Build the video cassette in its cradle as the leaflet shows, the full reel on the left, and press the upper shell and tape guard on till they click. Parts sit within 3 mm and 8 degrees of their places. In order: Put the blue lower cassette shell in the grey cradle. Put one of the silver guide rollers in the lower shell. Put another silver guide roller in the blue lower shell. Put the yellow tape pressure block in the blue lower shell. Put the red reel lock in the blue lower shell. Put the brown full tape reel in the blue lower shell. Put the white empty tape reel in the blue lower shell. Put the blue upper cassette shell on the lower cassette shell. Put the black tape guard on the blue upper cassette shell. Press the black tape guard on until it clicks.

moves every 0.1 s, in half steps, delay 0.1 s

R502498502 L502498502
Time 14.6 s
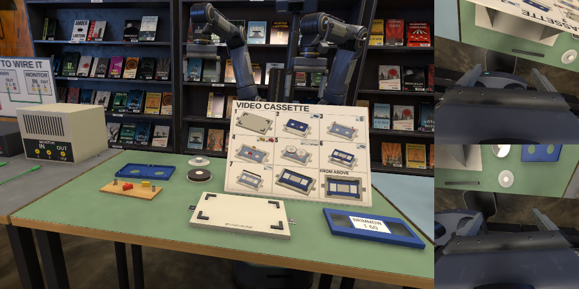C517 R486507481500600500400500499110e522457550 L580516461500600500400500499110e640458511

L513496505
L531494506
L555488508
L576482509
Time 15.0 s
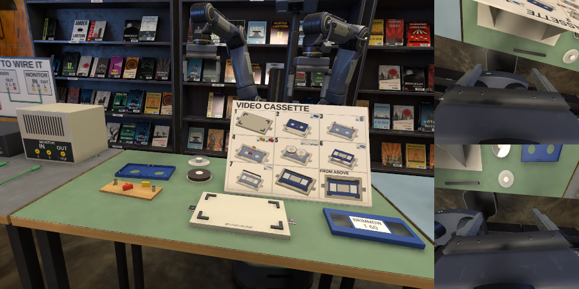C517 R486507481500600500400500499110e522457550 L584516461500600500400500499110e642458512

L588480510
R502498504 L588482510
L586482510
L588482510
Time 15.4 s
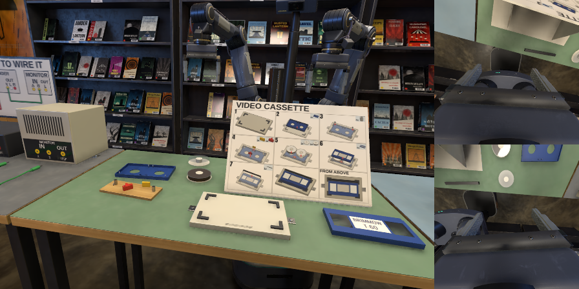C517 R486507481500600500400500499110e522457550 L601512463500600500400500499110e653456519

L588482510
L590480509
L590480509
L590480508
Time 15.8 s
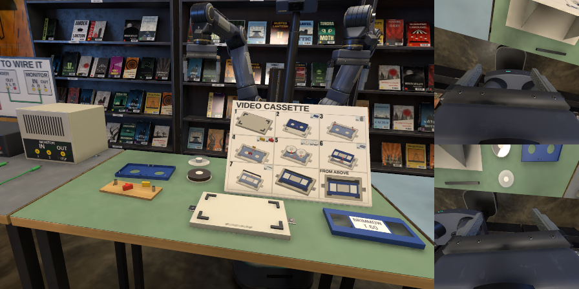C517 R486507481500600500400500499110e522457550 L619508465500600500400500500110e664456527

L588480508
L588480508
L588480508
L588482508
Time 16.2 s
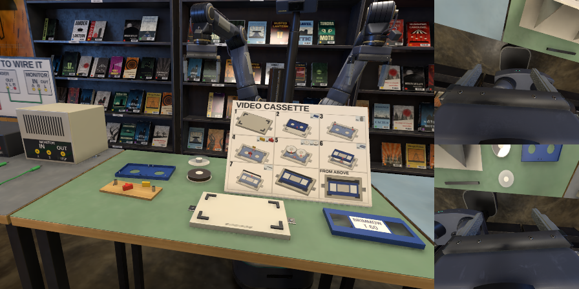C517 R486507481500600500400500499110e522457550 L638504466500600500400500500110e671457534

L575484507
L557488507
L537492506
hold
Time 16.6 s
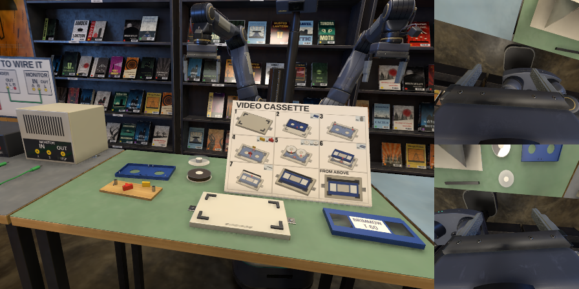C517 R486507481500600500400500499110e522457550 L652501467500600500400500499110e674458540

hold
hold
hold
hold
hold
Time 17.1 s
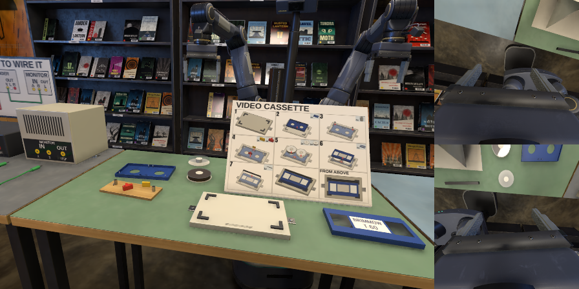C517 R486507481500600500400500499110e522457550 L653501467500600500400500499110e675458540

hold
L500498504 B501499499
B504493496
B510481491
B517469485
B522458479
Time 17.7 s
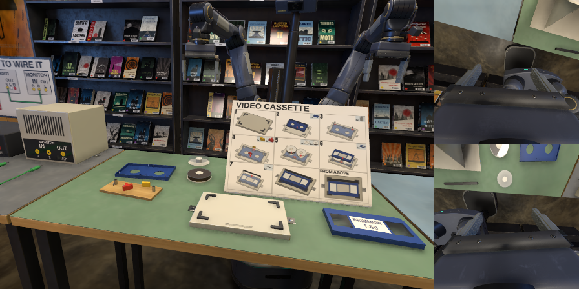C517 R483506481500600500400500500110e519457549 L650501465500600500400500501110e671459538

L494500497 B526451475
B529445472
B530443471
B528447473
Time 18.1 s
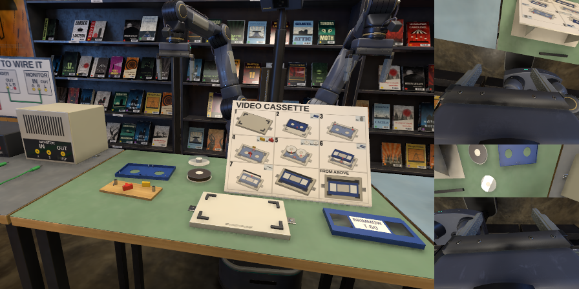C517 R458507479500600500400500507110e499457544 L622501451500600500400500508110e650458522

B525451476
B521460480
B516470485
B509484491
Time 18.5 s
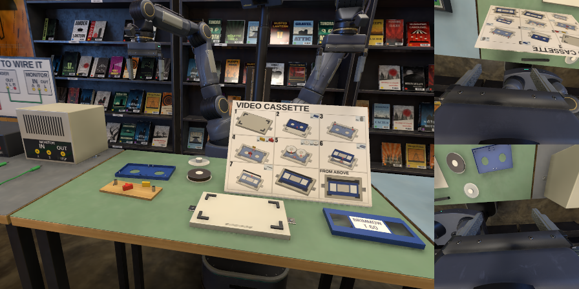C517 R431507478500600500401500514110e478457540 L593501438500600500401500515110e627459508

hold
hold
hold
hold
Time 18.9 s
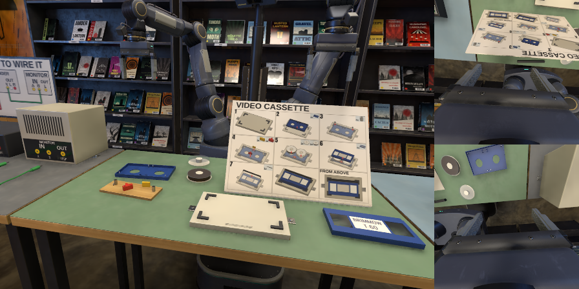C517 R427507479500600500401500516110e474457540 L589501436500600500401500516110e622459505

hold
hold
hold
R509500493500492500500
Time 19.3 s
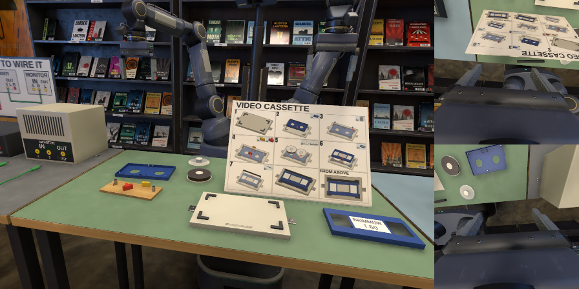C517 R426507478500600500401500516110e473457540 L588501436500600500401500516110e622458505

R516500484500484498500
R525502471498476498500
R532502462498470498500
R535502458498464498500
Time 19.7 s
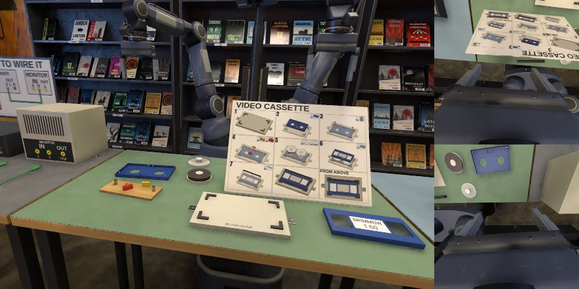C517 R429507475501600500400501506110e472457539 L588501436500600500401500516110e622458505

R535502460498464496500
R535502460498464496500
R535502460498466496500
R535500460496466496500
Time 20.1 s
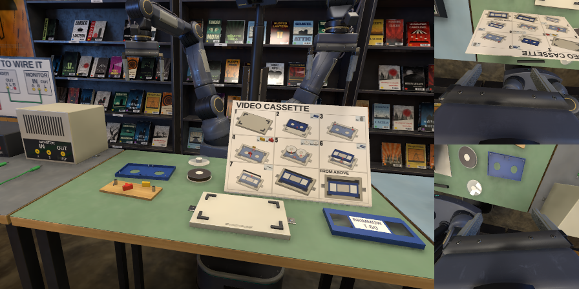C517 R437508466503600499402503480110e469457536 L588501436500600500401500516110e622458505

R535502460496466496500
R535502460498466498500
R537502459498464498500
R537502459498464496500
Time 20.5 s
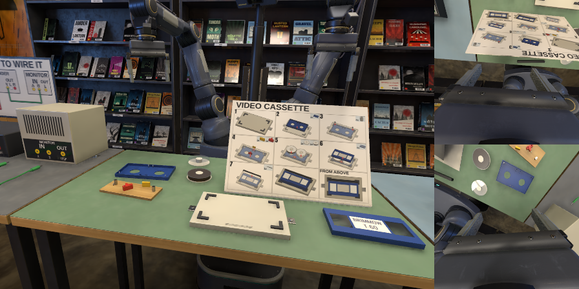C517 R444509457506600498410504456110e466458531 L588501436500600500401500516110e622458505

R535502460498466496500
R535502460498464496500
R536502462496464498500
R536502462496466498500
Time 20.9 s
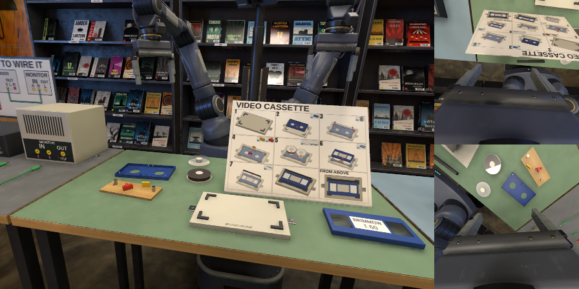C517 R451509448508600499425505434110e462459524 L588501436500600500401500516110e622458505

R536502462498466496500
R535502460498464496500
R534502462498466498500
R534500462498466498500
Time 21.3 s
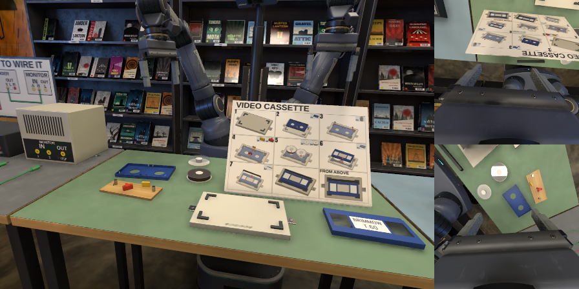C517 R459510439511599499444505417110e460461517 L588501436500600500401500516110e622458505

R536502462498464496500
R536504462496464496500
R536504465496466496500
R537504469498466498500
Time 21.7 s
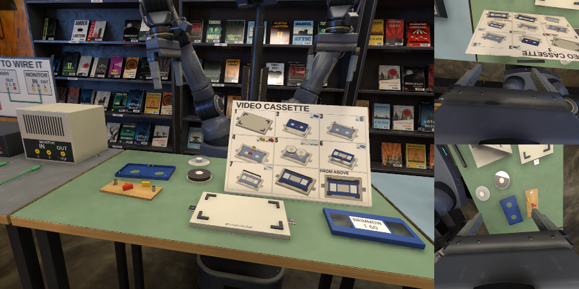C517 R466511430513599501468505405110e458463507 L588501436500600500401500516110e622459505

R537506473498464498500
R540508477500466496500
R540510483502466496500
R541512487504466496500
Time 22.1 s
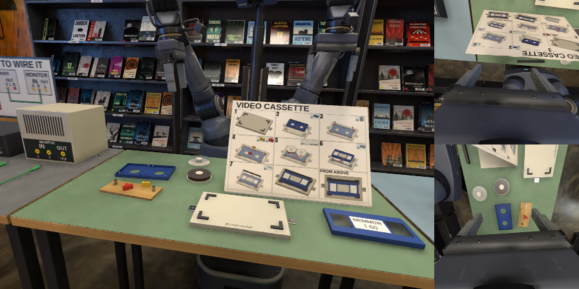C517 R474512424514599503493504400110e458465499 L588501436500600500401500516110e622459505

R543512491504466496500
R542514495505466495500
R544516497505464495500
R544516499505466495500
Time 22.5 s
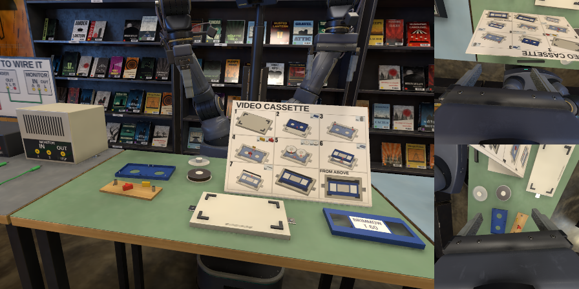C517 R483515421516598510518507402110e459468492 L588501436500600500401500516110e622459505

R542516501504468498500
R542516501504466496500
R542516501505466495500
R542516501505466495500
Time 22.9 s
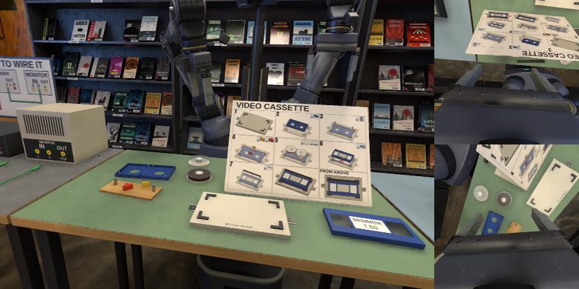C517 R492519421515597518543510410110e461471485 L588501436500600500401500516110e622459505

R544516501505464495500
R545518503505464495500
R543518503506466497500
R543516503504466498500
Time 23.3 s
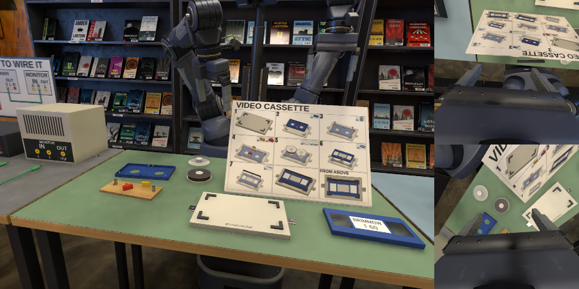C517 R501523421512596525564512424110e464474478 L588501436500600500401500516110e622459505

R542516501504466496500
R542516501505466495500
R542518501505466495500e522526461
R544518501505466495500
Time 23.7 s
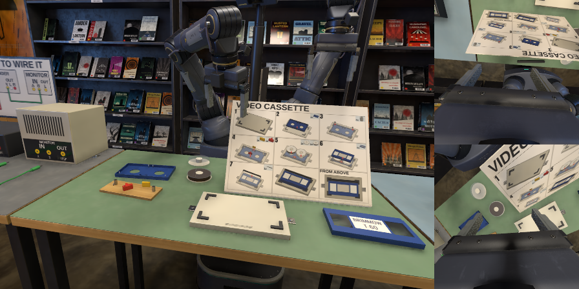C517 R510526420508595531581512443110e469478471 L588501436500600500401500516110e622459505

R540518499505466495500
R540516499505466495500
R540516499504466496500
R534514502504472498500
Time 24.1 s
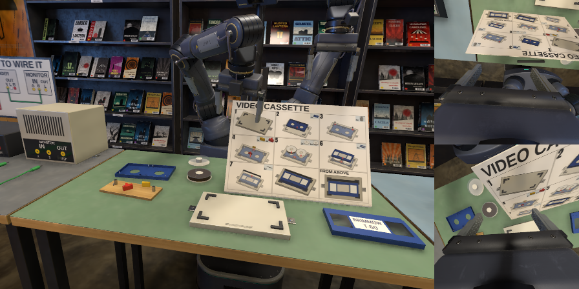C517 R519530420502593537593511466110e474483464 L588501436500600500401500516110e622459505

R525510503504480498500
R510504503502490498500
hold
hold
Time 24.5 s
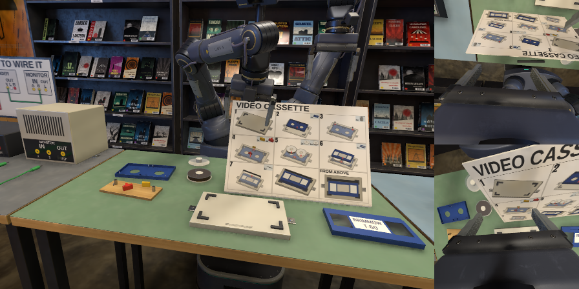C517 R525533420498592539598510481110e479486460 L588501436500600500401500516110e622459505

hold
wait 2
R498498504
hold
R498498502
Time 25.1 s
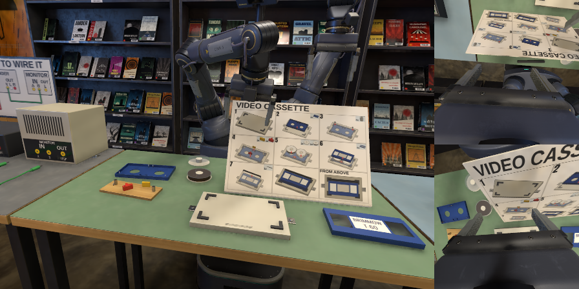C517 R524532420498592539598510481110e479485460 L588501436500600500401500516110e622459505

hold
hold
R494504497496506502500
R489508489492514503500
R480514482488522503500
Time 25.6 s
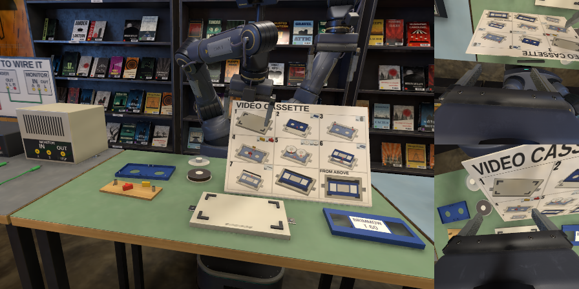C517 R524533419498593537597511478110e479485460 L588501436500600500401500516110e622459505

R475520477486528504500
R473522475487532506500
R473522473485532506500
R473520473485530506500
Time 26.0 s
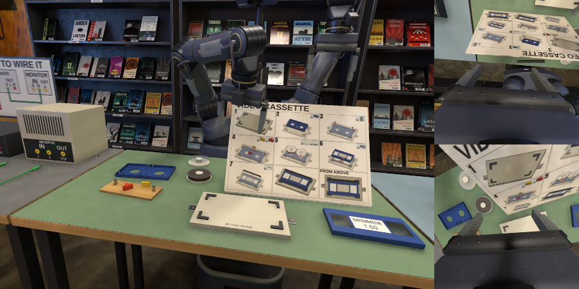C517 R519537414502596529590511458110e475484462 L588501436500600500401500516110e622459505

R470520471485532506500
R471520473485532506500
R470520471485532506500
R473520473485530506500
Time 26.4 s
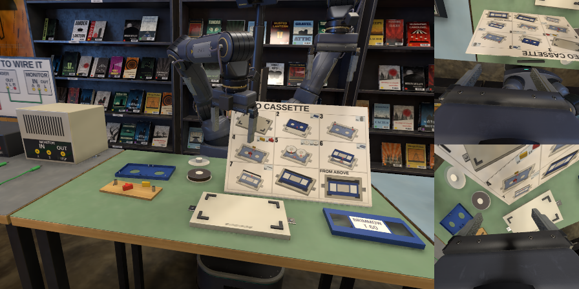C517 R513542408503598518578509437110e471483465 L588501436500600500401500516110e622459505

R473520473482530504500
R473520473484530504500
R473518475485530506500
R477514479487526506500
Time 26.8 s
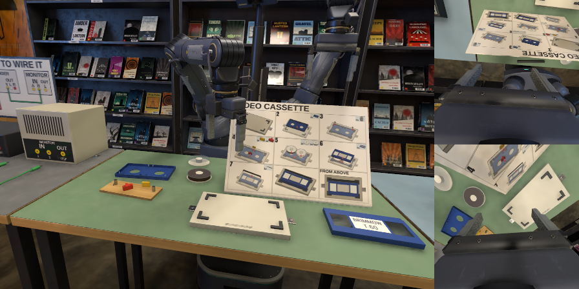C517 R507547401502600506561503421110e469482467 L588501436500600500401500516110e622459505

R482508486490518503500
R489504493
hold
R500500502500500500500
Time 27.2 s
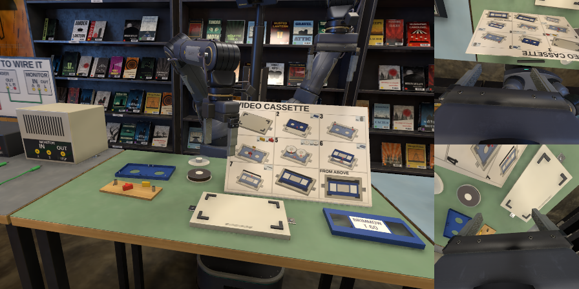C517 R504548398500600500552500415110e468481468 L588501436500600500401500516110e622459505

hold
R498500504500502500500
R485502510500504500500
R466504516500508500500
R443508527498514500500
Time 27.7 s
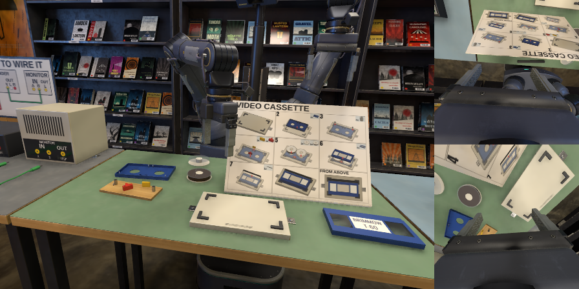C517 R502549399500600500550500414110e467481468 L588501436500600500401500516110e622459505

R428510535500520500500
R420512540500522500500
R420512540500520500500
R420512540500520500500
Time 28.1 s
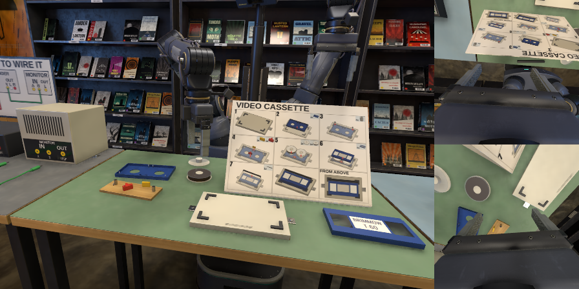C517 R487552406500600500538500407110e460477477 L588501436500600500401500516110e622459505

R418512540500522500500
R420512540500522500500
R422512537500520500500e472494540
R437508530500516500500e477498529
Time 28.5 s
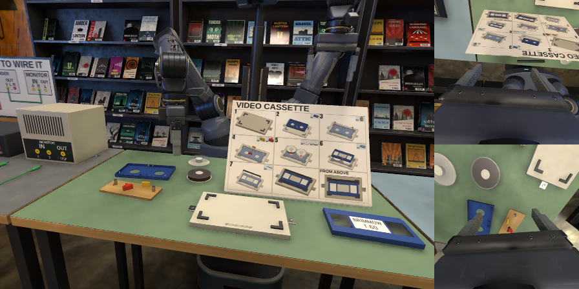C517 R470555414500600500523500403110e454474487 L588501436500600500401500516110e622459505

R454506522500512500500
R477502513
R493502507
hold
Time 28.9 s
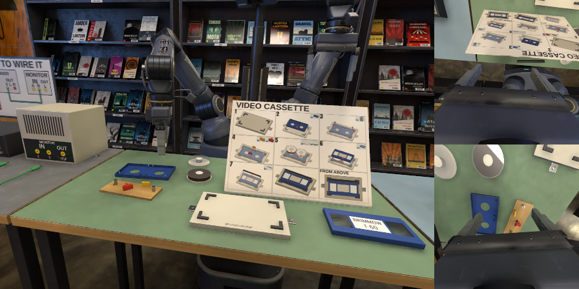C517 R462556418500600499516499401110e450473492 L588501436500600500401500516110e622458505

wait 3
R502498502
hold
R502498502
hold
hold
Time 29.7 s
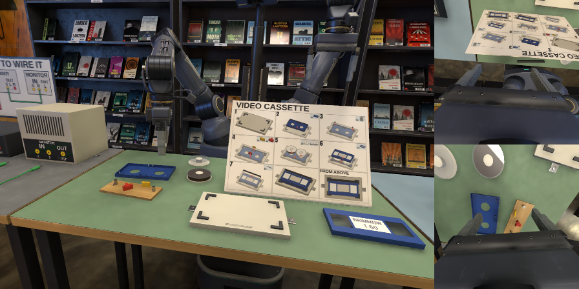C517 R462556418500600500516500401110e450473492 L588501436500600500401500516110e622458505

hold
R491504513500504500500
R479512525500508500500
R464520538500512500500
R457526545500514500500
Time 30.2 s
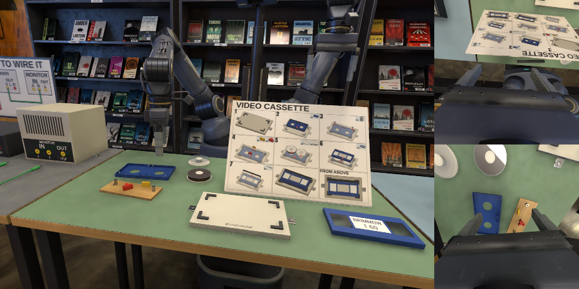C517 R459558421500600500512500401110e450472493 L588501436500600500401500516110e622458505

R452528550500516500500
R452528552500516500500
R450530552500516500500
R452528550500516500500
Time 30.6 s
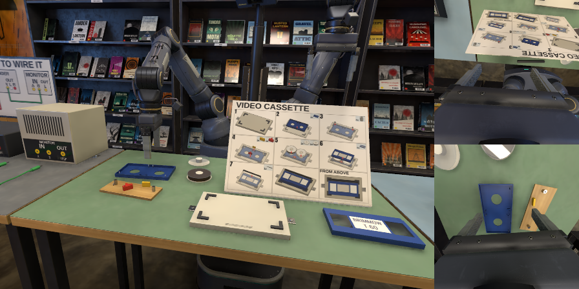C517 R449564431500600500501500400110e448470501 L588501436500600500401500516110e622458505

R461522541500514500500
R473514529500510500500
R486508518
R495500507500502502500
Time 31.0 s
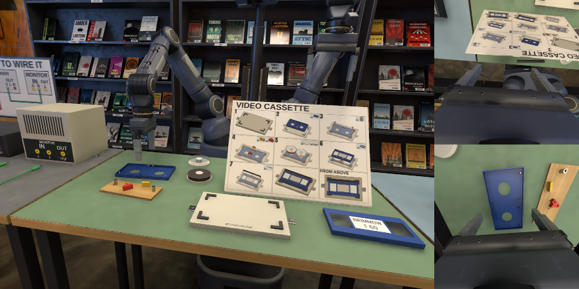C517 R441569438501600500492500400110e447470505 L588501436500600500401500516110e622458505

R500498502
hold
R502500502
R500506500
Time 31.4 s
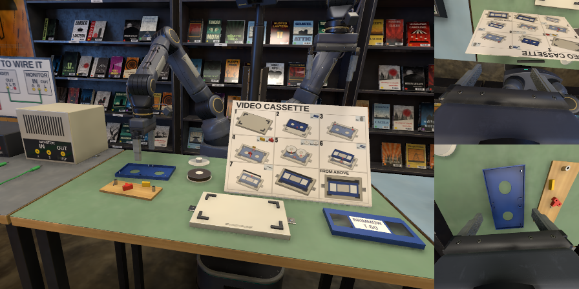C517 R441569439500600500492500400110e447469506 L588501436500600500401500516110e622458505

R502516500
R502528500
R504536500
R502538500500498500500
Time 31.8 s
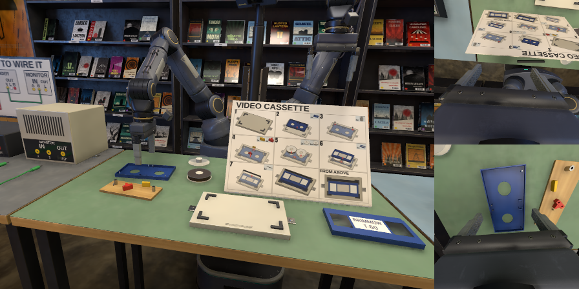C517 R441573438500600500492500400110e446471504 L588501436500600500401500516110e622458505

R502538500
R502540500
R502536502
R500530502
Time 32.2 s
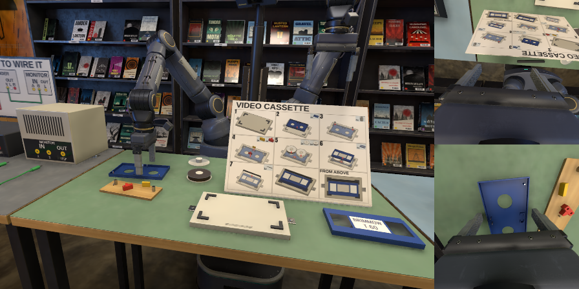C517 R441582438500600500493500400110e444474500 L588501436500600500401500516110e622458505

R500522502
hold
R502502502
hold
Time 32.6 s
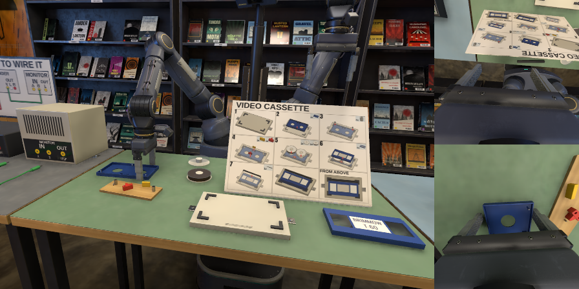C517 R441586438500600500492500400110e443476497 L588501436500600500401500516110e622458505

hold
R492496501
R484496502500502500500
R474496503500504500500
R466496504500504500500
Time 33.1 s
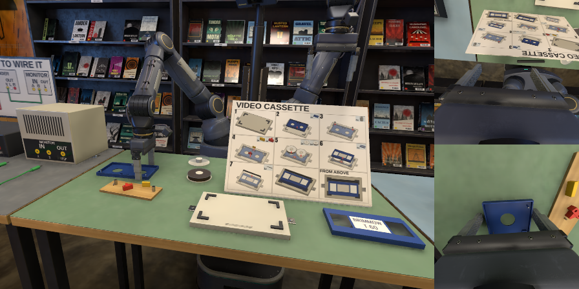C517 R440586438500600500492500400110e443476498 L588501436500600500401500516110e622458505

R462496502
R464498504500502500500
R464500504
R464502504
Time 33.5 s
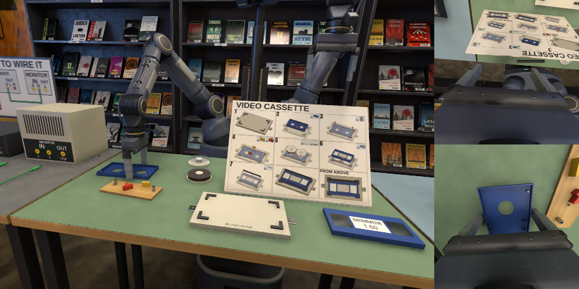C517 R432585438500600500490500401110e441477499 L588501436500600500401500516110e622458505

R470502504
R480500502
R488498503500502500500
hold
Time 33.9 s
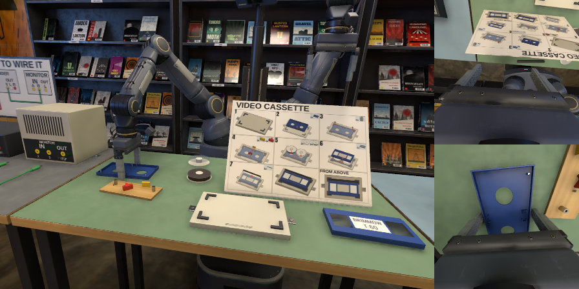C517 R426586439500600500490500401110e439479499 L588501436500600500401500516110e622458505

hold
hold
R502498500500500500480
hold
hold
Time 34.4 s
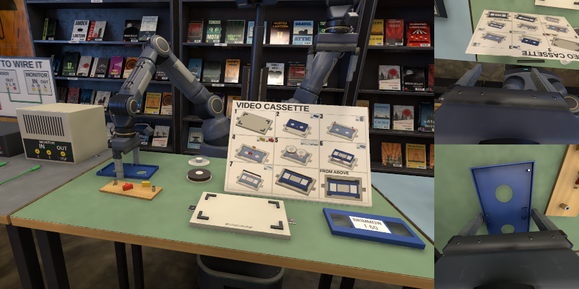C517 R425586439500600500489500401110e439479499 L588501436500600500401500516110e622458505

hold
hold
hold
hold
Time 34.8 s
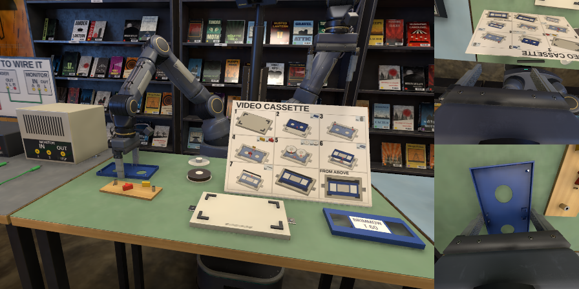C517 R425586439500600500489500401100e439479499 L588501436500600500401500516110e622458505

hold
R502480502
R504460500
R507440495
R513434490500504500500
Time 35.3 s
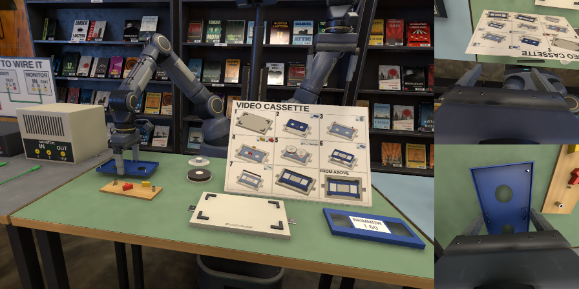C517 R426581438500600500489500401100e440477500 L588501436500600500401500516110e622458505

R522448481500518500500
R531470472500528500500
R534486466500534500500
R538492463500534500500
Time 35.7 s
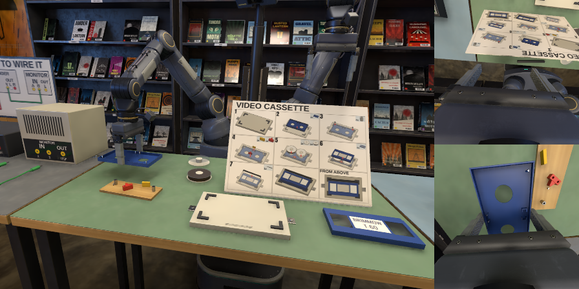C517 R431571434500600500475500403100e444474501 L588501436500600500401500516110e622458505

R540492463500536500500
R540492463500534500500
R538494465500534500500
R538492463498534500500
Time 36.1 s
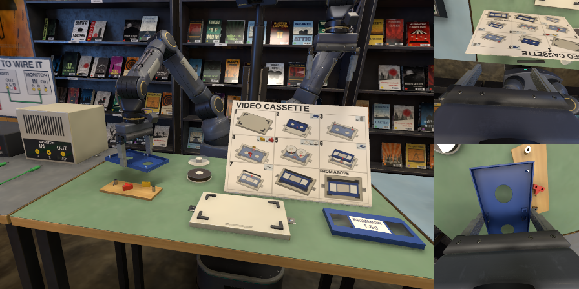C517 R439570426500600500451500413100e446474495 L588501436500600500401500516110e622458505

R540492463498536500500
R540492465500534500500
R540494465500534500500
R538492463500534500500
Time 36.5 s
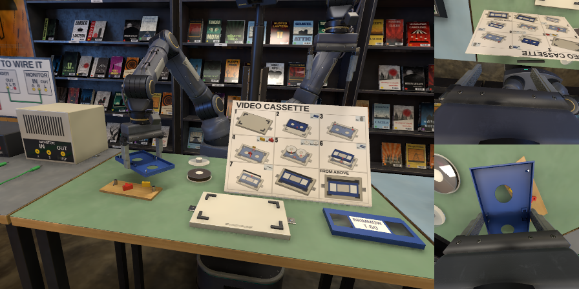C517 R447569418500600500431500428100e449475489 L588501436500600500401500516110e622458505

R540492463500534500500
R540492463500534500500e516512468
R540494463498536500500e516512468
R538494463498534500500
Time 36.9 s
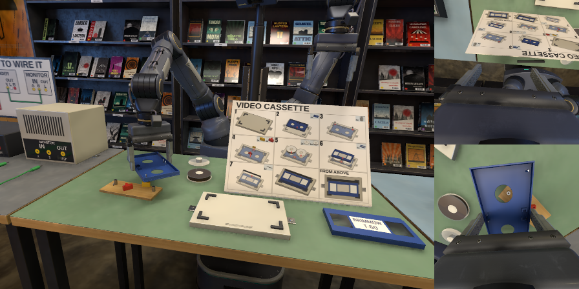C517 R455568410500600500415500448100e453477482 L588501436500600500401500516110e622459505

R540494463500534500500
R540492463500534500500
R540492463500534500500
R538492465500534500500
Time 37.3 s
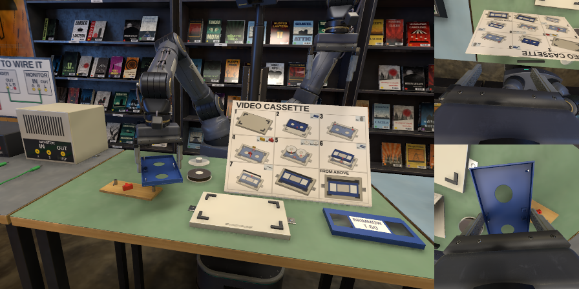C517 R463567401500600500404500471100e458479475 L588501436500600500401500516110e622459505

R538492465498534500500
R540492465498534500500
R540492463500536500500
R536494464500534500500
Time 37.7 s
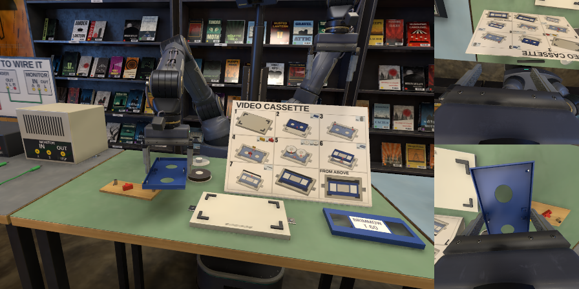C517 R472565394500600500400500496100e464482469 L588501436500600500401500516110e622459505

R529494470500526500500
R522494479498520500500
R511496491498510500500
hold
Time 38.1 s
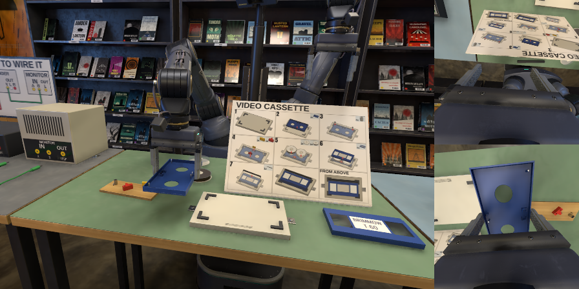C517 R477565388500600500401500515100e470485463 L588501436500600500401500516110e622459505

R500498502
R500498502500500500500
R502498502500502500500
R506500501500508500500
R510500499500514500500
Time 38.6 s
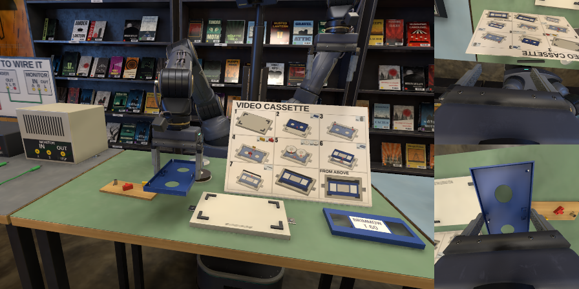C517 R478565388500600500401500516100e470485463 L588501436500600500401500516110e622459505

R518502498500522500500
R524502497500530500500
R528502497500534500500
R528502495500534500500
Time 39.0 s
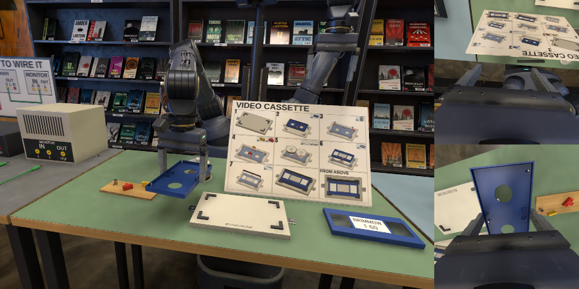C517 R482565387500600500406500534100e473485462 L588501436500600500401500516110e622459505

R528502495500532500500
R528502495500532500500
R528502497498534500500
R530504496498534498500
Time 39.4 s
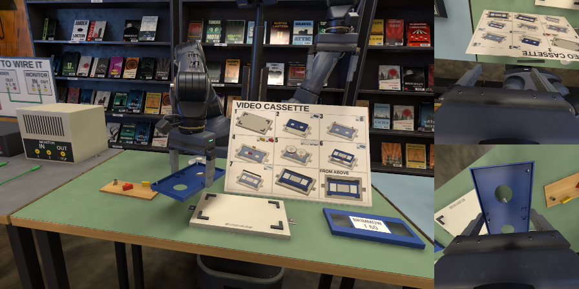C517 R488566385499600500417499555100e478486460 L588501436500600500401500516110e622459505

R528502497500532498500
R526502495500532500500
R528502495500534500500
R528502495500534500500
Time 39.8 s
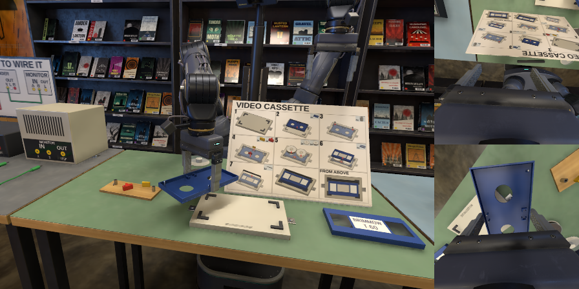C517 R494567384500600500433500574100e482486459 L588501436500600500401500516110e622459505

R526502495500532500500
R528502495500532500500
R528502497500534500500
R528500495498534500500
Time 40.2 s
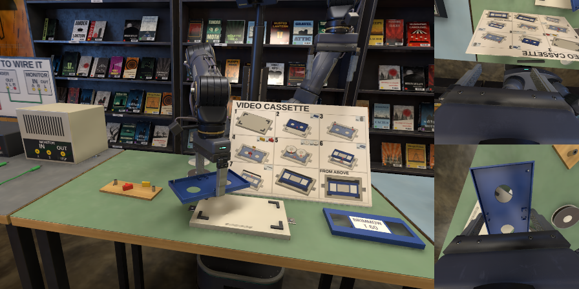C517 R500568382500600500453500588100e487488457 L588501436500600500401500516110e622459505

R528502495498532500500
R528504495500532500500
R530502496500534500500
R528502497500534500500
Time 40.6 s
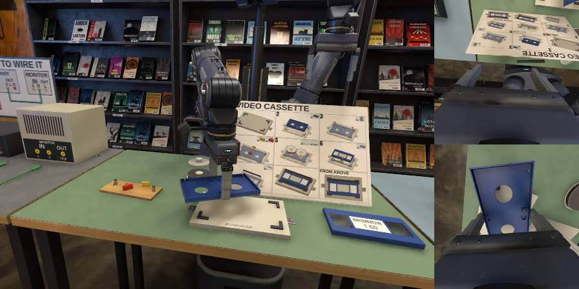C517 R506569381500600500476500597100e492489456 L588501436500600500401500516110e622459505

R528502497500532500500
R530506494500532498500
R532512496500530500500
R534518496498528500500
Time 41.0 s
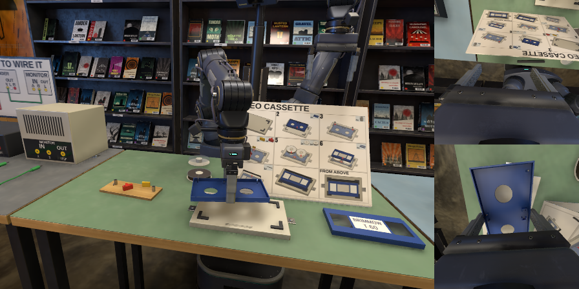C517 R512570380500600500500500600100e497492454 L588501436500600500401500516110e622459505

R536530496498522500500
R532538496500516500500
R524538497500508500500
R514528498
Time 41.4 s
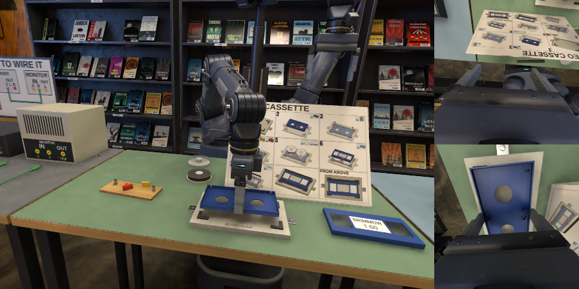C517 R519577378500600500514500599100e502496452 L588501436500600500401500516110e622459505

R504516502
hold
hold
hold
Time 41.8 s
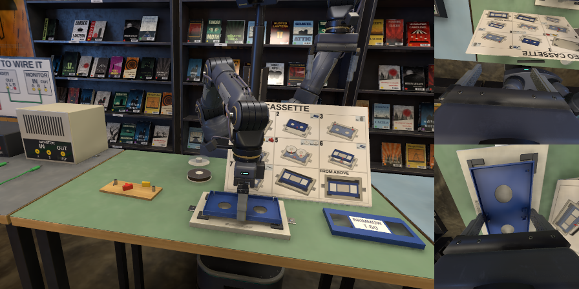C517 R520580378500600500515500599100e503498451 L588501436500600500401500516110e622459505

hold
hold
hold
R496498502
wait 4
R498498504500502500500
R498500502
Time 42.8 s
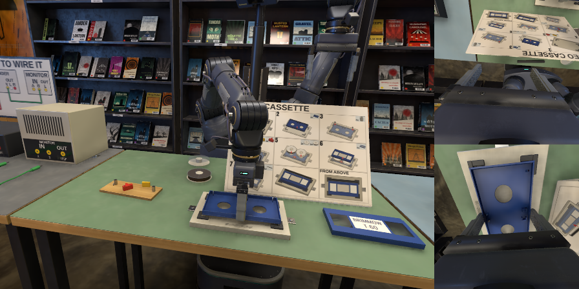C517 R520580378500600500515500599100e503498451 L588501436500600500401500516110e622459505

R498502502
R498504502
R496504504
R498504502
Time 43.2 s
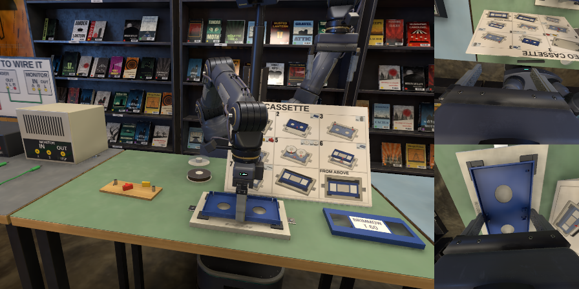C517 R520581378500600500516500599100e503498451 L588501436500600500401500516110e622459505

R498504502
R500504502
R498504502
R498504502
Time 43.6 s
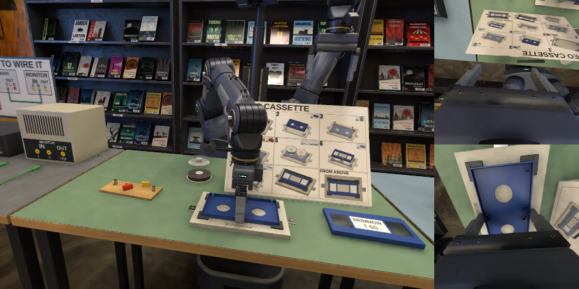C517 R520582378500600500516500599100e503498451 L588501436500600500401500516110e622459505

hold
R500506502
hold
R498498502
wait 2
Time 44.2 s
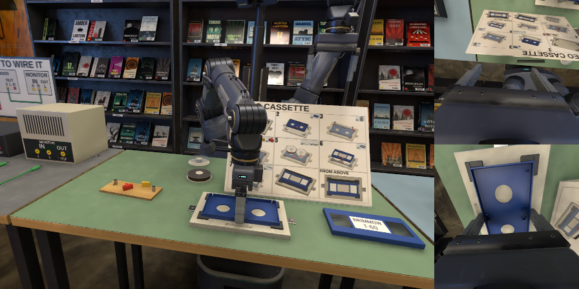C517 R519582378499600500516500599100e503498451 L588501436500600500401500516110e622459505

hold
hold
hold
R500498502500500500514
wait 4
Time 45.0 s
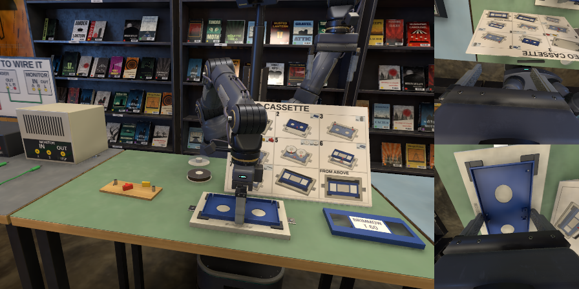C517 R520582378500600500516500599109e503499451 L588501436500600500401500516110e622459505

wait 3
R498488504
R498474504
R496458504500498500500
R497448506500496498500
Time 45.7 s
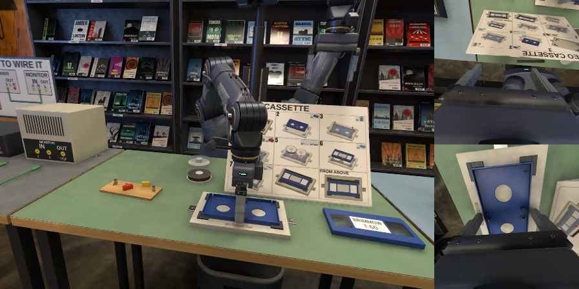C517 R520580378499600500516500599110e503497451 L588501436500600500401500516110e622459505

R493442509500492498500
R491446511500488500500
R493456509500490502500
R495466507500492500500
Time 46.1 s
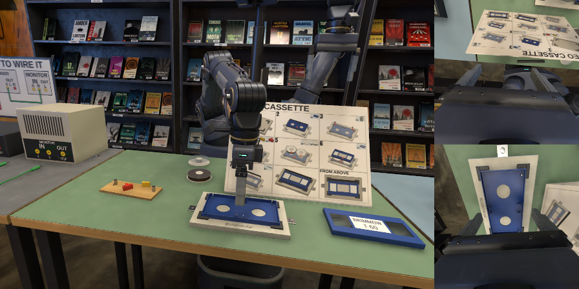C517 R518569380500600500510500599110e501492454 L588501436500600500401500516110e622459505

R496482504
hold
hold
hold
hold
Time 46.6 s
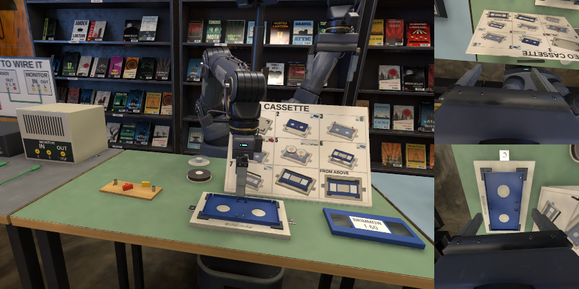C517 R518565380500600500507500600110e501490455 L588501436500600500401500516110e622459505

R481498510500500500494
R462500517500502500481
R438500523
R423502529500504500468
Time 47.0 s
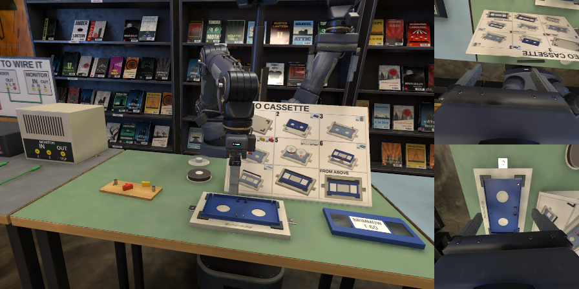C517 R513565382500600500507500600103e499488457 L588501436500600500401500516110e622459505

R413502532500506500500
R413504532500504500483
R415504532500504500500
R415504534500504500487
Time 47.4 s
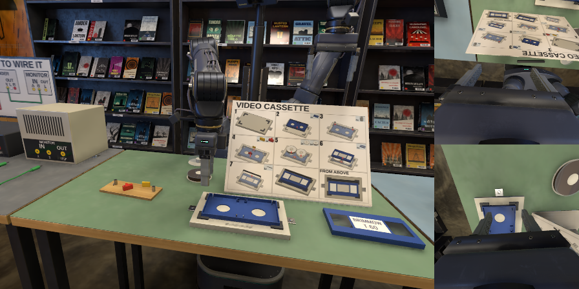C517 R495566388500600500510500599065e489482462 L588501436500600500401500516110e622459505

R415502534500504500500
R415504532500504500488
R417510532500506500500
R419516530500504500491
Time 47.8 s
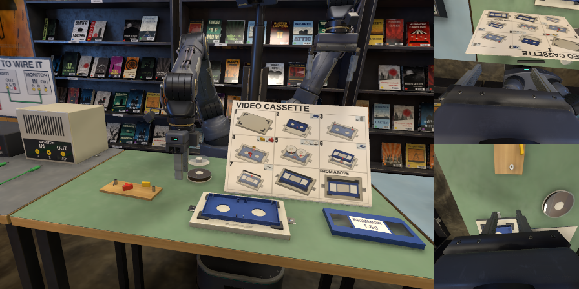C517 R477567395500600500514500599040e480478467 L588501436500600500401500516110e622459505

R421526530
R429534529500502502495
R444532523
R462524517500500500500
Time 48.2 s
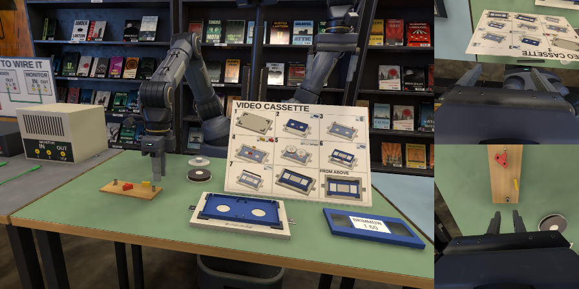C517 R462573401500600500516500599026e473478469 L588501436500600500401500516110e622459505

R479514511
hold
hold
hold
hold
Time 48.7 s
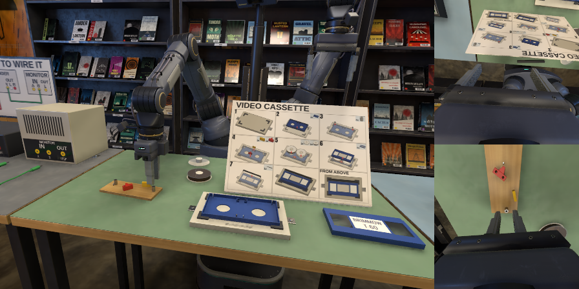C517 R458576402500600500515500599026e470479469 L588501436500600500401500516110e622459505

hold
R502498500
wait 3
R500502502
R500508502500500500497
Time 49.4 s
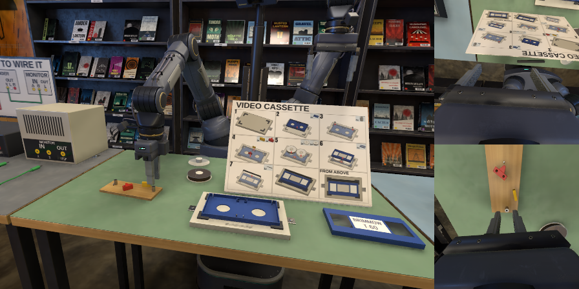C517 R458576402500600500515500599026e470479469 L588501436500600500401500516110e622459505

R498514504
R498516504
R498518502
R498518502
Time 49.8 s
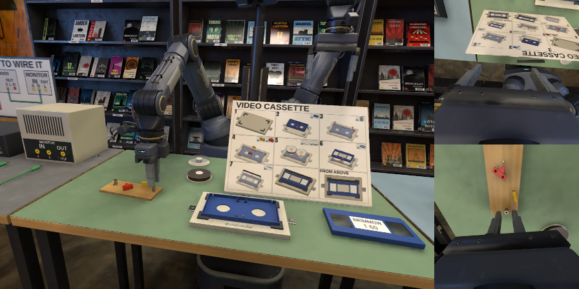C517 R458579402500600500515500599023e470480468 L588501436500600500401500516110e622459505

R498514502
R498510502
hold
hold
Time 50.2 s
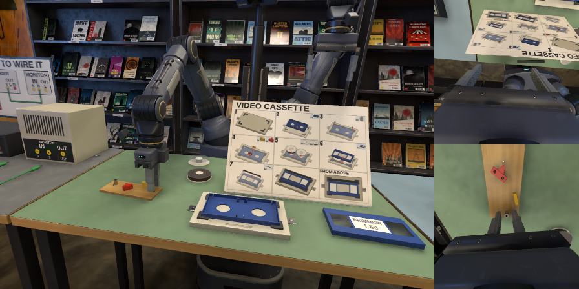C517 R457582402500600500515500599023e470481467 L588501436500600500401500516110e622459505

hold
R500498502500500500493
hold
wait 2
R500498502500500500494
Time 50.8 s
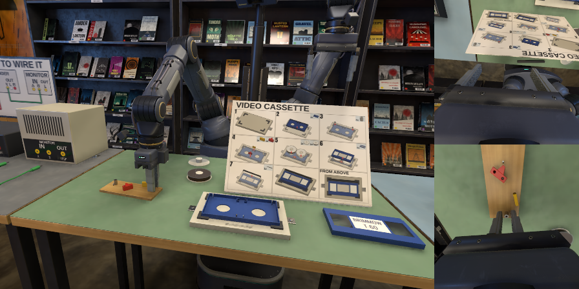C517 R457582402500600500515500599016e470481467 L588501436500600500401500516110e622459505

hold
R500498502498500500497
hold
R500498502500500500497
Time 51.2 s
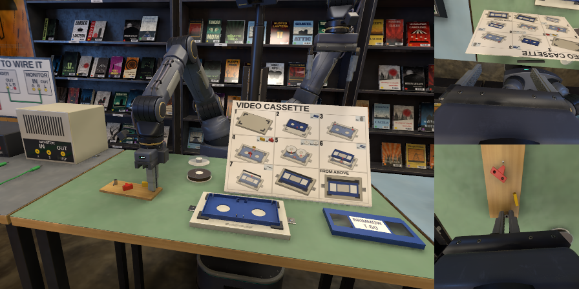C517 R457582402500600500515500599008e470481467 L588501436500600500401500516110e622459505

hold
hold
hold
R500484502
R502468502
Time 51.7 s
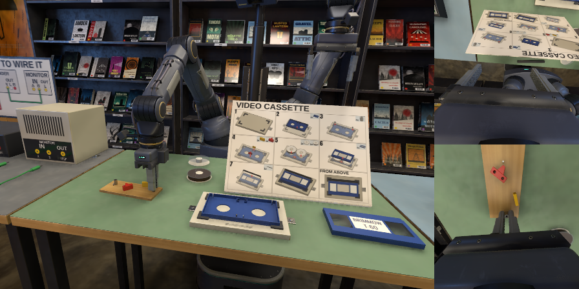C517 R457582402500600500515500599008e470481467 L588501436500600500401500516110e622459505

R512456499
R526458495
R545468489
R561482485
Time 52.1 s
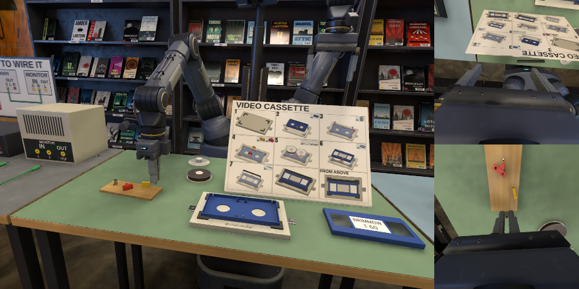C517 R460575401500600500515500599008e471478469 L588501436500600500401500516110e622459505

R570490482e527502489
R572492481e527504487
R571492484
R571492484
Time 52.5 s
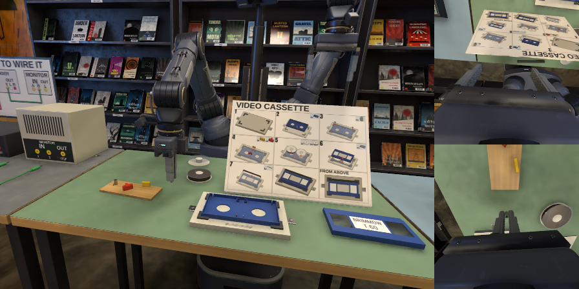C517 R474572398500600500515500599008e477478468 L588501436500600500401500516110e622458505

R573490483
R573492483
R573500485
R567508488
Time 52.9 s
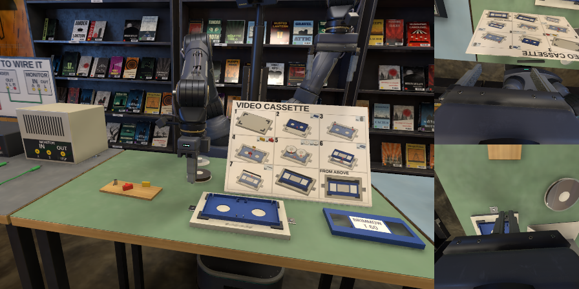C517 R489570394500600500515500599008e485479465 L588501436500600500401500516110e622458505

R555512491
R538512496
R518508498
hold
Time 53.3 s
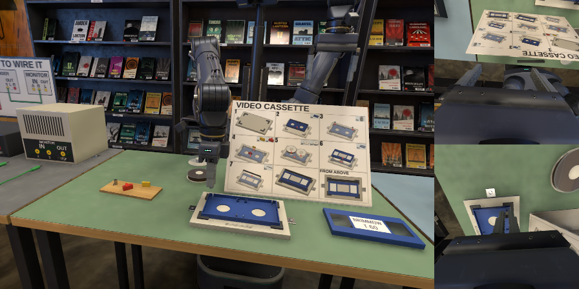C517 R500573391500600500515500599008e491481462 L588501436500600500401500516110e622458505

hold
hold
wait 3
R498498504
hold
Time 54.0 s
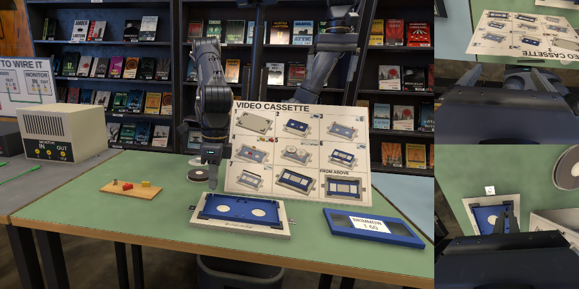C517 R501573391500600500515500599008e491482462 L588501436500600500401500516110e622458505

R498498502
hold
hold
R500502502
R500504502
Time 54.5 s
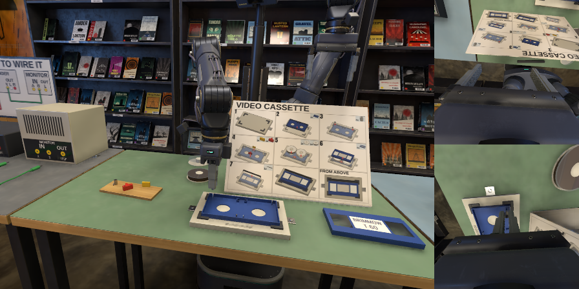C517 R501573391500600500515500599008e491481462 L588501436500600500401500516110e622458505

R500506502
R498506502
R498508502
R500508502
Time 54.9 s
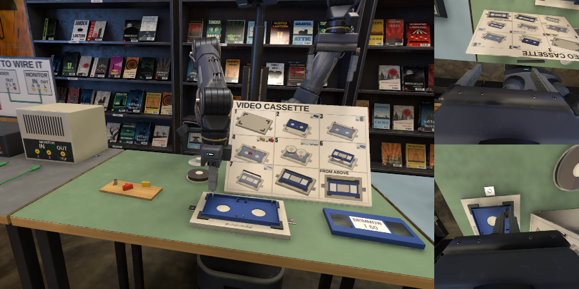C517 R501575391500600500515500599008e491482461 L588501436500600500401500516110e622458505

R500506502
R500504500
hold
hold
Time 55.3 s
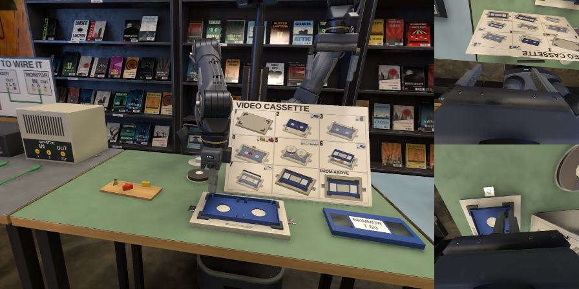C517 R501576391500600500515500599008e491483461 L588501436500600500401500516110e622458505

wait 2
R498500502
R498502502
hold
R500502504
hold
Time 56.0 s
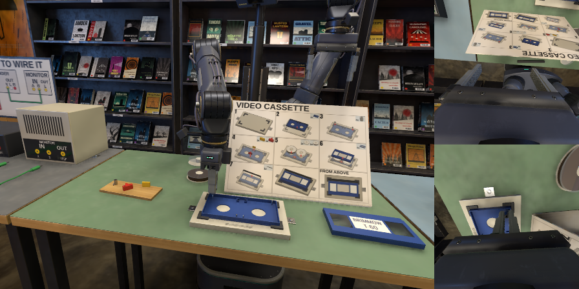C517 R501577391500600500515500599008e491483461 L588501436500600500401500516110e622458505

R498502502
R498502500
R500502502
R500504502
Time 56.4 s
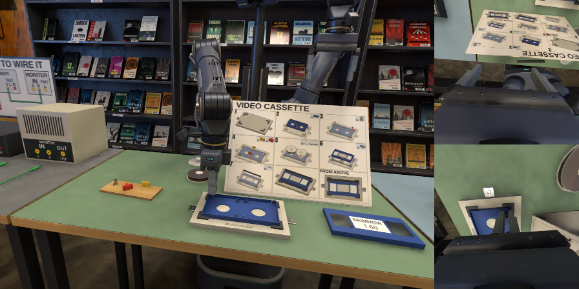C517 R501578391500600500515500599008e491483460 L588501436500600500401500516110e622458505

R500504502
R498504502
R498504502
R500504502
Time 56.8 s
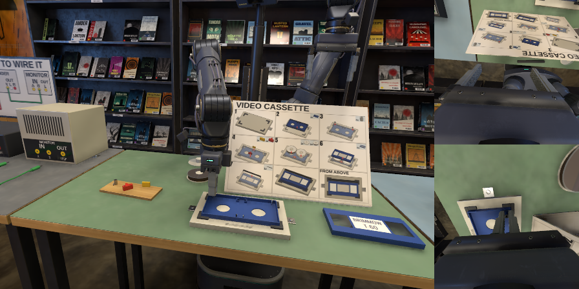C517 R501579391500600500515500599008e492483460 L588501436500600500401500516110e622458505

R500504502
R500504502
hold
R500498502
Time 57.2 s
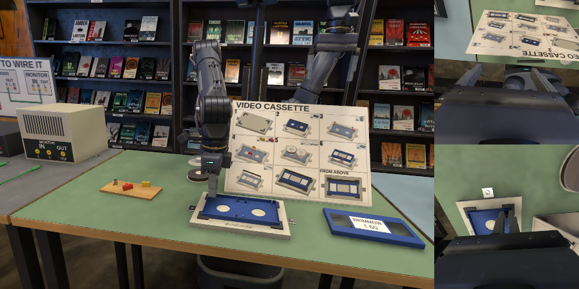C517 R501580391500600500515500599008e492484460 L588501436500600500401500516110e622458505

hold
hold
R498498502
hold
hold
R500498502500500500516
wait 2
R498500502
hold
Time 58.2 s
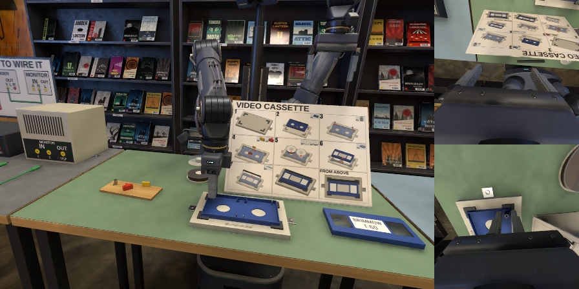C517 R501579391500600500515500599024e492484460 L588501436500600500401500516110e622458505

hold
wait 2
R498480502
R494460503
R479450507
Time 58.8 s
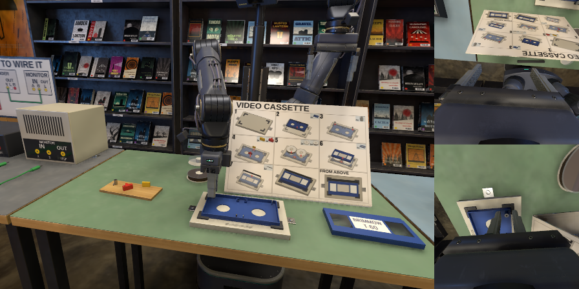C517 R501577391500600500515500599024e492483460 L588501436500600500401500516110e622458505

R459458513
R434474520
R418492526
R407500529
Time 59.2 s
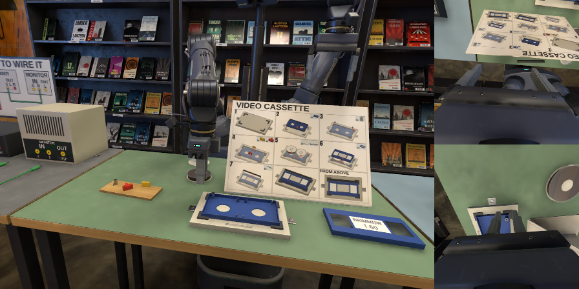C517 R491570394500600500515500599024e487479464 L588501436500600500401500516110e622458505

R407500529
R407498527
R408498525
R409500527
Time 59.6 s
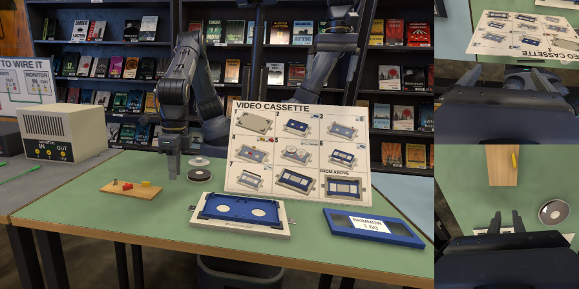C517 R472570399500600500515500599024e478476469 L588501436500600500401500516110e622458505

R409502527
R407502527
R409502527
R411502527
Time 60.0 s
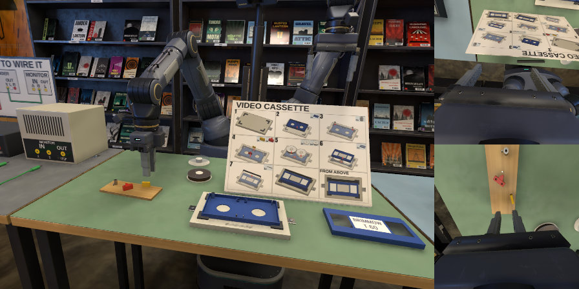C517 R452571404500600500515500599024e469476472 L588501436500600500401500516110e622458505

R411502527
R410508525
R418516522
R437524515
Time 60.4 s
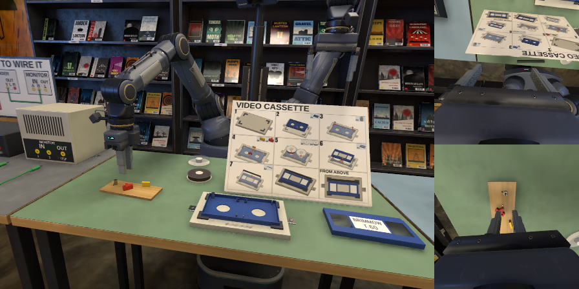C517 R433572410500600500515500599024e461478474 L588501436500600500401500516110e622458505

R457524509
R478516505
hold
hold
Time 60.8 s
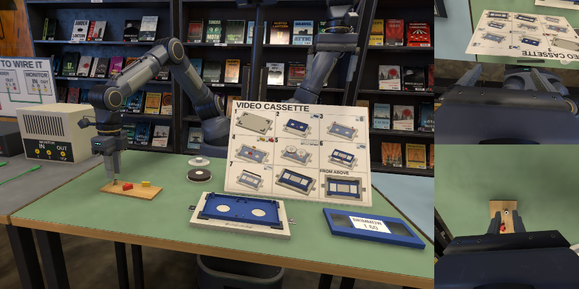C517 R425577411500600500515500599024e457482473 L588501436500600500401500516110e622458505

hold
hold
hold
R504498500
hold
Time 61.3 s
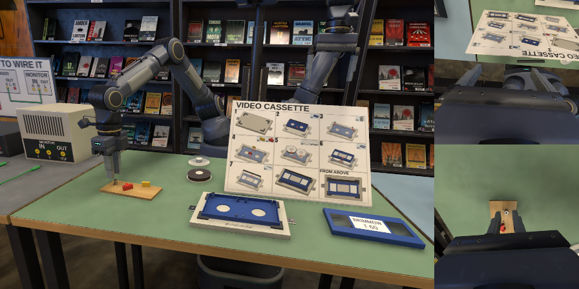C517 R425577411500600500515500599024e457482473 L588501436500600500401500516110e622458505

hold
hold
R500502502
R502506502
R502510502
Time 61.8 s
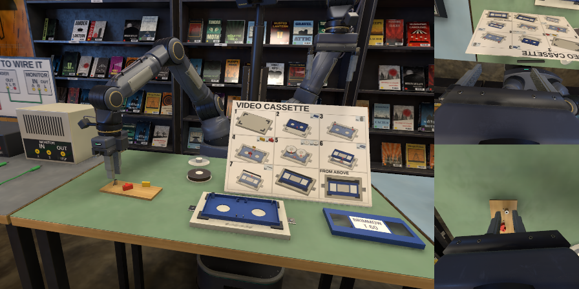C517 R426577411500600500515500599024e457482473 L588501436500600500401500516110e622458505

R502512502
R500514502
R500516502
R502512502
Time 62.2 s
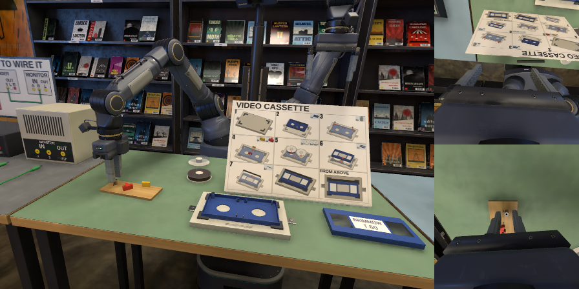C517 R426580411500600500515500599024e456483472 L588501436500600500401500516110e622458505

R502508502
hold
hold
hold
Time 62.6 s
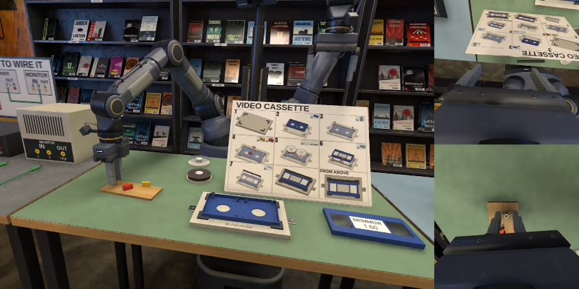C517 R426582411500600500515500599024e456484471 L588501436500600500401500516110e622458505

R500498502500500500493
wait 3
R502498502498500500493
R502498502498500500493
R500498502500500500495
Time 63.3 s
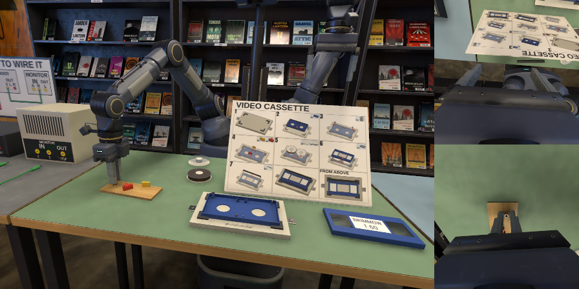C517 R426582411500600500515500599014e456484472 L588501436500600500401500516110e622458505

R500498502500500500497
R500498502500500500500
hold
R502500502500500500497
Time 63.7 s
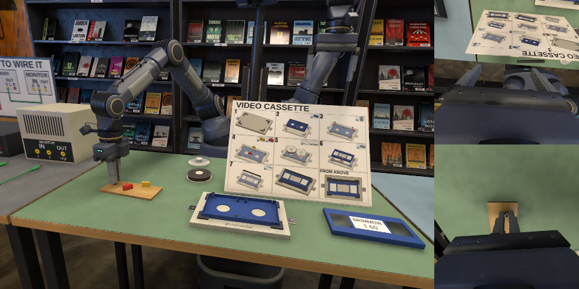C517 R426582411500600500515500599009e456484472 L588501436500600500401500516110e622458505

hold
R500498502
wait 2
R502480502
R504462500
R514448496
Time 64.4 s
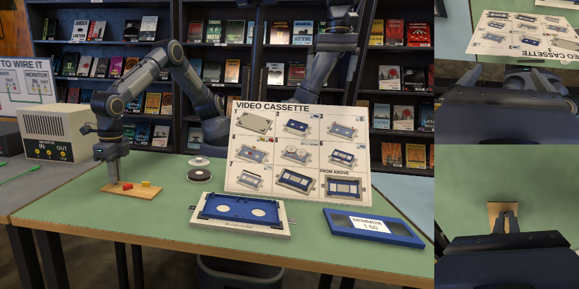C517 R426581411500600500515500599009e456483472 L588501436500600500401500516110e622458505

R530448494
R553462490
R575482485
R584494482
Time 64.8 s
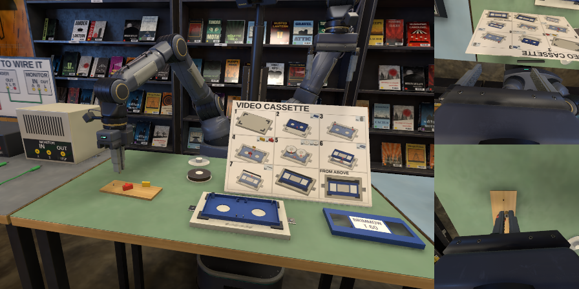C517 R432571409500600500515500599009e460479474 L588501436500600500401500516110e622458505

R588496481e529492492
R587498484
R586496482
R586496482
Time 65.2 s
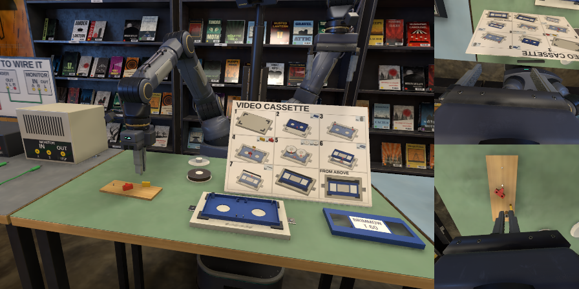C517 R450571405500600500515500599009e467476473 L588501436500600500401500516110e622458505

R586496482
R584498482
R586498482
R584496482
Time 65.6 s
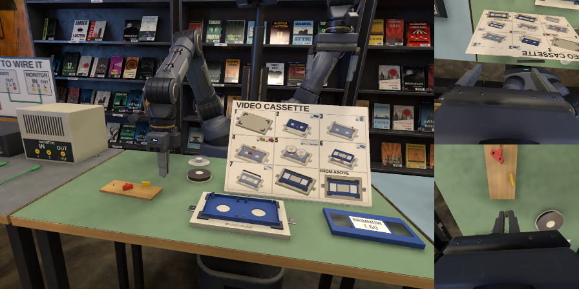C517 R468570401500600500515500599009e475476471 L588501436500600500401500516110e622458505

R586496482
R584496482
R584496482
R586494482
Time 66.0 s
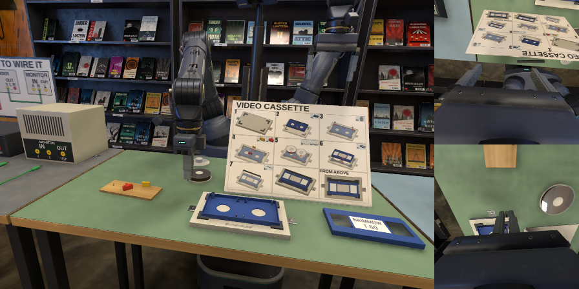C517 R486570397500600500515500599009e484477467 L588501436500600500401500516110e622458505

R586496482
R584498482
R584498482
R584496482
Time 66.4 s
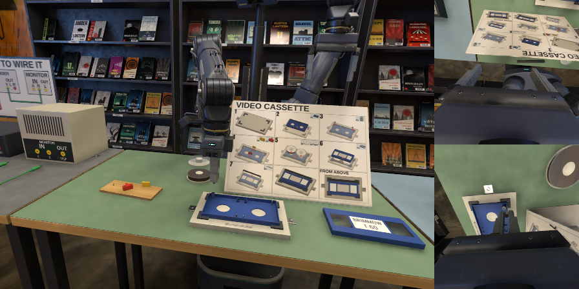C517 R504569393500600500515500599009e493479464 L588501436500600500401500516110e622458505

R584494480
R582496482
R585500484
R583508486
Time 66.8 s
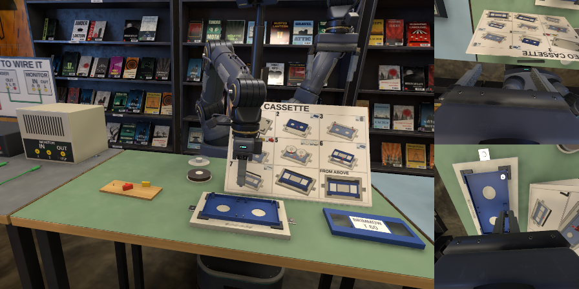C517 R522569388500600500515500599009e503484460 L588501436500600500401500516110e622458505

R579516487
R561518491
R544516495
R522506497
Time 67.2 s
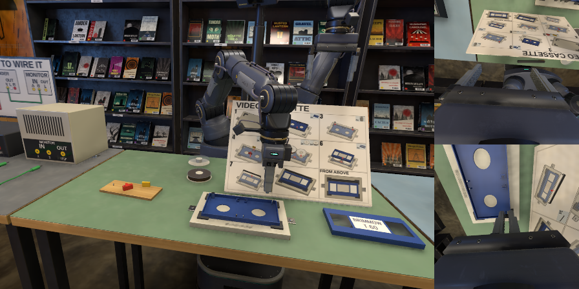C517 R539572385500600500515500599009e513492457 L589501436500600500401500516110e622459505

hold
R498498502
hold
hold
R498500502
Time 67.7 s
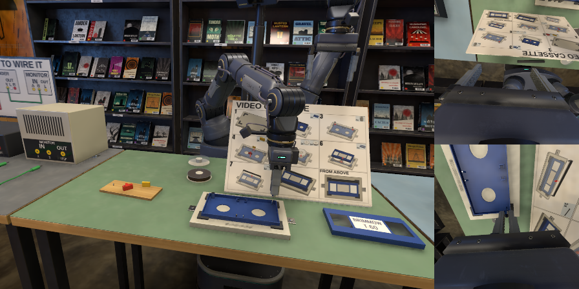C517 R542573385500600500515500599009e515494456 L588501436500600500401500516110e622458505

R496504502
R496506502
R496508502
R496508502
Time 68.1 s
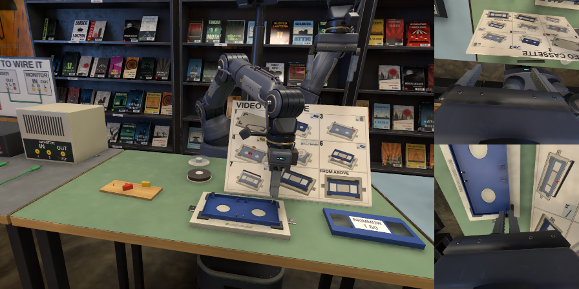C517 R541574385500600500515500599009e515494456 L588501436500600500401500516110e622458505

R496508502
R496506502
R496504504
R498502504
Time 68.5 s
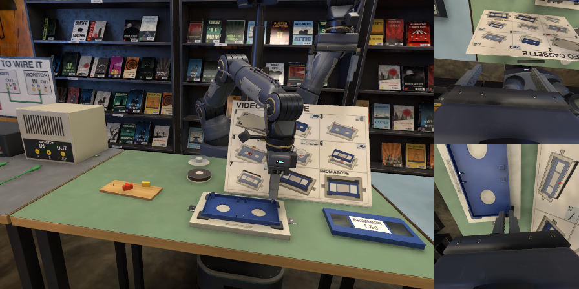C517 R541576385500600500515500599009e514494455 L588501436500600500401500516110e622458505

hold
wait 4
R496498502
hold
hold
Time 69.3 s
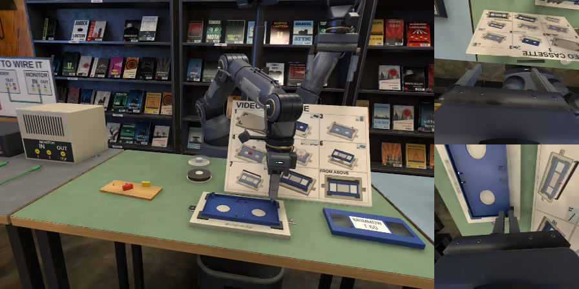C517 R541576385500600500515500599009e514494456 L588501436500600500401500516110e622458505

hold
hold
R500498500
hold
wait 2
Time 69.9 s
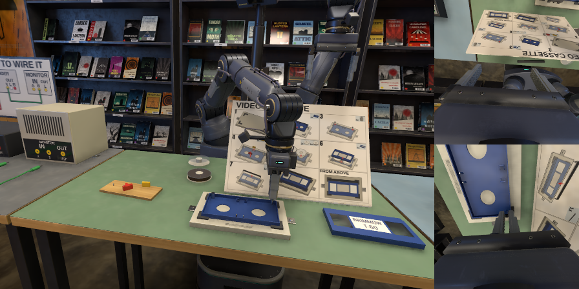C517 R541576385500600500515500599009e514494455 L588501436500600500401500516110e622458505

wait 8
R500500502
R500502504
hold
R498500502
R498500502
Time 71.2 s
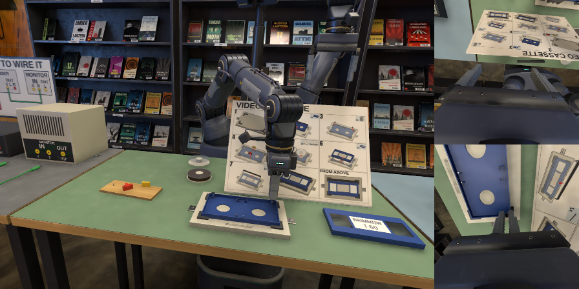C517 R541576385500600500515500599009e515495455 L588501436500600500401500516110e622458505

R498502502
R498502502
R498502502
R498502502
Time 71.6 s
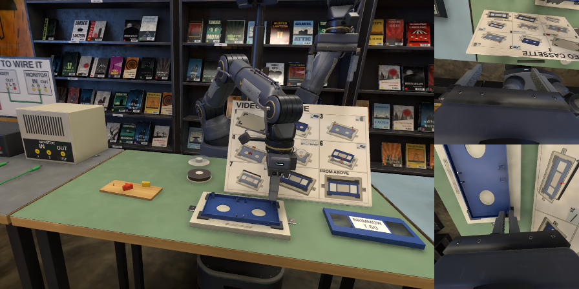C517 R541577385500600500515500599009e515495455 L588501436500600500401500516110e622458505

R498502502
R498504502
R498504502
R498504502
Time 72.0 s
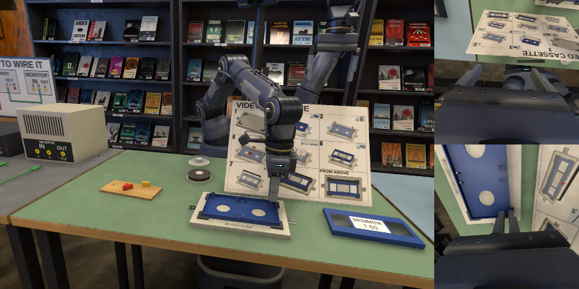C517 R541578385500600500515500599009e515495455 L588501436500600500401500516110e622458505

R498504502
R498504502
R498504502
hold
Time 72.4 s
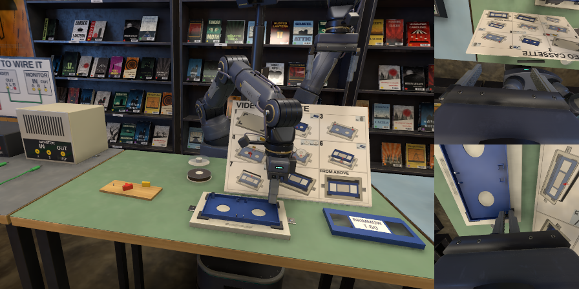C517 R541579385500600500515500599009e515495455 L588501436500600500401500516110e622458505

hold
hold
R498498502500500500515
hold
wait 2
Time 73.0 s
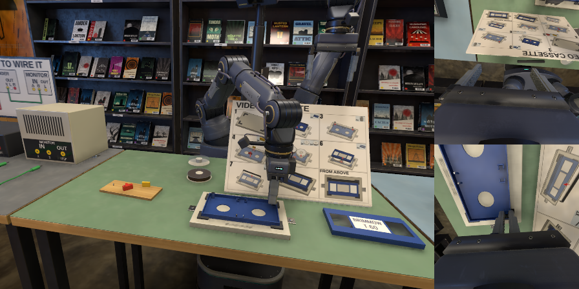C517 R541580385500600500515500599012e515496455 L588501436500600500401500516110e622458505

hold
hold
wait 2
R498480502
R496462504
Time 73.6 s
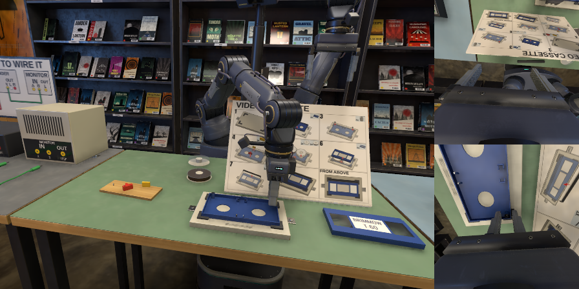C517 R541579385500600500515500599024e515496455 L588501436500600500401500516110e622458505

R481450508
R459456513500498500500
R436472518500496500500e453462514
R420490522500496500500
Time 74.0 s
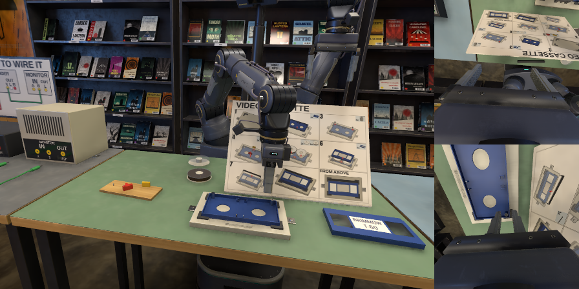C517 R535570386500600500514500599024e512490457 L589501436500600500401500516110e622458505

R412498525500496500500
R411498527500494500500
R411498527
R412498525500496500500
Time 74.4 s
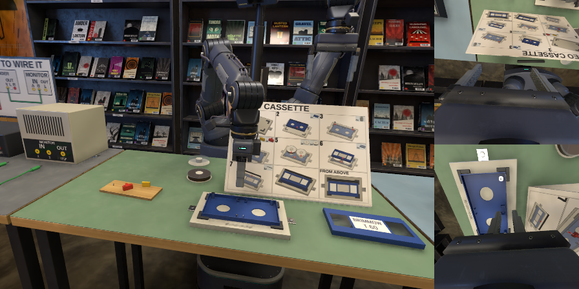C517 R517570391500600500511500599024e500482461 L588501436500600500401500516110e622458505

R408500525500496500500
R412500525500494500500
R410500525
R410500525500496500500
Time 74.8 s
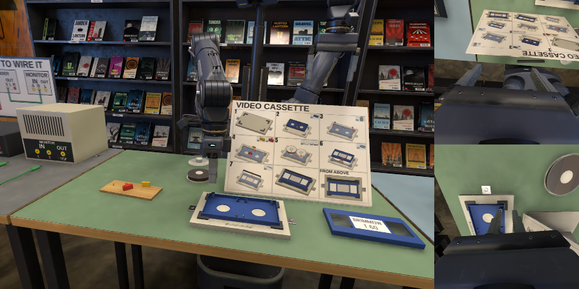C517 R499570396500600500507500600024e490477466 L588501436500600500401500516110e622458505

R412500525502494500500
R414500524
R410500525500496502500
R413500526500496502500
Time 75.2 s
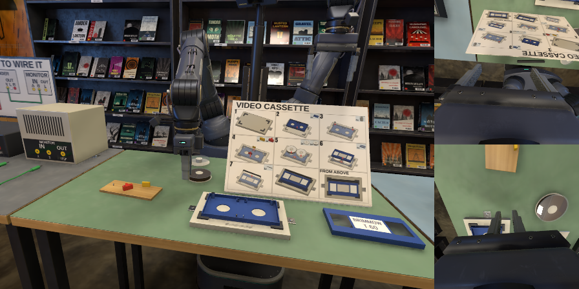C517 R480571401500600500504500600024e480475469 L588501436500600500401500516110e622458505

R414500524500494500500
R414502524
R416510524500496500500
R422520521500496500500
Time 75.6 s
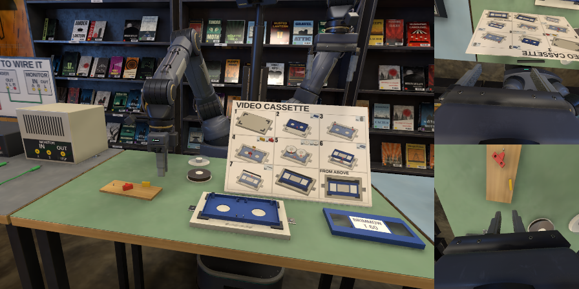C517 R462571406500600500501500600024e472474473 L588501436500600500401500516110e622458505

R438526517
R459524511
R479514509
hold
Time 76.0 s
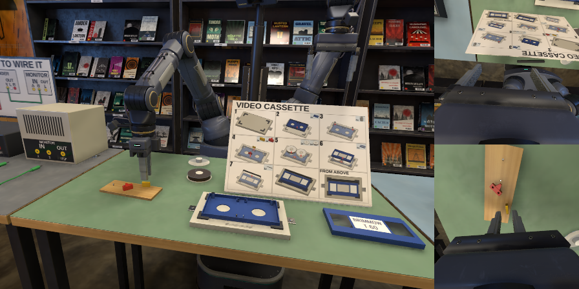C517 R450577408501600500499500600024e466476473 L588501436500600500401500516110e622458505

hold
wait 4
R502498500
hold
hold
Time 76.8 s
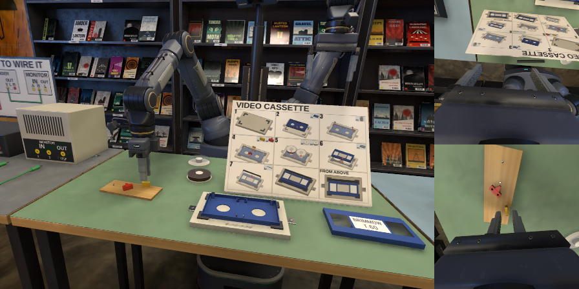C517 R450577409500600500499500600024e465477473 L588501436500600500401500516110e622458505

hold
R500502502500498500497
R500506504
R500512504
R500514502
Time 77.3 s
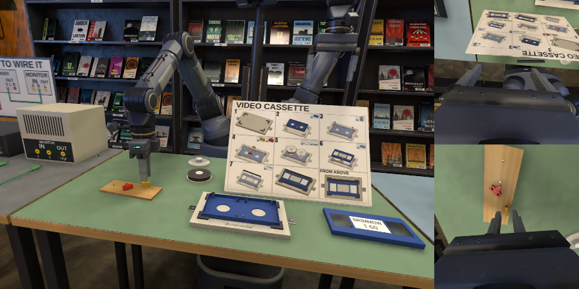C517 R450578409500600500498500600022e465477473 L588501436500600500401500516110e622458505

R500516502
R500514502500498500497
R500512504
R500508504
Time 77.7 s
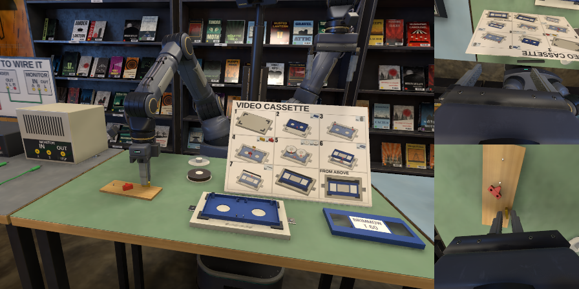C517 R450581409500600500498500600018e465478472 L588501436500600500401500516110e622458505

R500504502
hold
hold
hold
R500498502498500500492
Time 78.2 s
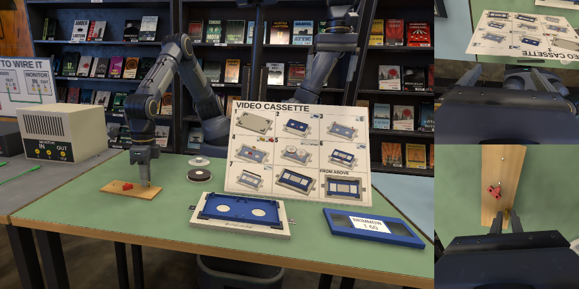C517 R450582409500600500498500600018e465479471 L588501436500600500401500516110e622458505

hold
hold
R500498502500500500496
R500498502500500500497
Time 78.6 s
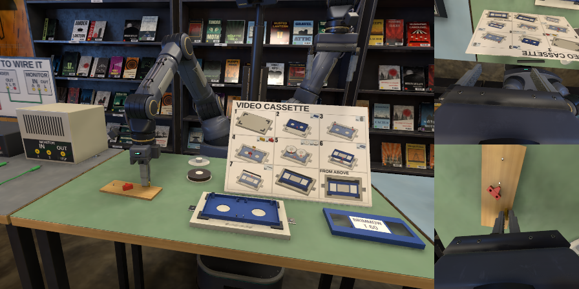C517 R450582409500600500497500600006e465478472 L588501436500600500401500516110e622458505

R500498502500500500497
hold
hold
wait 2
R500482502
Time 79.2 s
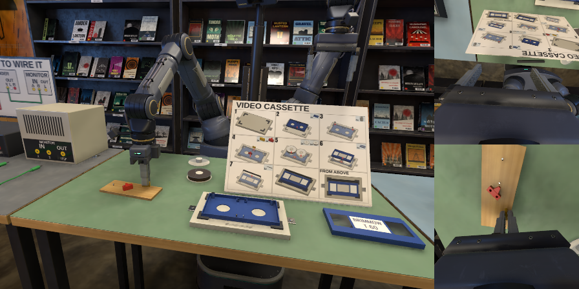C517 R450582409500600500497500600005e465478472 L588501436500600500401500516110e622458505

R502466500
R512452499
R526450495500502500500
R549464486500504502500
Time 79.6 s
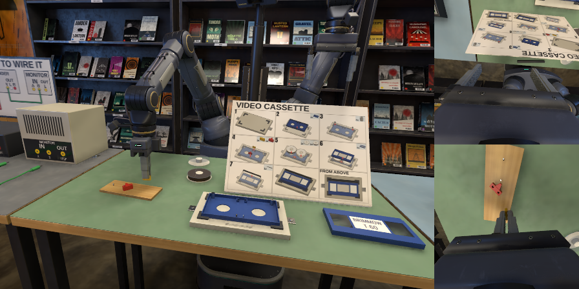C517 R451575408500600500498500600005e466476474 L588501436500600500401500516110e622458505

R566484480500506500500
R576496477500506500500e528504483
R580498476500506500500
R580496476500506500500
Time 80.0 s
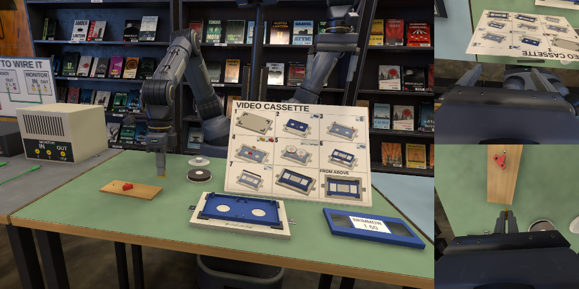C517 R465572404500600500502500600005e472475473 L588501436500600500401500516110e622458505

R580496476500506498500
R578496477500506498500
R580496476500506500500
R578496479500506500500
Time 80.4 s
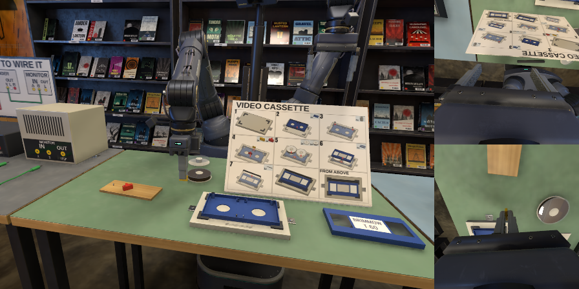C517 R482571399500600500506500600005e479476469 L588501436500600500401500516110e622458505

R580498476498506500500
R578496475498506500500
R578496477500506500500
R578496477500506498500
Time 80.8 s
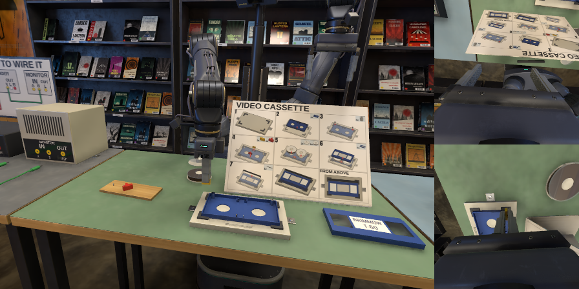C517 R498570393500600500511500599005e489478465 L588501436500600500401500516110e622458505

R578498479500506498500
R574508481500506500500
R569520486
R555528491
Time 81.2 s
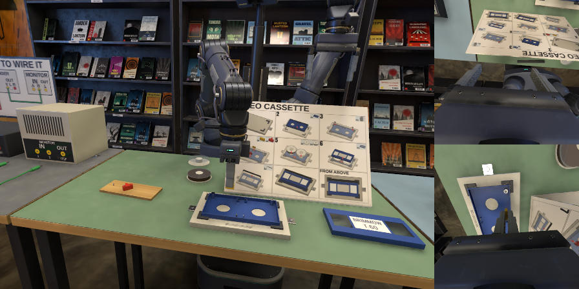C517 R515572389500600501515500599005e498483460 L588501436500600500401500516110e622458505

R534524496
R516514498
hold
R500498502
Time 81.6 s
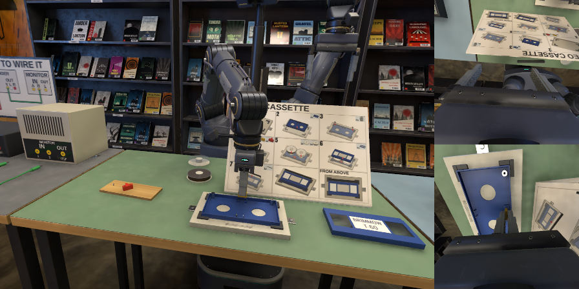C517 R521576387500600500515500599005e503487458 L588501436500600500401500516110e622458505

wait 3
R496500502
hold
R496498502
hold
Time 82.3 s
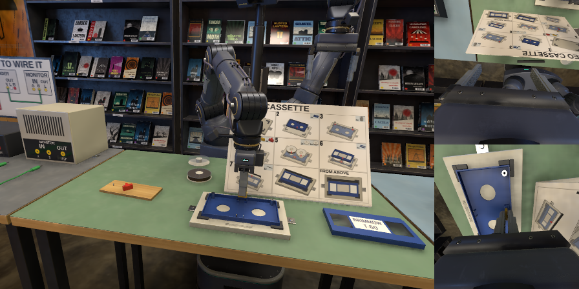C517 R521576387500600500515500599005e503487458 L588501436500600500401500516110e622458505

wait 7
R498500502
hold
R498502504
R498504504
R498504502
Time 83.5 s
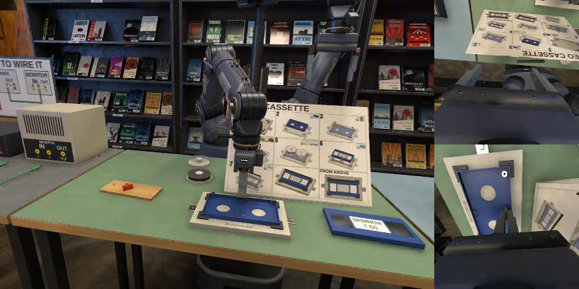C517 R521576387500600500515500599005e503487458 L588501436500600500401500516110e622458505

R500504502
R500504502
hold
hold
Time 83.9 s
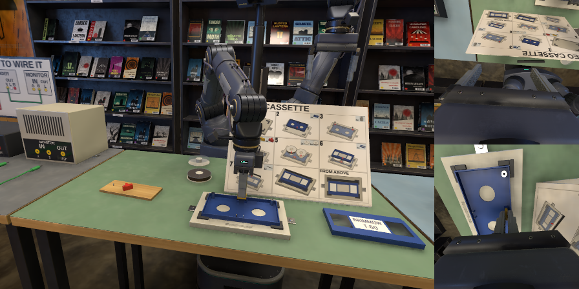C517 R521577388500600500515500599005e503488457 L588501436500600500401500516110e622458505

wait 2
R498500504
hold
R498502502
hold
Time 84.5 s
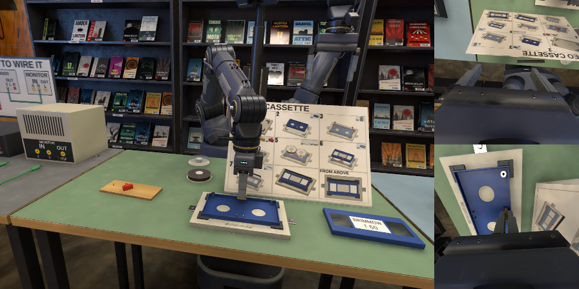C517 R521578388500600500515500599005e503488457 L588501436500600500401500516110e622458505

R500502502
R500504502
R498498502
hold
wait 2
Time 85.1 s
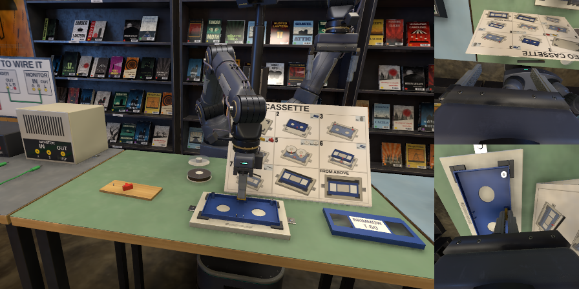C517 R521578388500600500515500599005e503488457 L588501436500600500401500516110e622458505

hold
R500498502
hold
hold
R502498502
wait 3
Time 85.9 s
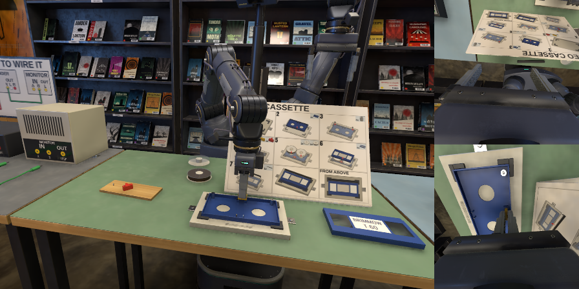C517 R521578388500600500515500599005e503488457 L588501436500600500401500516110e622458505

hold
R498500502
hold
R496500502
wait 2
R498500502
R500502502
hold
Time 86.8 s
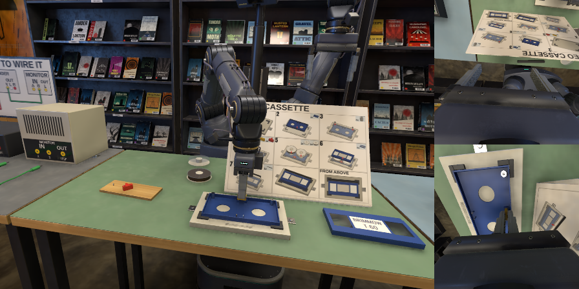C517 R521578388500600500515500599005e503488457 L588501436500600500401500516110e622458505

hold
R498500502
R498502502
R498502502
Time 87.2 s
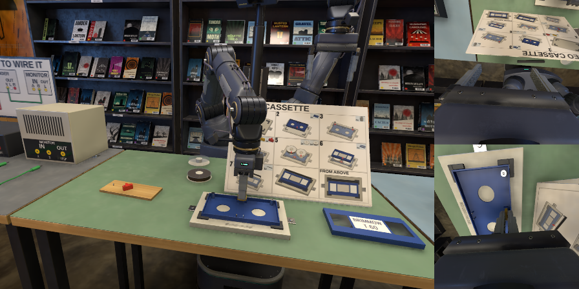C517 R521579388500600500515500599005e503488457 L588501436500600500401500516110e622458505

R498502502
hold
R500500502
hold
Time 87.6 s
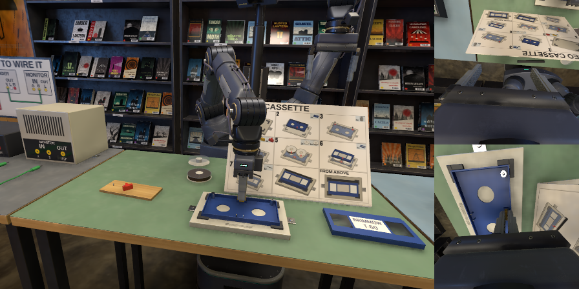C517 R521579388500600500515500599005e503488457 L588501436500600500401500516110e622458505

hold
hold
R498498502500500500517
hold
hold
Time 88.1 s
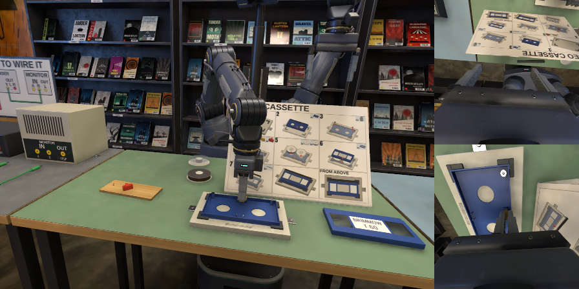C517 R521579388500600500515500599005e503488457 L588501436500600500401500516110e622458505

hold
hold
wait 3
R498480502
R498460502498500500503
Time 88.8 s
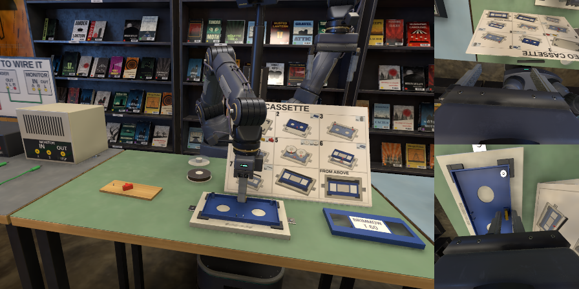C517 R521579388500600500515500599022e503488457 L588501436500600500401500516110e622458505

R490448503498494500500
R481454506498486500500
R469470508498476500500
R461488509498470502500
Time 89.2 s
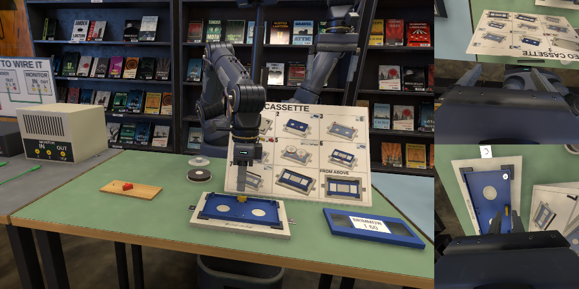C517 R519571388500600499510501599025e501484460 L588501436500600500401500516110e622458505

R457496509498466502500
R457498511496464502503
R457498513496466502500
R455498511496466502500
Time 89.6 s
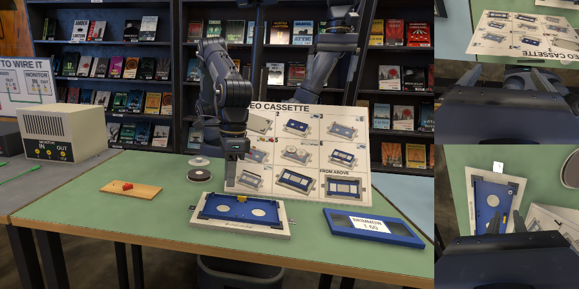C517 R511569390499600497487503599028e495481462 L588501436500600500401500516110e622458505

R455498509496466502500
R457500511498464502500
R459498511498464502500
R457498511496466502503
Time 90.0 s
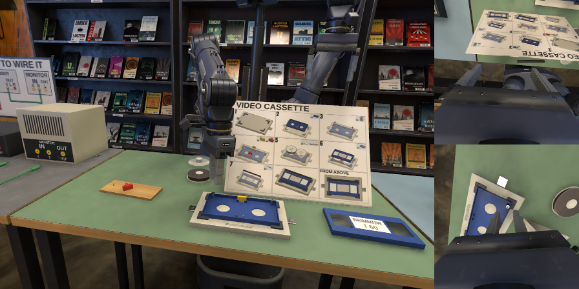C517 R502569392498600494462504592028e489478465 L588501436500600500401500516110e622458505

R455498511496466500500
R457498511498466500504
R455500509498464502500
R459500509496466502505
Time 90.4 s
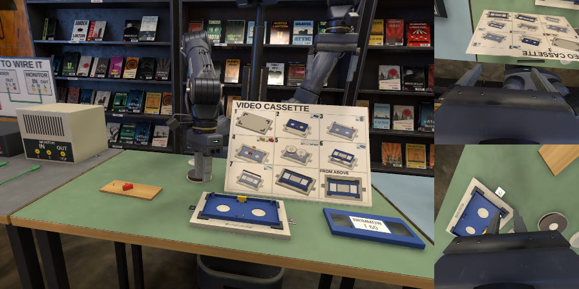C517 R493569393499600492440506579028e481476468 L588501436500600500401500516110e622458505

R459500511496466502500
R459498511496466502500
R457498511496464502500
R457498511496466502500
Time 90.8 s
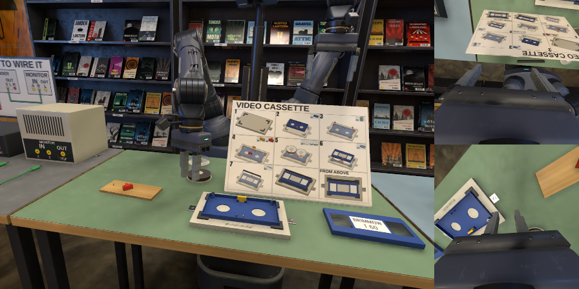C517 R484569395499599489421506561033e475475471 L588501436500600500401500516110e622458505

R459498511498466502500
R459498511498466502504
R457498511496464502500
R457500511496466502500
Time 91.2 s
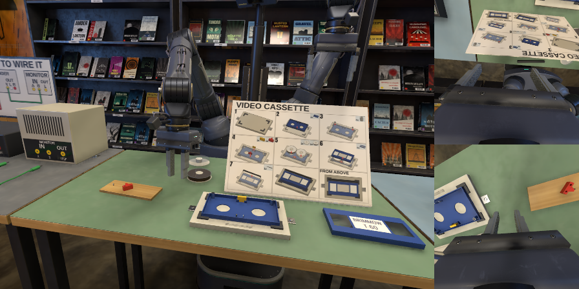C517 R475569397501599487408506539033e468475474 L588501436500600500401500516110e622458505

R459500511496466500500
R457500509498464500505
R457498511498464502500
R459498511496466502500
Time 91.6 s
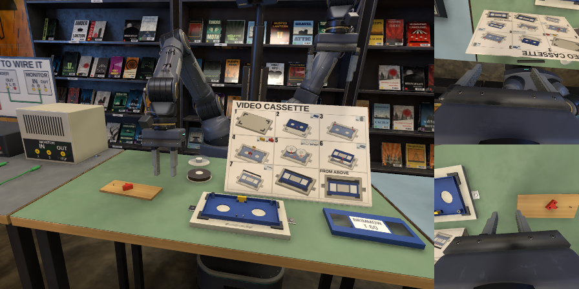C517 R466570399504599486401506514038e461476477 L588501436500600500401500516110e622458505

R459498511496466502500
R459498511496466502500
R459498511496466502500
R459498511496464502504
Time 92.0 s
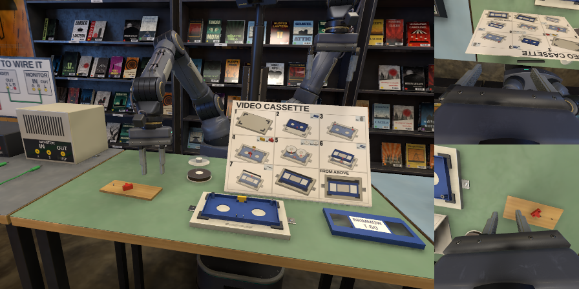C517 R457570401506599484401504489038e455477480 L588501436500600500401500516110e622458505

R459498511496464502500
R459498511498466502500
R459498513498466502500
R459502511496466500500
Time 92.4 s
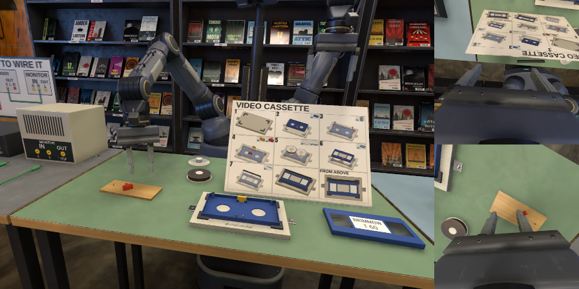C517 R448569403508598484407502464042e450479483 L588501436500600500401500516110e622458505

R459512511496466500500
R461524509496468500500
R470530504496476500500
R478532501498482500500
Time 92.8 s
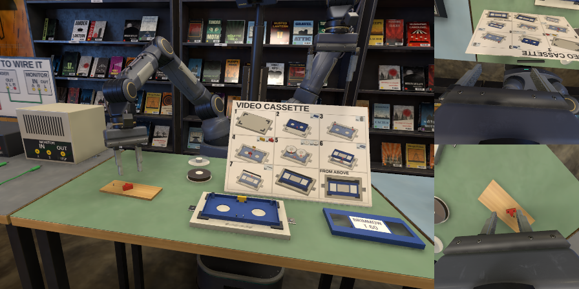C517 R440572404512598484419500442042e444482484 L588501436500600500401500516110e622458505

R488522501
hold
hold
hold
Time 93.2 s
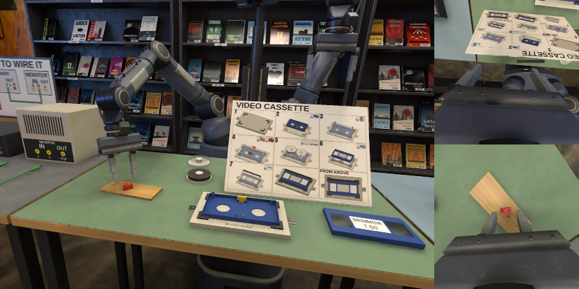C517 R436577404513598484424500436042e441486483 L588501436500600500401500516110e622458505

hold
hold
R502498502
R504498502
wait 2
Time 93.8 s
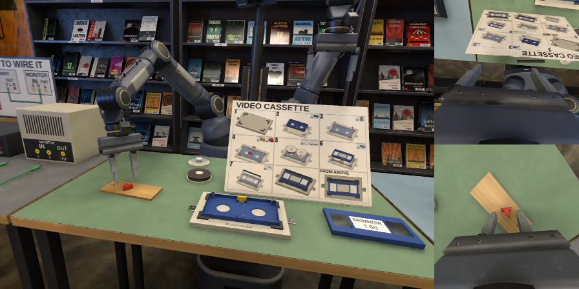C517 R437577404513598484423500436042e442485483 L588501436500600500401500516110e622458505

hold
R500502500
R500506500
R502514502
R502516504498500500497
R502518502
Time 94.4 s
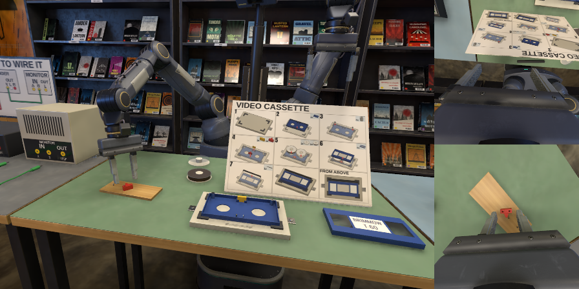C517 R437578404513598484423500436042e441486483 L588501436500600500401500516110e622458505

R500518500
R500516502
R500510502
R502504502
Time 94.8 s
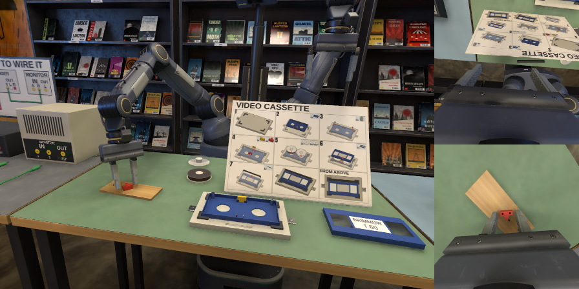C517 R437582404513598484423499436039e441487482 L588501436500600500401500516110e622458505

hold
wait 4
R500498502500500500491
hold
hold
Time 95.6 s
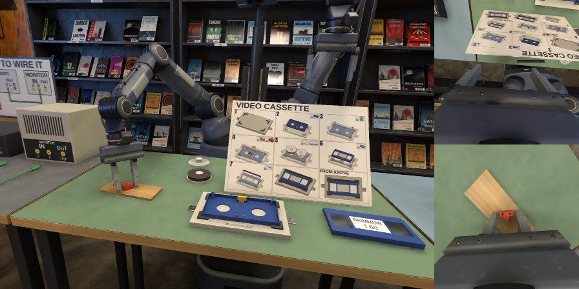C517 R437583404513598484423499436039e441488482 L588501436500600500401500516110e622458505

hold
R500498502500500500491
hold
hold
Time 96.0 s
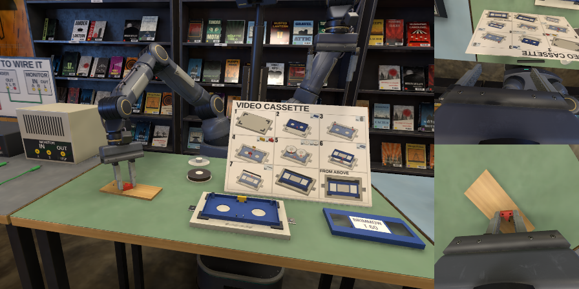C517 R437583404513598484423500436027e440488482 L588501436500600500401500516110e622458505

hold
R502498502500500500491
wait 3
R500482502
R500464502
R508448497500502500500
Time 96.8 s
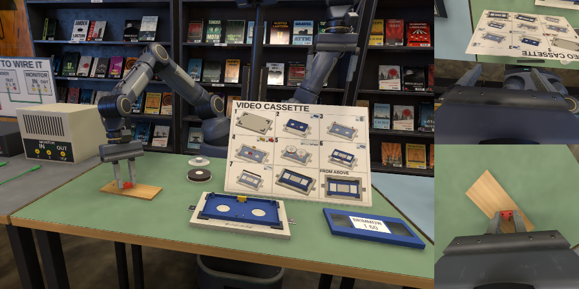C517 R437581404513598484423500436027e441487482 L588501436500600500401500516110e622458505

R519444492500504500500
R540458483500512500500e518486498
R557478475500520500500
R569492470500524500500
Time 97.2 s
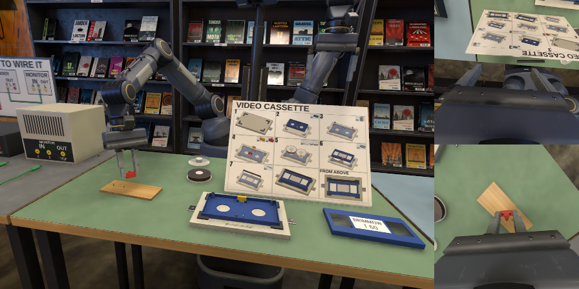C517 R443572402512598483420500441027e444483483 L588501436500600500401500516110e622458505

R571498467500524500500
R573498467500524500500
R574496465500524500500
R575496467498524500500
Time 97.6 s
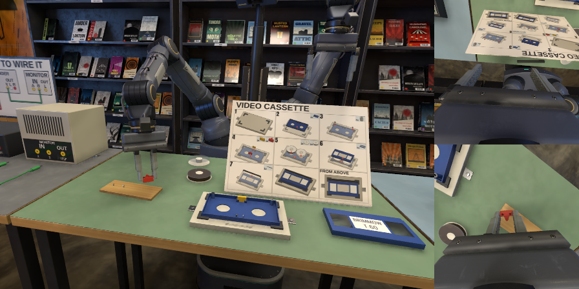C517 R457571394509598482410500456027e451482478 L588501436500600500401500516110e622459505

R573496467498524500500
R575496467500524500500
R576496465500524500500
R575496467500524500500
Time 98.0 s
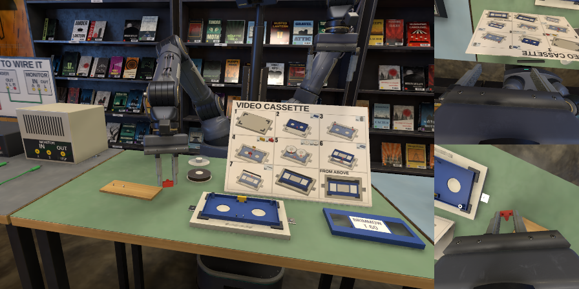C517 R473571387505598480404500472027e460482471 L588501436500600500401500516110e622459505

R573496469498524500500
R573498469498526500500
R573498469500526500500
R573498467500524500500
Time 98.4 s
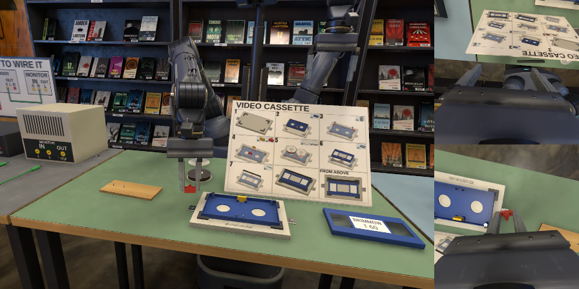C517 R488571380501598479400499491027e472483464 L588501436500600500401500516110e622459505

R571498469498522500500
R571496471498524498500
R571498471500524498500
R570510476500516500500
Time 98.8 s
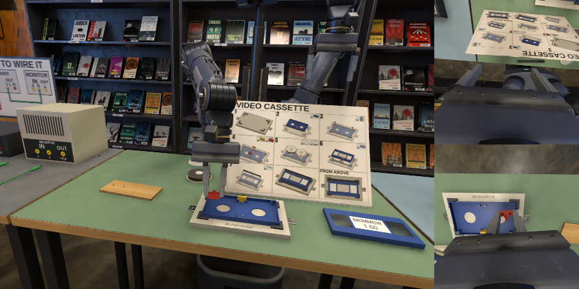C517 R504570373498598479400500508027e484487458 L588501436500600500401500516110e622459505

R566520482500510500500
R555522487
R537520494
R518512500
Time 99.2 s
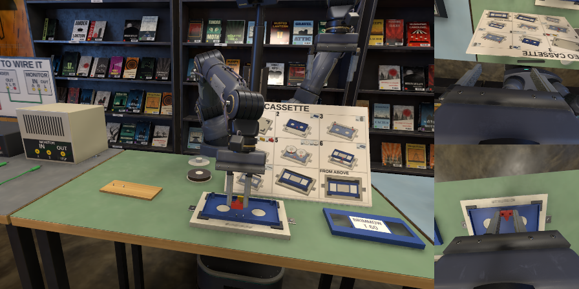C517 R517574369497598480401500515027e495494453 L588501436500600500401500516110e622459505

hold
hold
hold
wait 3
R498498502
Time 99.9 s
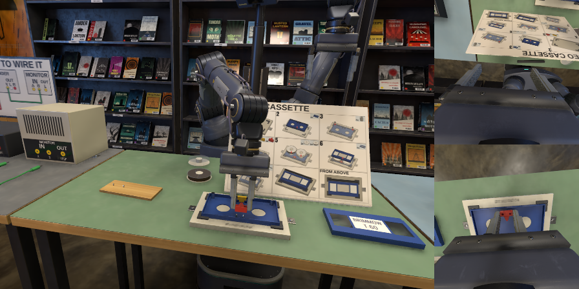C517 R518576369497598480401500515027e496495452 L588501436500600500401500516110e622459505

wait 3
R498500502
R498502502
R496504502
R498504502
R498504500
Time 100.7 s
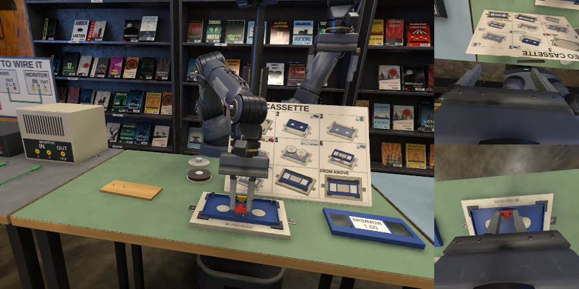C517 R518576369497598480401500515027e496495452 L588501436500600500401500516110e622459505

R498504502
R498502502
R498500502
R498500502500502500500
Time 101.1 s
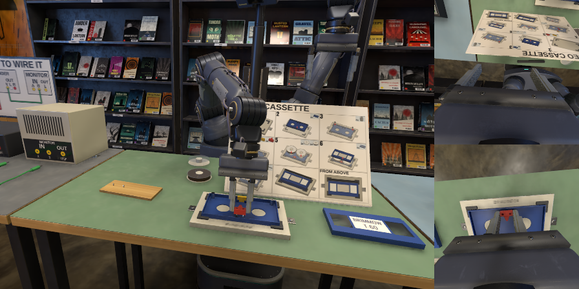C517 R518577369497598479401500515027e496495452 L588501436500600500401500516110e622459505

hold
R500498502
hold
R500498504
R500500504
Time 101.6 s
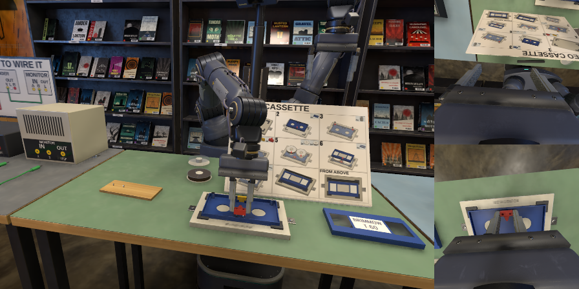C517 R518577369497598480401500516027e496496452 L588501436500600500401500516110e622459505

R500502502
hold
R498502502
hold
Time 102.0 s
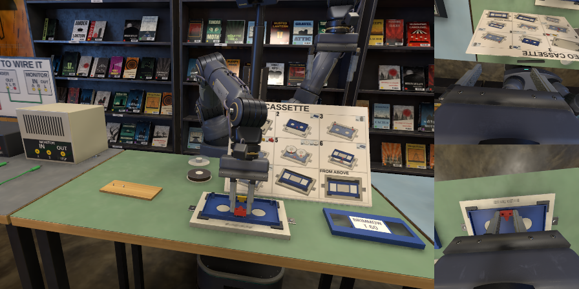C517 R518578369497598480401500515027e496496452 L588501436500600500401500516110e622459505

R498500502
R500500502
R500502502
R500504502
R498504502
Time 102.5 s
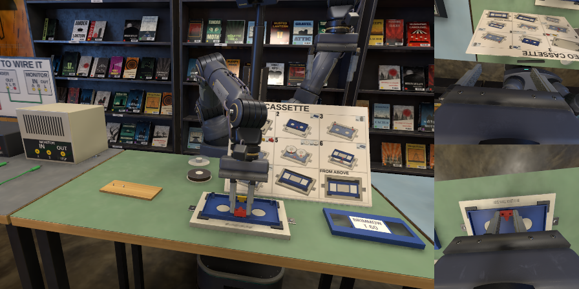C517 R518579369497598480401500516027e496496452 L588501436500600500401500516110e622459505

R498504502
R498504502
R498504502
R498504502
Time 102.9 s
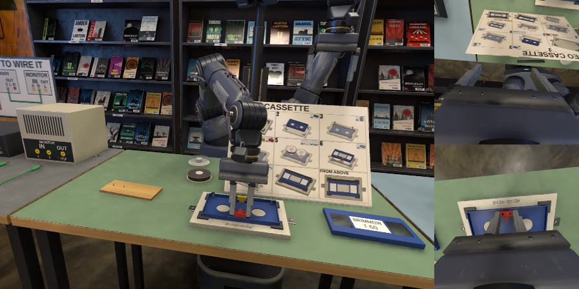C517 R518580369497598480401500516027e496496451 L588501436500600500401500516110e622459505

R500502502
hold
hold
R498498502
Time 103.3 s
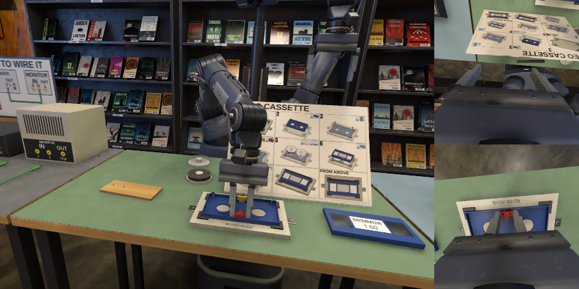C517 R518581369497598480401500516027e496497451 L588501436500600500401500516110e622459505

hold
R498498502500500500515
hold
hold
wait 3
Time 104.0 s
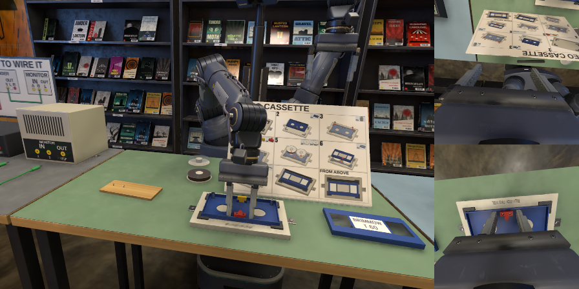C517 R518581369497598480401500516042e496497451 L588501436500600500401500516110e622459505

R499482506
R499464510500498500504
R494450515500494500500
R484452520502486502509
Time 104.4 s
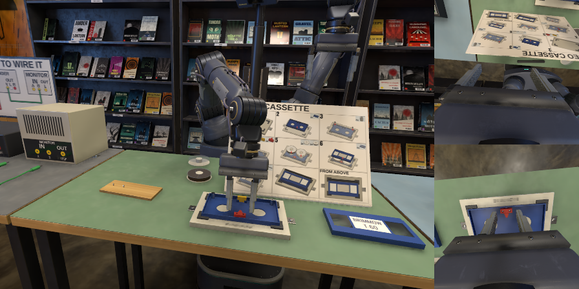C517 R518576370497598480401500514042e496495452 L588501436500600500401500516110e622459505

R473464523504478502500
R465480528506470501512
R459492531508466503500
R459496531508466503504
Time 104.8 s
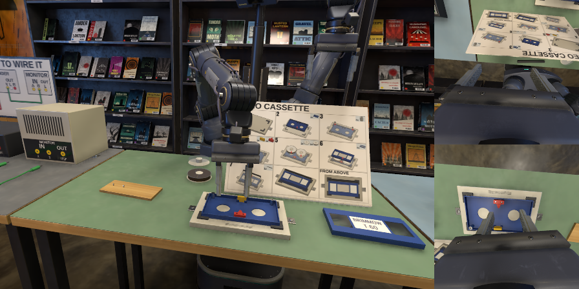C517 R512570375499598483400499497056e490489456 L588501436500600500401500516110e622459505

R459496531508466503500
R461494531506466501505
R459494531506466503500
R459494531508466503505
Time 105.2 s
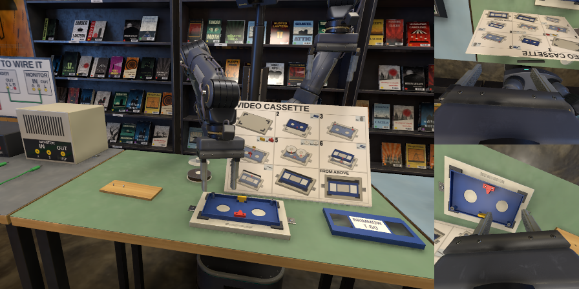C517 R504569381501599488404497472064e483486459 L588501436500600500401500516110e622459505

R461496531508468503500
R457496531508468503504e461498511
R459494531508468501500
R457494531508466501505
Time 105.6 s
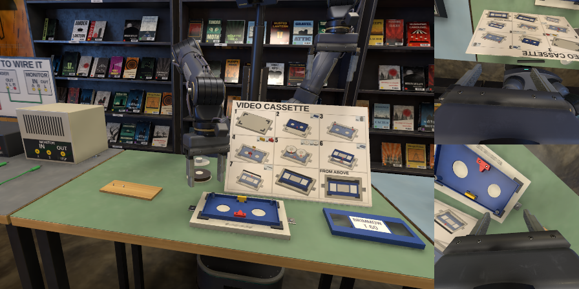C517 R495568387501600494414498450073e475484462 L588501436500600500401500516110e622458505

R462496533506466503500
R466496536506466503505
R475498545504466502500
R486500554504466502505
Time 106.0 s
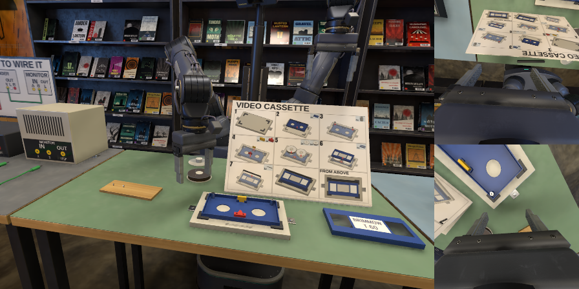C517 R487568394500600499429499430083e469483465 L588501436500600500401500516110e622458505

R496502565502466502500
R500504570500466500505
R503504574500466500500
R506504572500466500505
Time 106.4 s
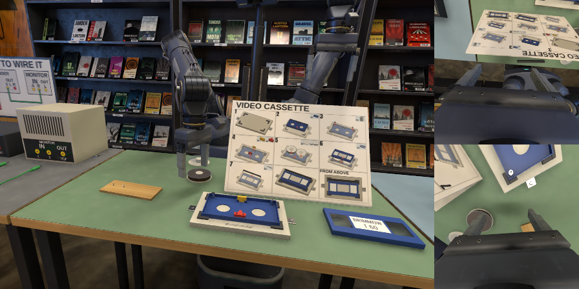C517 R486569407500600499449499414093e464477474 L588501436500600500401500516110e622458505

R507504574500466500500
R505506574502466500503
R505514572502468500500
R506522564500472500500
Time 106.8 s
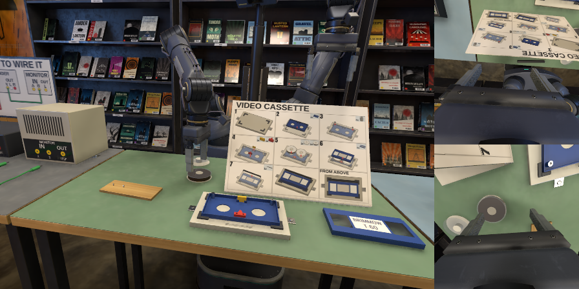C517 R488570422500600500472500404101e461472483 L588501436500600500401500516110e622458505

R506526552500478500500
R504526534500488500500
R502516518
hold
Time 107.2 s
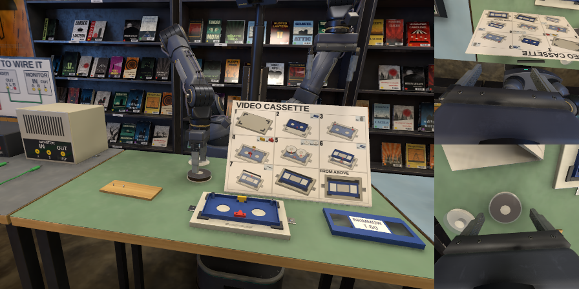C517 R489576432500600500485499401101e460470487 L588501436500600500401500516110e622458505

hold
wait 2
R500504502
R500510502
R498516502
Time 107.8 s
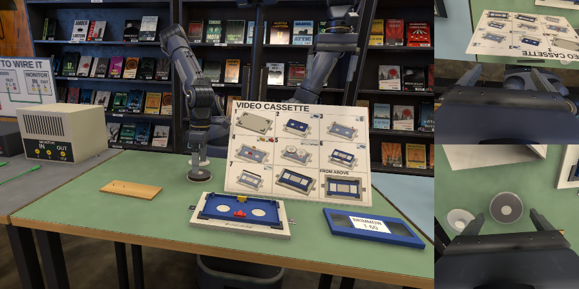C517 R489576432500600500485500401101e459470487 L588501436500600500401500516110e622458505

R498520502500500500497
R500522502
R502520502
R500516502
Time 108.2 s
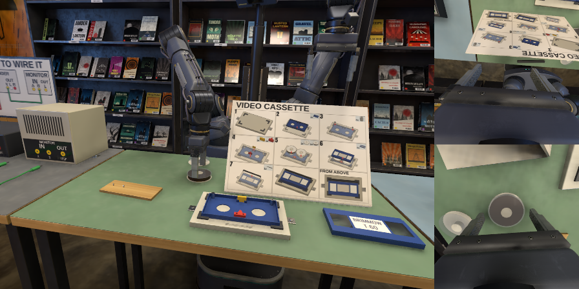C517 R489580432500600500485500401098e459471485 L588501436500600500401500516110e622458505

R500514502
hold
hold
hold
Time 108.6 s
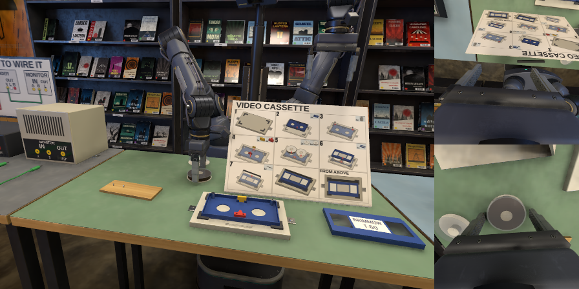C517 R489583432500600500485500401098e459473483 L588501436500600500401500516110e622458505

R500498502500500500493
hold
hold
R500500502500500500493
hold
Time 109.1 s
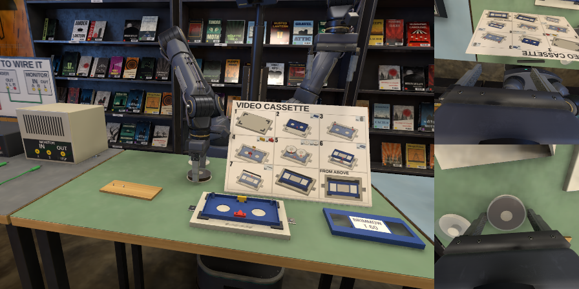C517 R489583432500600500485500401091e459473483 L588501436500600500401500516110e622458505

R498498502500500500493
hold
R500498502500500500493
hold
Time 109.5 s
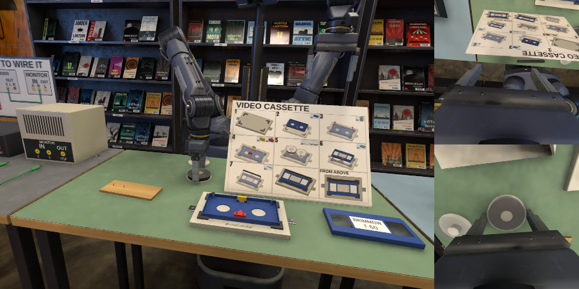C517 R489583432500600500485500401084e459473483 L588501436500600500401500516110e622458505

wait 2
R500488500
R500478500
R500468498
R497462492
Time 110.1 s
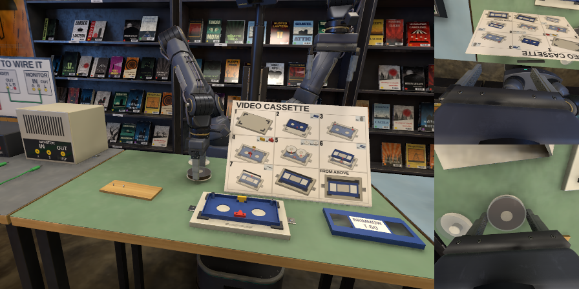C517 R489581432500600500485500401084e459472484 L588501436500600500401500516110e622458505

R496460482
R497464476
R497472478
R498480484
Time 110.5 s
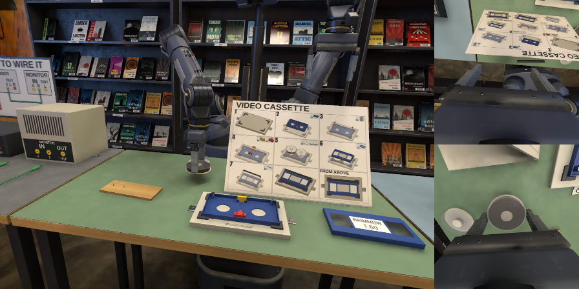C517 R488574428500600500485500401084e459471486 L588501436500600500401500516110e622458505

R499488492
hold
hold
R499498488
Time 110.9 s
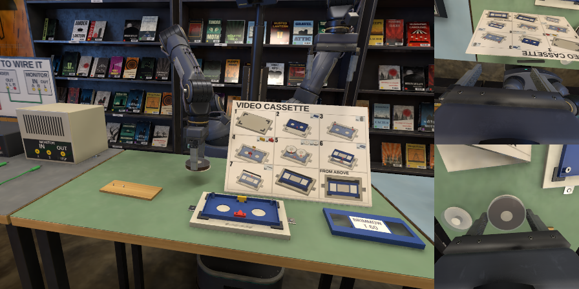C517 R488571426500600500485500401084e460471486 L588501436500600500401500516110e622458505

R499496472
R499496454
R497496442
R496496436
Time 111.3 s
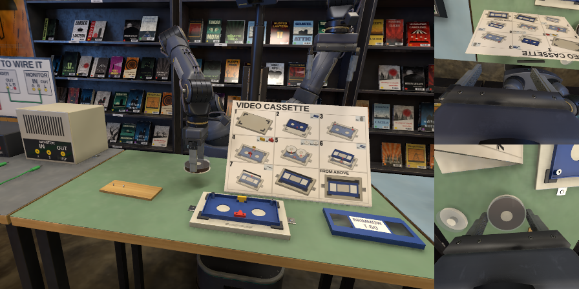C517 R488571420500600500485500401084e460473482 L588501436500600500401500516110e622458505

R496494436
R499494438
R498494436
R496496436
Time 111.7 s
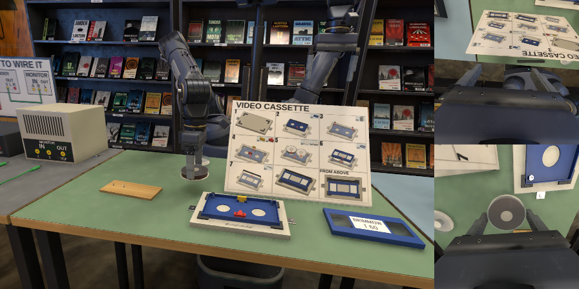C517 R487570406500600500485500401084e462479473 L588501436500600500401500516110e622458505

R499496438
R507496443
R518496450
R533498458
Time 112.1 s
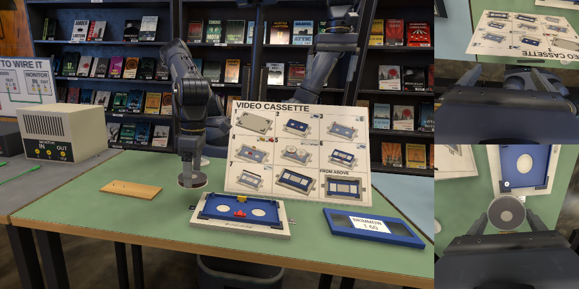C517 R487570393500600500485500401084e465486464 L588501436500600500401500516110e622458505

R548500464
R557502469
R557504473
R555508475
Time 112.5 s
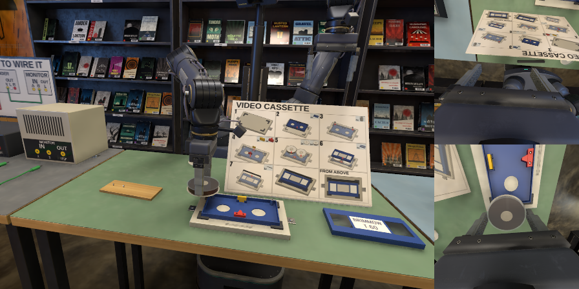C517 R496570385500600500485500401084e473492457 L588501436500600500401500516110e622458505

R550512478
R539514485
R527514491
R512510497
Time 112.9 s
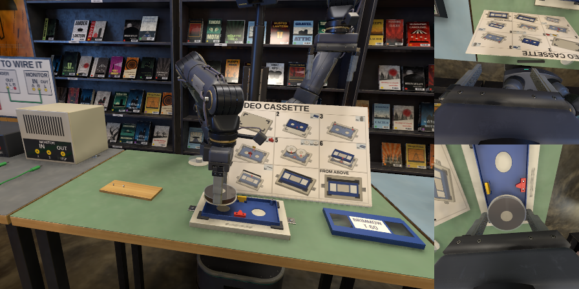C517 R507573380500600500485500401084e481497452 L588501436500600500401500516110e622458505

hold
hold
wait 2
R498500502
R498504504
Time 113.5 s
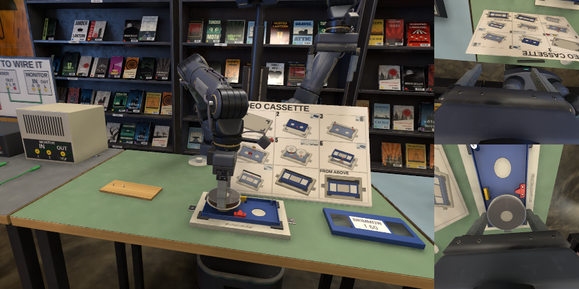C517 R508574379500600500485500401084e482498451 L588501436500600500401500516110e622458505

R498506504
R498508502
R498510502
R500510502
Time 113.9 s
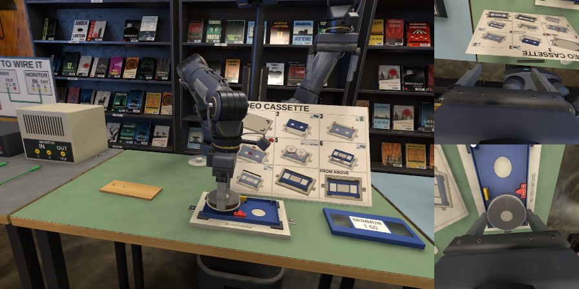C517 R508576379500600500485500401084e482498451 L588501436500600500401500516110e622458505

R500508502
R498508502
R498506502
R498504502
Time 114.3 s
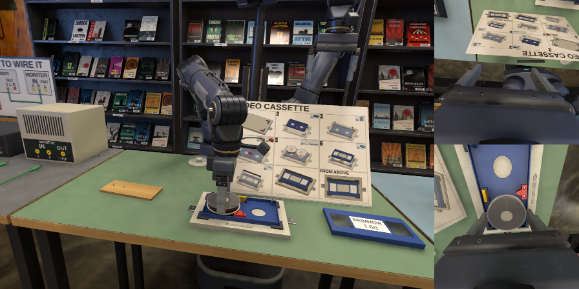C517 R508578379500600500485500401084e482499451 L588501436500600500401500516110e622458505

R500504502
hold
R498500502
hold
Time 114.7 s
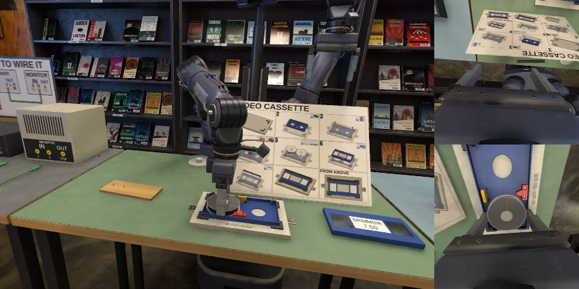C517 R508579379500600500485500401084e482500450 L588501436500600500401500516110e622458505

hold
R500498502
hold
hold
R500500502
hold
hold
R500500502500500500515
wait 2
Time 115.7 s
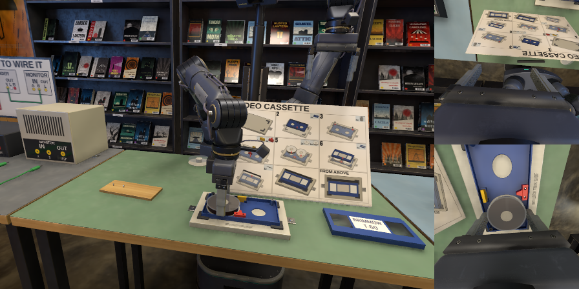C517 R508580379500600500485500401084e482500450 L588501436500600500401500516110e622458505

hold
hold
hold
R498482502
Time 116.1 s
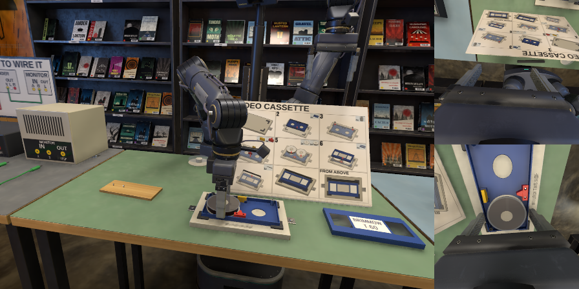C517 R508580379500600500485500401099e482500450 L588501436500600500401500516110e622458505

R495464505
R482452514
R463456527e465470524
R442470537
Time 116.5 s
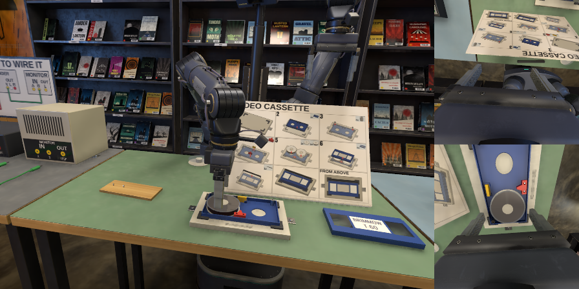C517 R506573381500600500485500401099e480497452 L588501436500600500401500516110e622458505

R431482542
R427488547
R428488553
R443492561
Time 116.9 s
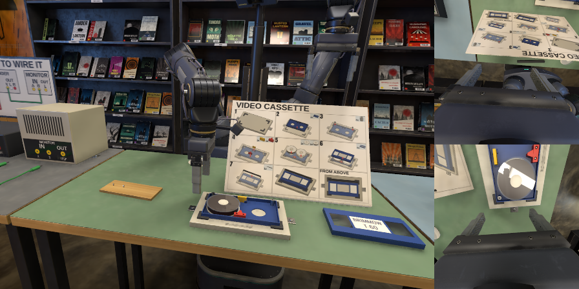C517 R491569390500600500485500401099e469489460 L588501436500600500401500516110e622459505

R462494569
R483498579
R494498585
R499500591
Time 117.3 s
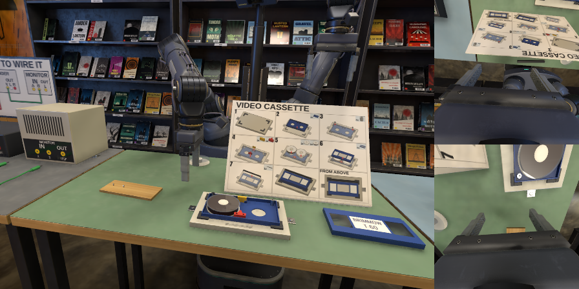C517 R485569405500600500485500401099e462480472 L588501436500600500401500516110e622459505

R501500591
R503500590
R503500590
R503500590
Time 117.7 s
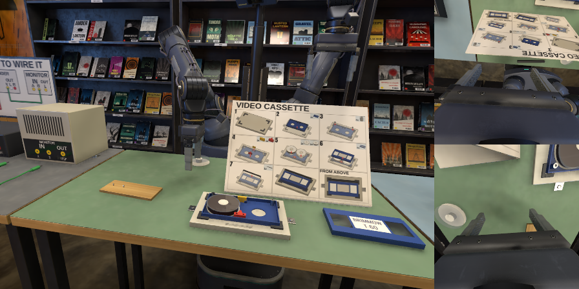C517 R485569423500600500485500401099e459472485 L588501436500600500401500516110e622459505

R501502593
R502502588
R503500590
R503500590
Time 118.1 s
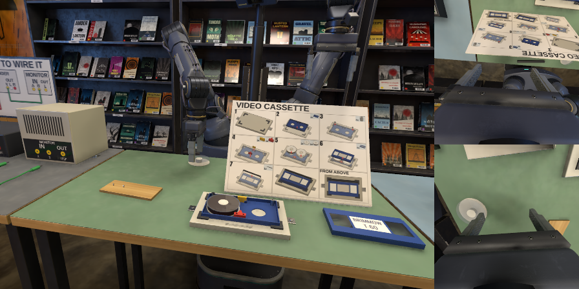C517 R485569442500600500485500401099e459465498 L588501436500600500401500516110e622459505

R501502591
R502514586
R503524574
R502530554
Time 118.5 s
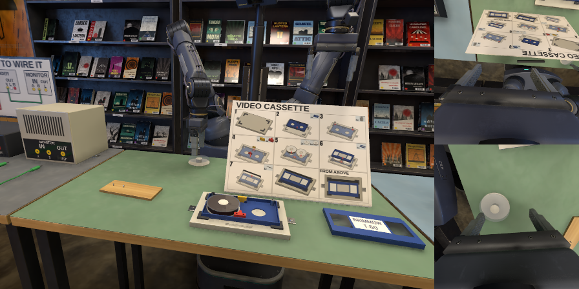C517 R485572460500600500485500401099e460461512 L588501436500600500401500516110e622459505

R502530536
R502520520
hold
hold
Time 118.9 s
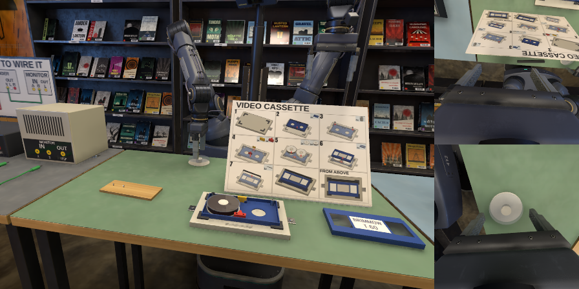C517 R486577467500600500485500401099e461461514 L588501436500600500401500516110e622459505

hold
R500502502
R500508502
R500514502
R498518502500500500497
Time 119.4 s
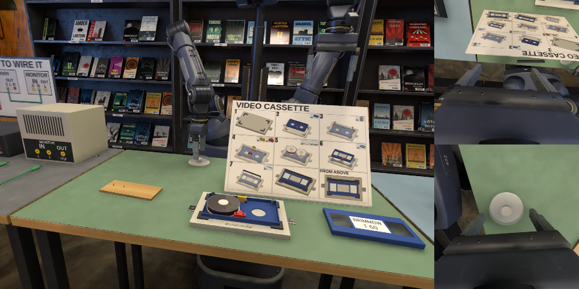C517 R486578467500600500485500401099e460461513 L588501436500600500401500516110e622459505

R498520502
R500518504
R500514504
R500510504
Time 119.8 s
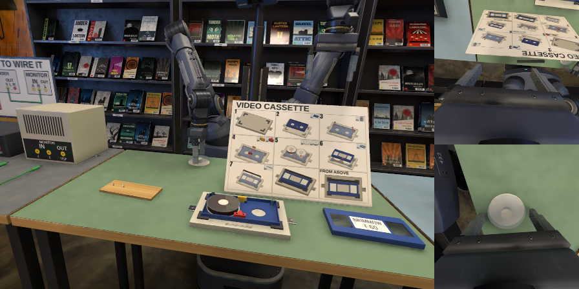C517 R486582467500600500485500401096e460462508 L588501436500600500401500516110e622459505

R500506502
hold
hold
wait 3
R500500502500500500493
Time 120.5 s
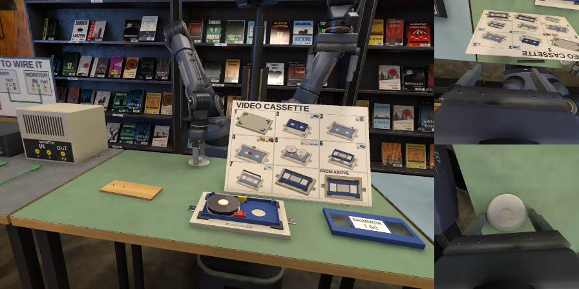C517 R486583467500600500485500401096e459463507 L588501436500600500401500516110e622459505

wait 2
R500498502
hold
R500498502500500500493
hold
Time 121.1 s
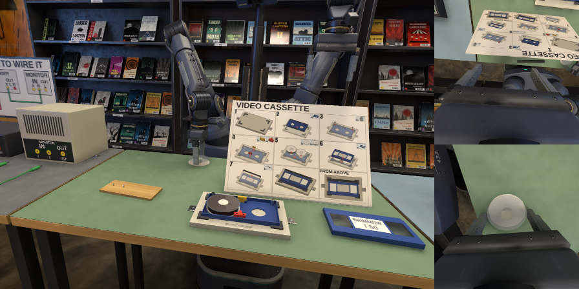C517 R486583467500600500485500401085e459463507 L588501436500600500401500516110e622459505

R500500502498500500493
hold
R500498502500500500493
hold
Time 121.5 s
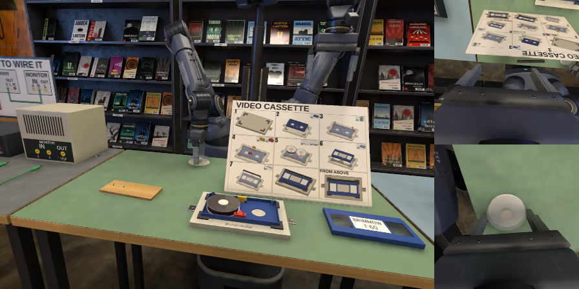C517 R486583467500600500485500401085e459462507 L588501436500600500401500516110e622459505

hold
R500500502
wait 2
R500484502
R500466500
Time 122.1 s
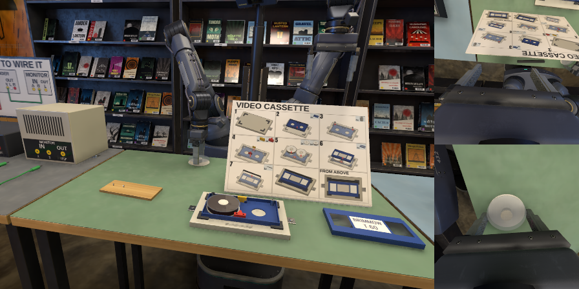C517 R486583467500600500485500401085e459463507 L588501436500600500401500516110e622459505

R499452492
R500450480
R499462458
R499480438
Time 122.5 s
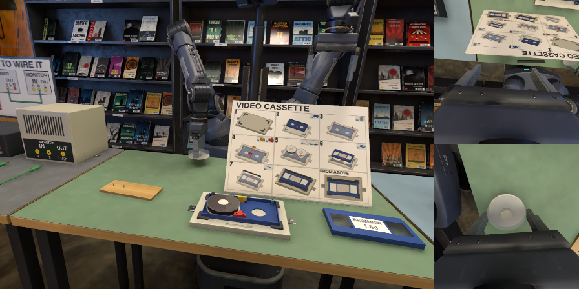C517 R485575465500600500485500401085e461461514 L588501436500600500401500516110e622459505

R497492428
R497494424
R499496424
R499496424
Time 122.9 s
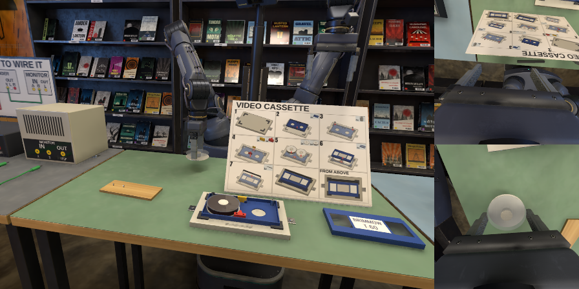C517 R485572450500600501485501401085e459463505 L588501436500600500401500516110e622459505

R497494426
R497492426e492524447
R497494424
R497496424
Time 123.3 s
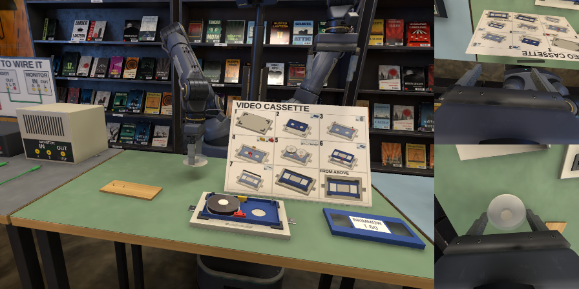C517 R485571434500600500485500401085e458468493 L588501436500600500401500516110e622458505

R499496424
R499494422
R499494424
R497496424
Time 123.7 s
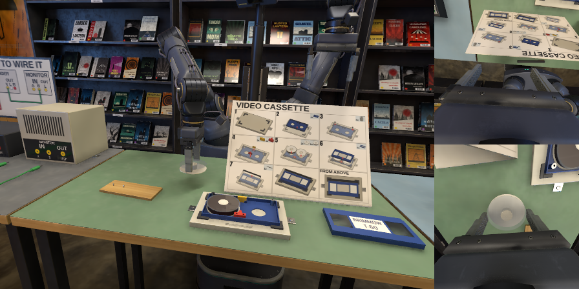C517 R484570417500600501485501401085e459474481 L588501436500600500401500516110e622458505

R497496424
R497494424
R499494426
R505494427
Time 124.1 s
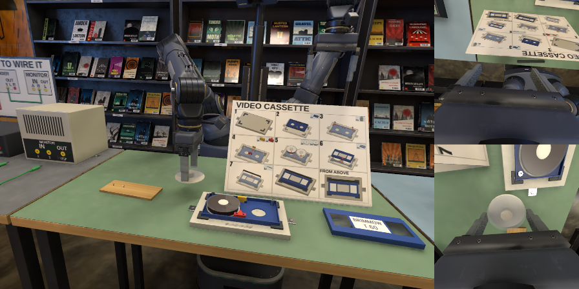C517 R484569401500600501485501401085e461482470 L588501436500600500401500516110e622458505

R519496439
R535498454
R557498467
R570498476
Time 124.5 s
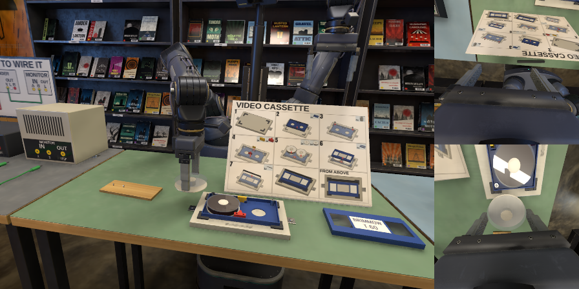C517 R487569387500600500485500401085e467490460 L588501436500600500401500516110e622458505

R576500481
R575500483
R575500483
R575500483
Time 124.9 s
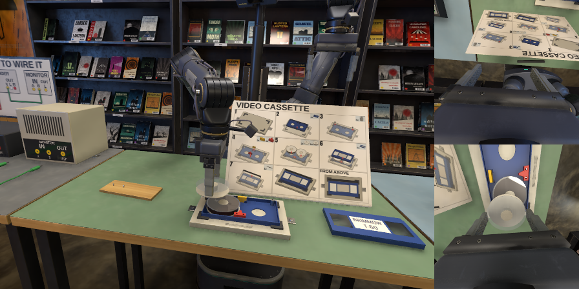C517 R503569383500600500485500401085e477493455 L588501436500600500401500516110e622458505

R575502483
R577504483
R573506483
R567510486
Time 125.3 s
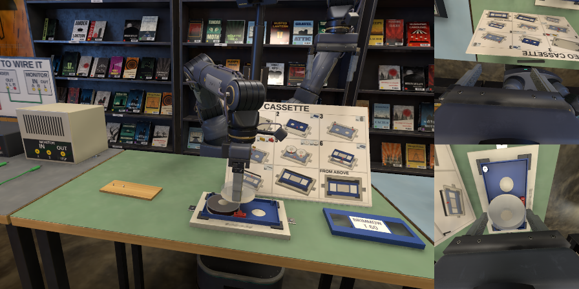C517 R519569378500600500485500401085e489499450 L588501436500600500401500516110e622458505

R549516490
R532520494
R514512498
hold
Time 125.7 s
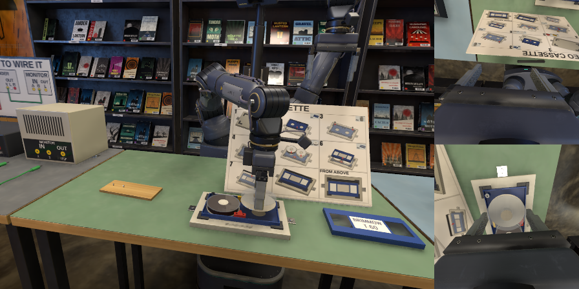C517 R530573376500600500485500401085e498505447 L588501436500600500401500516110e622458505

hold
hold
R498500502
R498502502
R496504502
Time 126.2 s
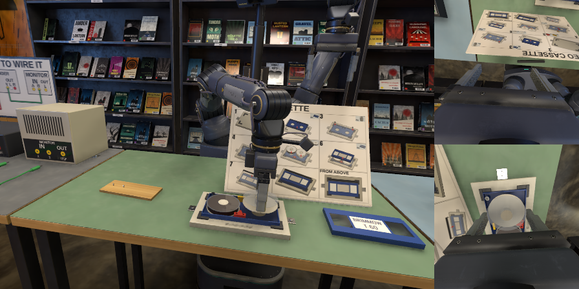C517 R531573376500600500485500401085e499506447 L588501436500600500401500516110e622458505

R496506502
R498508502
R498510502
R498510502
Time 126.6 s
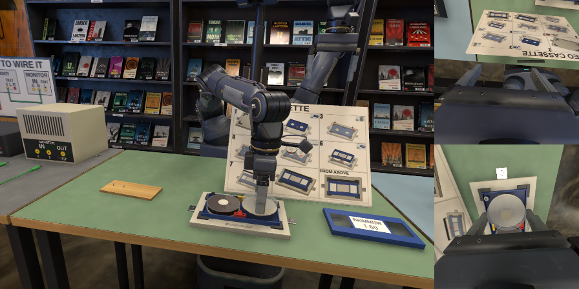C517 R530575376500600500485500401085e498506447 L588501436500600500401500516110e622458505

R498510502
R500510504
R500508504
R498506502
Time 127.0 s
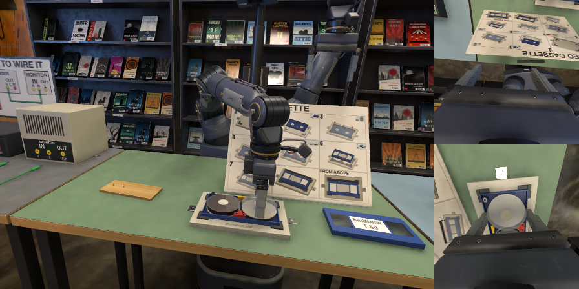C517 R530578376500600500485500401085e498507446 L588501436500600500401500516110e622458505

R498506502
R498504502
R498502504
R498502502
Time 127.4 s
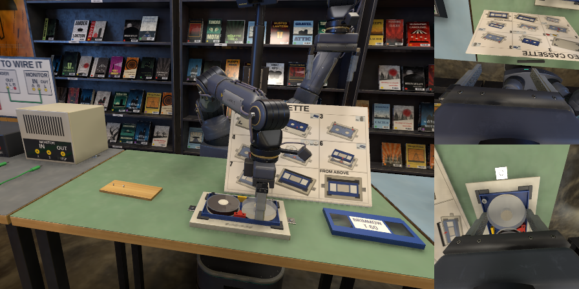C517 R530579376500600500485500401085e498507446 L588501436500600500401500516110e622458505

R498500502
hold
hold
R500498502500500500519
hold
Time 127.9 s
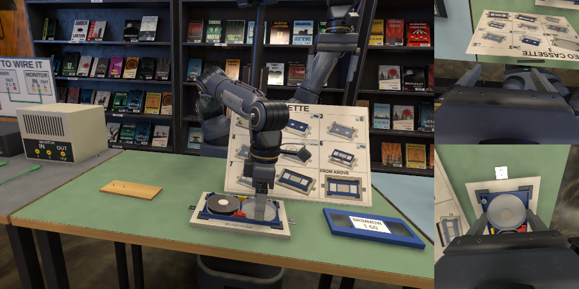C517 R530579376500600500485500401085e498507446 L588501436500600500401500516110e622458505

hold
hold
hold
hold
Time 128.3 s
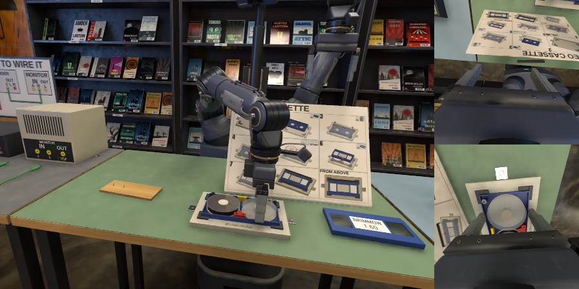C517 R530579376500600500485500401103e498508446 L588501436500600500401500516110e622458505

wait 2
R498486502
R496470504
R491456505
R483450506
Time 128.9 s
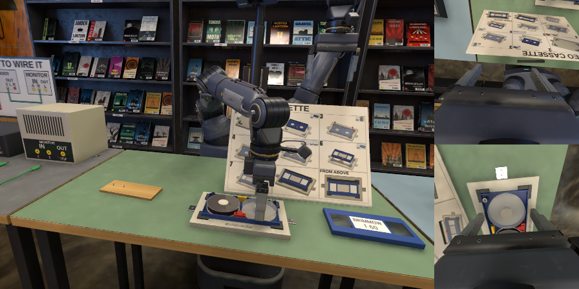C517 R530577376500600500485500401104e498506446 L588501436500600500401500516110e622458505

R467450510
R455458513
R457468511
R467478510
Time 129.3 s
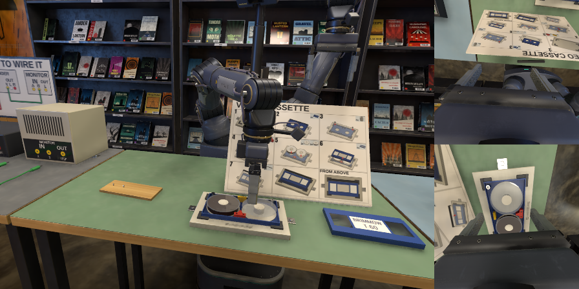C517 R524567377500600500485500401104e494500449 L588501436500600500401500516110e622458505

R483488506
hold
hold
hold
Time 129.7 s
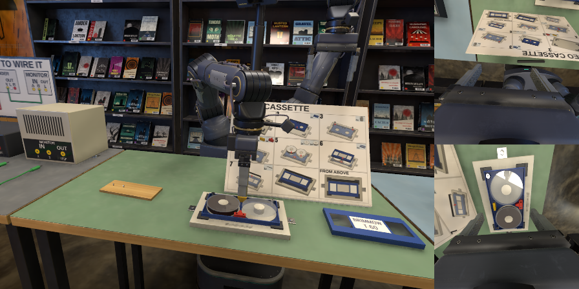C517 R520564378500600500485500401104e491498450 L588501436500600500401500516110e622458505

R489498505500506500497e486502502
R477498507500514500493
R461500511498524500500
R453502514498530500500
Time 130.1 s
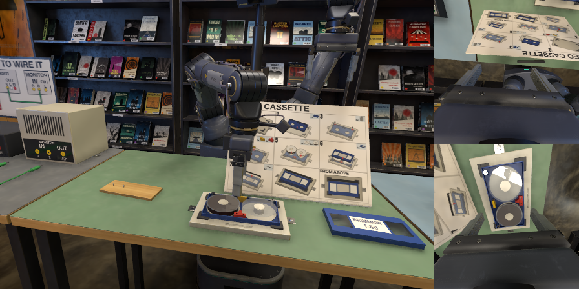C517 R517564379500600500478500402104e488497451 L588501436500600500401500516110e622458505

R445502513500534500500
R447502510500534498493
R447502512500532498500
R447500514500532500493
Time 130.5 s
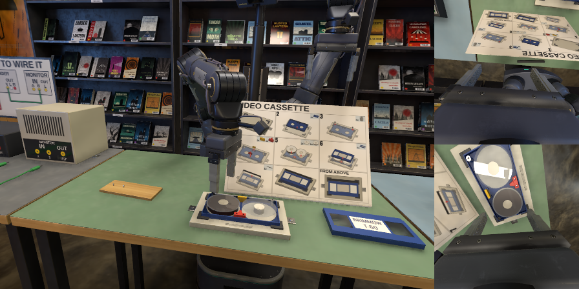C517 R506565381500600500455500411090e481494454 L588501436500600500401500516110e622458505

R447502512500532500500
R447502512500534500493
R447502512500534500500
R447502512500534500493
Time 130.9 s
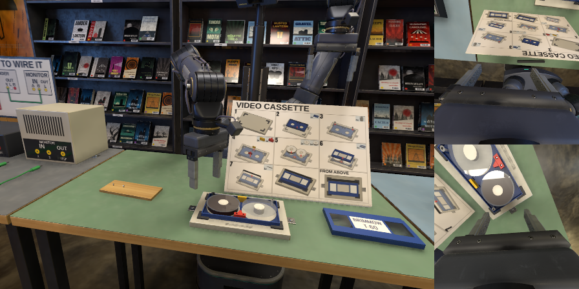C517 R495566383500600499435500424076e475491457 L588501436500600500401500516110e622458505

R449500514500532500500
R449500514500532500493
R447500514500532500500
R447500512500534500493
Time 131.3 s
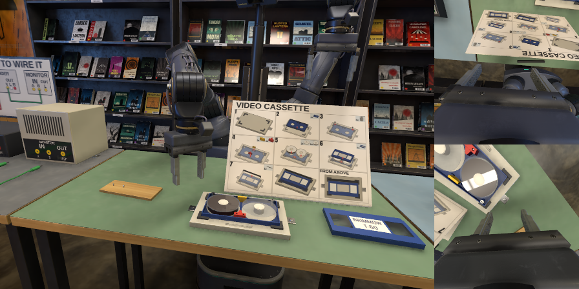C517 R484566386500600499419500442062e470488460 L588501436500600500401500516110e622458505

R445502513500534500500
R447502512500532500493
R447502512500532500500
R451502512500532500492
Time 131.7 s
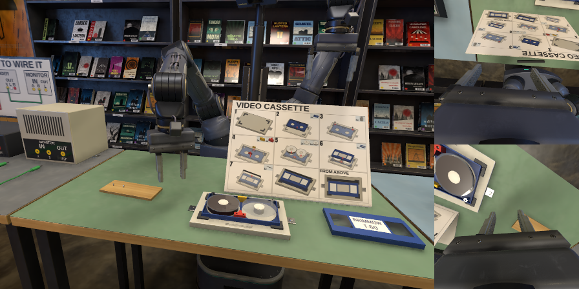C517 R472567388500600500407500463048e466487463 L588501436500600500401500516110e622458505

R459500511500526500500
R469500510500520500500
R485500506
hold
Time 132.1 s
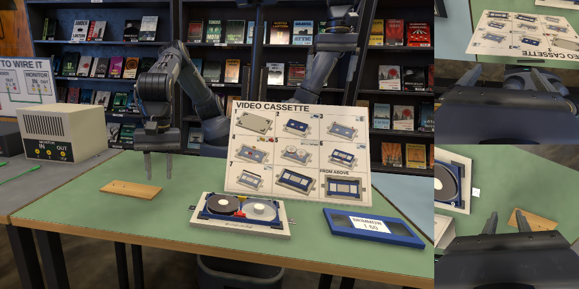C517 R465567390500600500402500480040e463486465 L588501436500600500401500516110e622458505

hold
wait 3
R502498502
hold
hold
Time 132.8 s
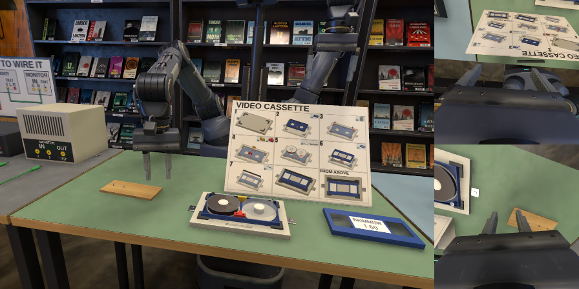C517 R465568390500600500402500480040e463486465 L588501436500600500401500516110e622458505

hold
L498508486500504500500
L498520468500508500500
L498534446500514500500
L498540434500518500500
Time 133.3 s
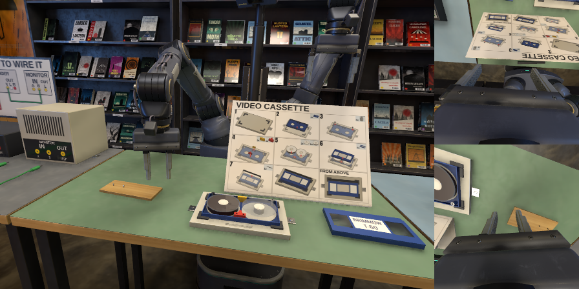C517 R465567390500600500402500480040e463486465 L588503433500600500402500519110e620458503

L497546424498520500500
L497548424498518500500
L497546426498518500500
L495544426500520500500
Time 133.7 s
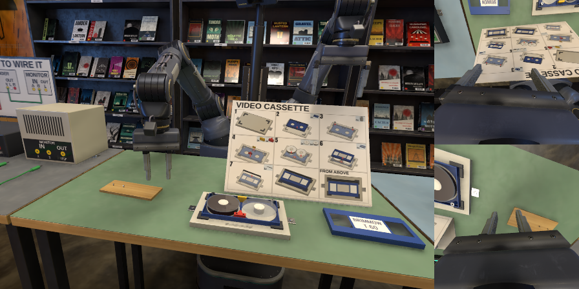C517 R465568389500600500402500480040e463486465 L587513417500600500405500532110e613457491

L497542424500520500500
L497544422498520500500
L499546424498518500500
L497546428498518500500
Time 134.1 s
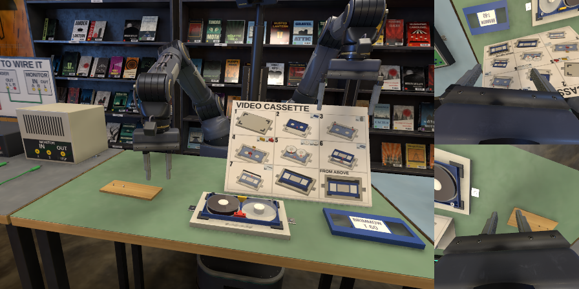C517 R465568389500600500402500480040e463486465 L587522401500600501411500545110e606460477

L497536442498516500500
L499526458498512500500
L500512480
hold
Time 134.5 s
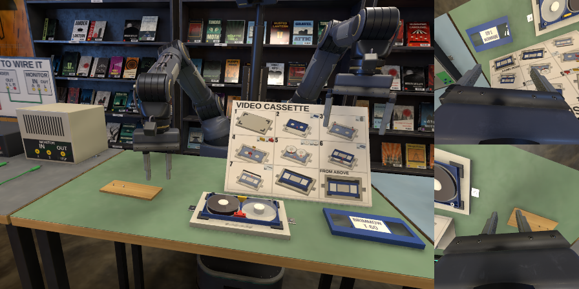C517 R465568389500600500402500480040e463486465 L586530388500600500417500555110e602466465

hold
L500498502
L500500500500502500500
L502504498500508500500
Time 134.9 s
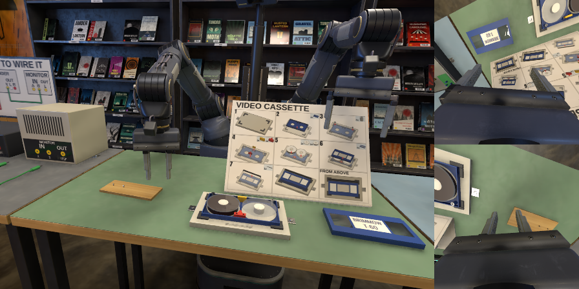C517 R465567390500600500402500480040e463486465 L586531387500600500417500556110e602466464

L503512494500514500500
L507520487500522500500
L510526483500528500500
L510530481498530500500
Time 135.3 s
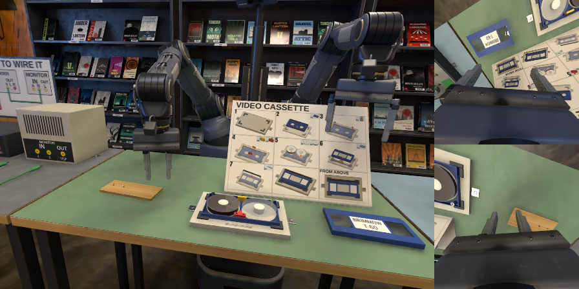C517 R465568390500600500402500480040e463486465 L587534385500600500423500563110e602468462

L508530483498530500500
L510532483500532500500
L510530481500532500500
L508530481500532500500
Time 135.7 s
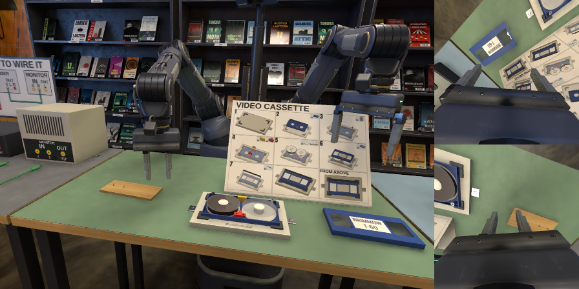C517 R465568390500600500402500480040e463486465 L589540381500600500439500579110e603471457

L508528481498530500500
L510530481498532500500
L510528481500530500500
L506524485500524500500
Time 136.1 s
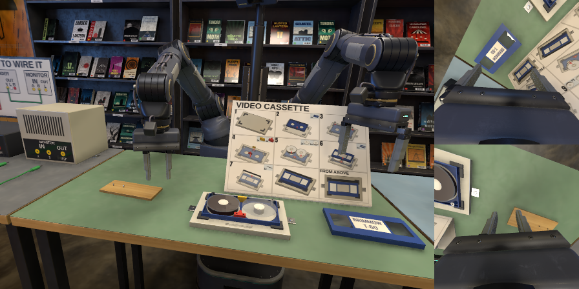C517 R465568389500600500402500480040e463486465 L591547376500600500459500591110e604475453

L505518489500518500500
L504508496
hold
L500498502498500500500
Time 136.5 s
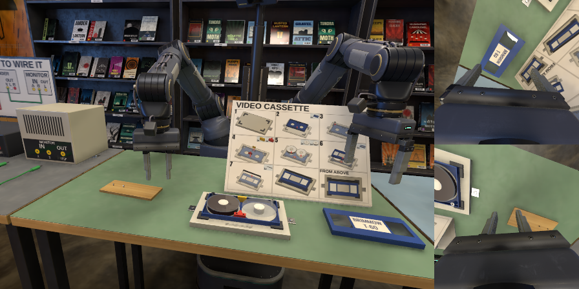C517 R465568389500600500402500480040e463486465 L592551373500600501472499596110e604478450

hold
hold
L502506500500506500500
L504514498500514500500
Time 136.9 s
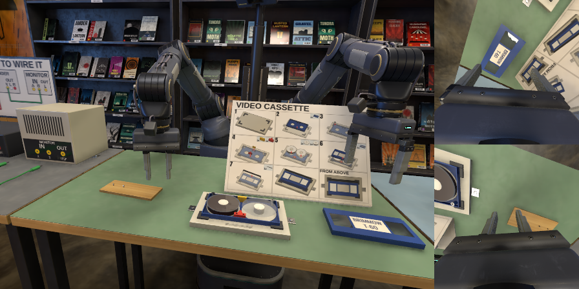C517 R465568390500600500402500480040e463486465 L592551373500600500472500596110e604478450

L507526493500520500500
L509534491500526500500
L509538491500530500500
L509536491500530500500
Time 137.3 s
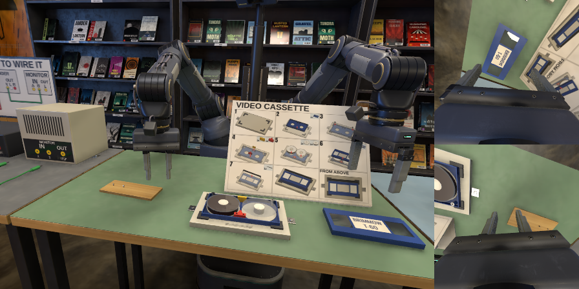C517 R465568389500600500402500480040e463486465 L593556371500600500486500599110e605480447

L509536491500530500500
L507536489498528500500
L507530491498522500500
L505520495500516500500
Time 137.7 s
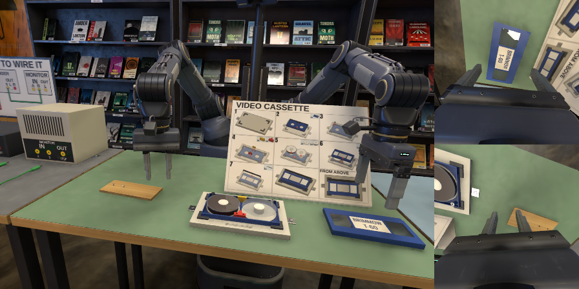C517 R465568389500600500402500480040e463486465 L595564369500600500508500600110e607485444

L502508500500510500500
hold
hold
hold
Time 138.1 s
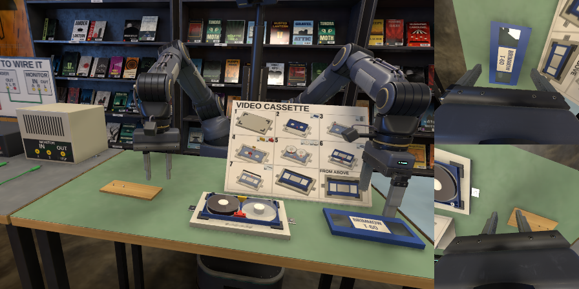C517 R465568389500600500402500480040e463486465 L595567368500600500516500599110e607486443

L500498502
hold
L500504502
L500514502500502500500
L500524502500504500500
L500528502500506500500
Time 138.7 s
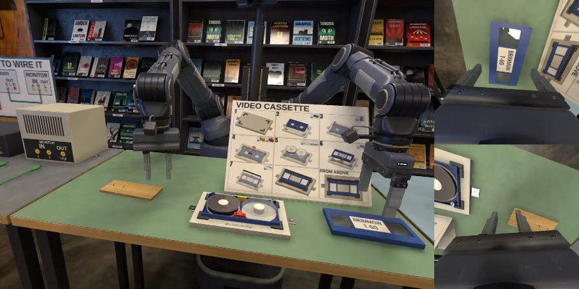C517 R465568390500600500402500480040e463486465 L595569368500600500516500599110e607487442

L500530502500506500500
L498534502500506500500
L500534502
L500532502
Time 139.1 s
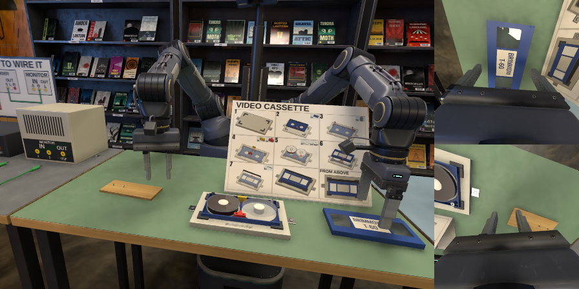C517 R465568389500600500402500480040e463486465 L595575368500600500520500598110e607489441

L502532502
L500532502
L500524502
L498516502
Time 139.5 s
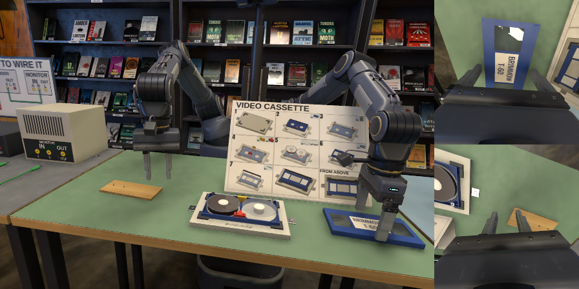C517 R465568389500600500402500480040e463486465 L595583368500600501521500598110e608492439

L500508502
hold
hold
hold
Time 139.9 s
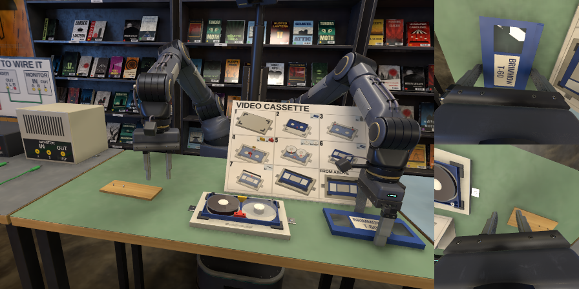C517 R465568389500600500402500480040e463486465 L595585368500600500521500598110e608493438

hold
hold
L498496502
hold
hold
hold
L500498502500500500478
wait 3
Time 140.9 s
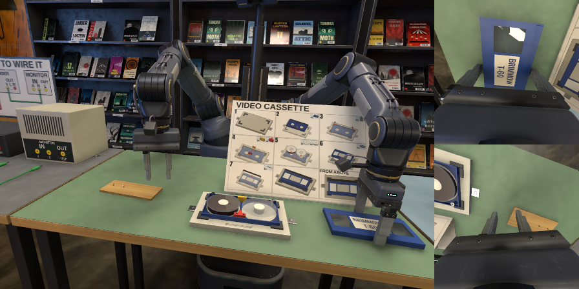C517 R465568389500600500402500480040e463486465 L595585368500600501521500598110e608493438

hold
hold
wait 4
R500494502 L500494502
R500482502e498490496 L500482502e494484499
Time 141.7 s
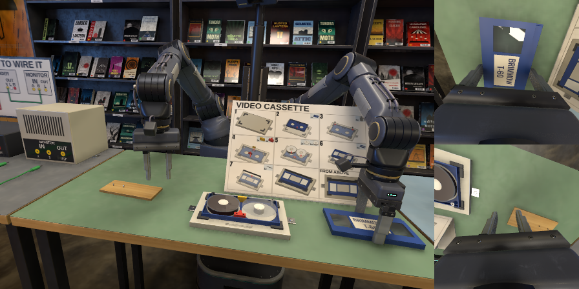C517 R465568389500600500402500480040e463486465 L595585368500600501521499598100e608493438

R500464502e498472496 L500464502e494466499
R500450502e500460496 L498448502e498454500
R500446504e502458496 L500446504e500454500
R500450502e502460496 L502450502e500458500
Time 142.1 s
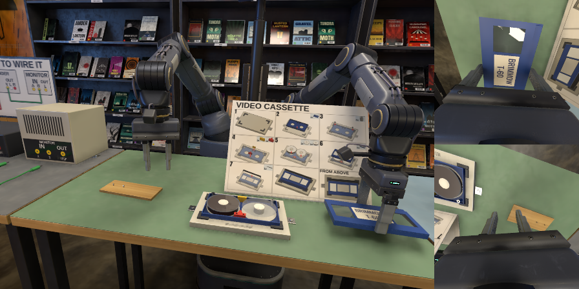C517 R465560389500600500402500480040e463480465 L595577368500600500521500598100e607487439

R500458502e501462494 L500458502e500462496
R500474502e499470492 L500472502e499470494
hold
hold
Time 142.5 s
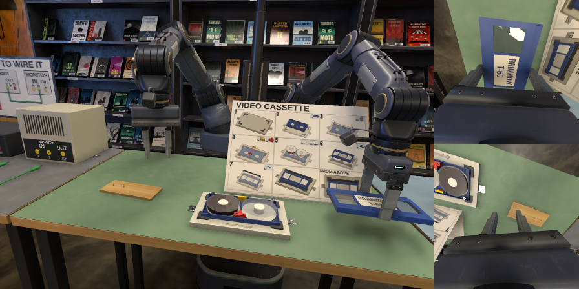C517 R465552389500600500402500480040e463472465 L595570368500600501521500598100e607478438

L500500502
hold
hold
L484498504
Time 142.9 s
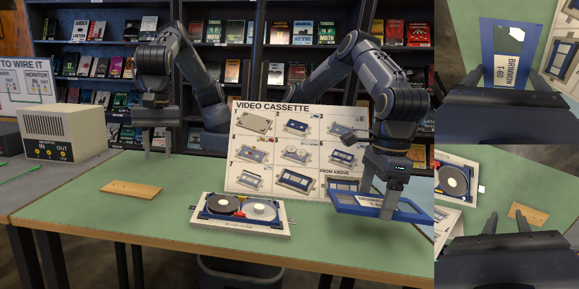C517 R465553389500600500402500480040e463471465 L595570368500600501521500598100e607478438

L466498506
L445498511
L433498512
L427498513498498500500
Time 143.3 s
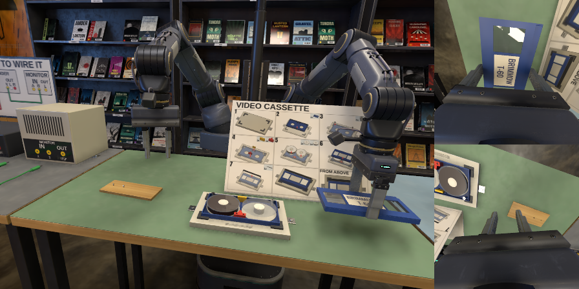C517 R465553389500600500402500480040e463471465 L587570369500600501521500598100e604477438

L427496511
L425496511500498500500
L427496511
L427496513500498500500
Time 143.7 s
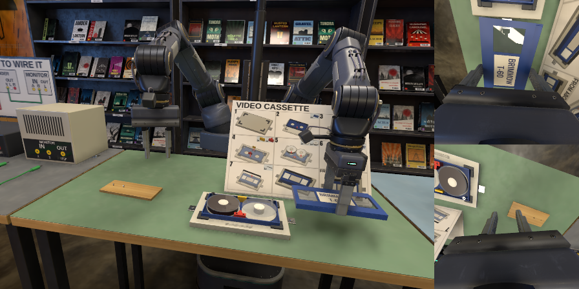C517 R465553389500600500402500480040e463471465 L571570371500600500519500598100e596476438

L425496513
L423496513
L427498511500498500500
R500498502 L427498511
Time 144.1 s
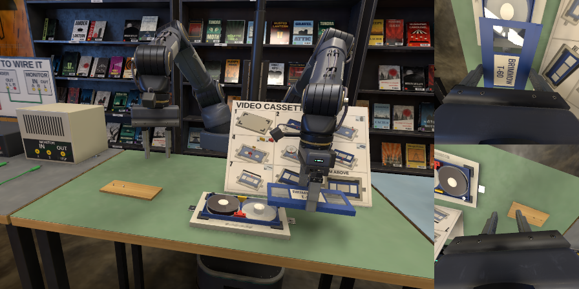C517 R465553389500600500402500480040e463471465 L555569373500600500518500598100e588477437

L427498513
L429496512
L427496513500498500500
L427498511
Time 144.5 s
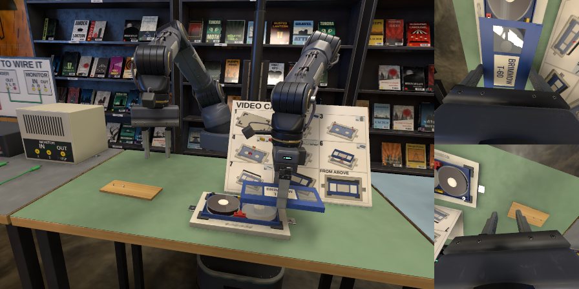C517 R465553389500600500402500480040e463471465 L540569375500600500517500598100e578479437

L427500511
L433508512498498502500
L441516511
L457524509
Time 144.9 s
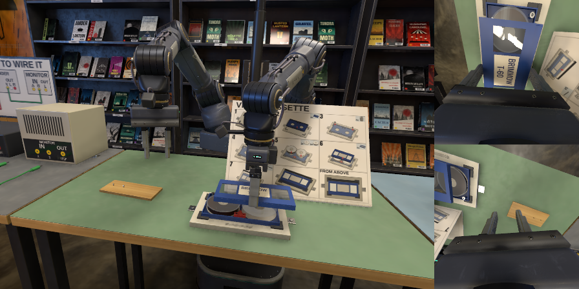C517 R464553389500600500402500480040e463471465 L525571377500600500516500599100e569484437

L471524508500500500500
L489516505
L498504502
hold
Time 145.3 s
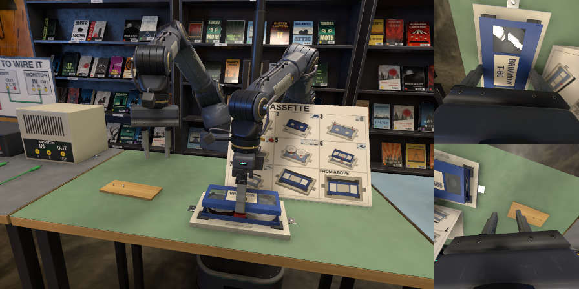C517 R464553389500600500402500480040e463471465 L519575378500600500516500599100e564488437

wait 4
L504498502
hold
hold
hold
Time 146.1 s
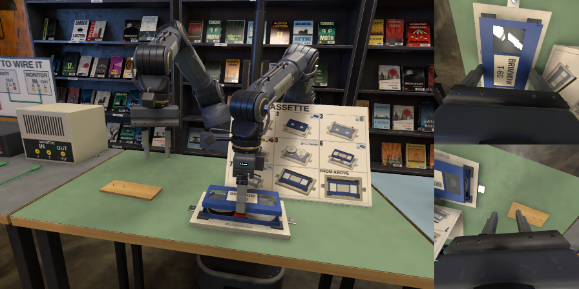C517 R465553389500600500402500480040e463471465 L520575378500600500516500599100e564488437

L502500504
L500502504
L500504502
L500506502
L502506502
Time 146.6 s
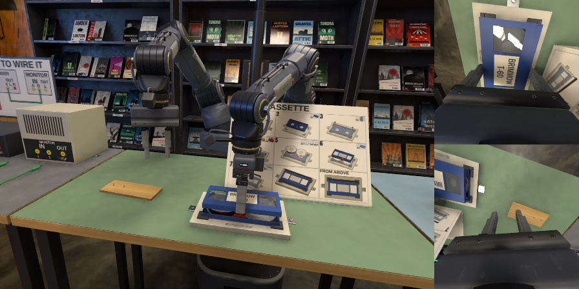C517 R465553389500600500402500480040e463471465 L519576378500600500516500599100e564488437

L502506504
L500506504
hold
L500500502
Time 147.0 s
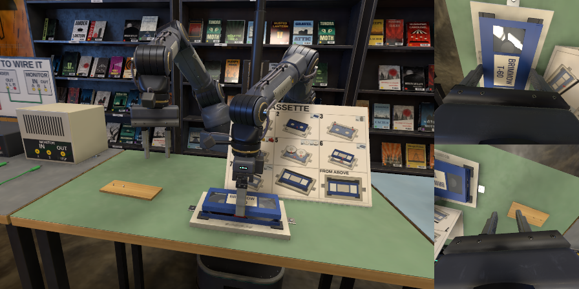C517 R465553389500600500402500480040e463471465 L519577378500600500516500599100e564489436

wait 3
L502500502
hold
L502502500
hold
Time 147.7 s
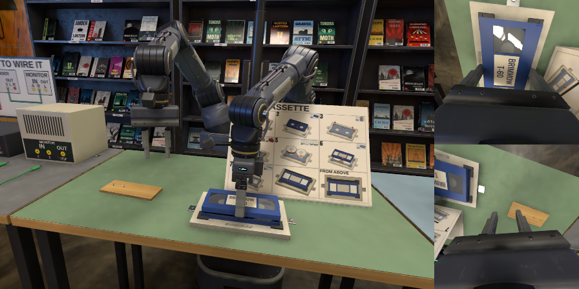C517 R465553389500600500402500480040e463471465 L519578378500600500516500599100e564489436

L500502502
hold
L502500504
L502500502
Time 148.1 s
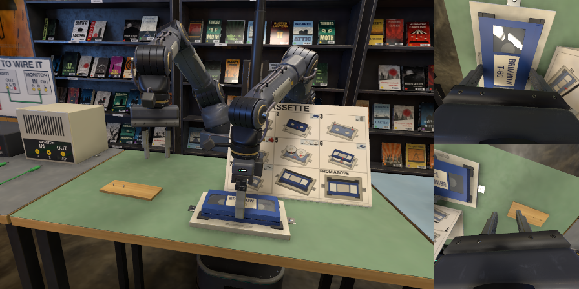C517 R465553389500600500402500480040e463471465 L519579378500600500516500599100e563490436

L502502502
hold
hold
hold
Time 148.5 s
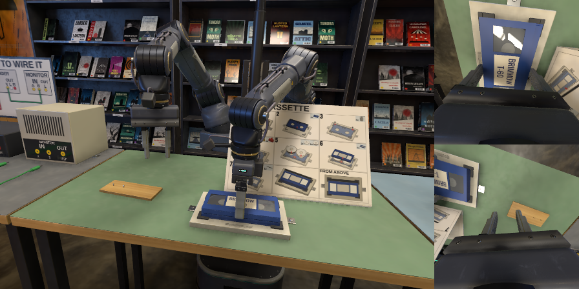C517 R465553389500600500402500480040e463471465 L519579378500600500516500599100e564490436

hold
L502502502
L502504502
L502506502
L502506502
L502508502
hold
L502510502
L502512502
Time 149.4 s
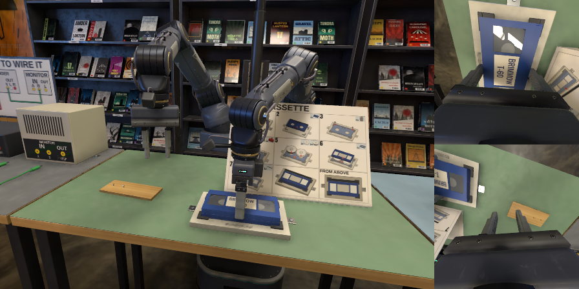C517 R465553390500600500402500480040e463471465 L519579378500600500516500599100e563491436

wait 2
L502508502
L502506502
L502504502
L502500502
L502498502
L502496502
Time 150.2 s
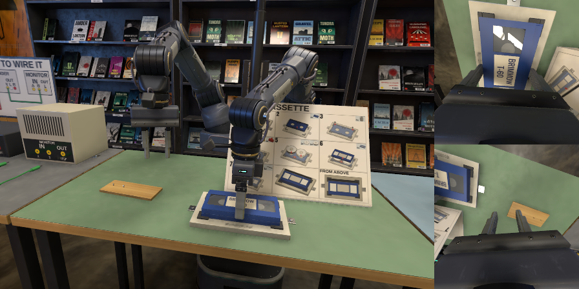C517 R465553389500600500402500480040e463471465 L519579378500600501516500599100e564490436

hold
hold
L502494502
hold
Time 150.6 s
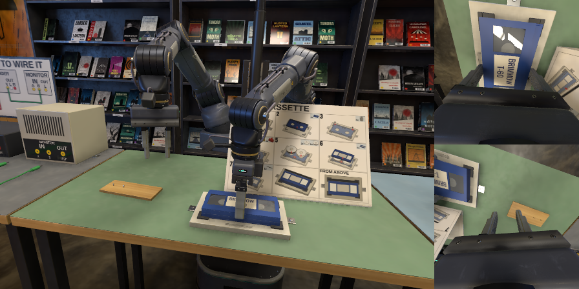C517 R465553389500600500402500480040e463471465 L519579378500600500516500599100e564490436

L502494502
L502494502
hold
hold
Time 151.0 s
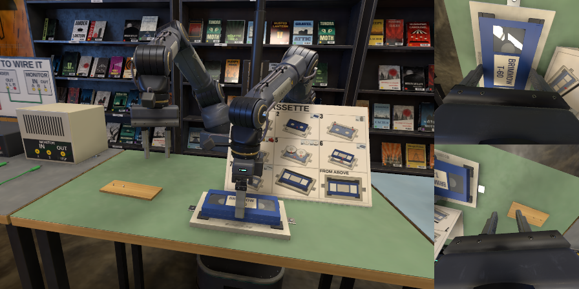C517 R464553389500600500402500480040e463471465 L519578378500600500516500599100e564490436

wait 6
L502498502
L502500502
L502502502
hold
L502500502
L502502502
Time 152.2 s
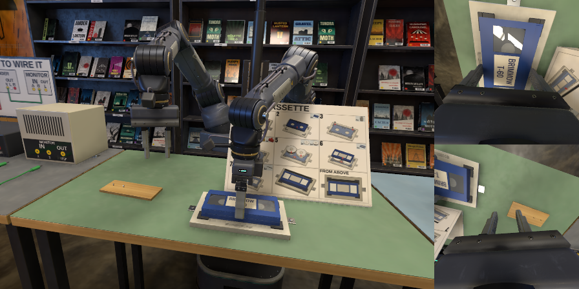C517 R465553389500600500402500480040e463471465 L519579378500600500516500599100e563490436

hold
hold
L502502502500500500514
hold
hold
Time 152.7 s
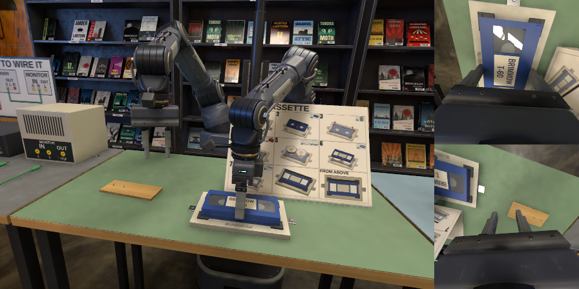C517 R465553389500600500402500480040e463471465 L519579378500600501516499599100e564490436

hold
hold
hold
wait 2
L502478502
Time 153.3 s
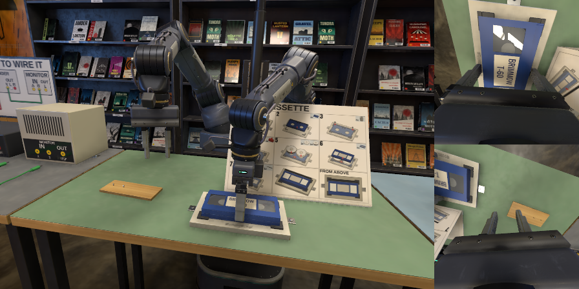C517 R465553389500600500402500480040e463471465 L519579378500600501516500599110e563491436

L502458502
L508440501498496500500
L516438502500490500500
L532454500500480500500
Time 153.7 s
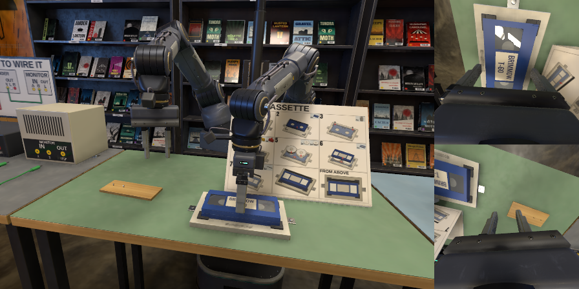C517 R465553389500600500402500480040e463471465 L520572378500600500515500599110e565487437

L544476497500470500500
L554484496500464500500
L554488496500464500500
L554490498500466500500
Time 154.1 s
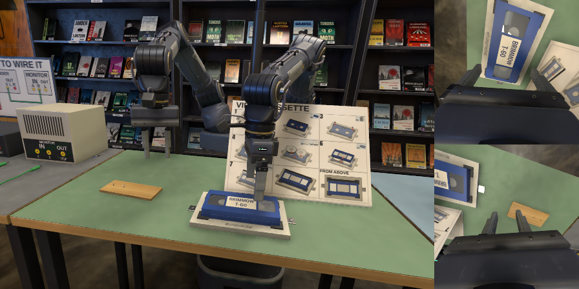C517 R465553389500600500402500480040e463471465 L528565377500600500495500600110e570480439

L554490498500466500500
L556488495500464500500
L552488496500464500500
L554488496500464500500
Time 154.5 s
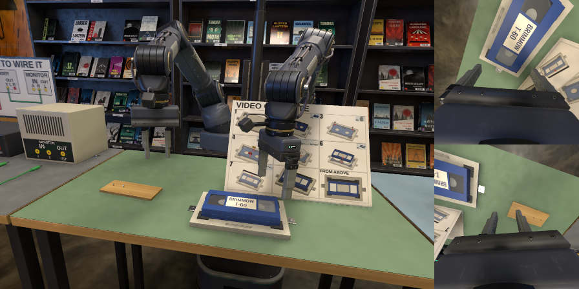C517 R465553389500600500402500480040e463471465 L539563376499600500470500595110e575476440

L554488496500466500500
L554488498500466500500
L552488498500466500500
L554490496500464500500
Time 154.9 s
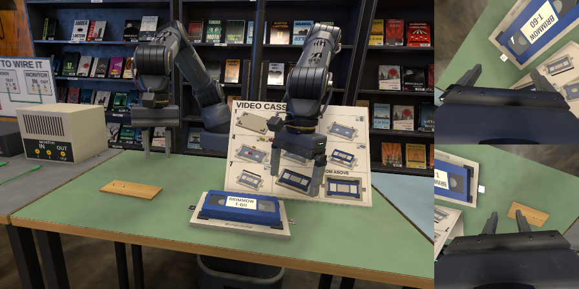C517 R465553389500600500402500480040e463471465 L550561375499600500447500585110e580473441

L556490495500464500500
L554488496500466500500
L554488496500464500500
L552488496502464500500
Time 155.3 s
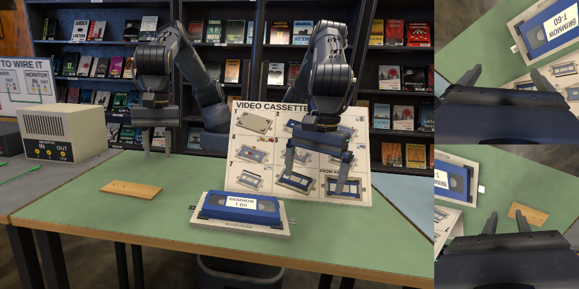C517 R465553389500600500402500480040e463471465 L561559373500600499427500568110e585470443

L554488498502464500500
L552488496500466500500
L552488498500466498500
L542490499500472500500
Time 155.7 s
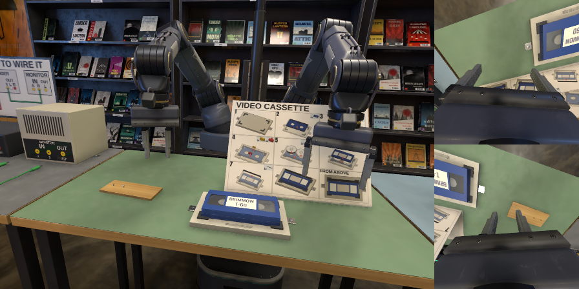C517 R465553389500600500402500480040e463471465 L572557372500600500412500547110e589469443

L530492498500480500500
L518496500
hold
hold
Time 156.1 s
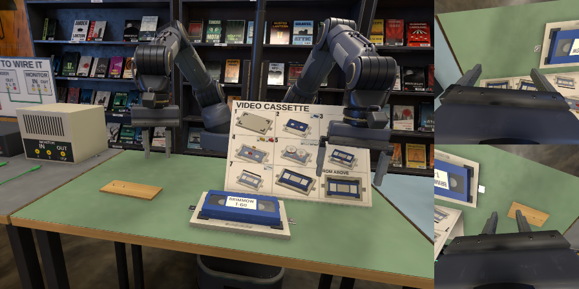C517 R465553389500600500402500480040e463471465 L579556372500600500405500533110e591468444

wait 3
L498498502
hold
L498500502
hold
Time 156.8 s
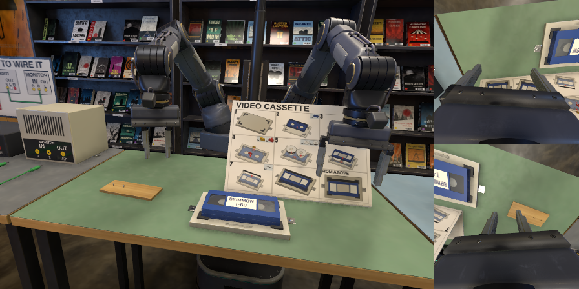C517 R465553389500600500402500480040e463471465 L579556372500600500406500533110e591468444

hold
R504500518500494500500
R508502535500486500500
R513502555500476500500
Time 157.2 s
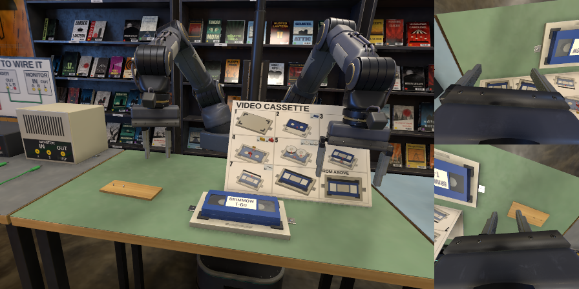C517 R465553390500600500402500479040e462471466 L578556371500600500406500533110e591468444

R516504569500470500497
R519504576500468500500
R520504580500466500500
R517504578500466500500
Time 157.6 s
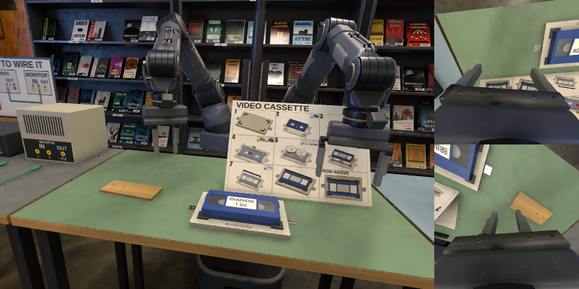C517 R468554403500600499408500460040e460463475 L578556372500600500406500533110e591468444

R517504575502468500500
R519504574502468500500 L500498502
R519506576500466500500
R519506576500466500500
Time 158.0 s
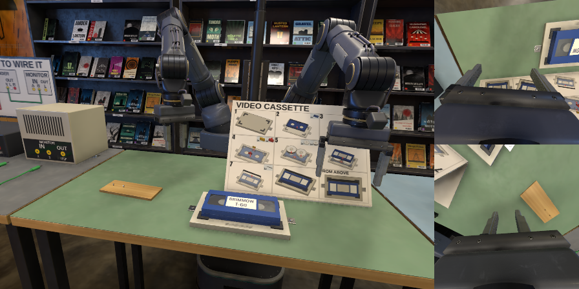C517 R472555419500600500421500439037e458456485 L578556372500600500406500533110e591468444

R519504572500468500496
R519504574502466500500
R517504575502466500500
R519504576500466500500
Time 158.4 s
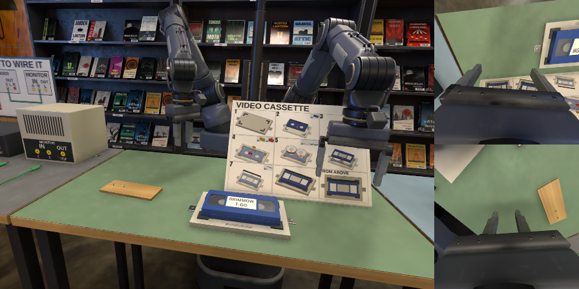C517 R475557434500600500438500422033e458452496 L578556372500600500406500533110e591468444

R519504574500468500500
R521504576500468500500
R521504574500468500500
R524504570500468500497
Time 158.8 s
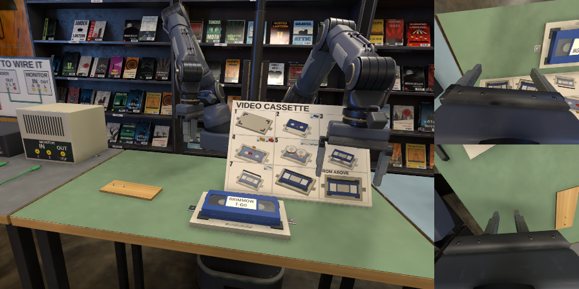C517 R479558450500600499459499409033e459448506 L578556372500600500406500533110e591468444

R532506565502468500500
R544506551502474500500
R559506539500482500500
R572506528500490500500
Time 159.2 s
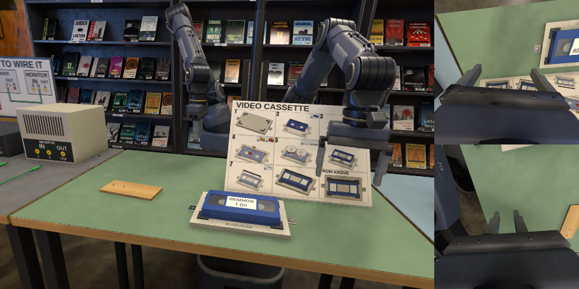C517 R486559463500600500480500402030e460445513 L578556372500600500406500533110e591468443

R581508519502492500500
R588508514502492500500
R588506512500494498500
R588506514500494498500
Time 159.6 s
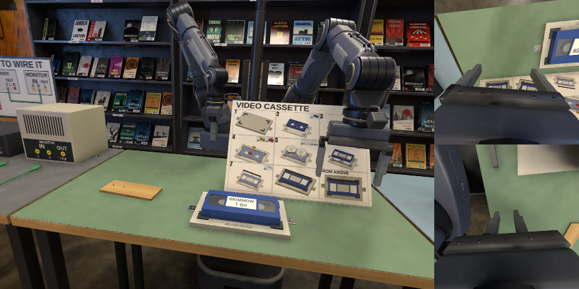C517 R502561467499600500487500401030e463446505 L578556372500600500406500533110e591468443

R582506514500494498500
R570506512500494500500
R553504508
R527502505500498498500
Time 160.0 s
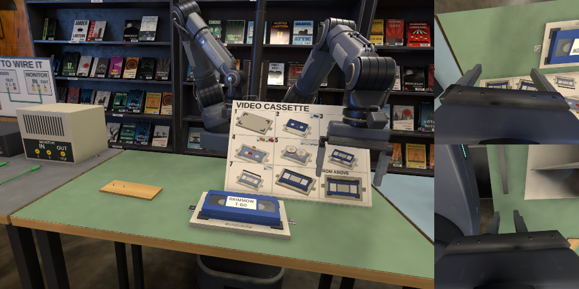C517 R519562469500600500491500400030e471447493 L579556372500600500406500533110e591468444

hold
R500498502
R500498502
R502500502
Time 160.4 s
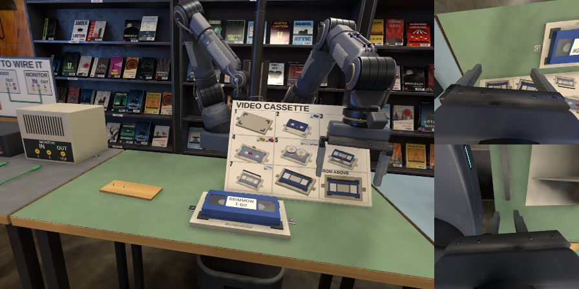C517 R523562470500600500492500400030e473448491 L579556372500600500406500533110e591468444

R514504500
R528508497
R546512495e531516456
R560514495
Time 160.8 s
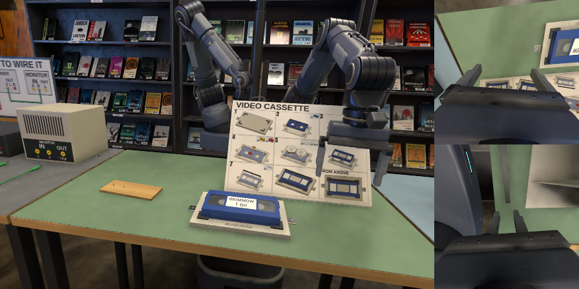C517 R526563469500600500492500400030e475448489 L579556372500600500406500533110e591468444

R566516494
R566518494
R560526493
R554532494
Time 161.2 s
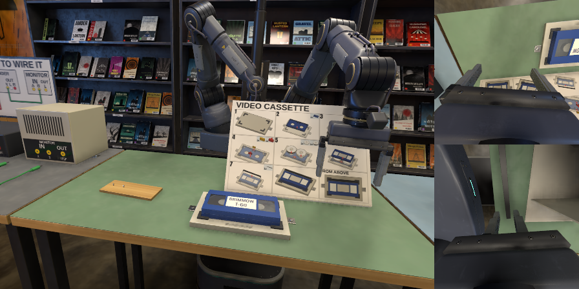C517 R539567468500600500492500400030e486452479 L579556372500600500406500533110e591468444

R542532495
R528524499
R514514500
hold
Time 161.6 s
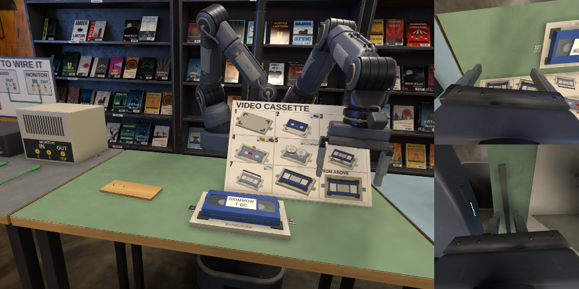C517 R548573466500600500492500400030e496456472 L579556371500600500406500533110e591468444

hold
hold
hold
R498498502
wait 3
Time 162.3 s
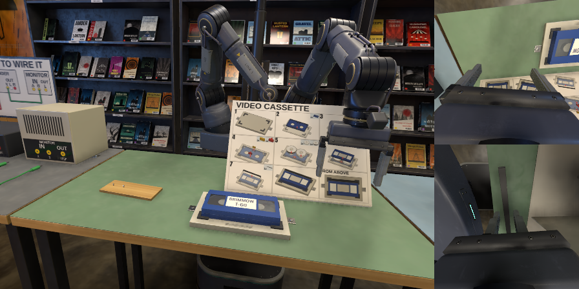C517 R548574466500600500492500400030e497457472 L579556372500600500406500533110e591468444

R496506502
R496512504
R496520504500498500500
R498526504500498500497
R498530502
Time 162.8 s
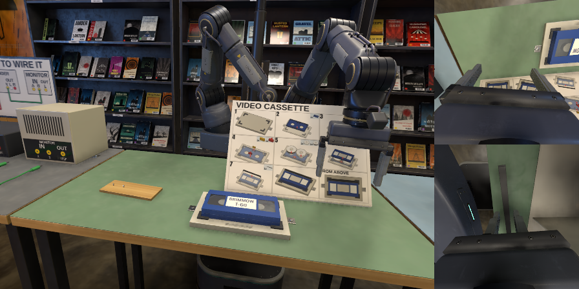C517 R548576467500600500493500400030e498458471 L579556372500600500406500533110e591468444

R498530502500500500496
R498524502
R500516502
R500508502
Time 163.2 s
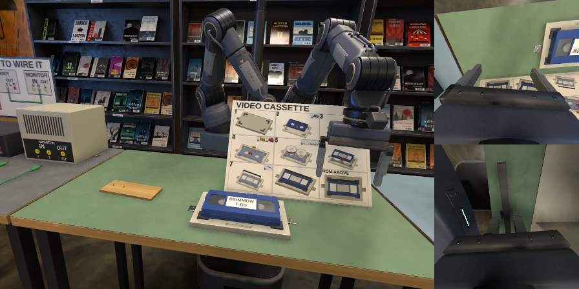C517 R548582467500600500493500400026e502460468 L579556372500600500406500533110e591468444

hold
hold
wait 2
R498498502498500500492
hold
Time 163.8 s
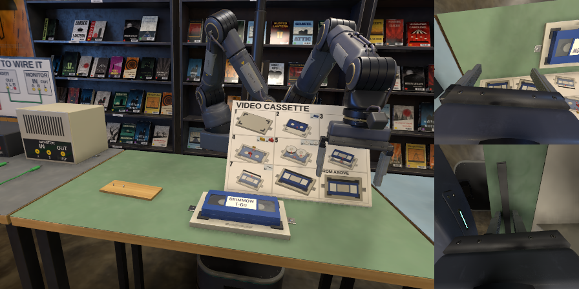C517 R548584467500600500493500400026e503461468 L579556372500600500406500533110e591468444

R498500502500500500500
R500500502
hold
R500498502500500500492
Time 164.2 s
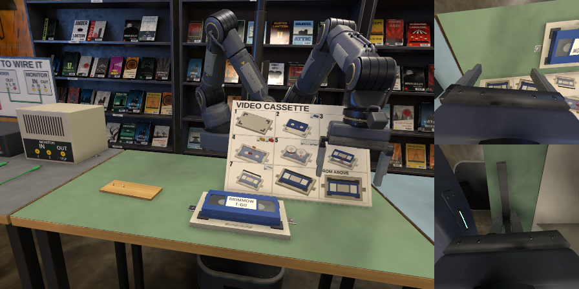C517 R548584467500600500493500400018e503461468 L579556372500600500406500533110e591468444

hold
R498498502500500500494
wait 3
R500492502
R498482502
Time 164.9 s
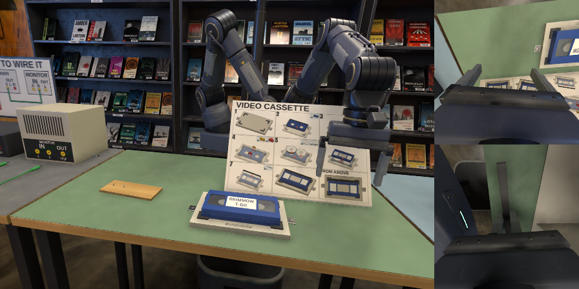C517 R548583467500600500493500400014e503461468 L579556372500600500406500533110e591468444

R494472501
R490466501
R482464504
R476468505
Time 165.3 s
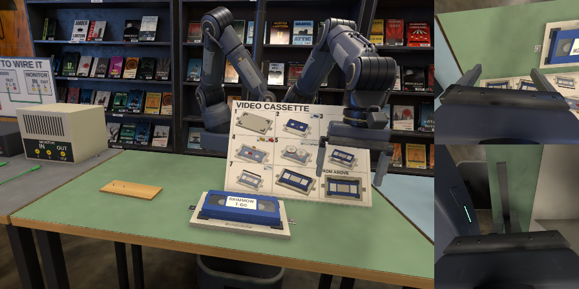C517 R547578467500600500493500400014e499458470 L579556372500600500406500533110e591468444

R478476505
R484482502
R492490501
R498496502
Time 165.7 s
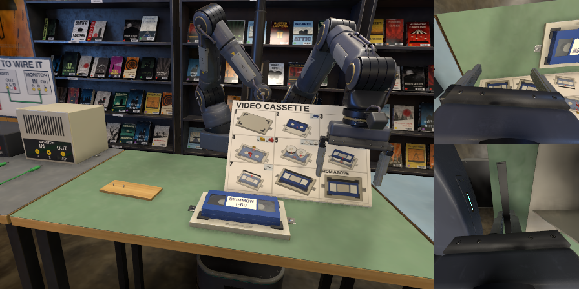C517 R543573467500600500493500400014e493455474 L579556372500600500406500533110e591468444

hold
hold
R482498504
R463496506
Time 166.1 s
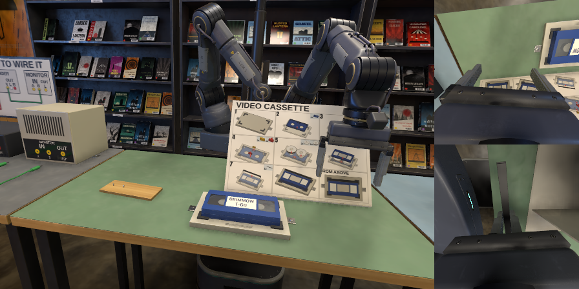C517 R543573467500600500493500400014e492455474 L579556372500600500406500533110e591468444

R440496507
R425494509
R417494512
R415494514
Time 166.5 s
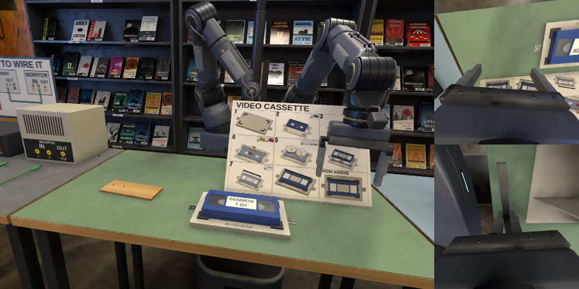C517 R532572468500600500493500400014e484452479 L579556372500600500406500533110e591468444

R417494514
R419494512
R417494510
R415494510
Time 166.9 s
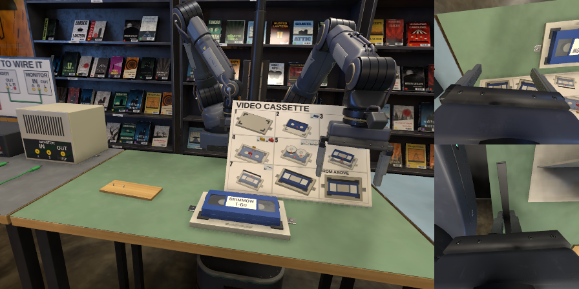C517 R514571470500600500493500400014e471449489 L579556372500600500406500533110e591468444

R419494510
R420494507
R424496503
R433496492
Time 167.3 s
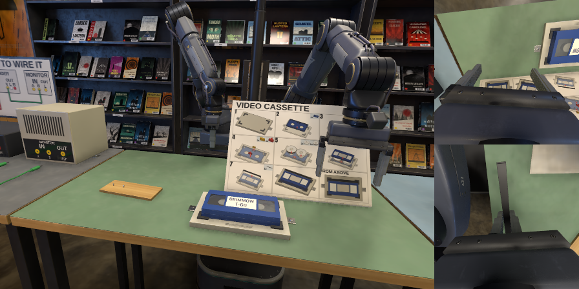C517 R497570472501600500493500400014e462448502 L578556372500600500406500533110e591468444

R448496470
R464496448500502502500
R476496432
R483496425498504500500
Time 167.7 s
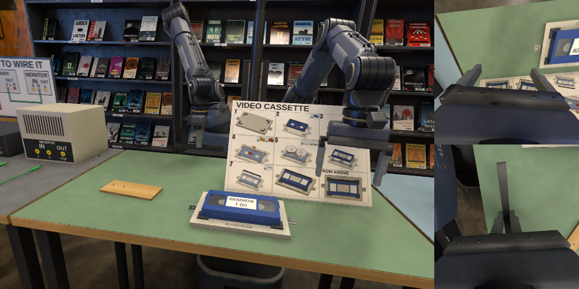C517 R485569466500600500493500400014e458448505 L578556372500600500406500533110e591468444

R487496421
R486496419
R488498419500502500500
R489496421500504500500e488530451
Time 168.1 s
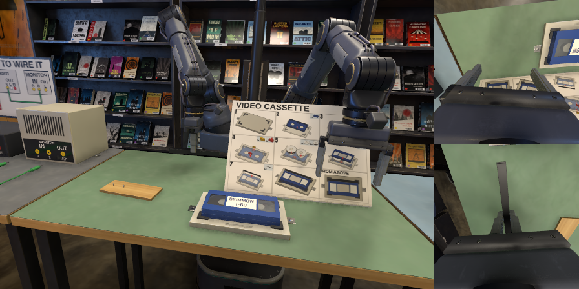C517 R482569449500600500491500400014e456452496 L578556372500600500406500533110e591468444

R489496421
R489496421498502500500
R489496421498502500500
R487496421498504500500
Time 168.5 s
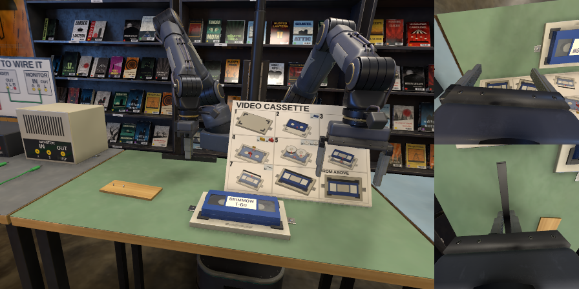C517 R479568432500600501489501401014e454458486 L578556372500600500406500533110e591468444

R486498419
R488500419
R488498419500502502500
R489498423500504502500
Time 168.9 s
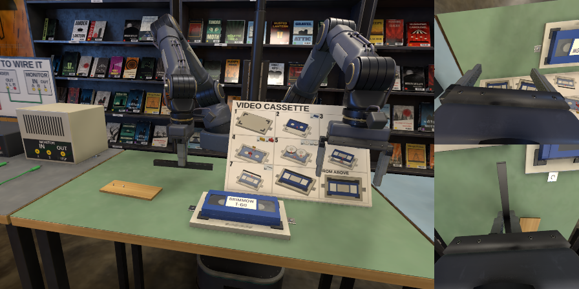C517 R476568414501600500487500401014e455466476 L578556372500600500406500533110e591468444

R497498428498504500500
R508498435
R531496452
R552498466
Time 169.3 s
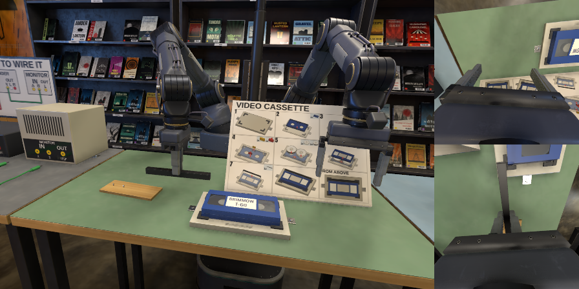C517 R476568399500600500485500401014e457473466 L578556372500600500406500533110e591468444

R568500480
R579502487
R584502492
R584502492
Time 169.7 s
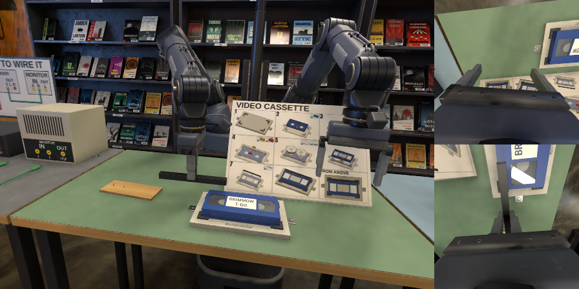C517 R489568393500600500485500401014e465476460 L579556372500600500406500533110e591468444

R582504492
R582504494
R582508494
R578512495
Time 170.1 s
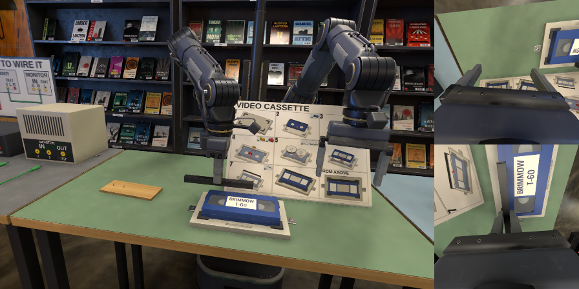C517 R506569391500600500485500401014e475478455 L579556372500600500406500533110e591468444

R562514495
R546512497e526524483
R522506499
hold
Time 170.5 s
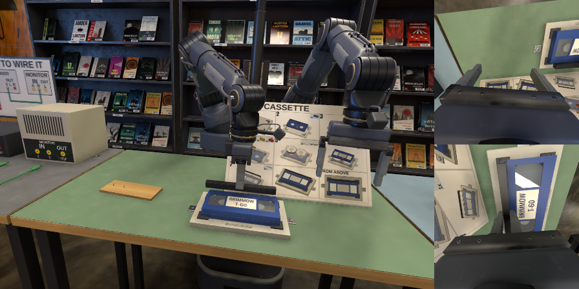C517 R520572389500600500485500401014e483482452 L579556372500600500406500533110e591468444

hold
hold
hold
R498500500500502498500
R496500500
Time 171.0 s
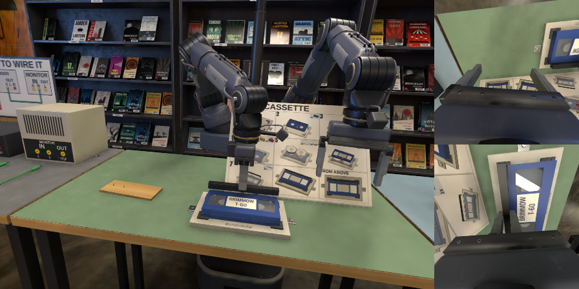C517 R521572389500600500485500401014e483482451 L579556372500600500406500533110e591468444

R496500500500502496500
R498502502
R498502502500500496500
R500504502
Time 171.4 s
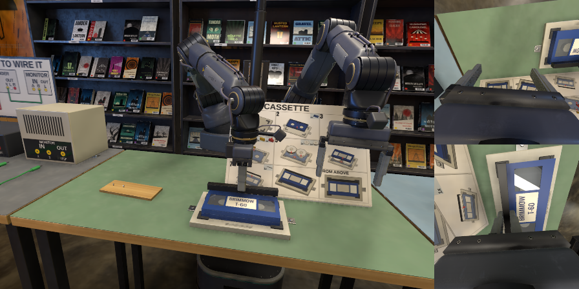C517 R520573389502600500484500401014e482483451 L579556372500600500406500533110e591468444

R500504502
R500504502
R500502502
R500504502
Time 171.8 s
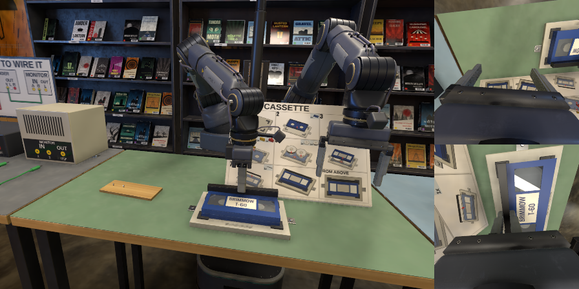C517 R520574389503600500484500401014e482483451 L579556372500600500406500533110e591468444

R502502502
hold
hold
R500500502
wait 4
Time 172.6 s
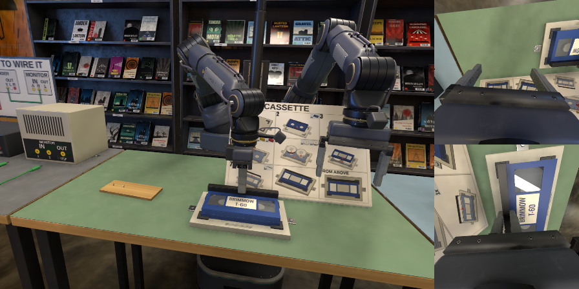C517 R521574389503600500484500401014e482483451 L579556372500600500406500533110e591468444

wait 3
R500498502
R500496502
R500494502
R500494504
hold
R500498504
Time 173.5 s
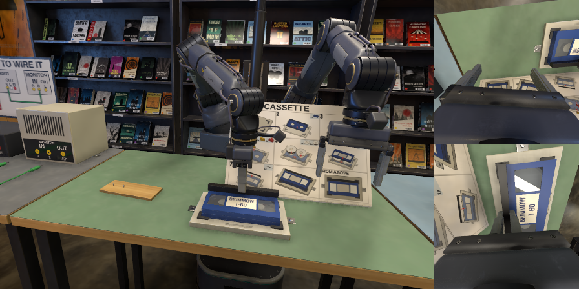C517 R521574389503600500484500401014e482483451 L579556372500600500406500533110e591468444

hold
R498502504
hold
R498502502
R500502502
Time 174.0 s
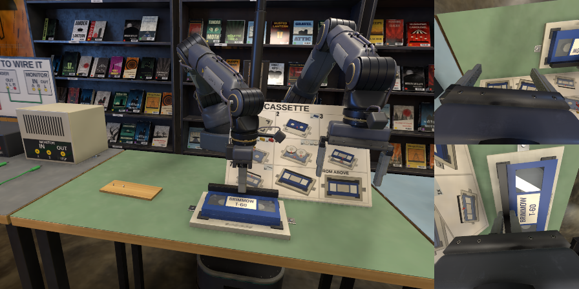C517 R521574389503600500484500401014e482483451 L579556372500600500406500533110e591468444

hold
hold
hold
R500494504500500500500
R498488502500500502500
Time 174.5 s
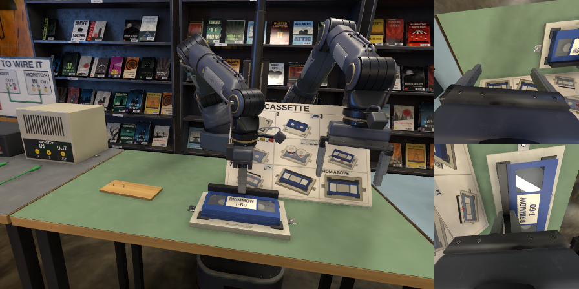C517 R521574389503600500484500401014e482483451 L579556372500600500406500533110e591468444

R498482500500506504500
R498484498500512504500
R498488496500522504500
R497492494500528502500
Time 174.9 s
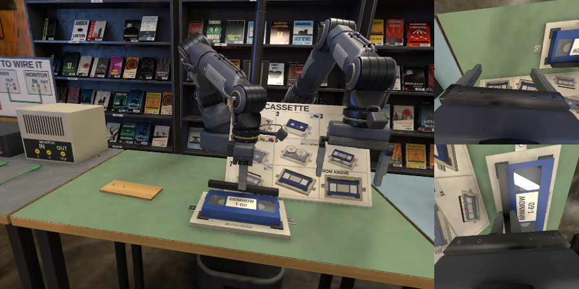C517 R521572389501600500480500402014e483482452 L579556372500600500406500533110e591468444

R499494494500532500500
R499496494498532500500
R499496494498534500500
R499496494500532500500
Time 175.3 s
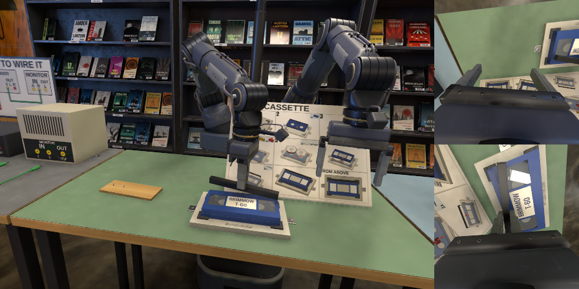C517 R520571388500600500459500409014e486482451 L579556372500600500406500533110e591468444

R499496494500532500500
R499494494500532500500
R499494494500532500500
R497494494500532500500
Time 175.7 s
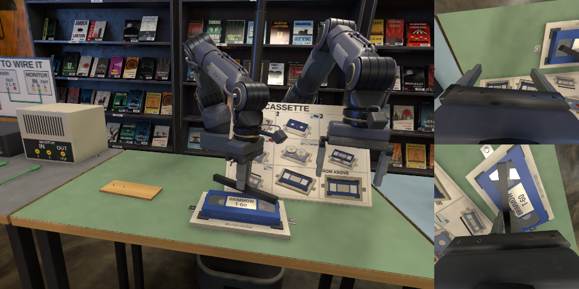C517 R521570386500600500438500421014e488482451 L579556372500600500406500533110e591468444

R497496494500534500500
R499496494500534500500
R499496494500532500500
R499494494498530500500
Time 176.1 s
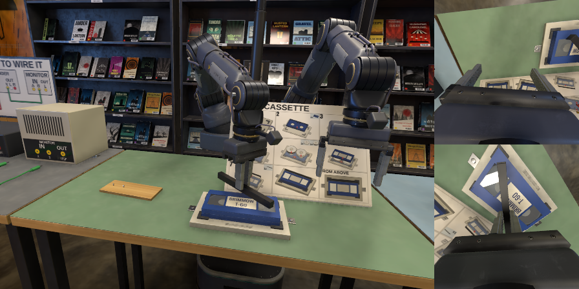C517 R520569384500600500421500439014e490482451 L579556372500600500406500533110e591468444

R500496496498526500500
R500496496500520500500
hold
hold
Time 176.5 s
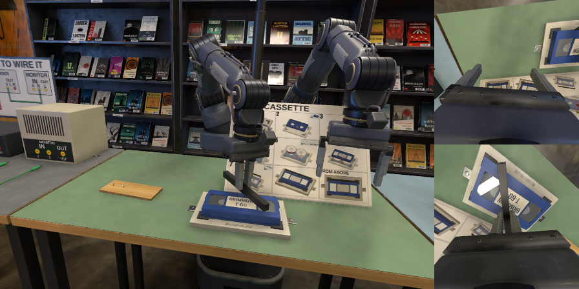C517 R520569383500600500411500455014e491483451 L579556372500600500406500533110e591468444

hold
R498498502498508500500
R498498502500518500500
R498498502500526498500
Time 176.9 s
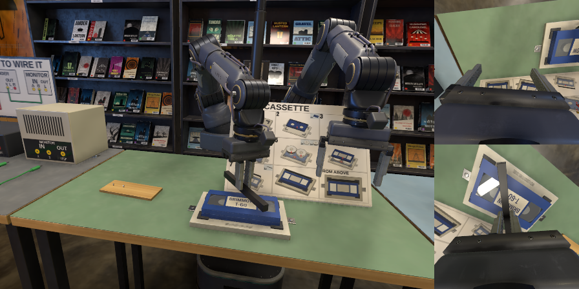C517 R520569383500600500409499458014e491483451 L579556372500600500406500533110e591468444

R498498502500532500500
R498496502500536500500
R500498502500536500500
R498498500500538500500
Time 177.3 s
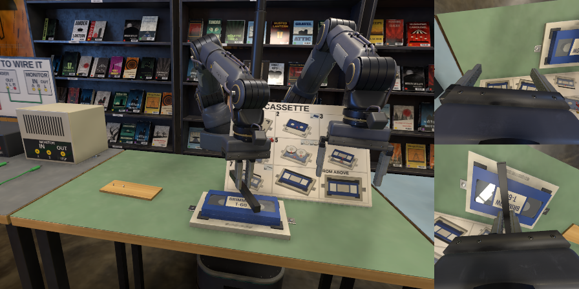C517 R520569383500600500402500479014e493482451 L579556372500600500406500533110e591468444

R498498500500538500500
R500496500500538500500
R500498500498536500500
R498498502498536500500
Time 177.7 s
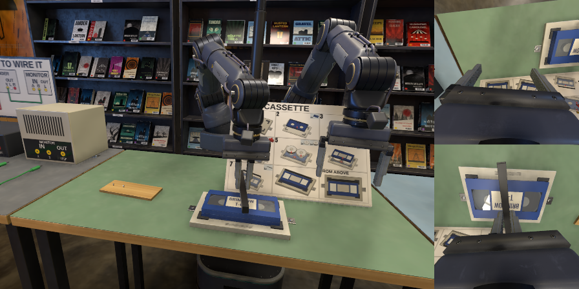C517 R520568382500600500400500507014e494482451 L579556372500600500406500533110e591468444

R498498502500538500500
R498498500500536500500
R498498500500536500500
R498498502500538500500
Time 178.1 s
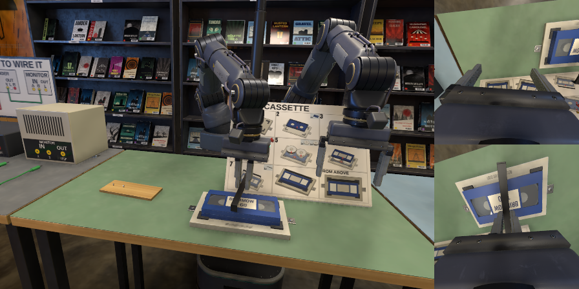C517 R520568382500600500405499533014e496481451 L579556372500600500406500533110e591468444

R500498504500538500500
R501498506500536500500
R499498506498536500500e498498500
R499498506498538500500
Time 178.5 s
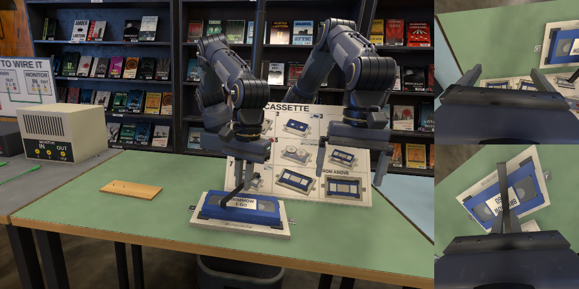C517 R520568382500600500418499557014e498481452 L579556372500600500406500533110e591468444

R499500506500538498500
R501500508500536498500
R499500508500536500500
R499498506500536500500
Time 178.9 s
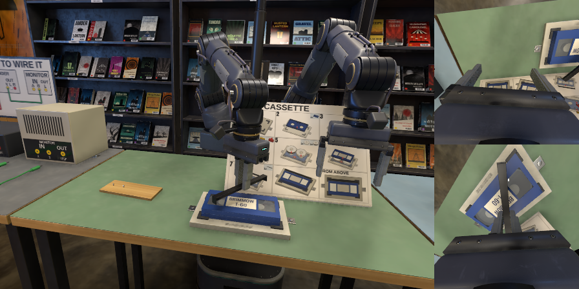C517 R520569383500600500436500577014e498479452 L579556372500600500406500533110e591468444

R499498506500538500500
R501500506500538500500
R501500506500538500500
R501500508500536500500
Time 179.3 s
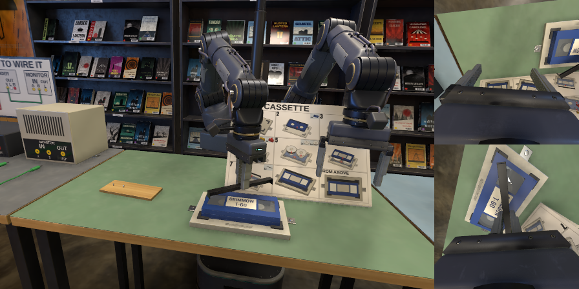C517 R520569384500600500460500592014e499478453 L579556372500600500406500533110e591468444

R499500510500536500500
R500504514500536500500
R500506516500536498500
R502508520500538498500
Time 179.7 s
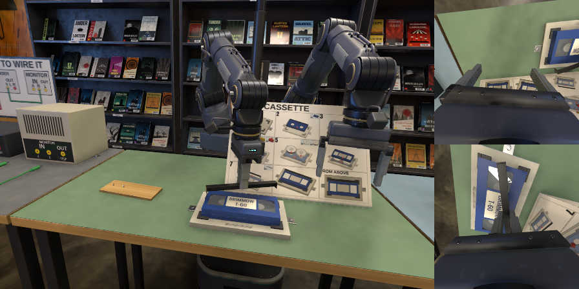C517 R520569385500600500486500599014e501477454 L579556372500600500406500533110e591468444

R502508520500536500500
R502508518500528500500
R502506514500522500500
R499502508
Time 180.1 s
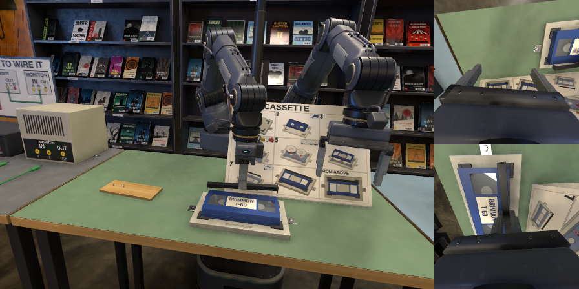C517 R521571389501600500511500599014e503475456 L579556372500600500406500533110e591468444

R498500504500504500500
hold
R500498502
hold
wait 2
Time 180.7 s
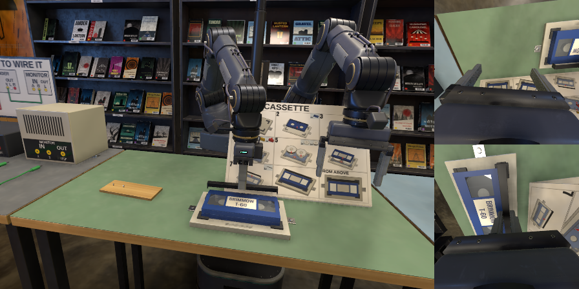C517 R521572390501600500516500599014e503475456 L579556372500600500406500533110e591468444

R500502504
R500504504
R500506504
R500504502
R498506502
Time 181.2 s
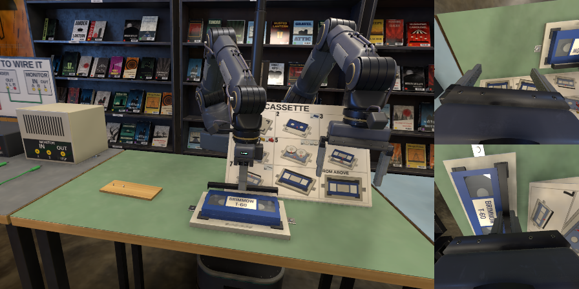C517 R521573390501600500516500599014e504475456 L579556372500600500406500533110e591468444

R498504502
R500504502
R500502502
R500502502
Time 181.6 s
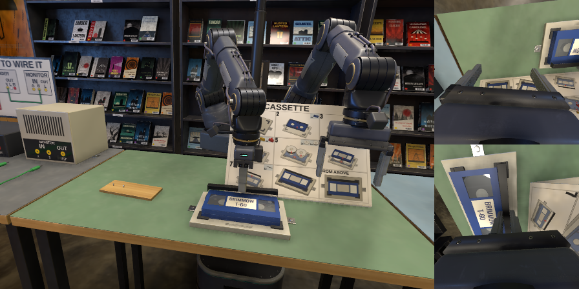C517 R521574390501600500516500599014e504475456 L579556372500600500406500533110e591468444

R500500504
R502498502
R502498502
hold
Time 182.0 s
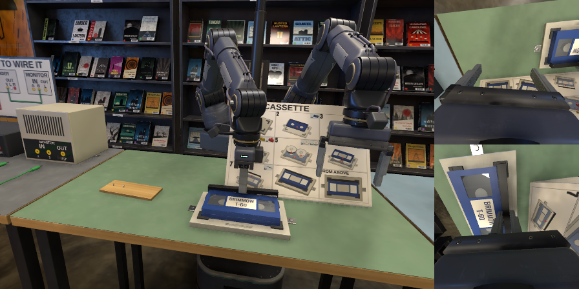C517 R522574390501600500516500599014e504476455 L579556372500600500406500533110e591468444

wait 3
R498500502
R498500502500500502500
R498502502
R500502502500500502500
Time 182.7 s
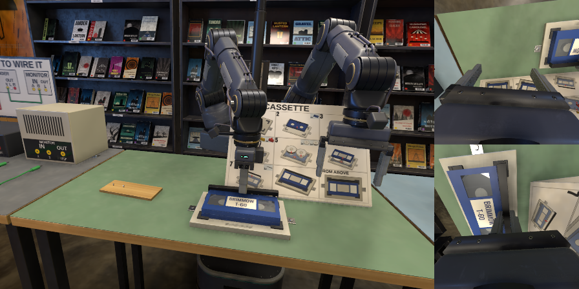C517 R522575390500600500516500599014e504476455 L579556372500600500406500533110e591468444

R500504502500500502500
hold
R498502500498500502500
R498502500
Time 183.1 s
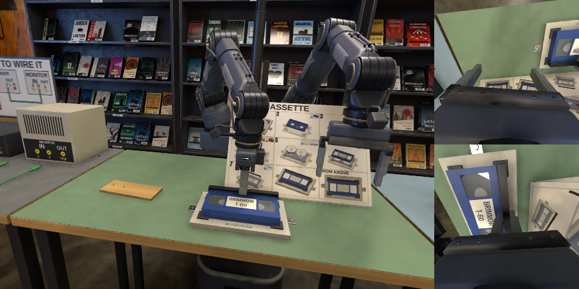C517 R522576390499600501516499599014e505477455 L579556372500600500406500533110e591468444

R498502502
R498502502
hold
hold
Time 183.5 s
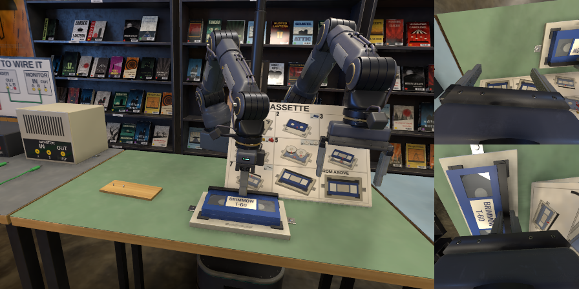C517 R522576390498600500516500599014e506477455 L579556372500600500406500533110e591468444

hold
hold
R498500500
hold
R498500500
R500498502
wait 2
R498498504
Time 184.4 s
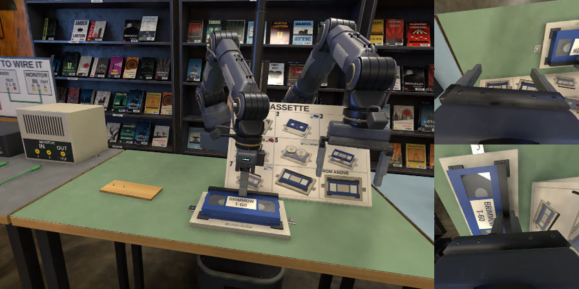C517 R522576389498600500516500599014e506477455 L579556371500600500406500533110e591468444

hold
hold
R500498502500500500514
R500498502500500500507
R498500502
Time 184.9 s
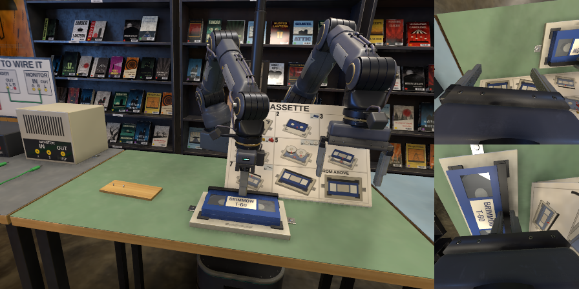C517 R522576389498600500516500599014e506477455 L579556372500600500406500533110e591468444

hold
hold
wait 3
R500496502
R500492502500500498500
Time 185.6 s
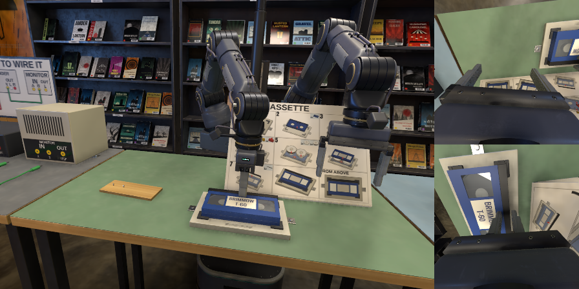C517 R522576389498600500516500599021e506477455 L579556372500600500406500533110e591468444

R500490504500500496500
R498490504
hold
hold
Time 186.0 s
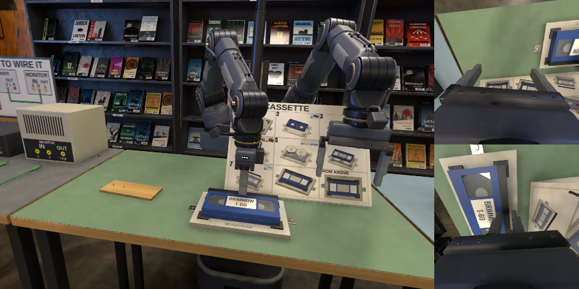C517 R522575390499600500516500599021e505476455 L579556372500600500406500533110e591468444

hold
R498498502500500500492
hold
hold
R500498502500500498493
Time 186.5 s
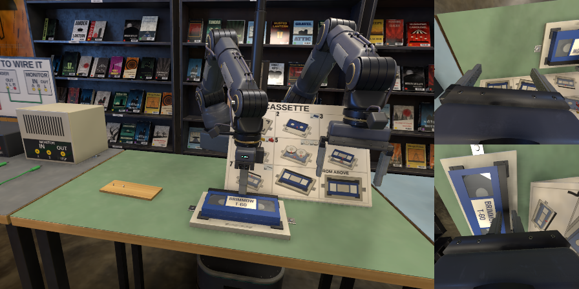C517 R522575390499600500516500599016e505476455 L579556372500600500406500533110e591468444

R500498502500500498495
R500498502500500500497
hold
hold
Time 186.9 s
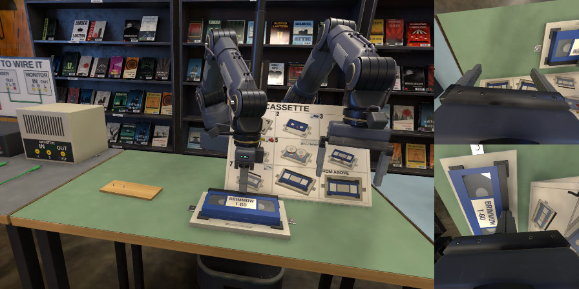C517 R522575390500600500516500599000e504476455 L579556372500600500406500533110e591468444

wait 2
R498500502
R498504502
R498506502
R500504502
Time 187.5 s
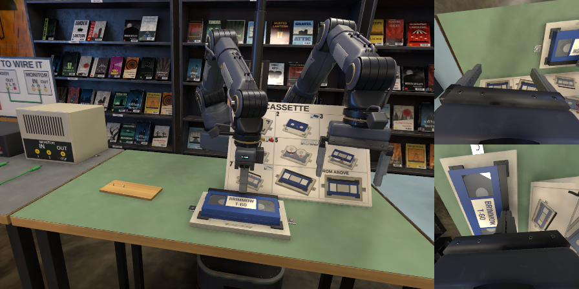C517 R522575390500600500516500599000e504476455 L579556372500600500406500533110e591468444

R500502504
R500502504
R498502502
R498502502
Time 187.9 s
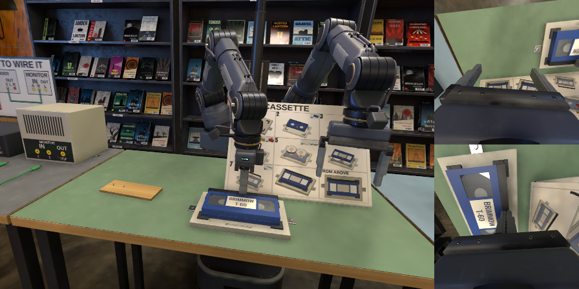C517 R522576390500600500516500599000e505477455 L579556372500600500406500533110e591468444

R498504502
hold
R498506502
R498506502
R498508502
R498510502
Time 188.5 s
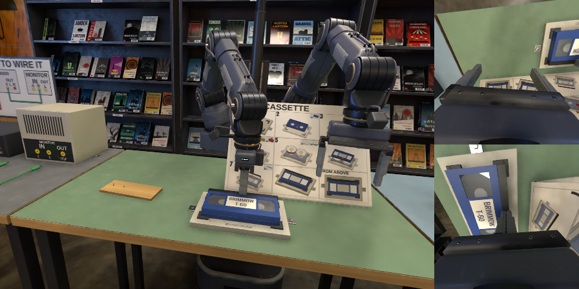C517 R522576390500600500516500599000e505477455 L579556372500600500406500533110e591468444

hold
R498512502
hold
R498514502
hold
hold
R498516502
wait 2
R498508502
R498498502
R498490500
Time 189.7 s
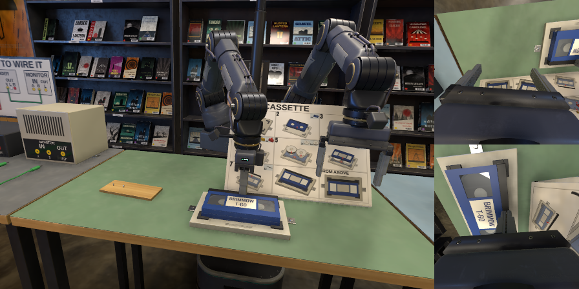C517 R522577390500600500516500599000e505477455 L579556372500600500406500533110e591469444

R498484498498500500540
R497482490
R496486480500500500540
R494492470500500500540
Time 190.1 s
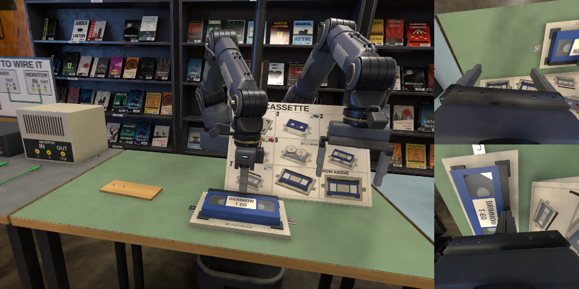C517 R521574388500600500516500599000e505476455 L579556372500600500406500533110e591468444

R494496466500500500540
R494498468500500500540
R495500474500500500540
R496502482500500500540
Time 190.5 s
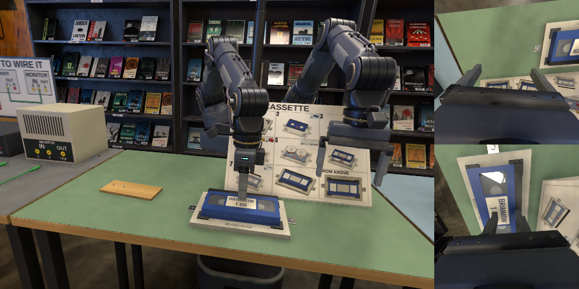C517 R520573382500600500516500599045e505482452 L579556371500600500406500533110e591468444

R497506490500500500540
R498508496498500500536
R498506500
R498502502
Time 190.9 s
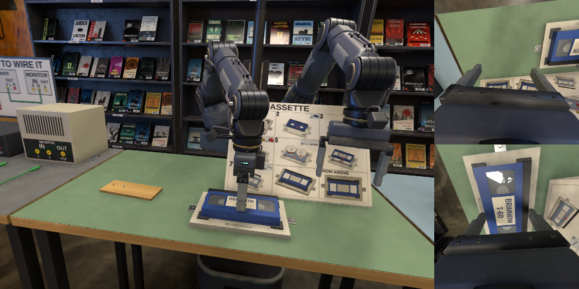C517 R520575378500600500516500599103e505486450 L579556372500600500406500533110e591468444

hold
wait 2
R500500502
R500504502
R498508502
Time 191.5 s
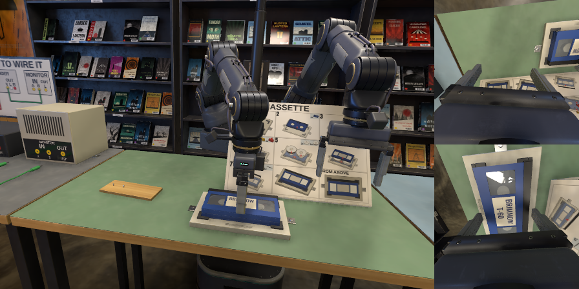C517 R520575378500600500516500599110e505486450 L579556372500600500406500533110e591468444

R498508502
R498508502
R500508502
R500508502
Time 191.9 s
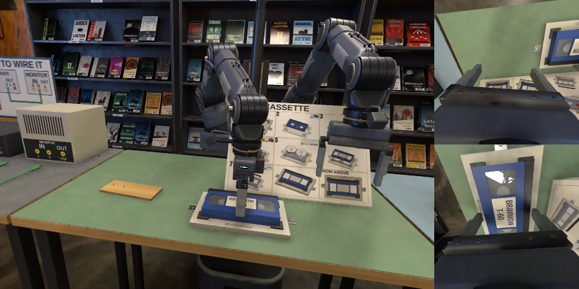C517 R520577378500600500516500599110e505487449 L579556372500600500406500533110e591468444

R498506500
hold
R498500500
R500500500
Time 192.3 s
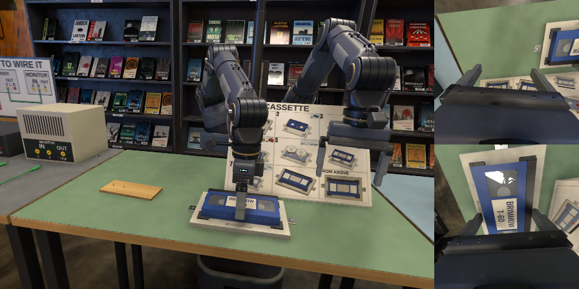C517 R520579378500600500516500599110e505488449 L579556372500600500406500533110e591468444

R500500500
R500498500
hold
hold
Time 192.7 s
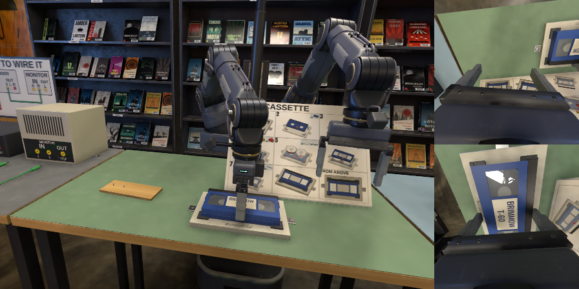C517 R520579377500600500516500599110e505489448 L579556372500600500406500533110e591468444

R498498500
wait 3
R498496500
hold
R498496498
R498496498
R498494498
hold
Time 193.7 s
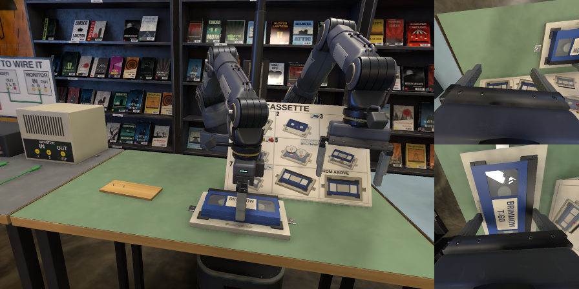C517 R520579377500600500516500599110e505489448 L579556372500600500406500533110e591468444

hold
R498496498
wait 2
R498498500
R498500500
R498500502
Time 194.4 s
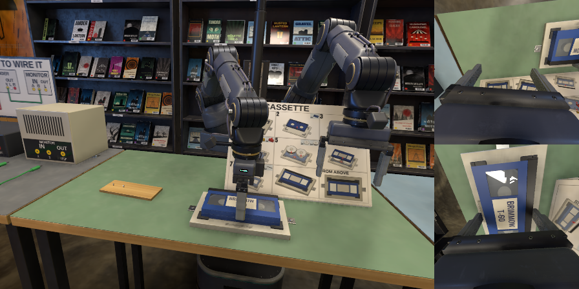C517 R520578377500600500516500599110e505489448 L579556372500600500406500533110e591468444

R498500502
R498498504
hold
R499498506
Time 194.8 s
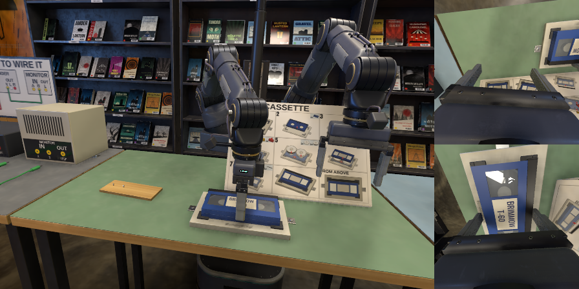C517 R520579377500600500516500599110e505489448 L579556372500600500406500533110e591468444

R501496508
R501492506
R500488504
R500482502
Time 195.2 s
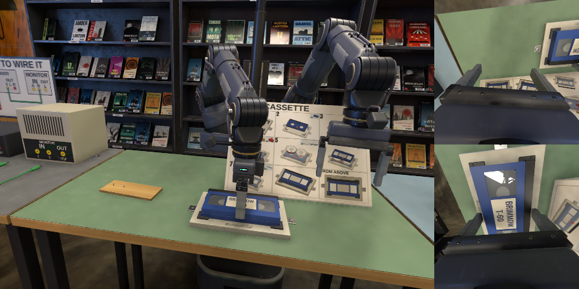C517 R520578378500600500516500599110e505487449 L579556372500600500406500533110e591468444

R498476504
R496468502
R492460503
R485450506
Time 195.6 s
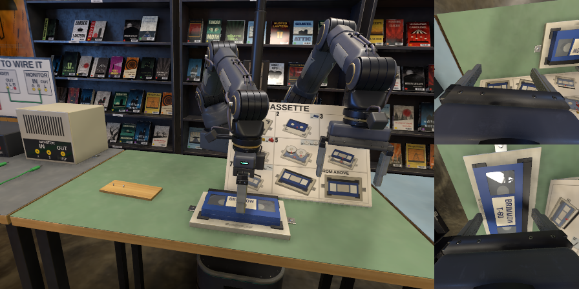C517 R520574378500600500516500599110e505485450 L579556372500600500406500533110e591468444

R475444509
R467440508
R463438508
R461440509
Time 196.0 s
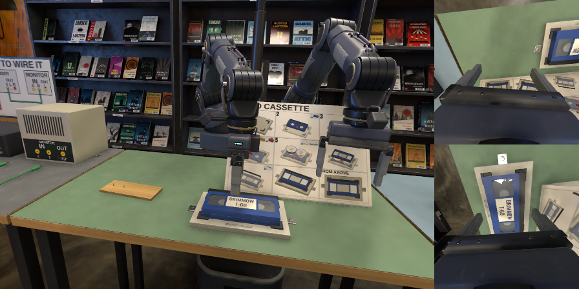C517 R515562379500600500516500599110e502479453 L579556372500600500406500533110e591468444

R463444508
R469454508
R478464505
R488482503
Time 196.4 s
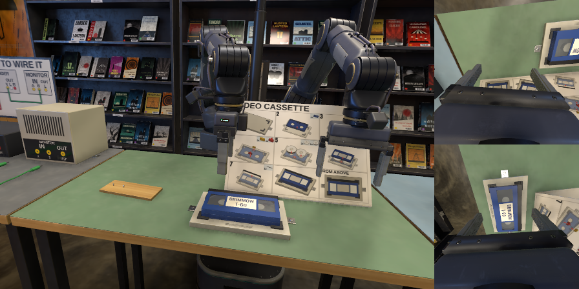C517 R508551380500600500516500599110e497473456 L579556372500600500406500533110e591468444

R496494502
hold
hold
hold
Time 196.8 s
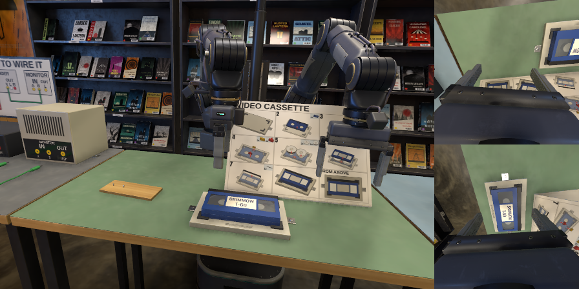C517 R506549380500600500516500599110e497472457 L579556372500600500406500533110e591468444

hold
hold
hold
hold
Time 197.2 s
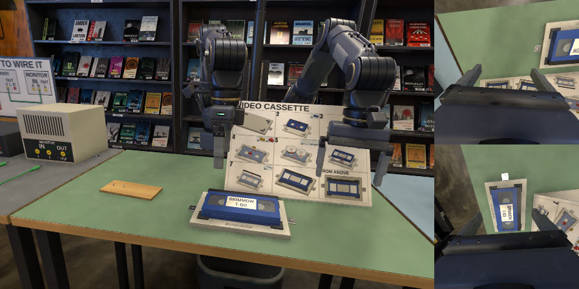C517 R506549380500600500516500599110e497473457 L579556372500600500406500533110e591468444

hold
hold
hold
hold
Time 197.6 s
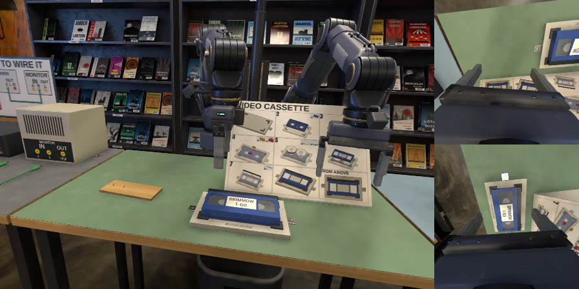C517 R506549380500600500516500599110e497473457 L579556372500600500406500533110e591468444

done
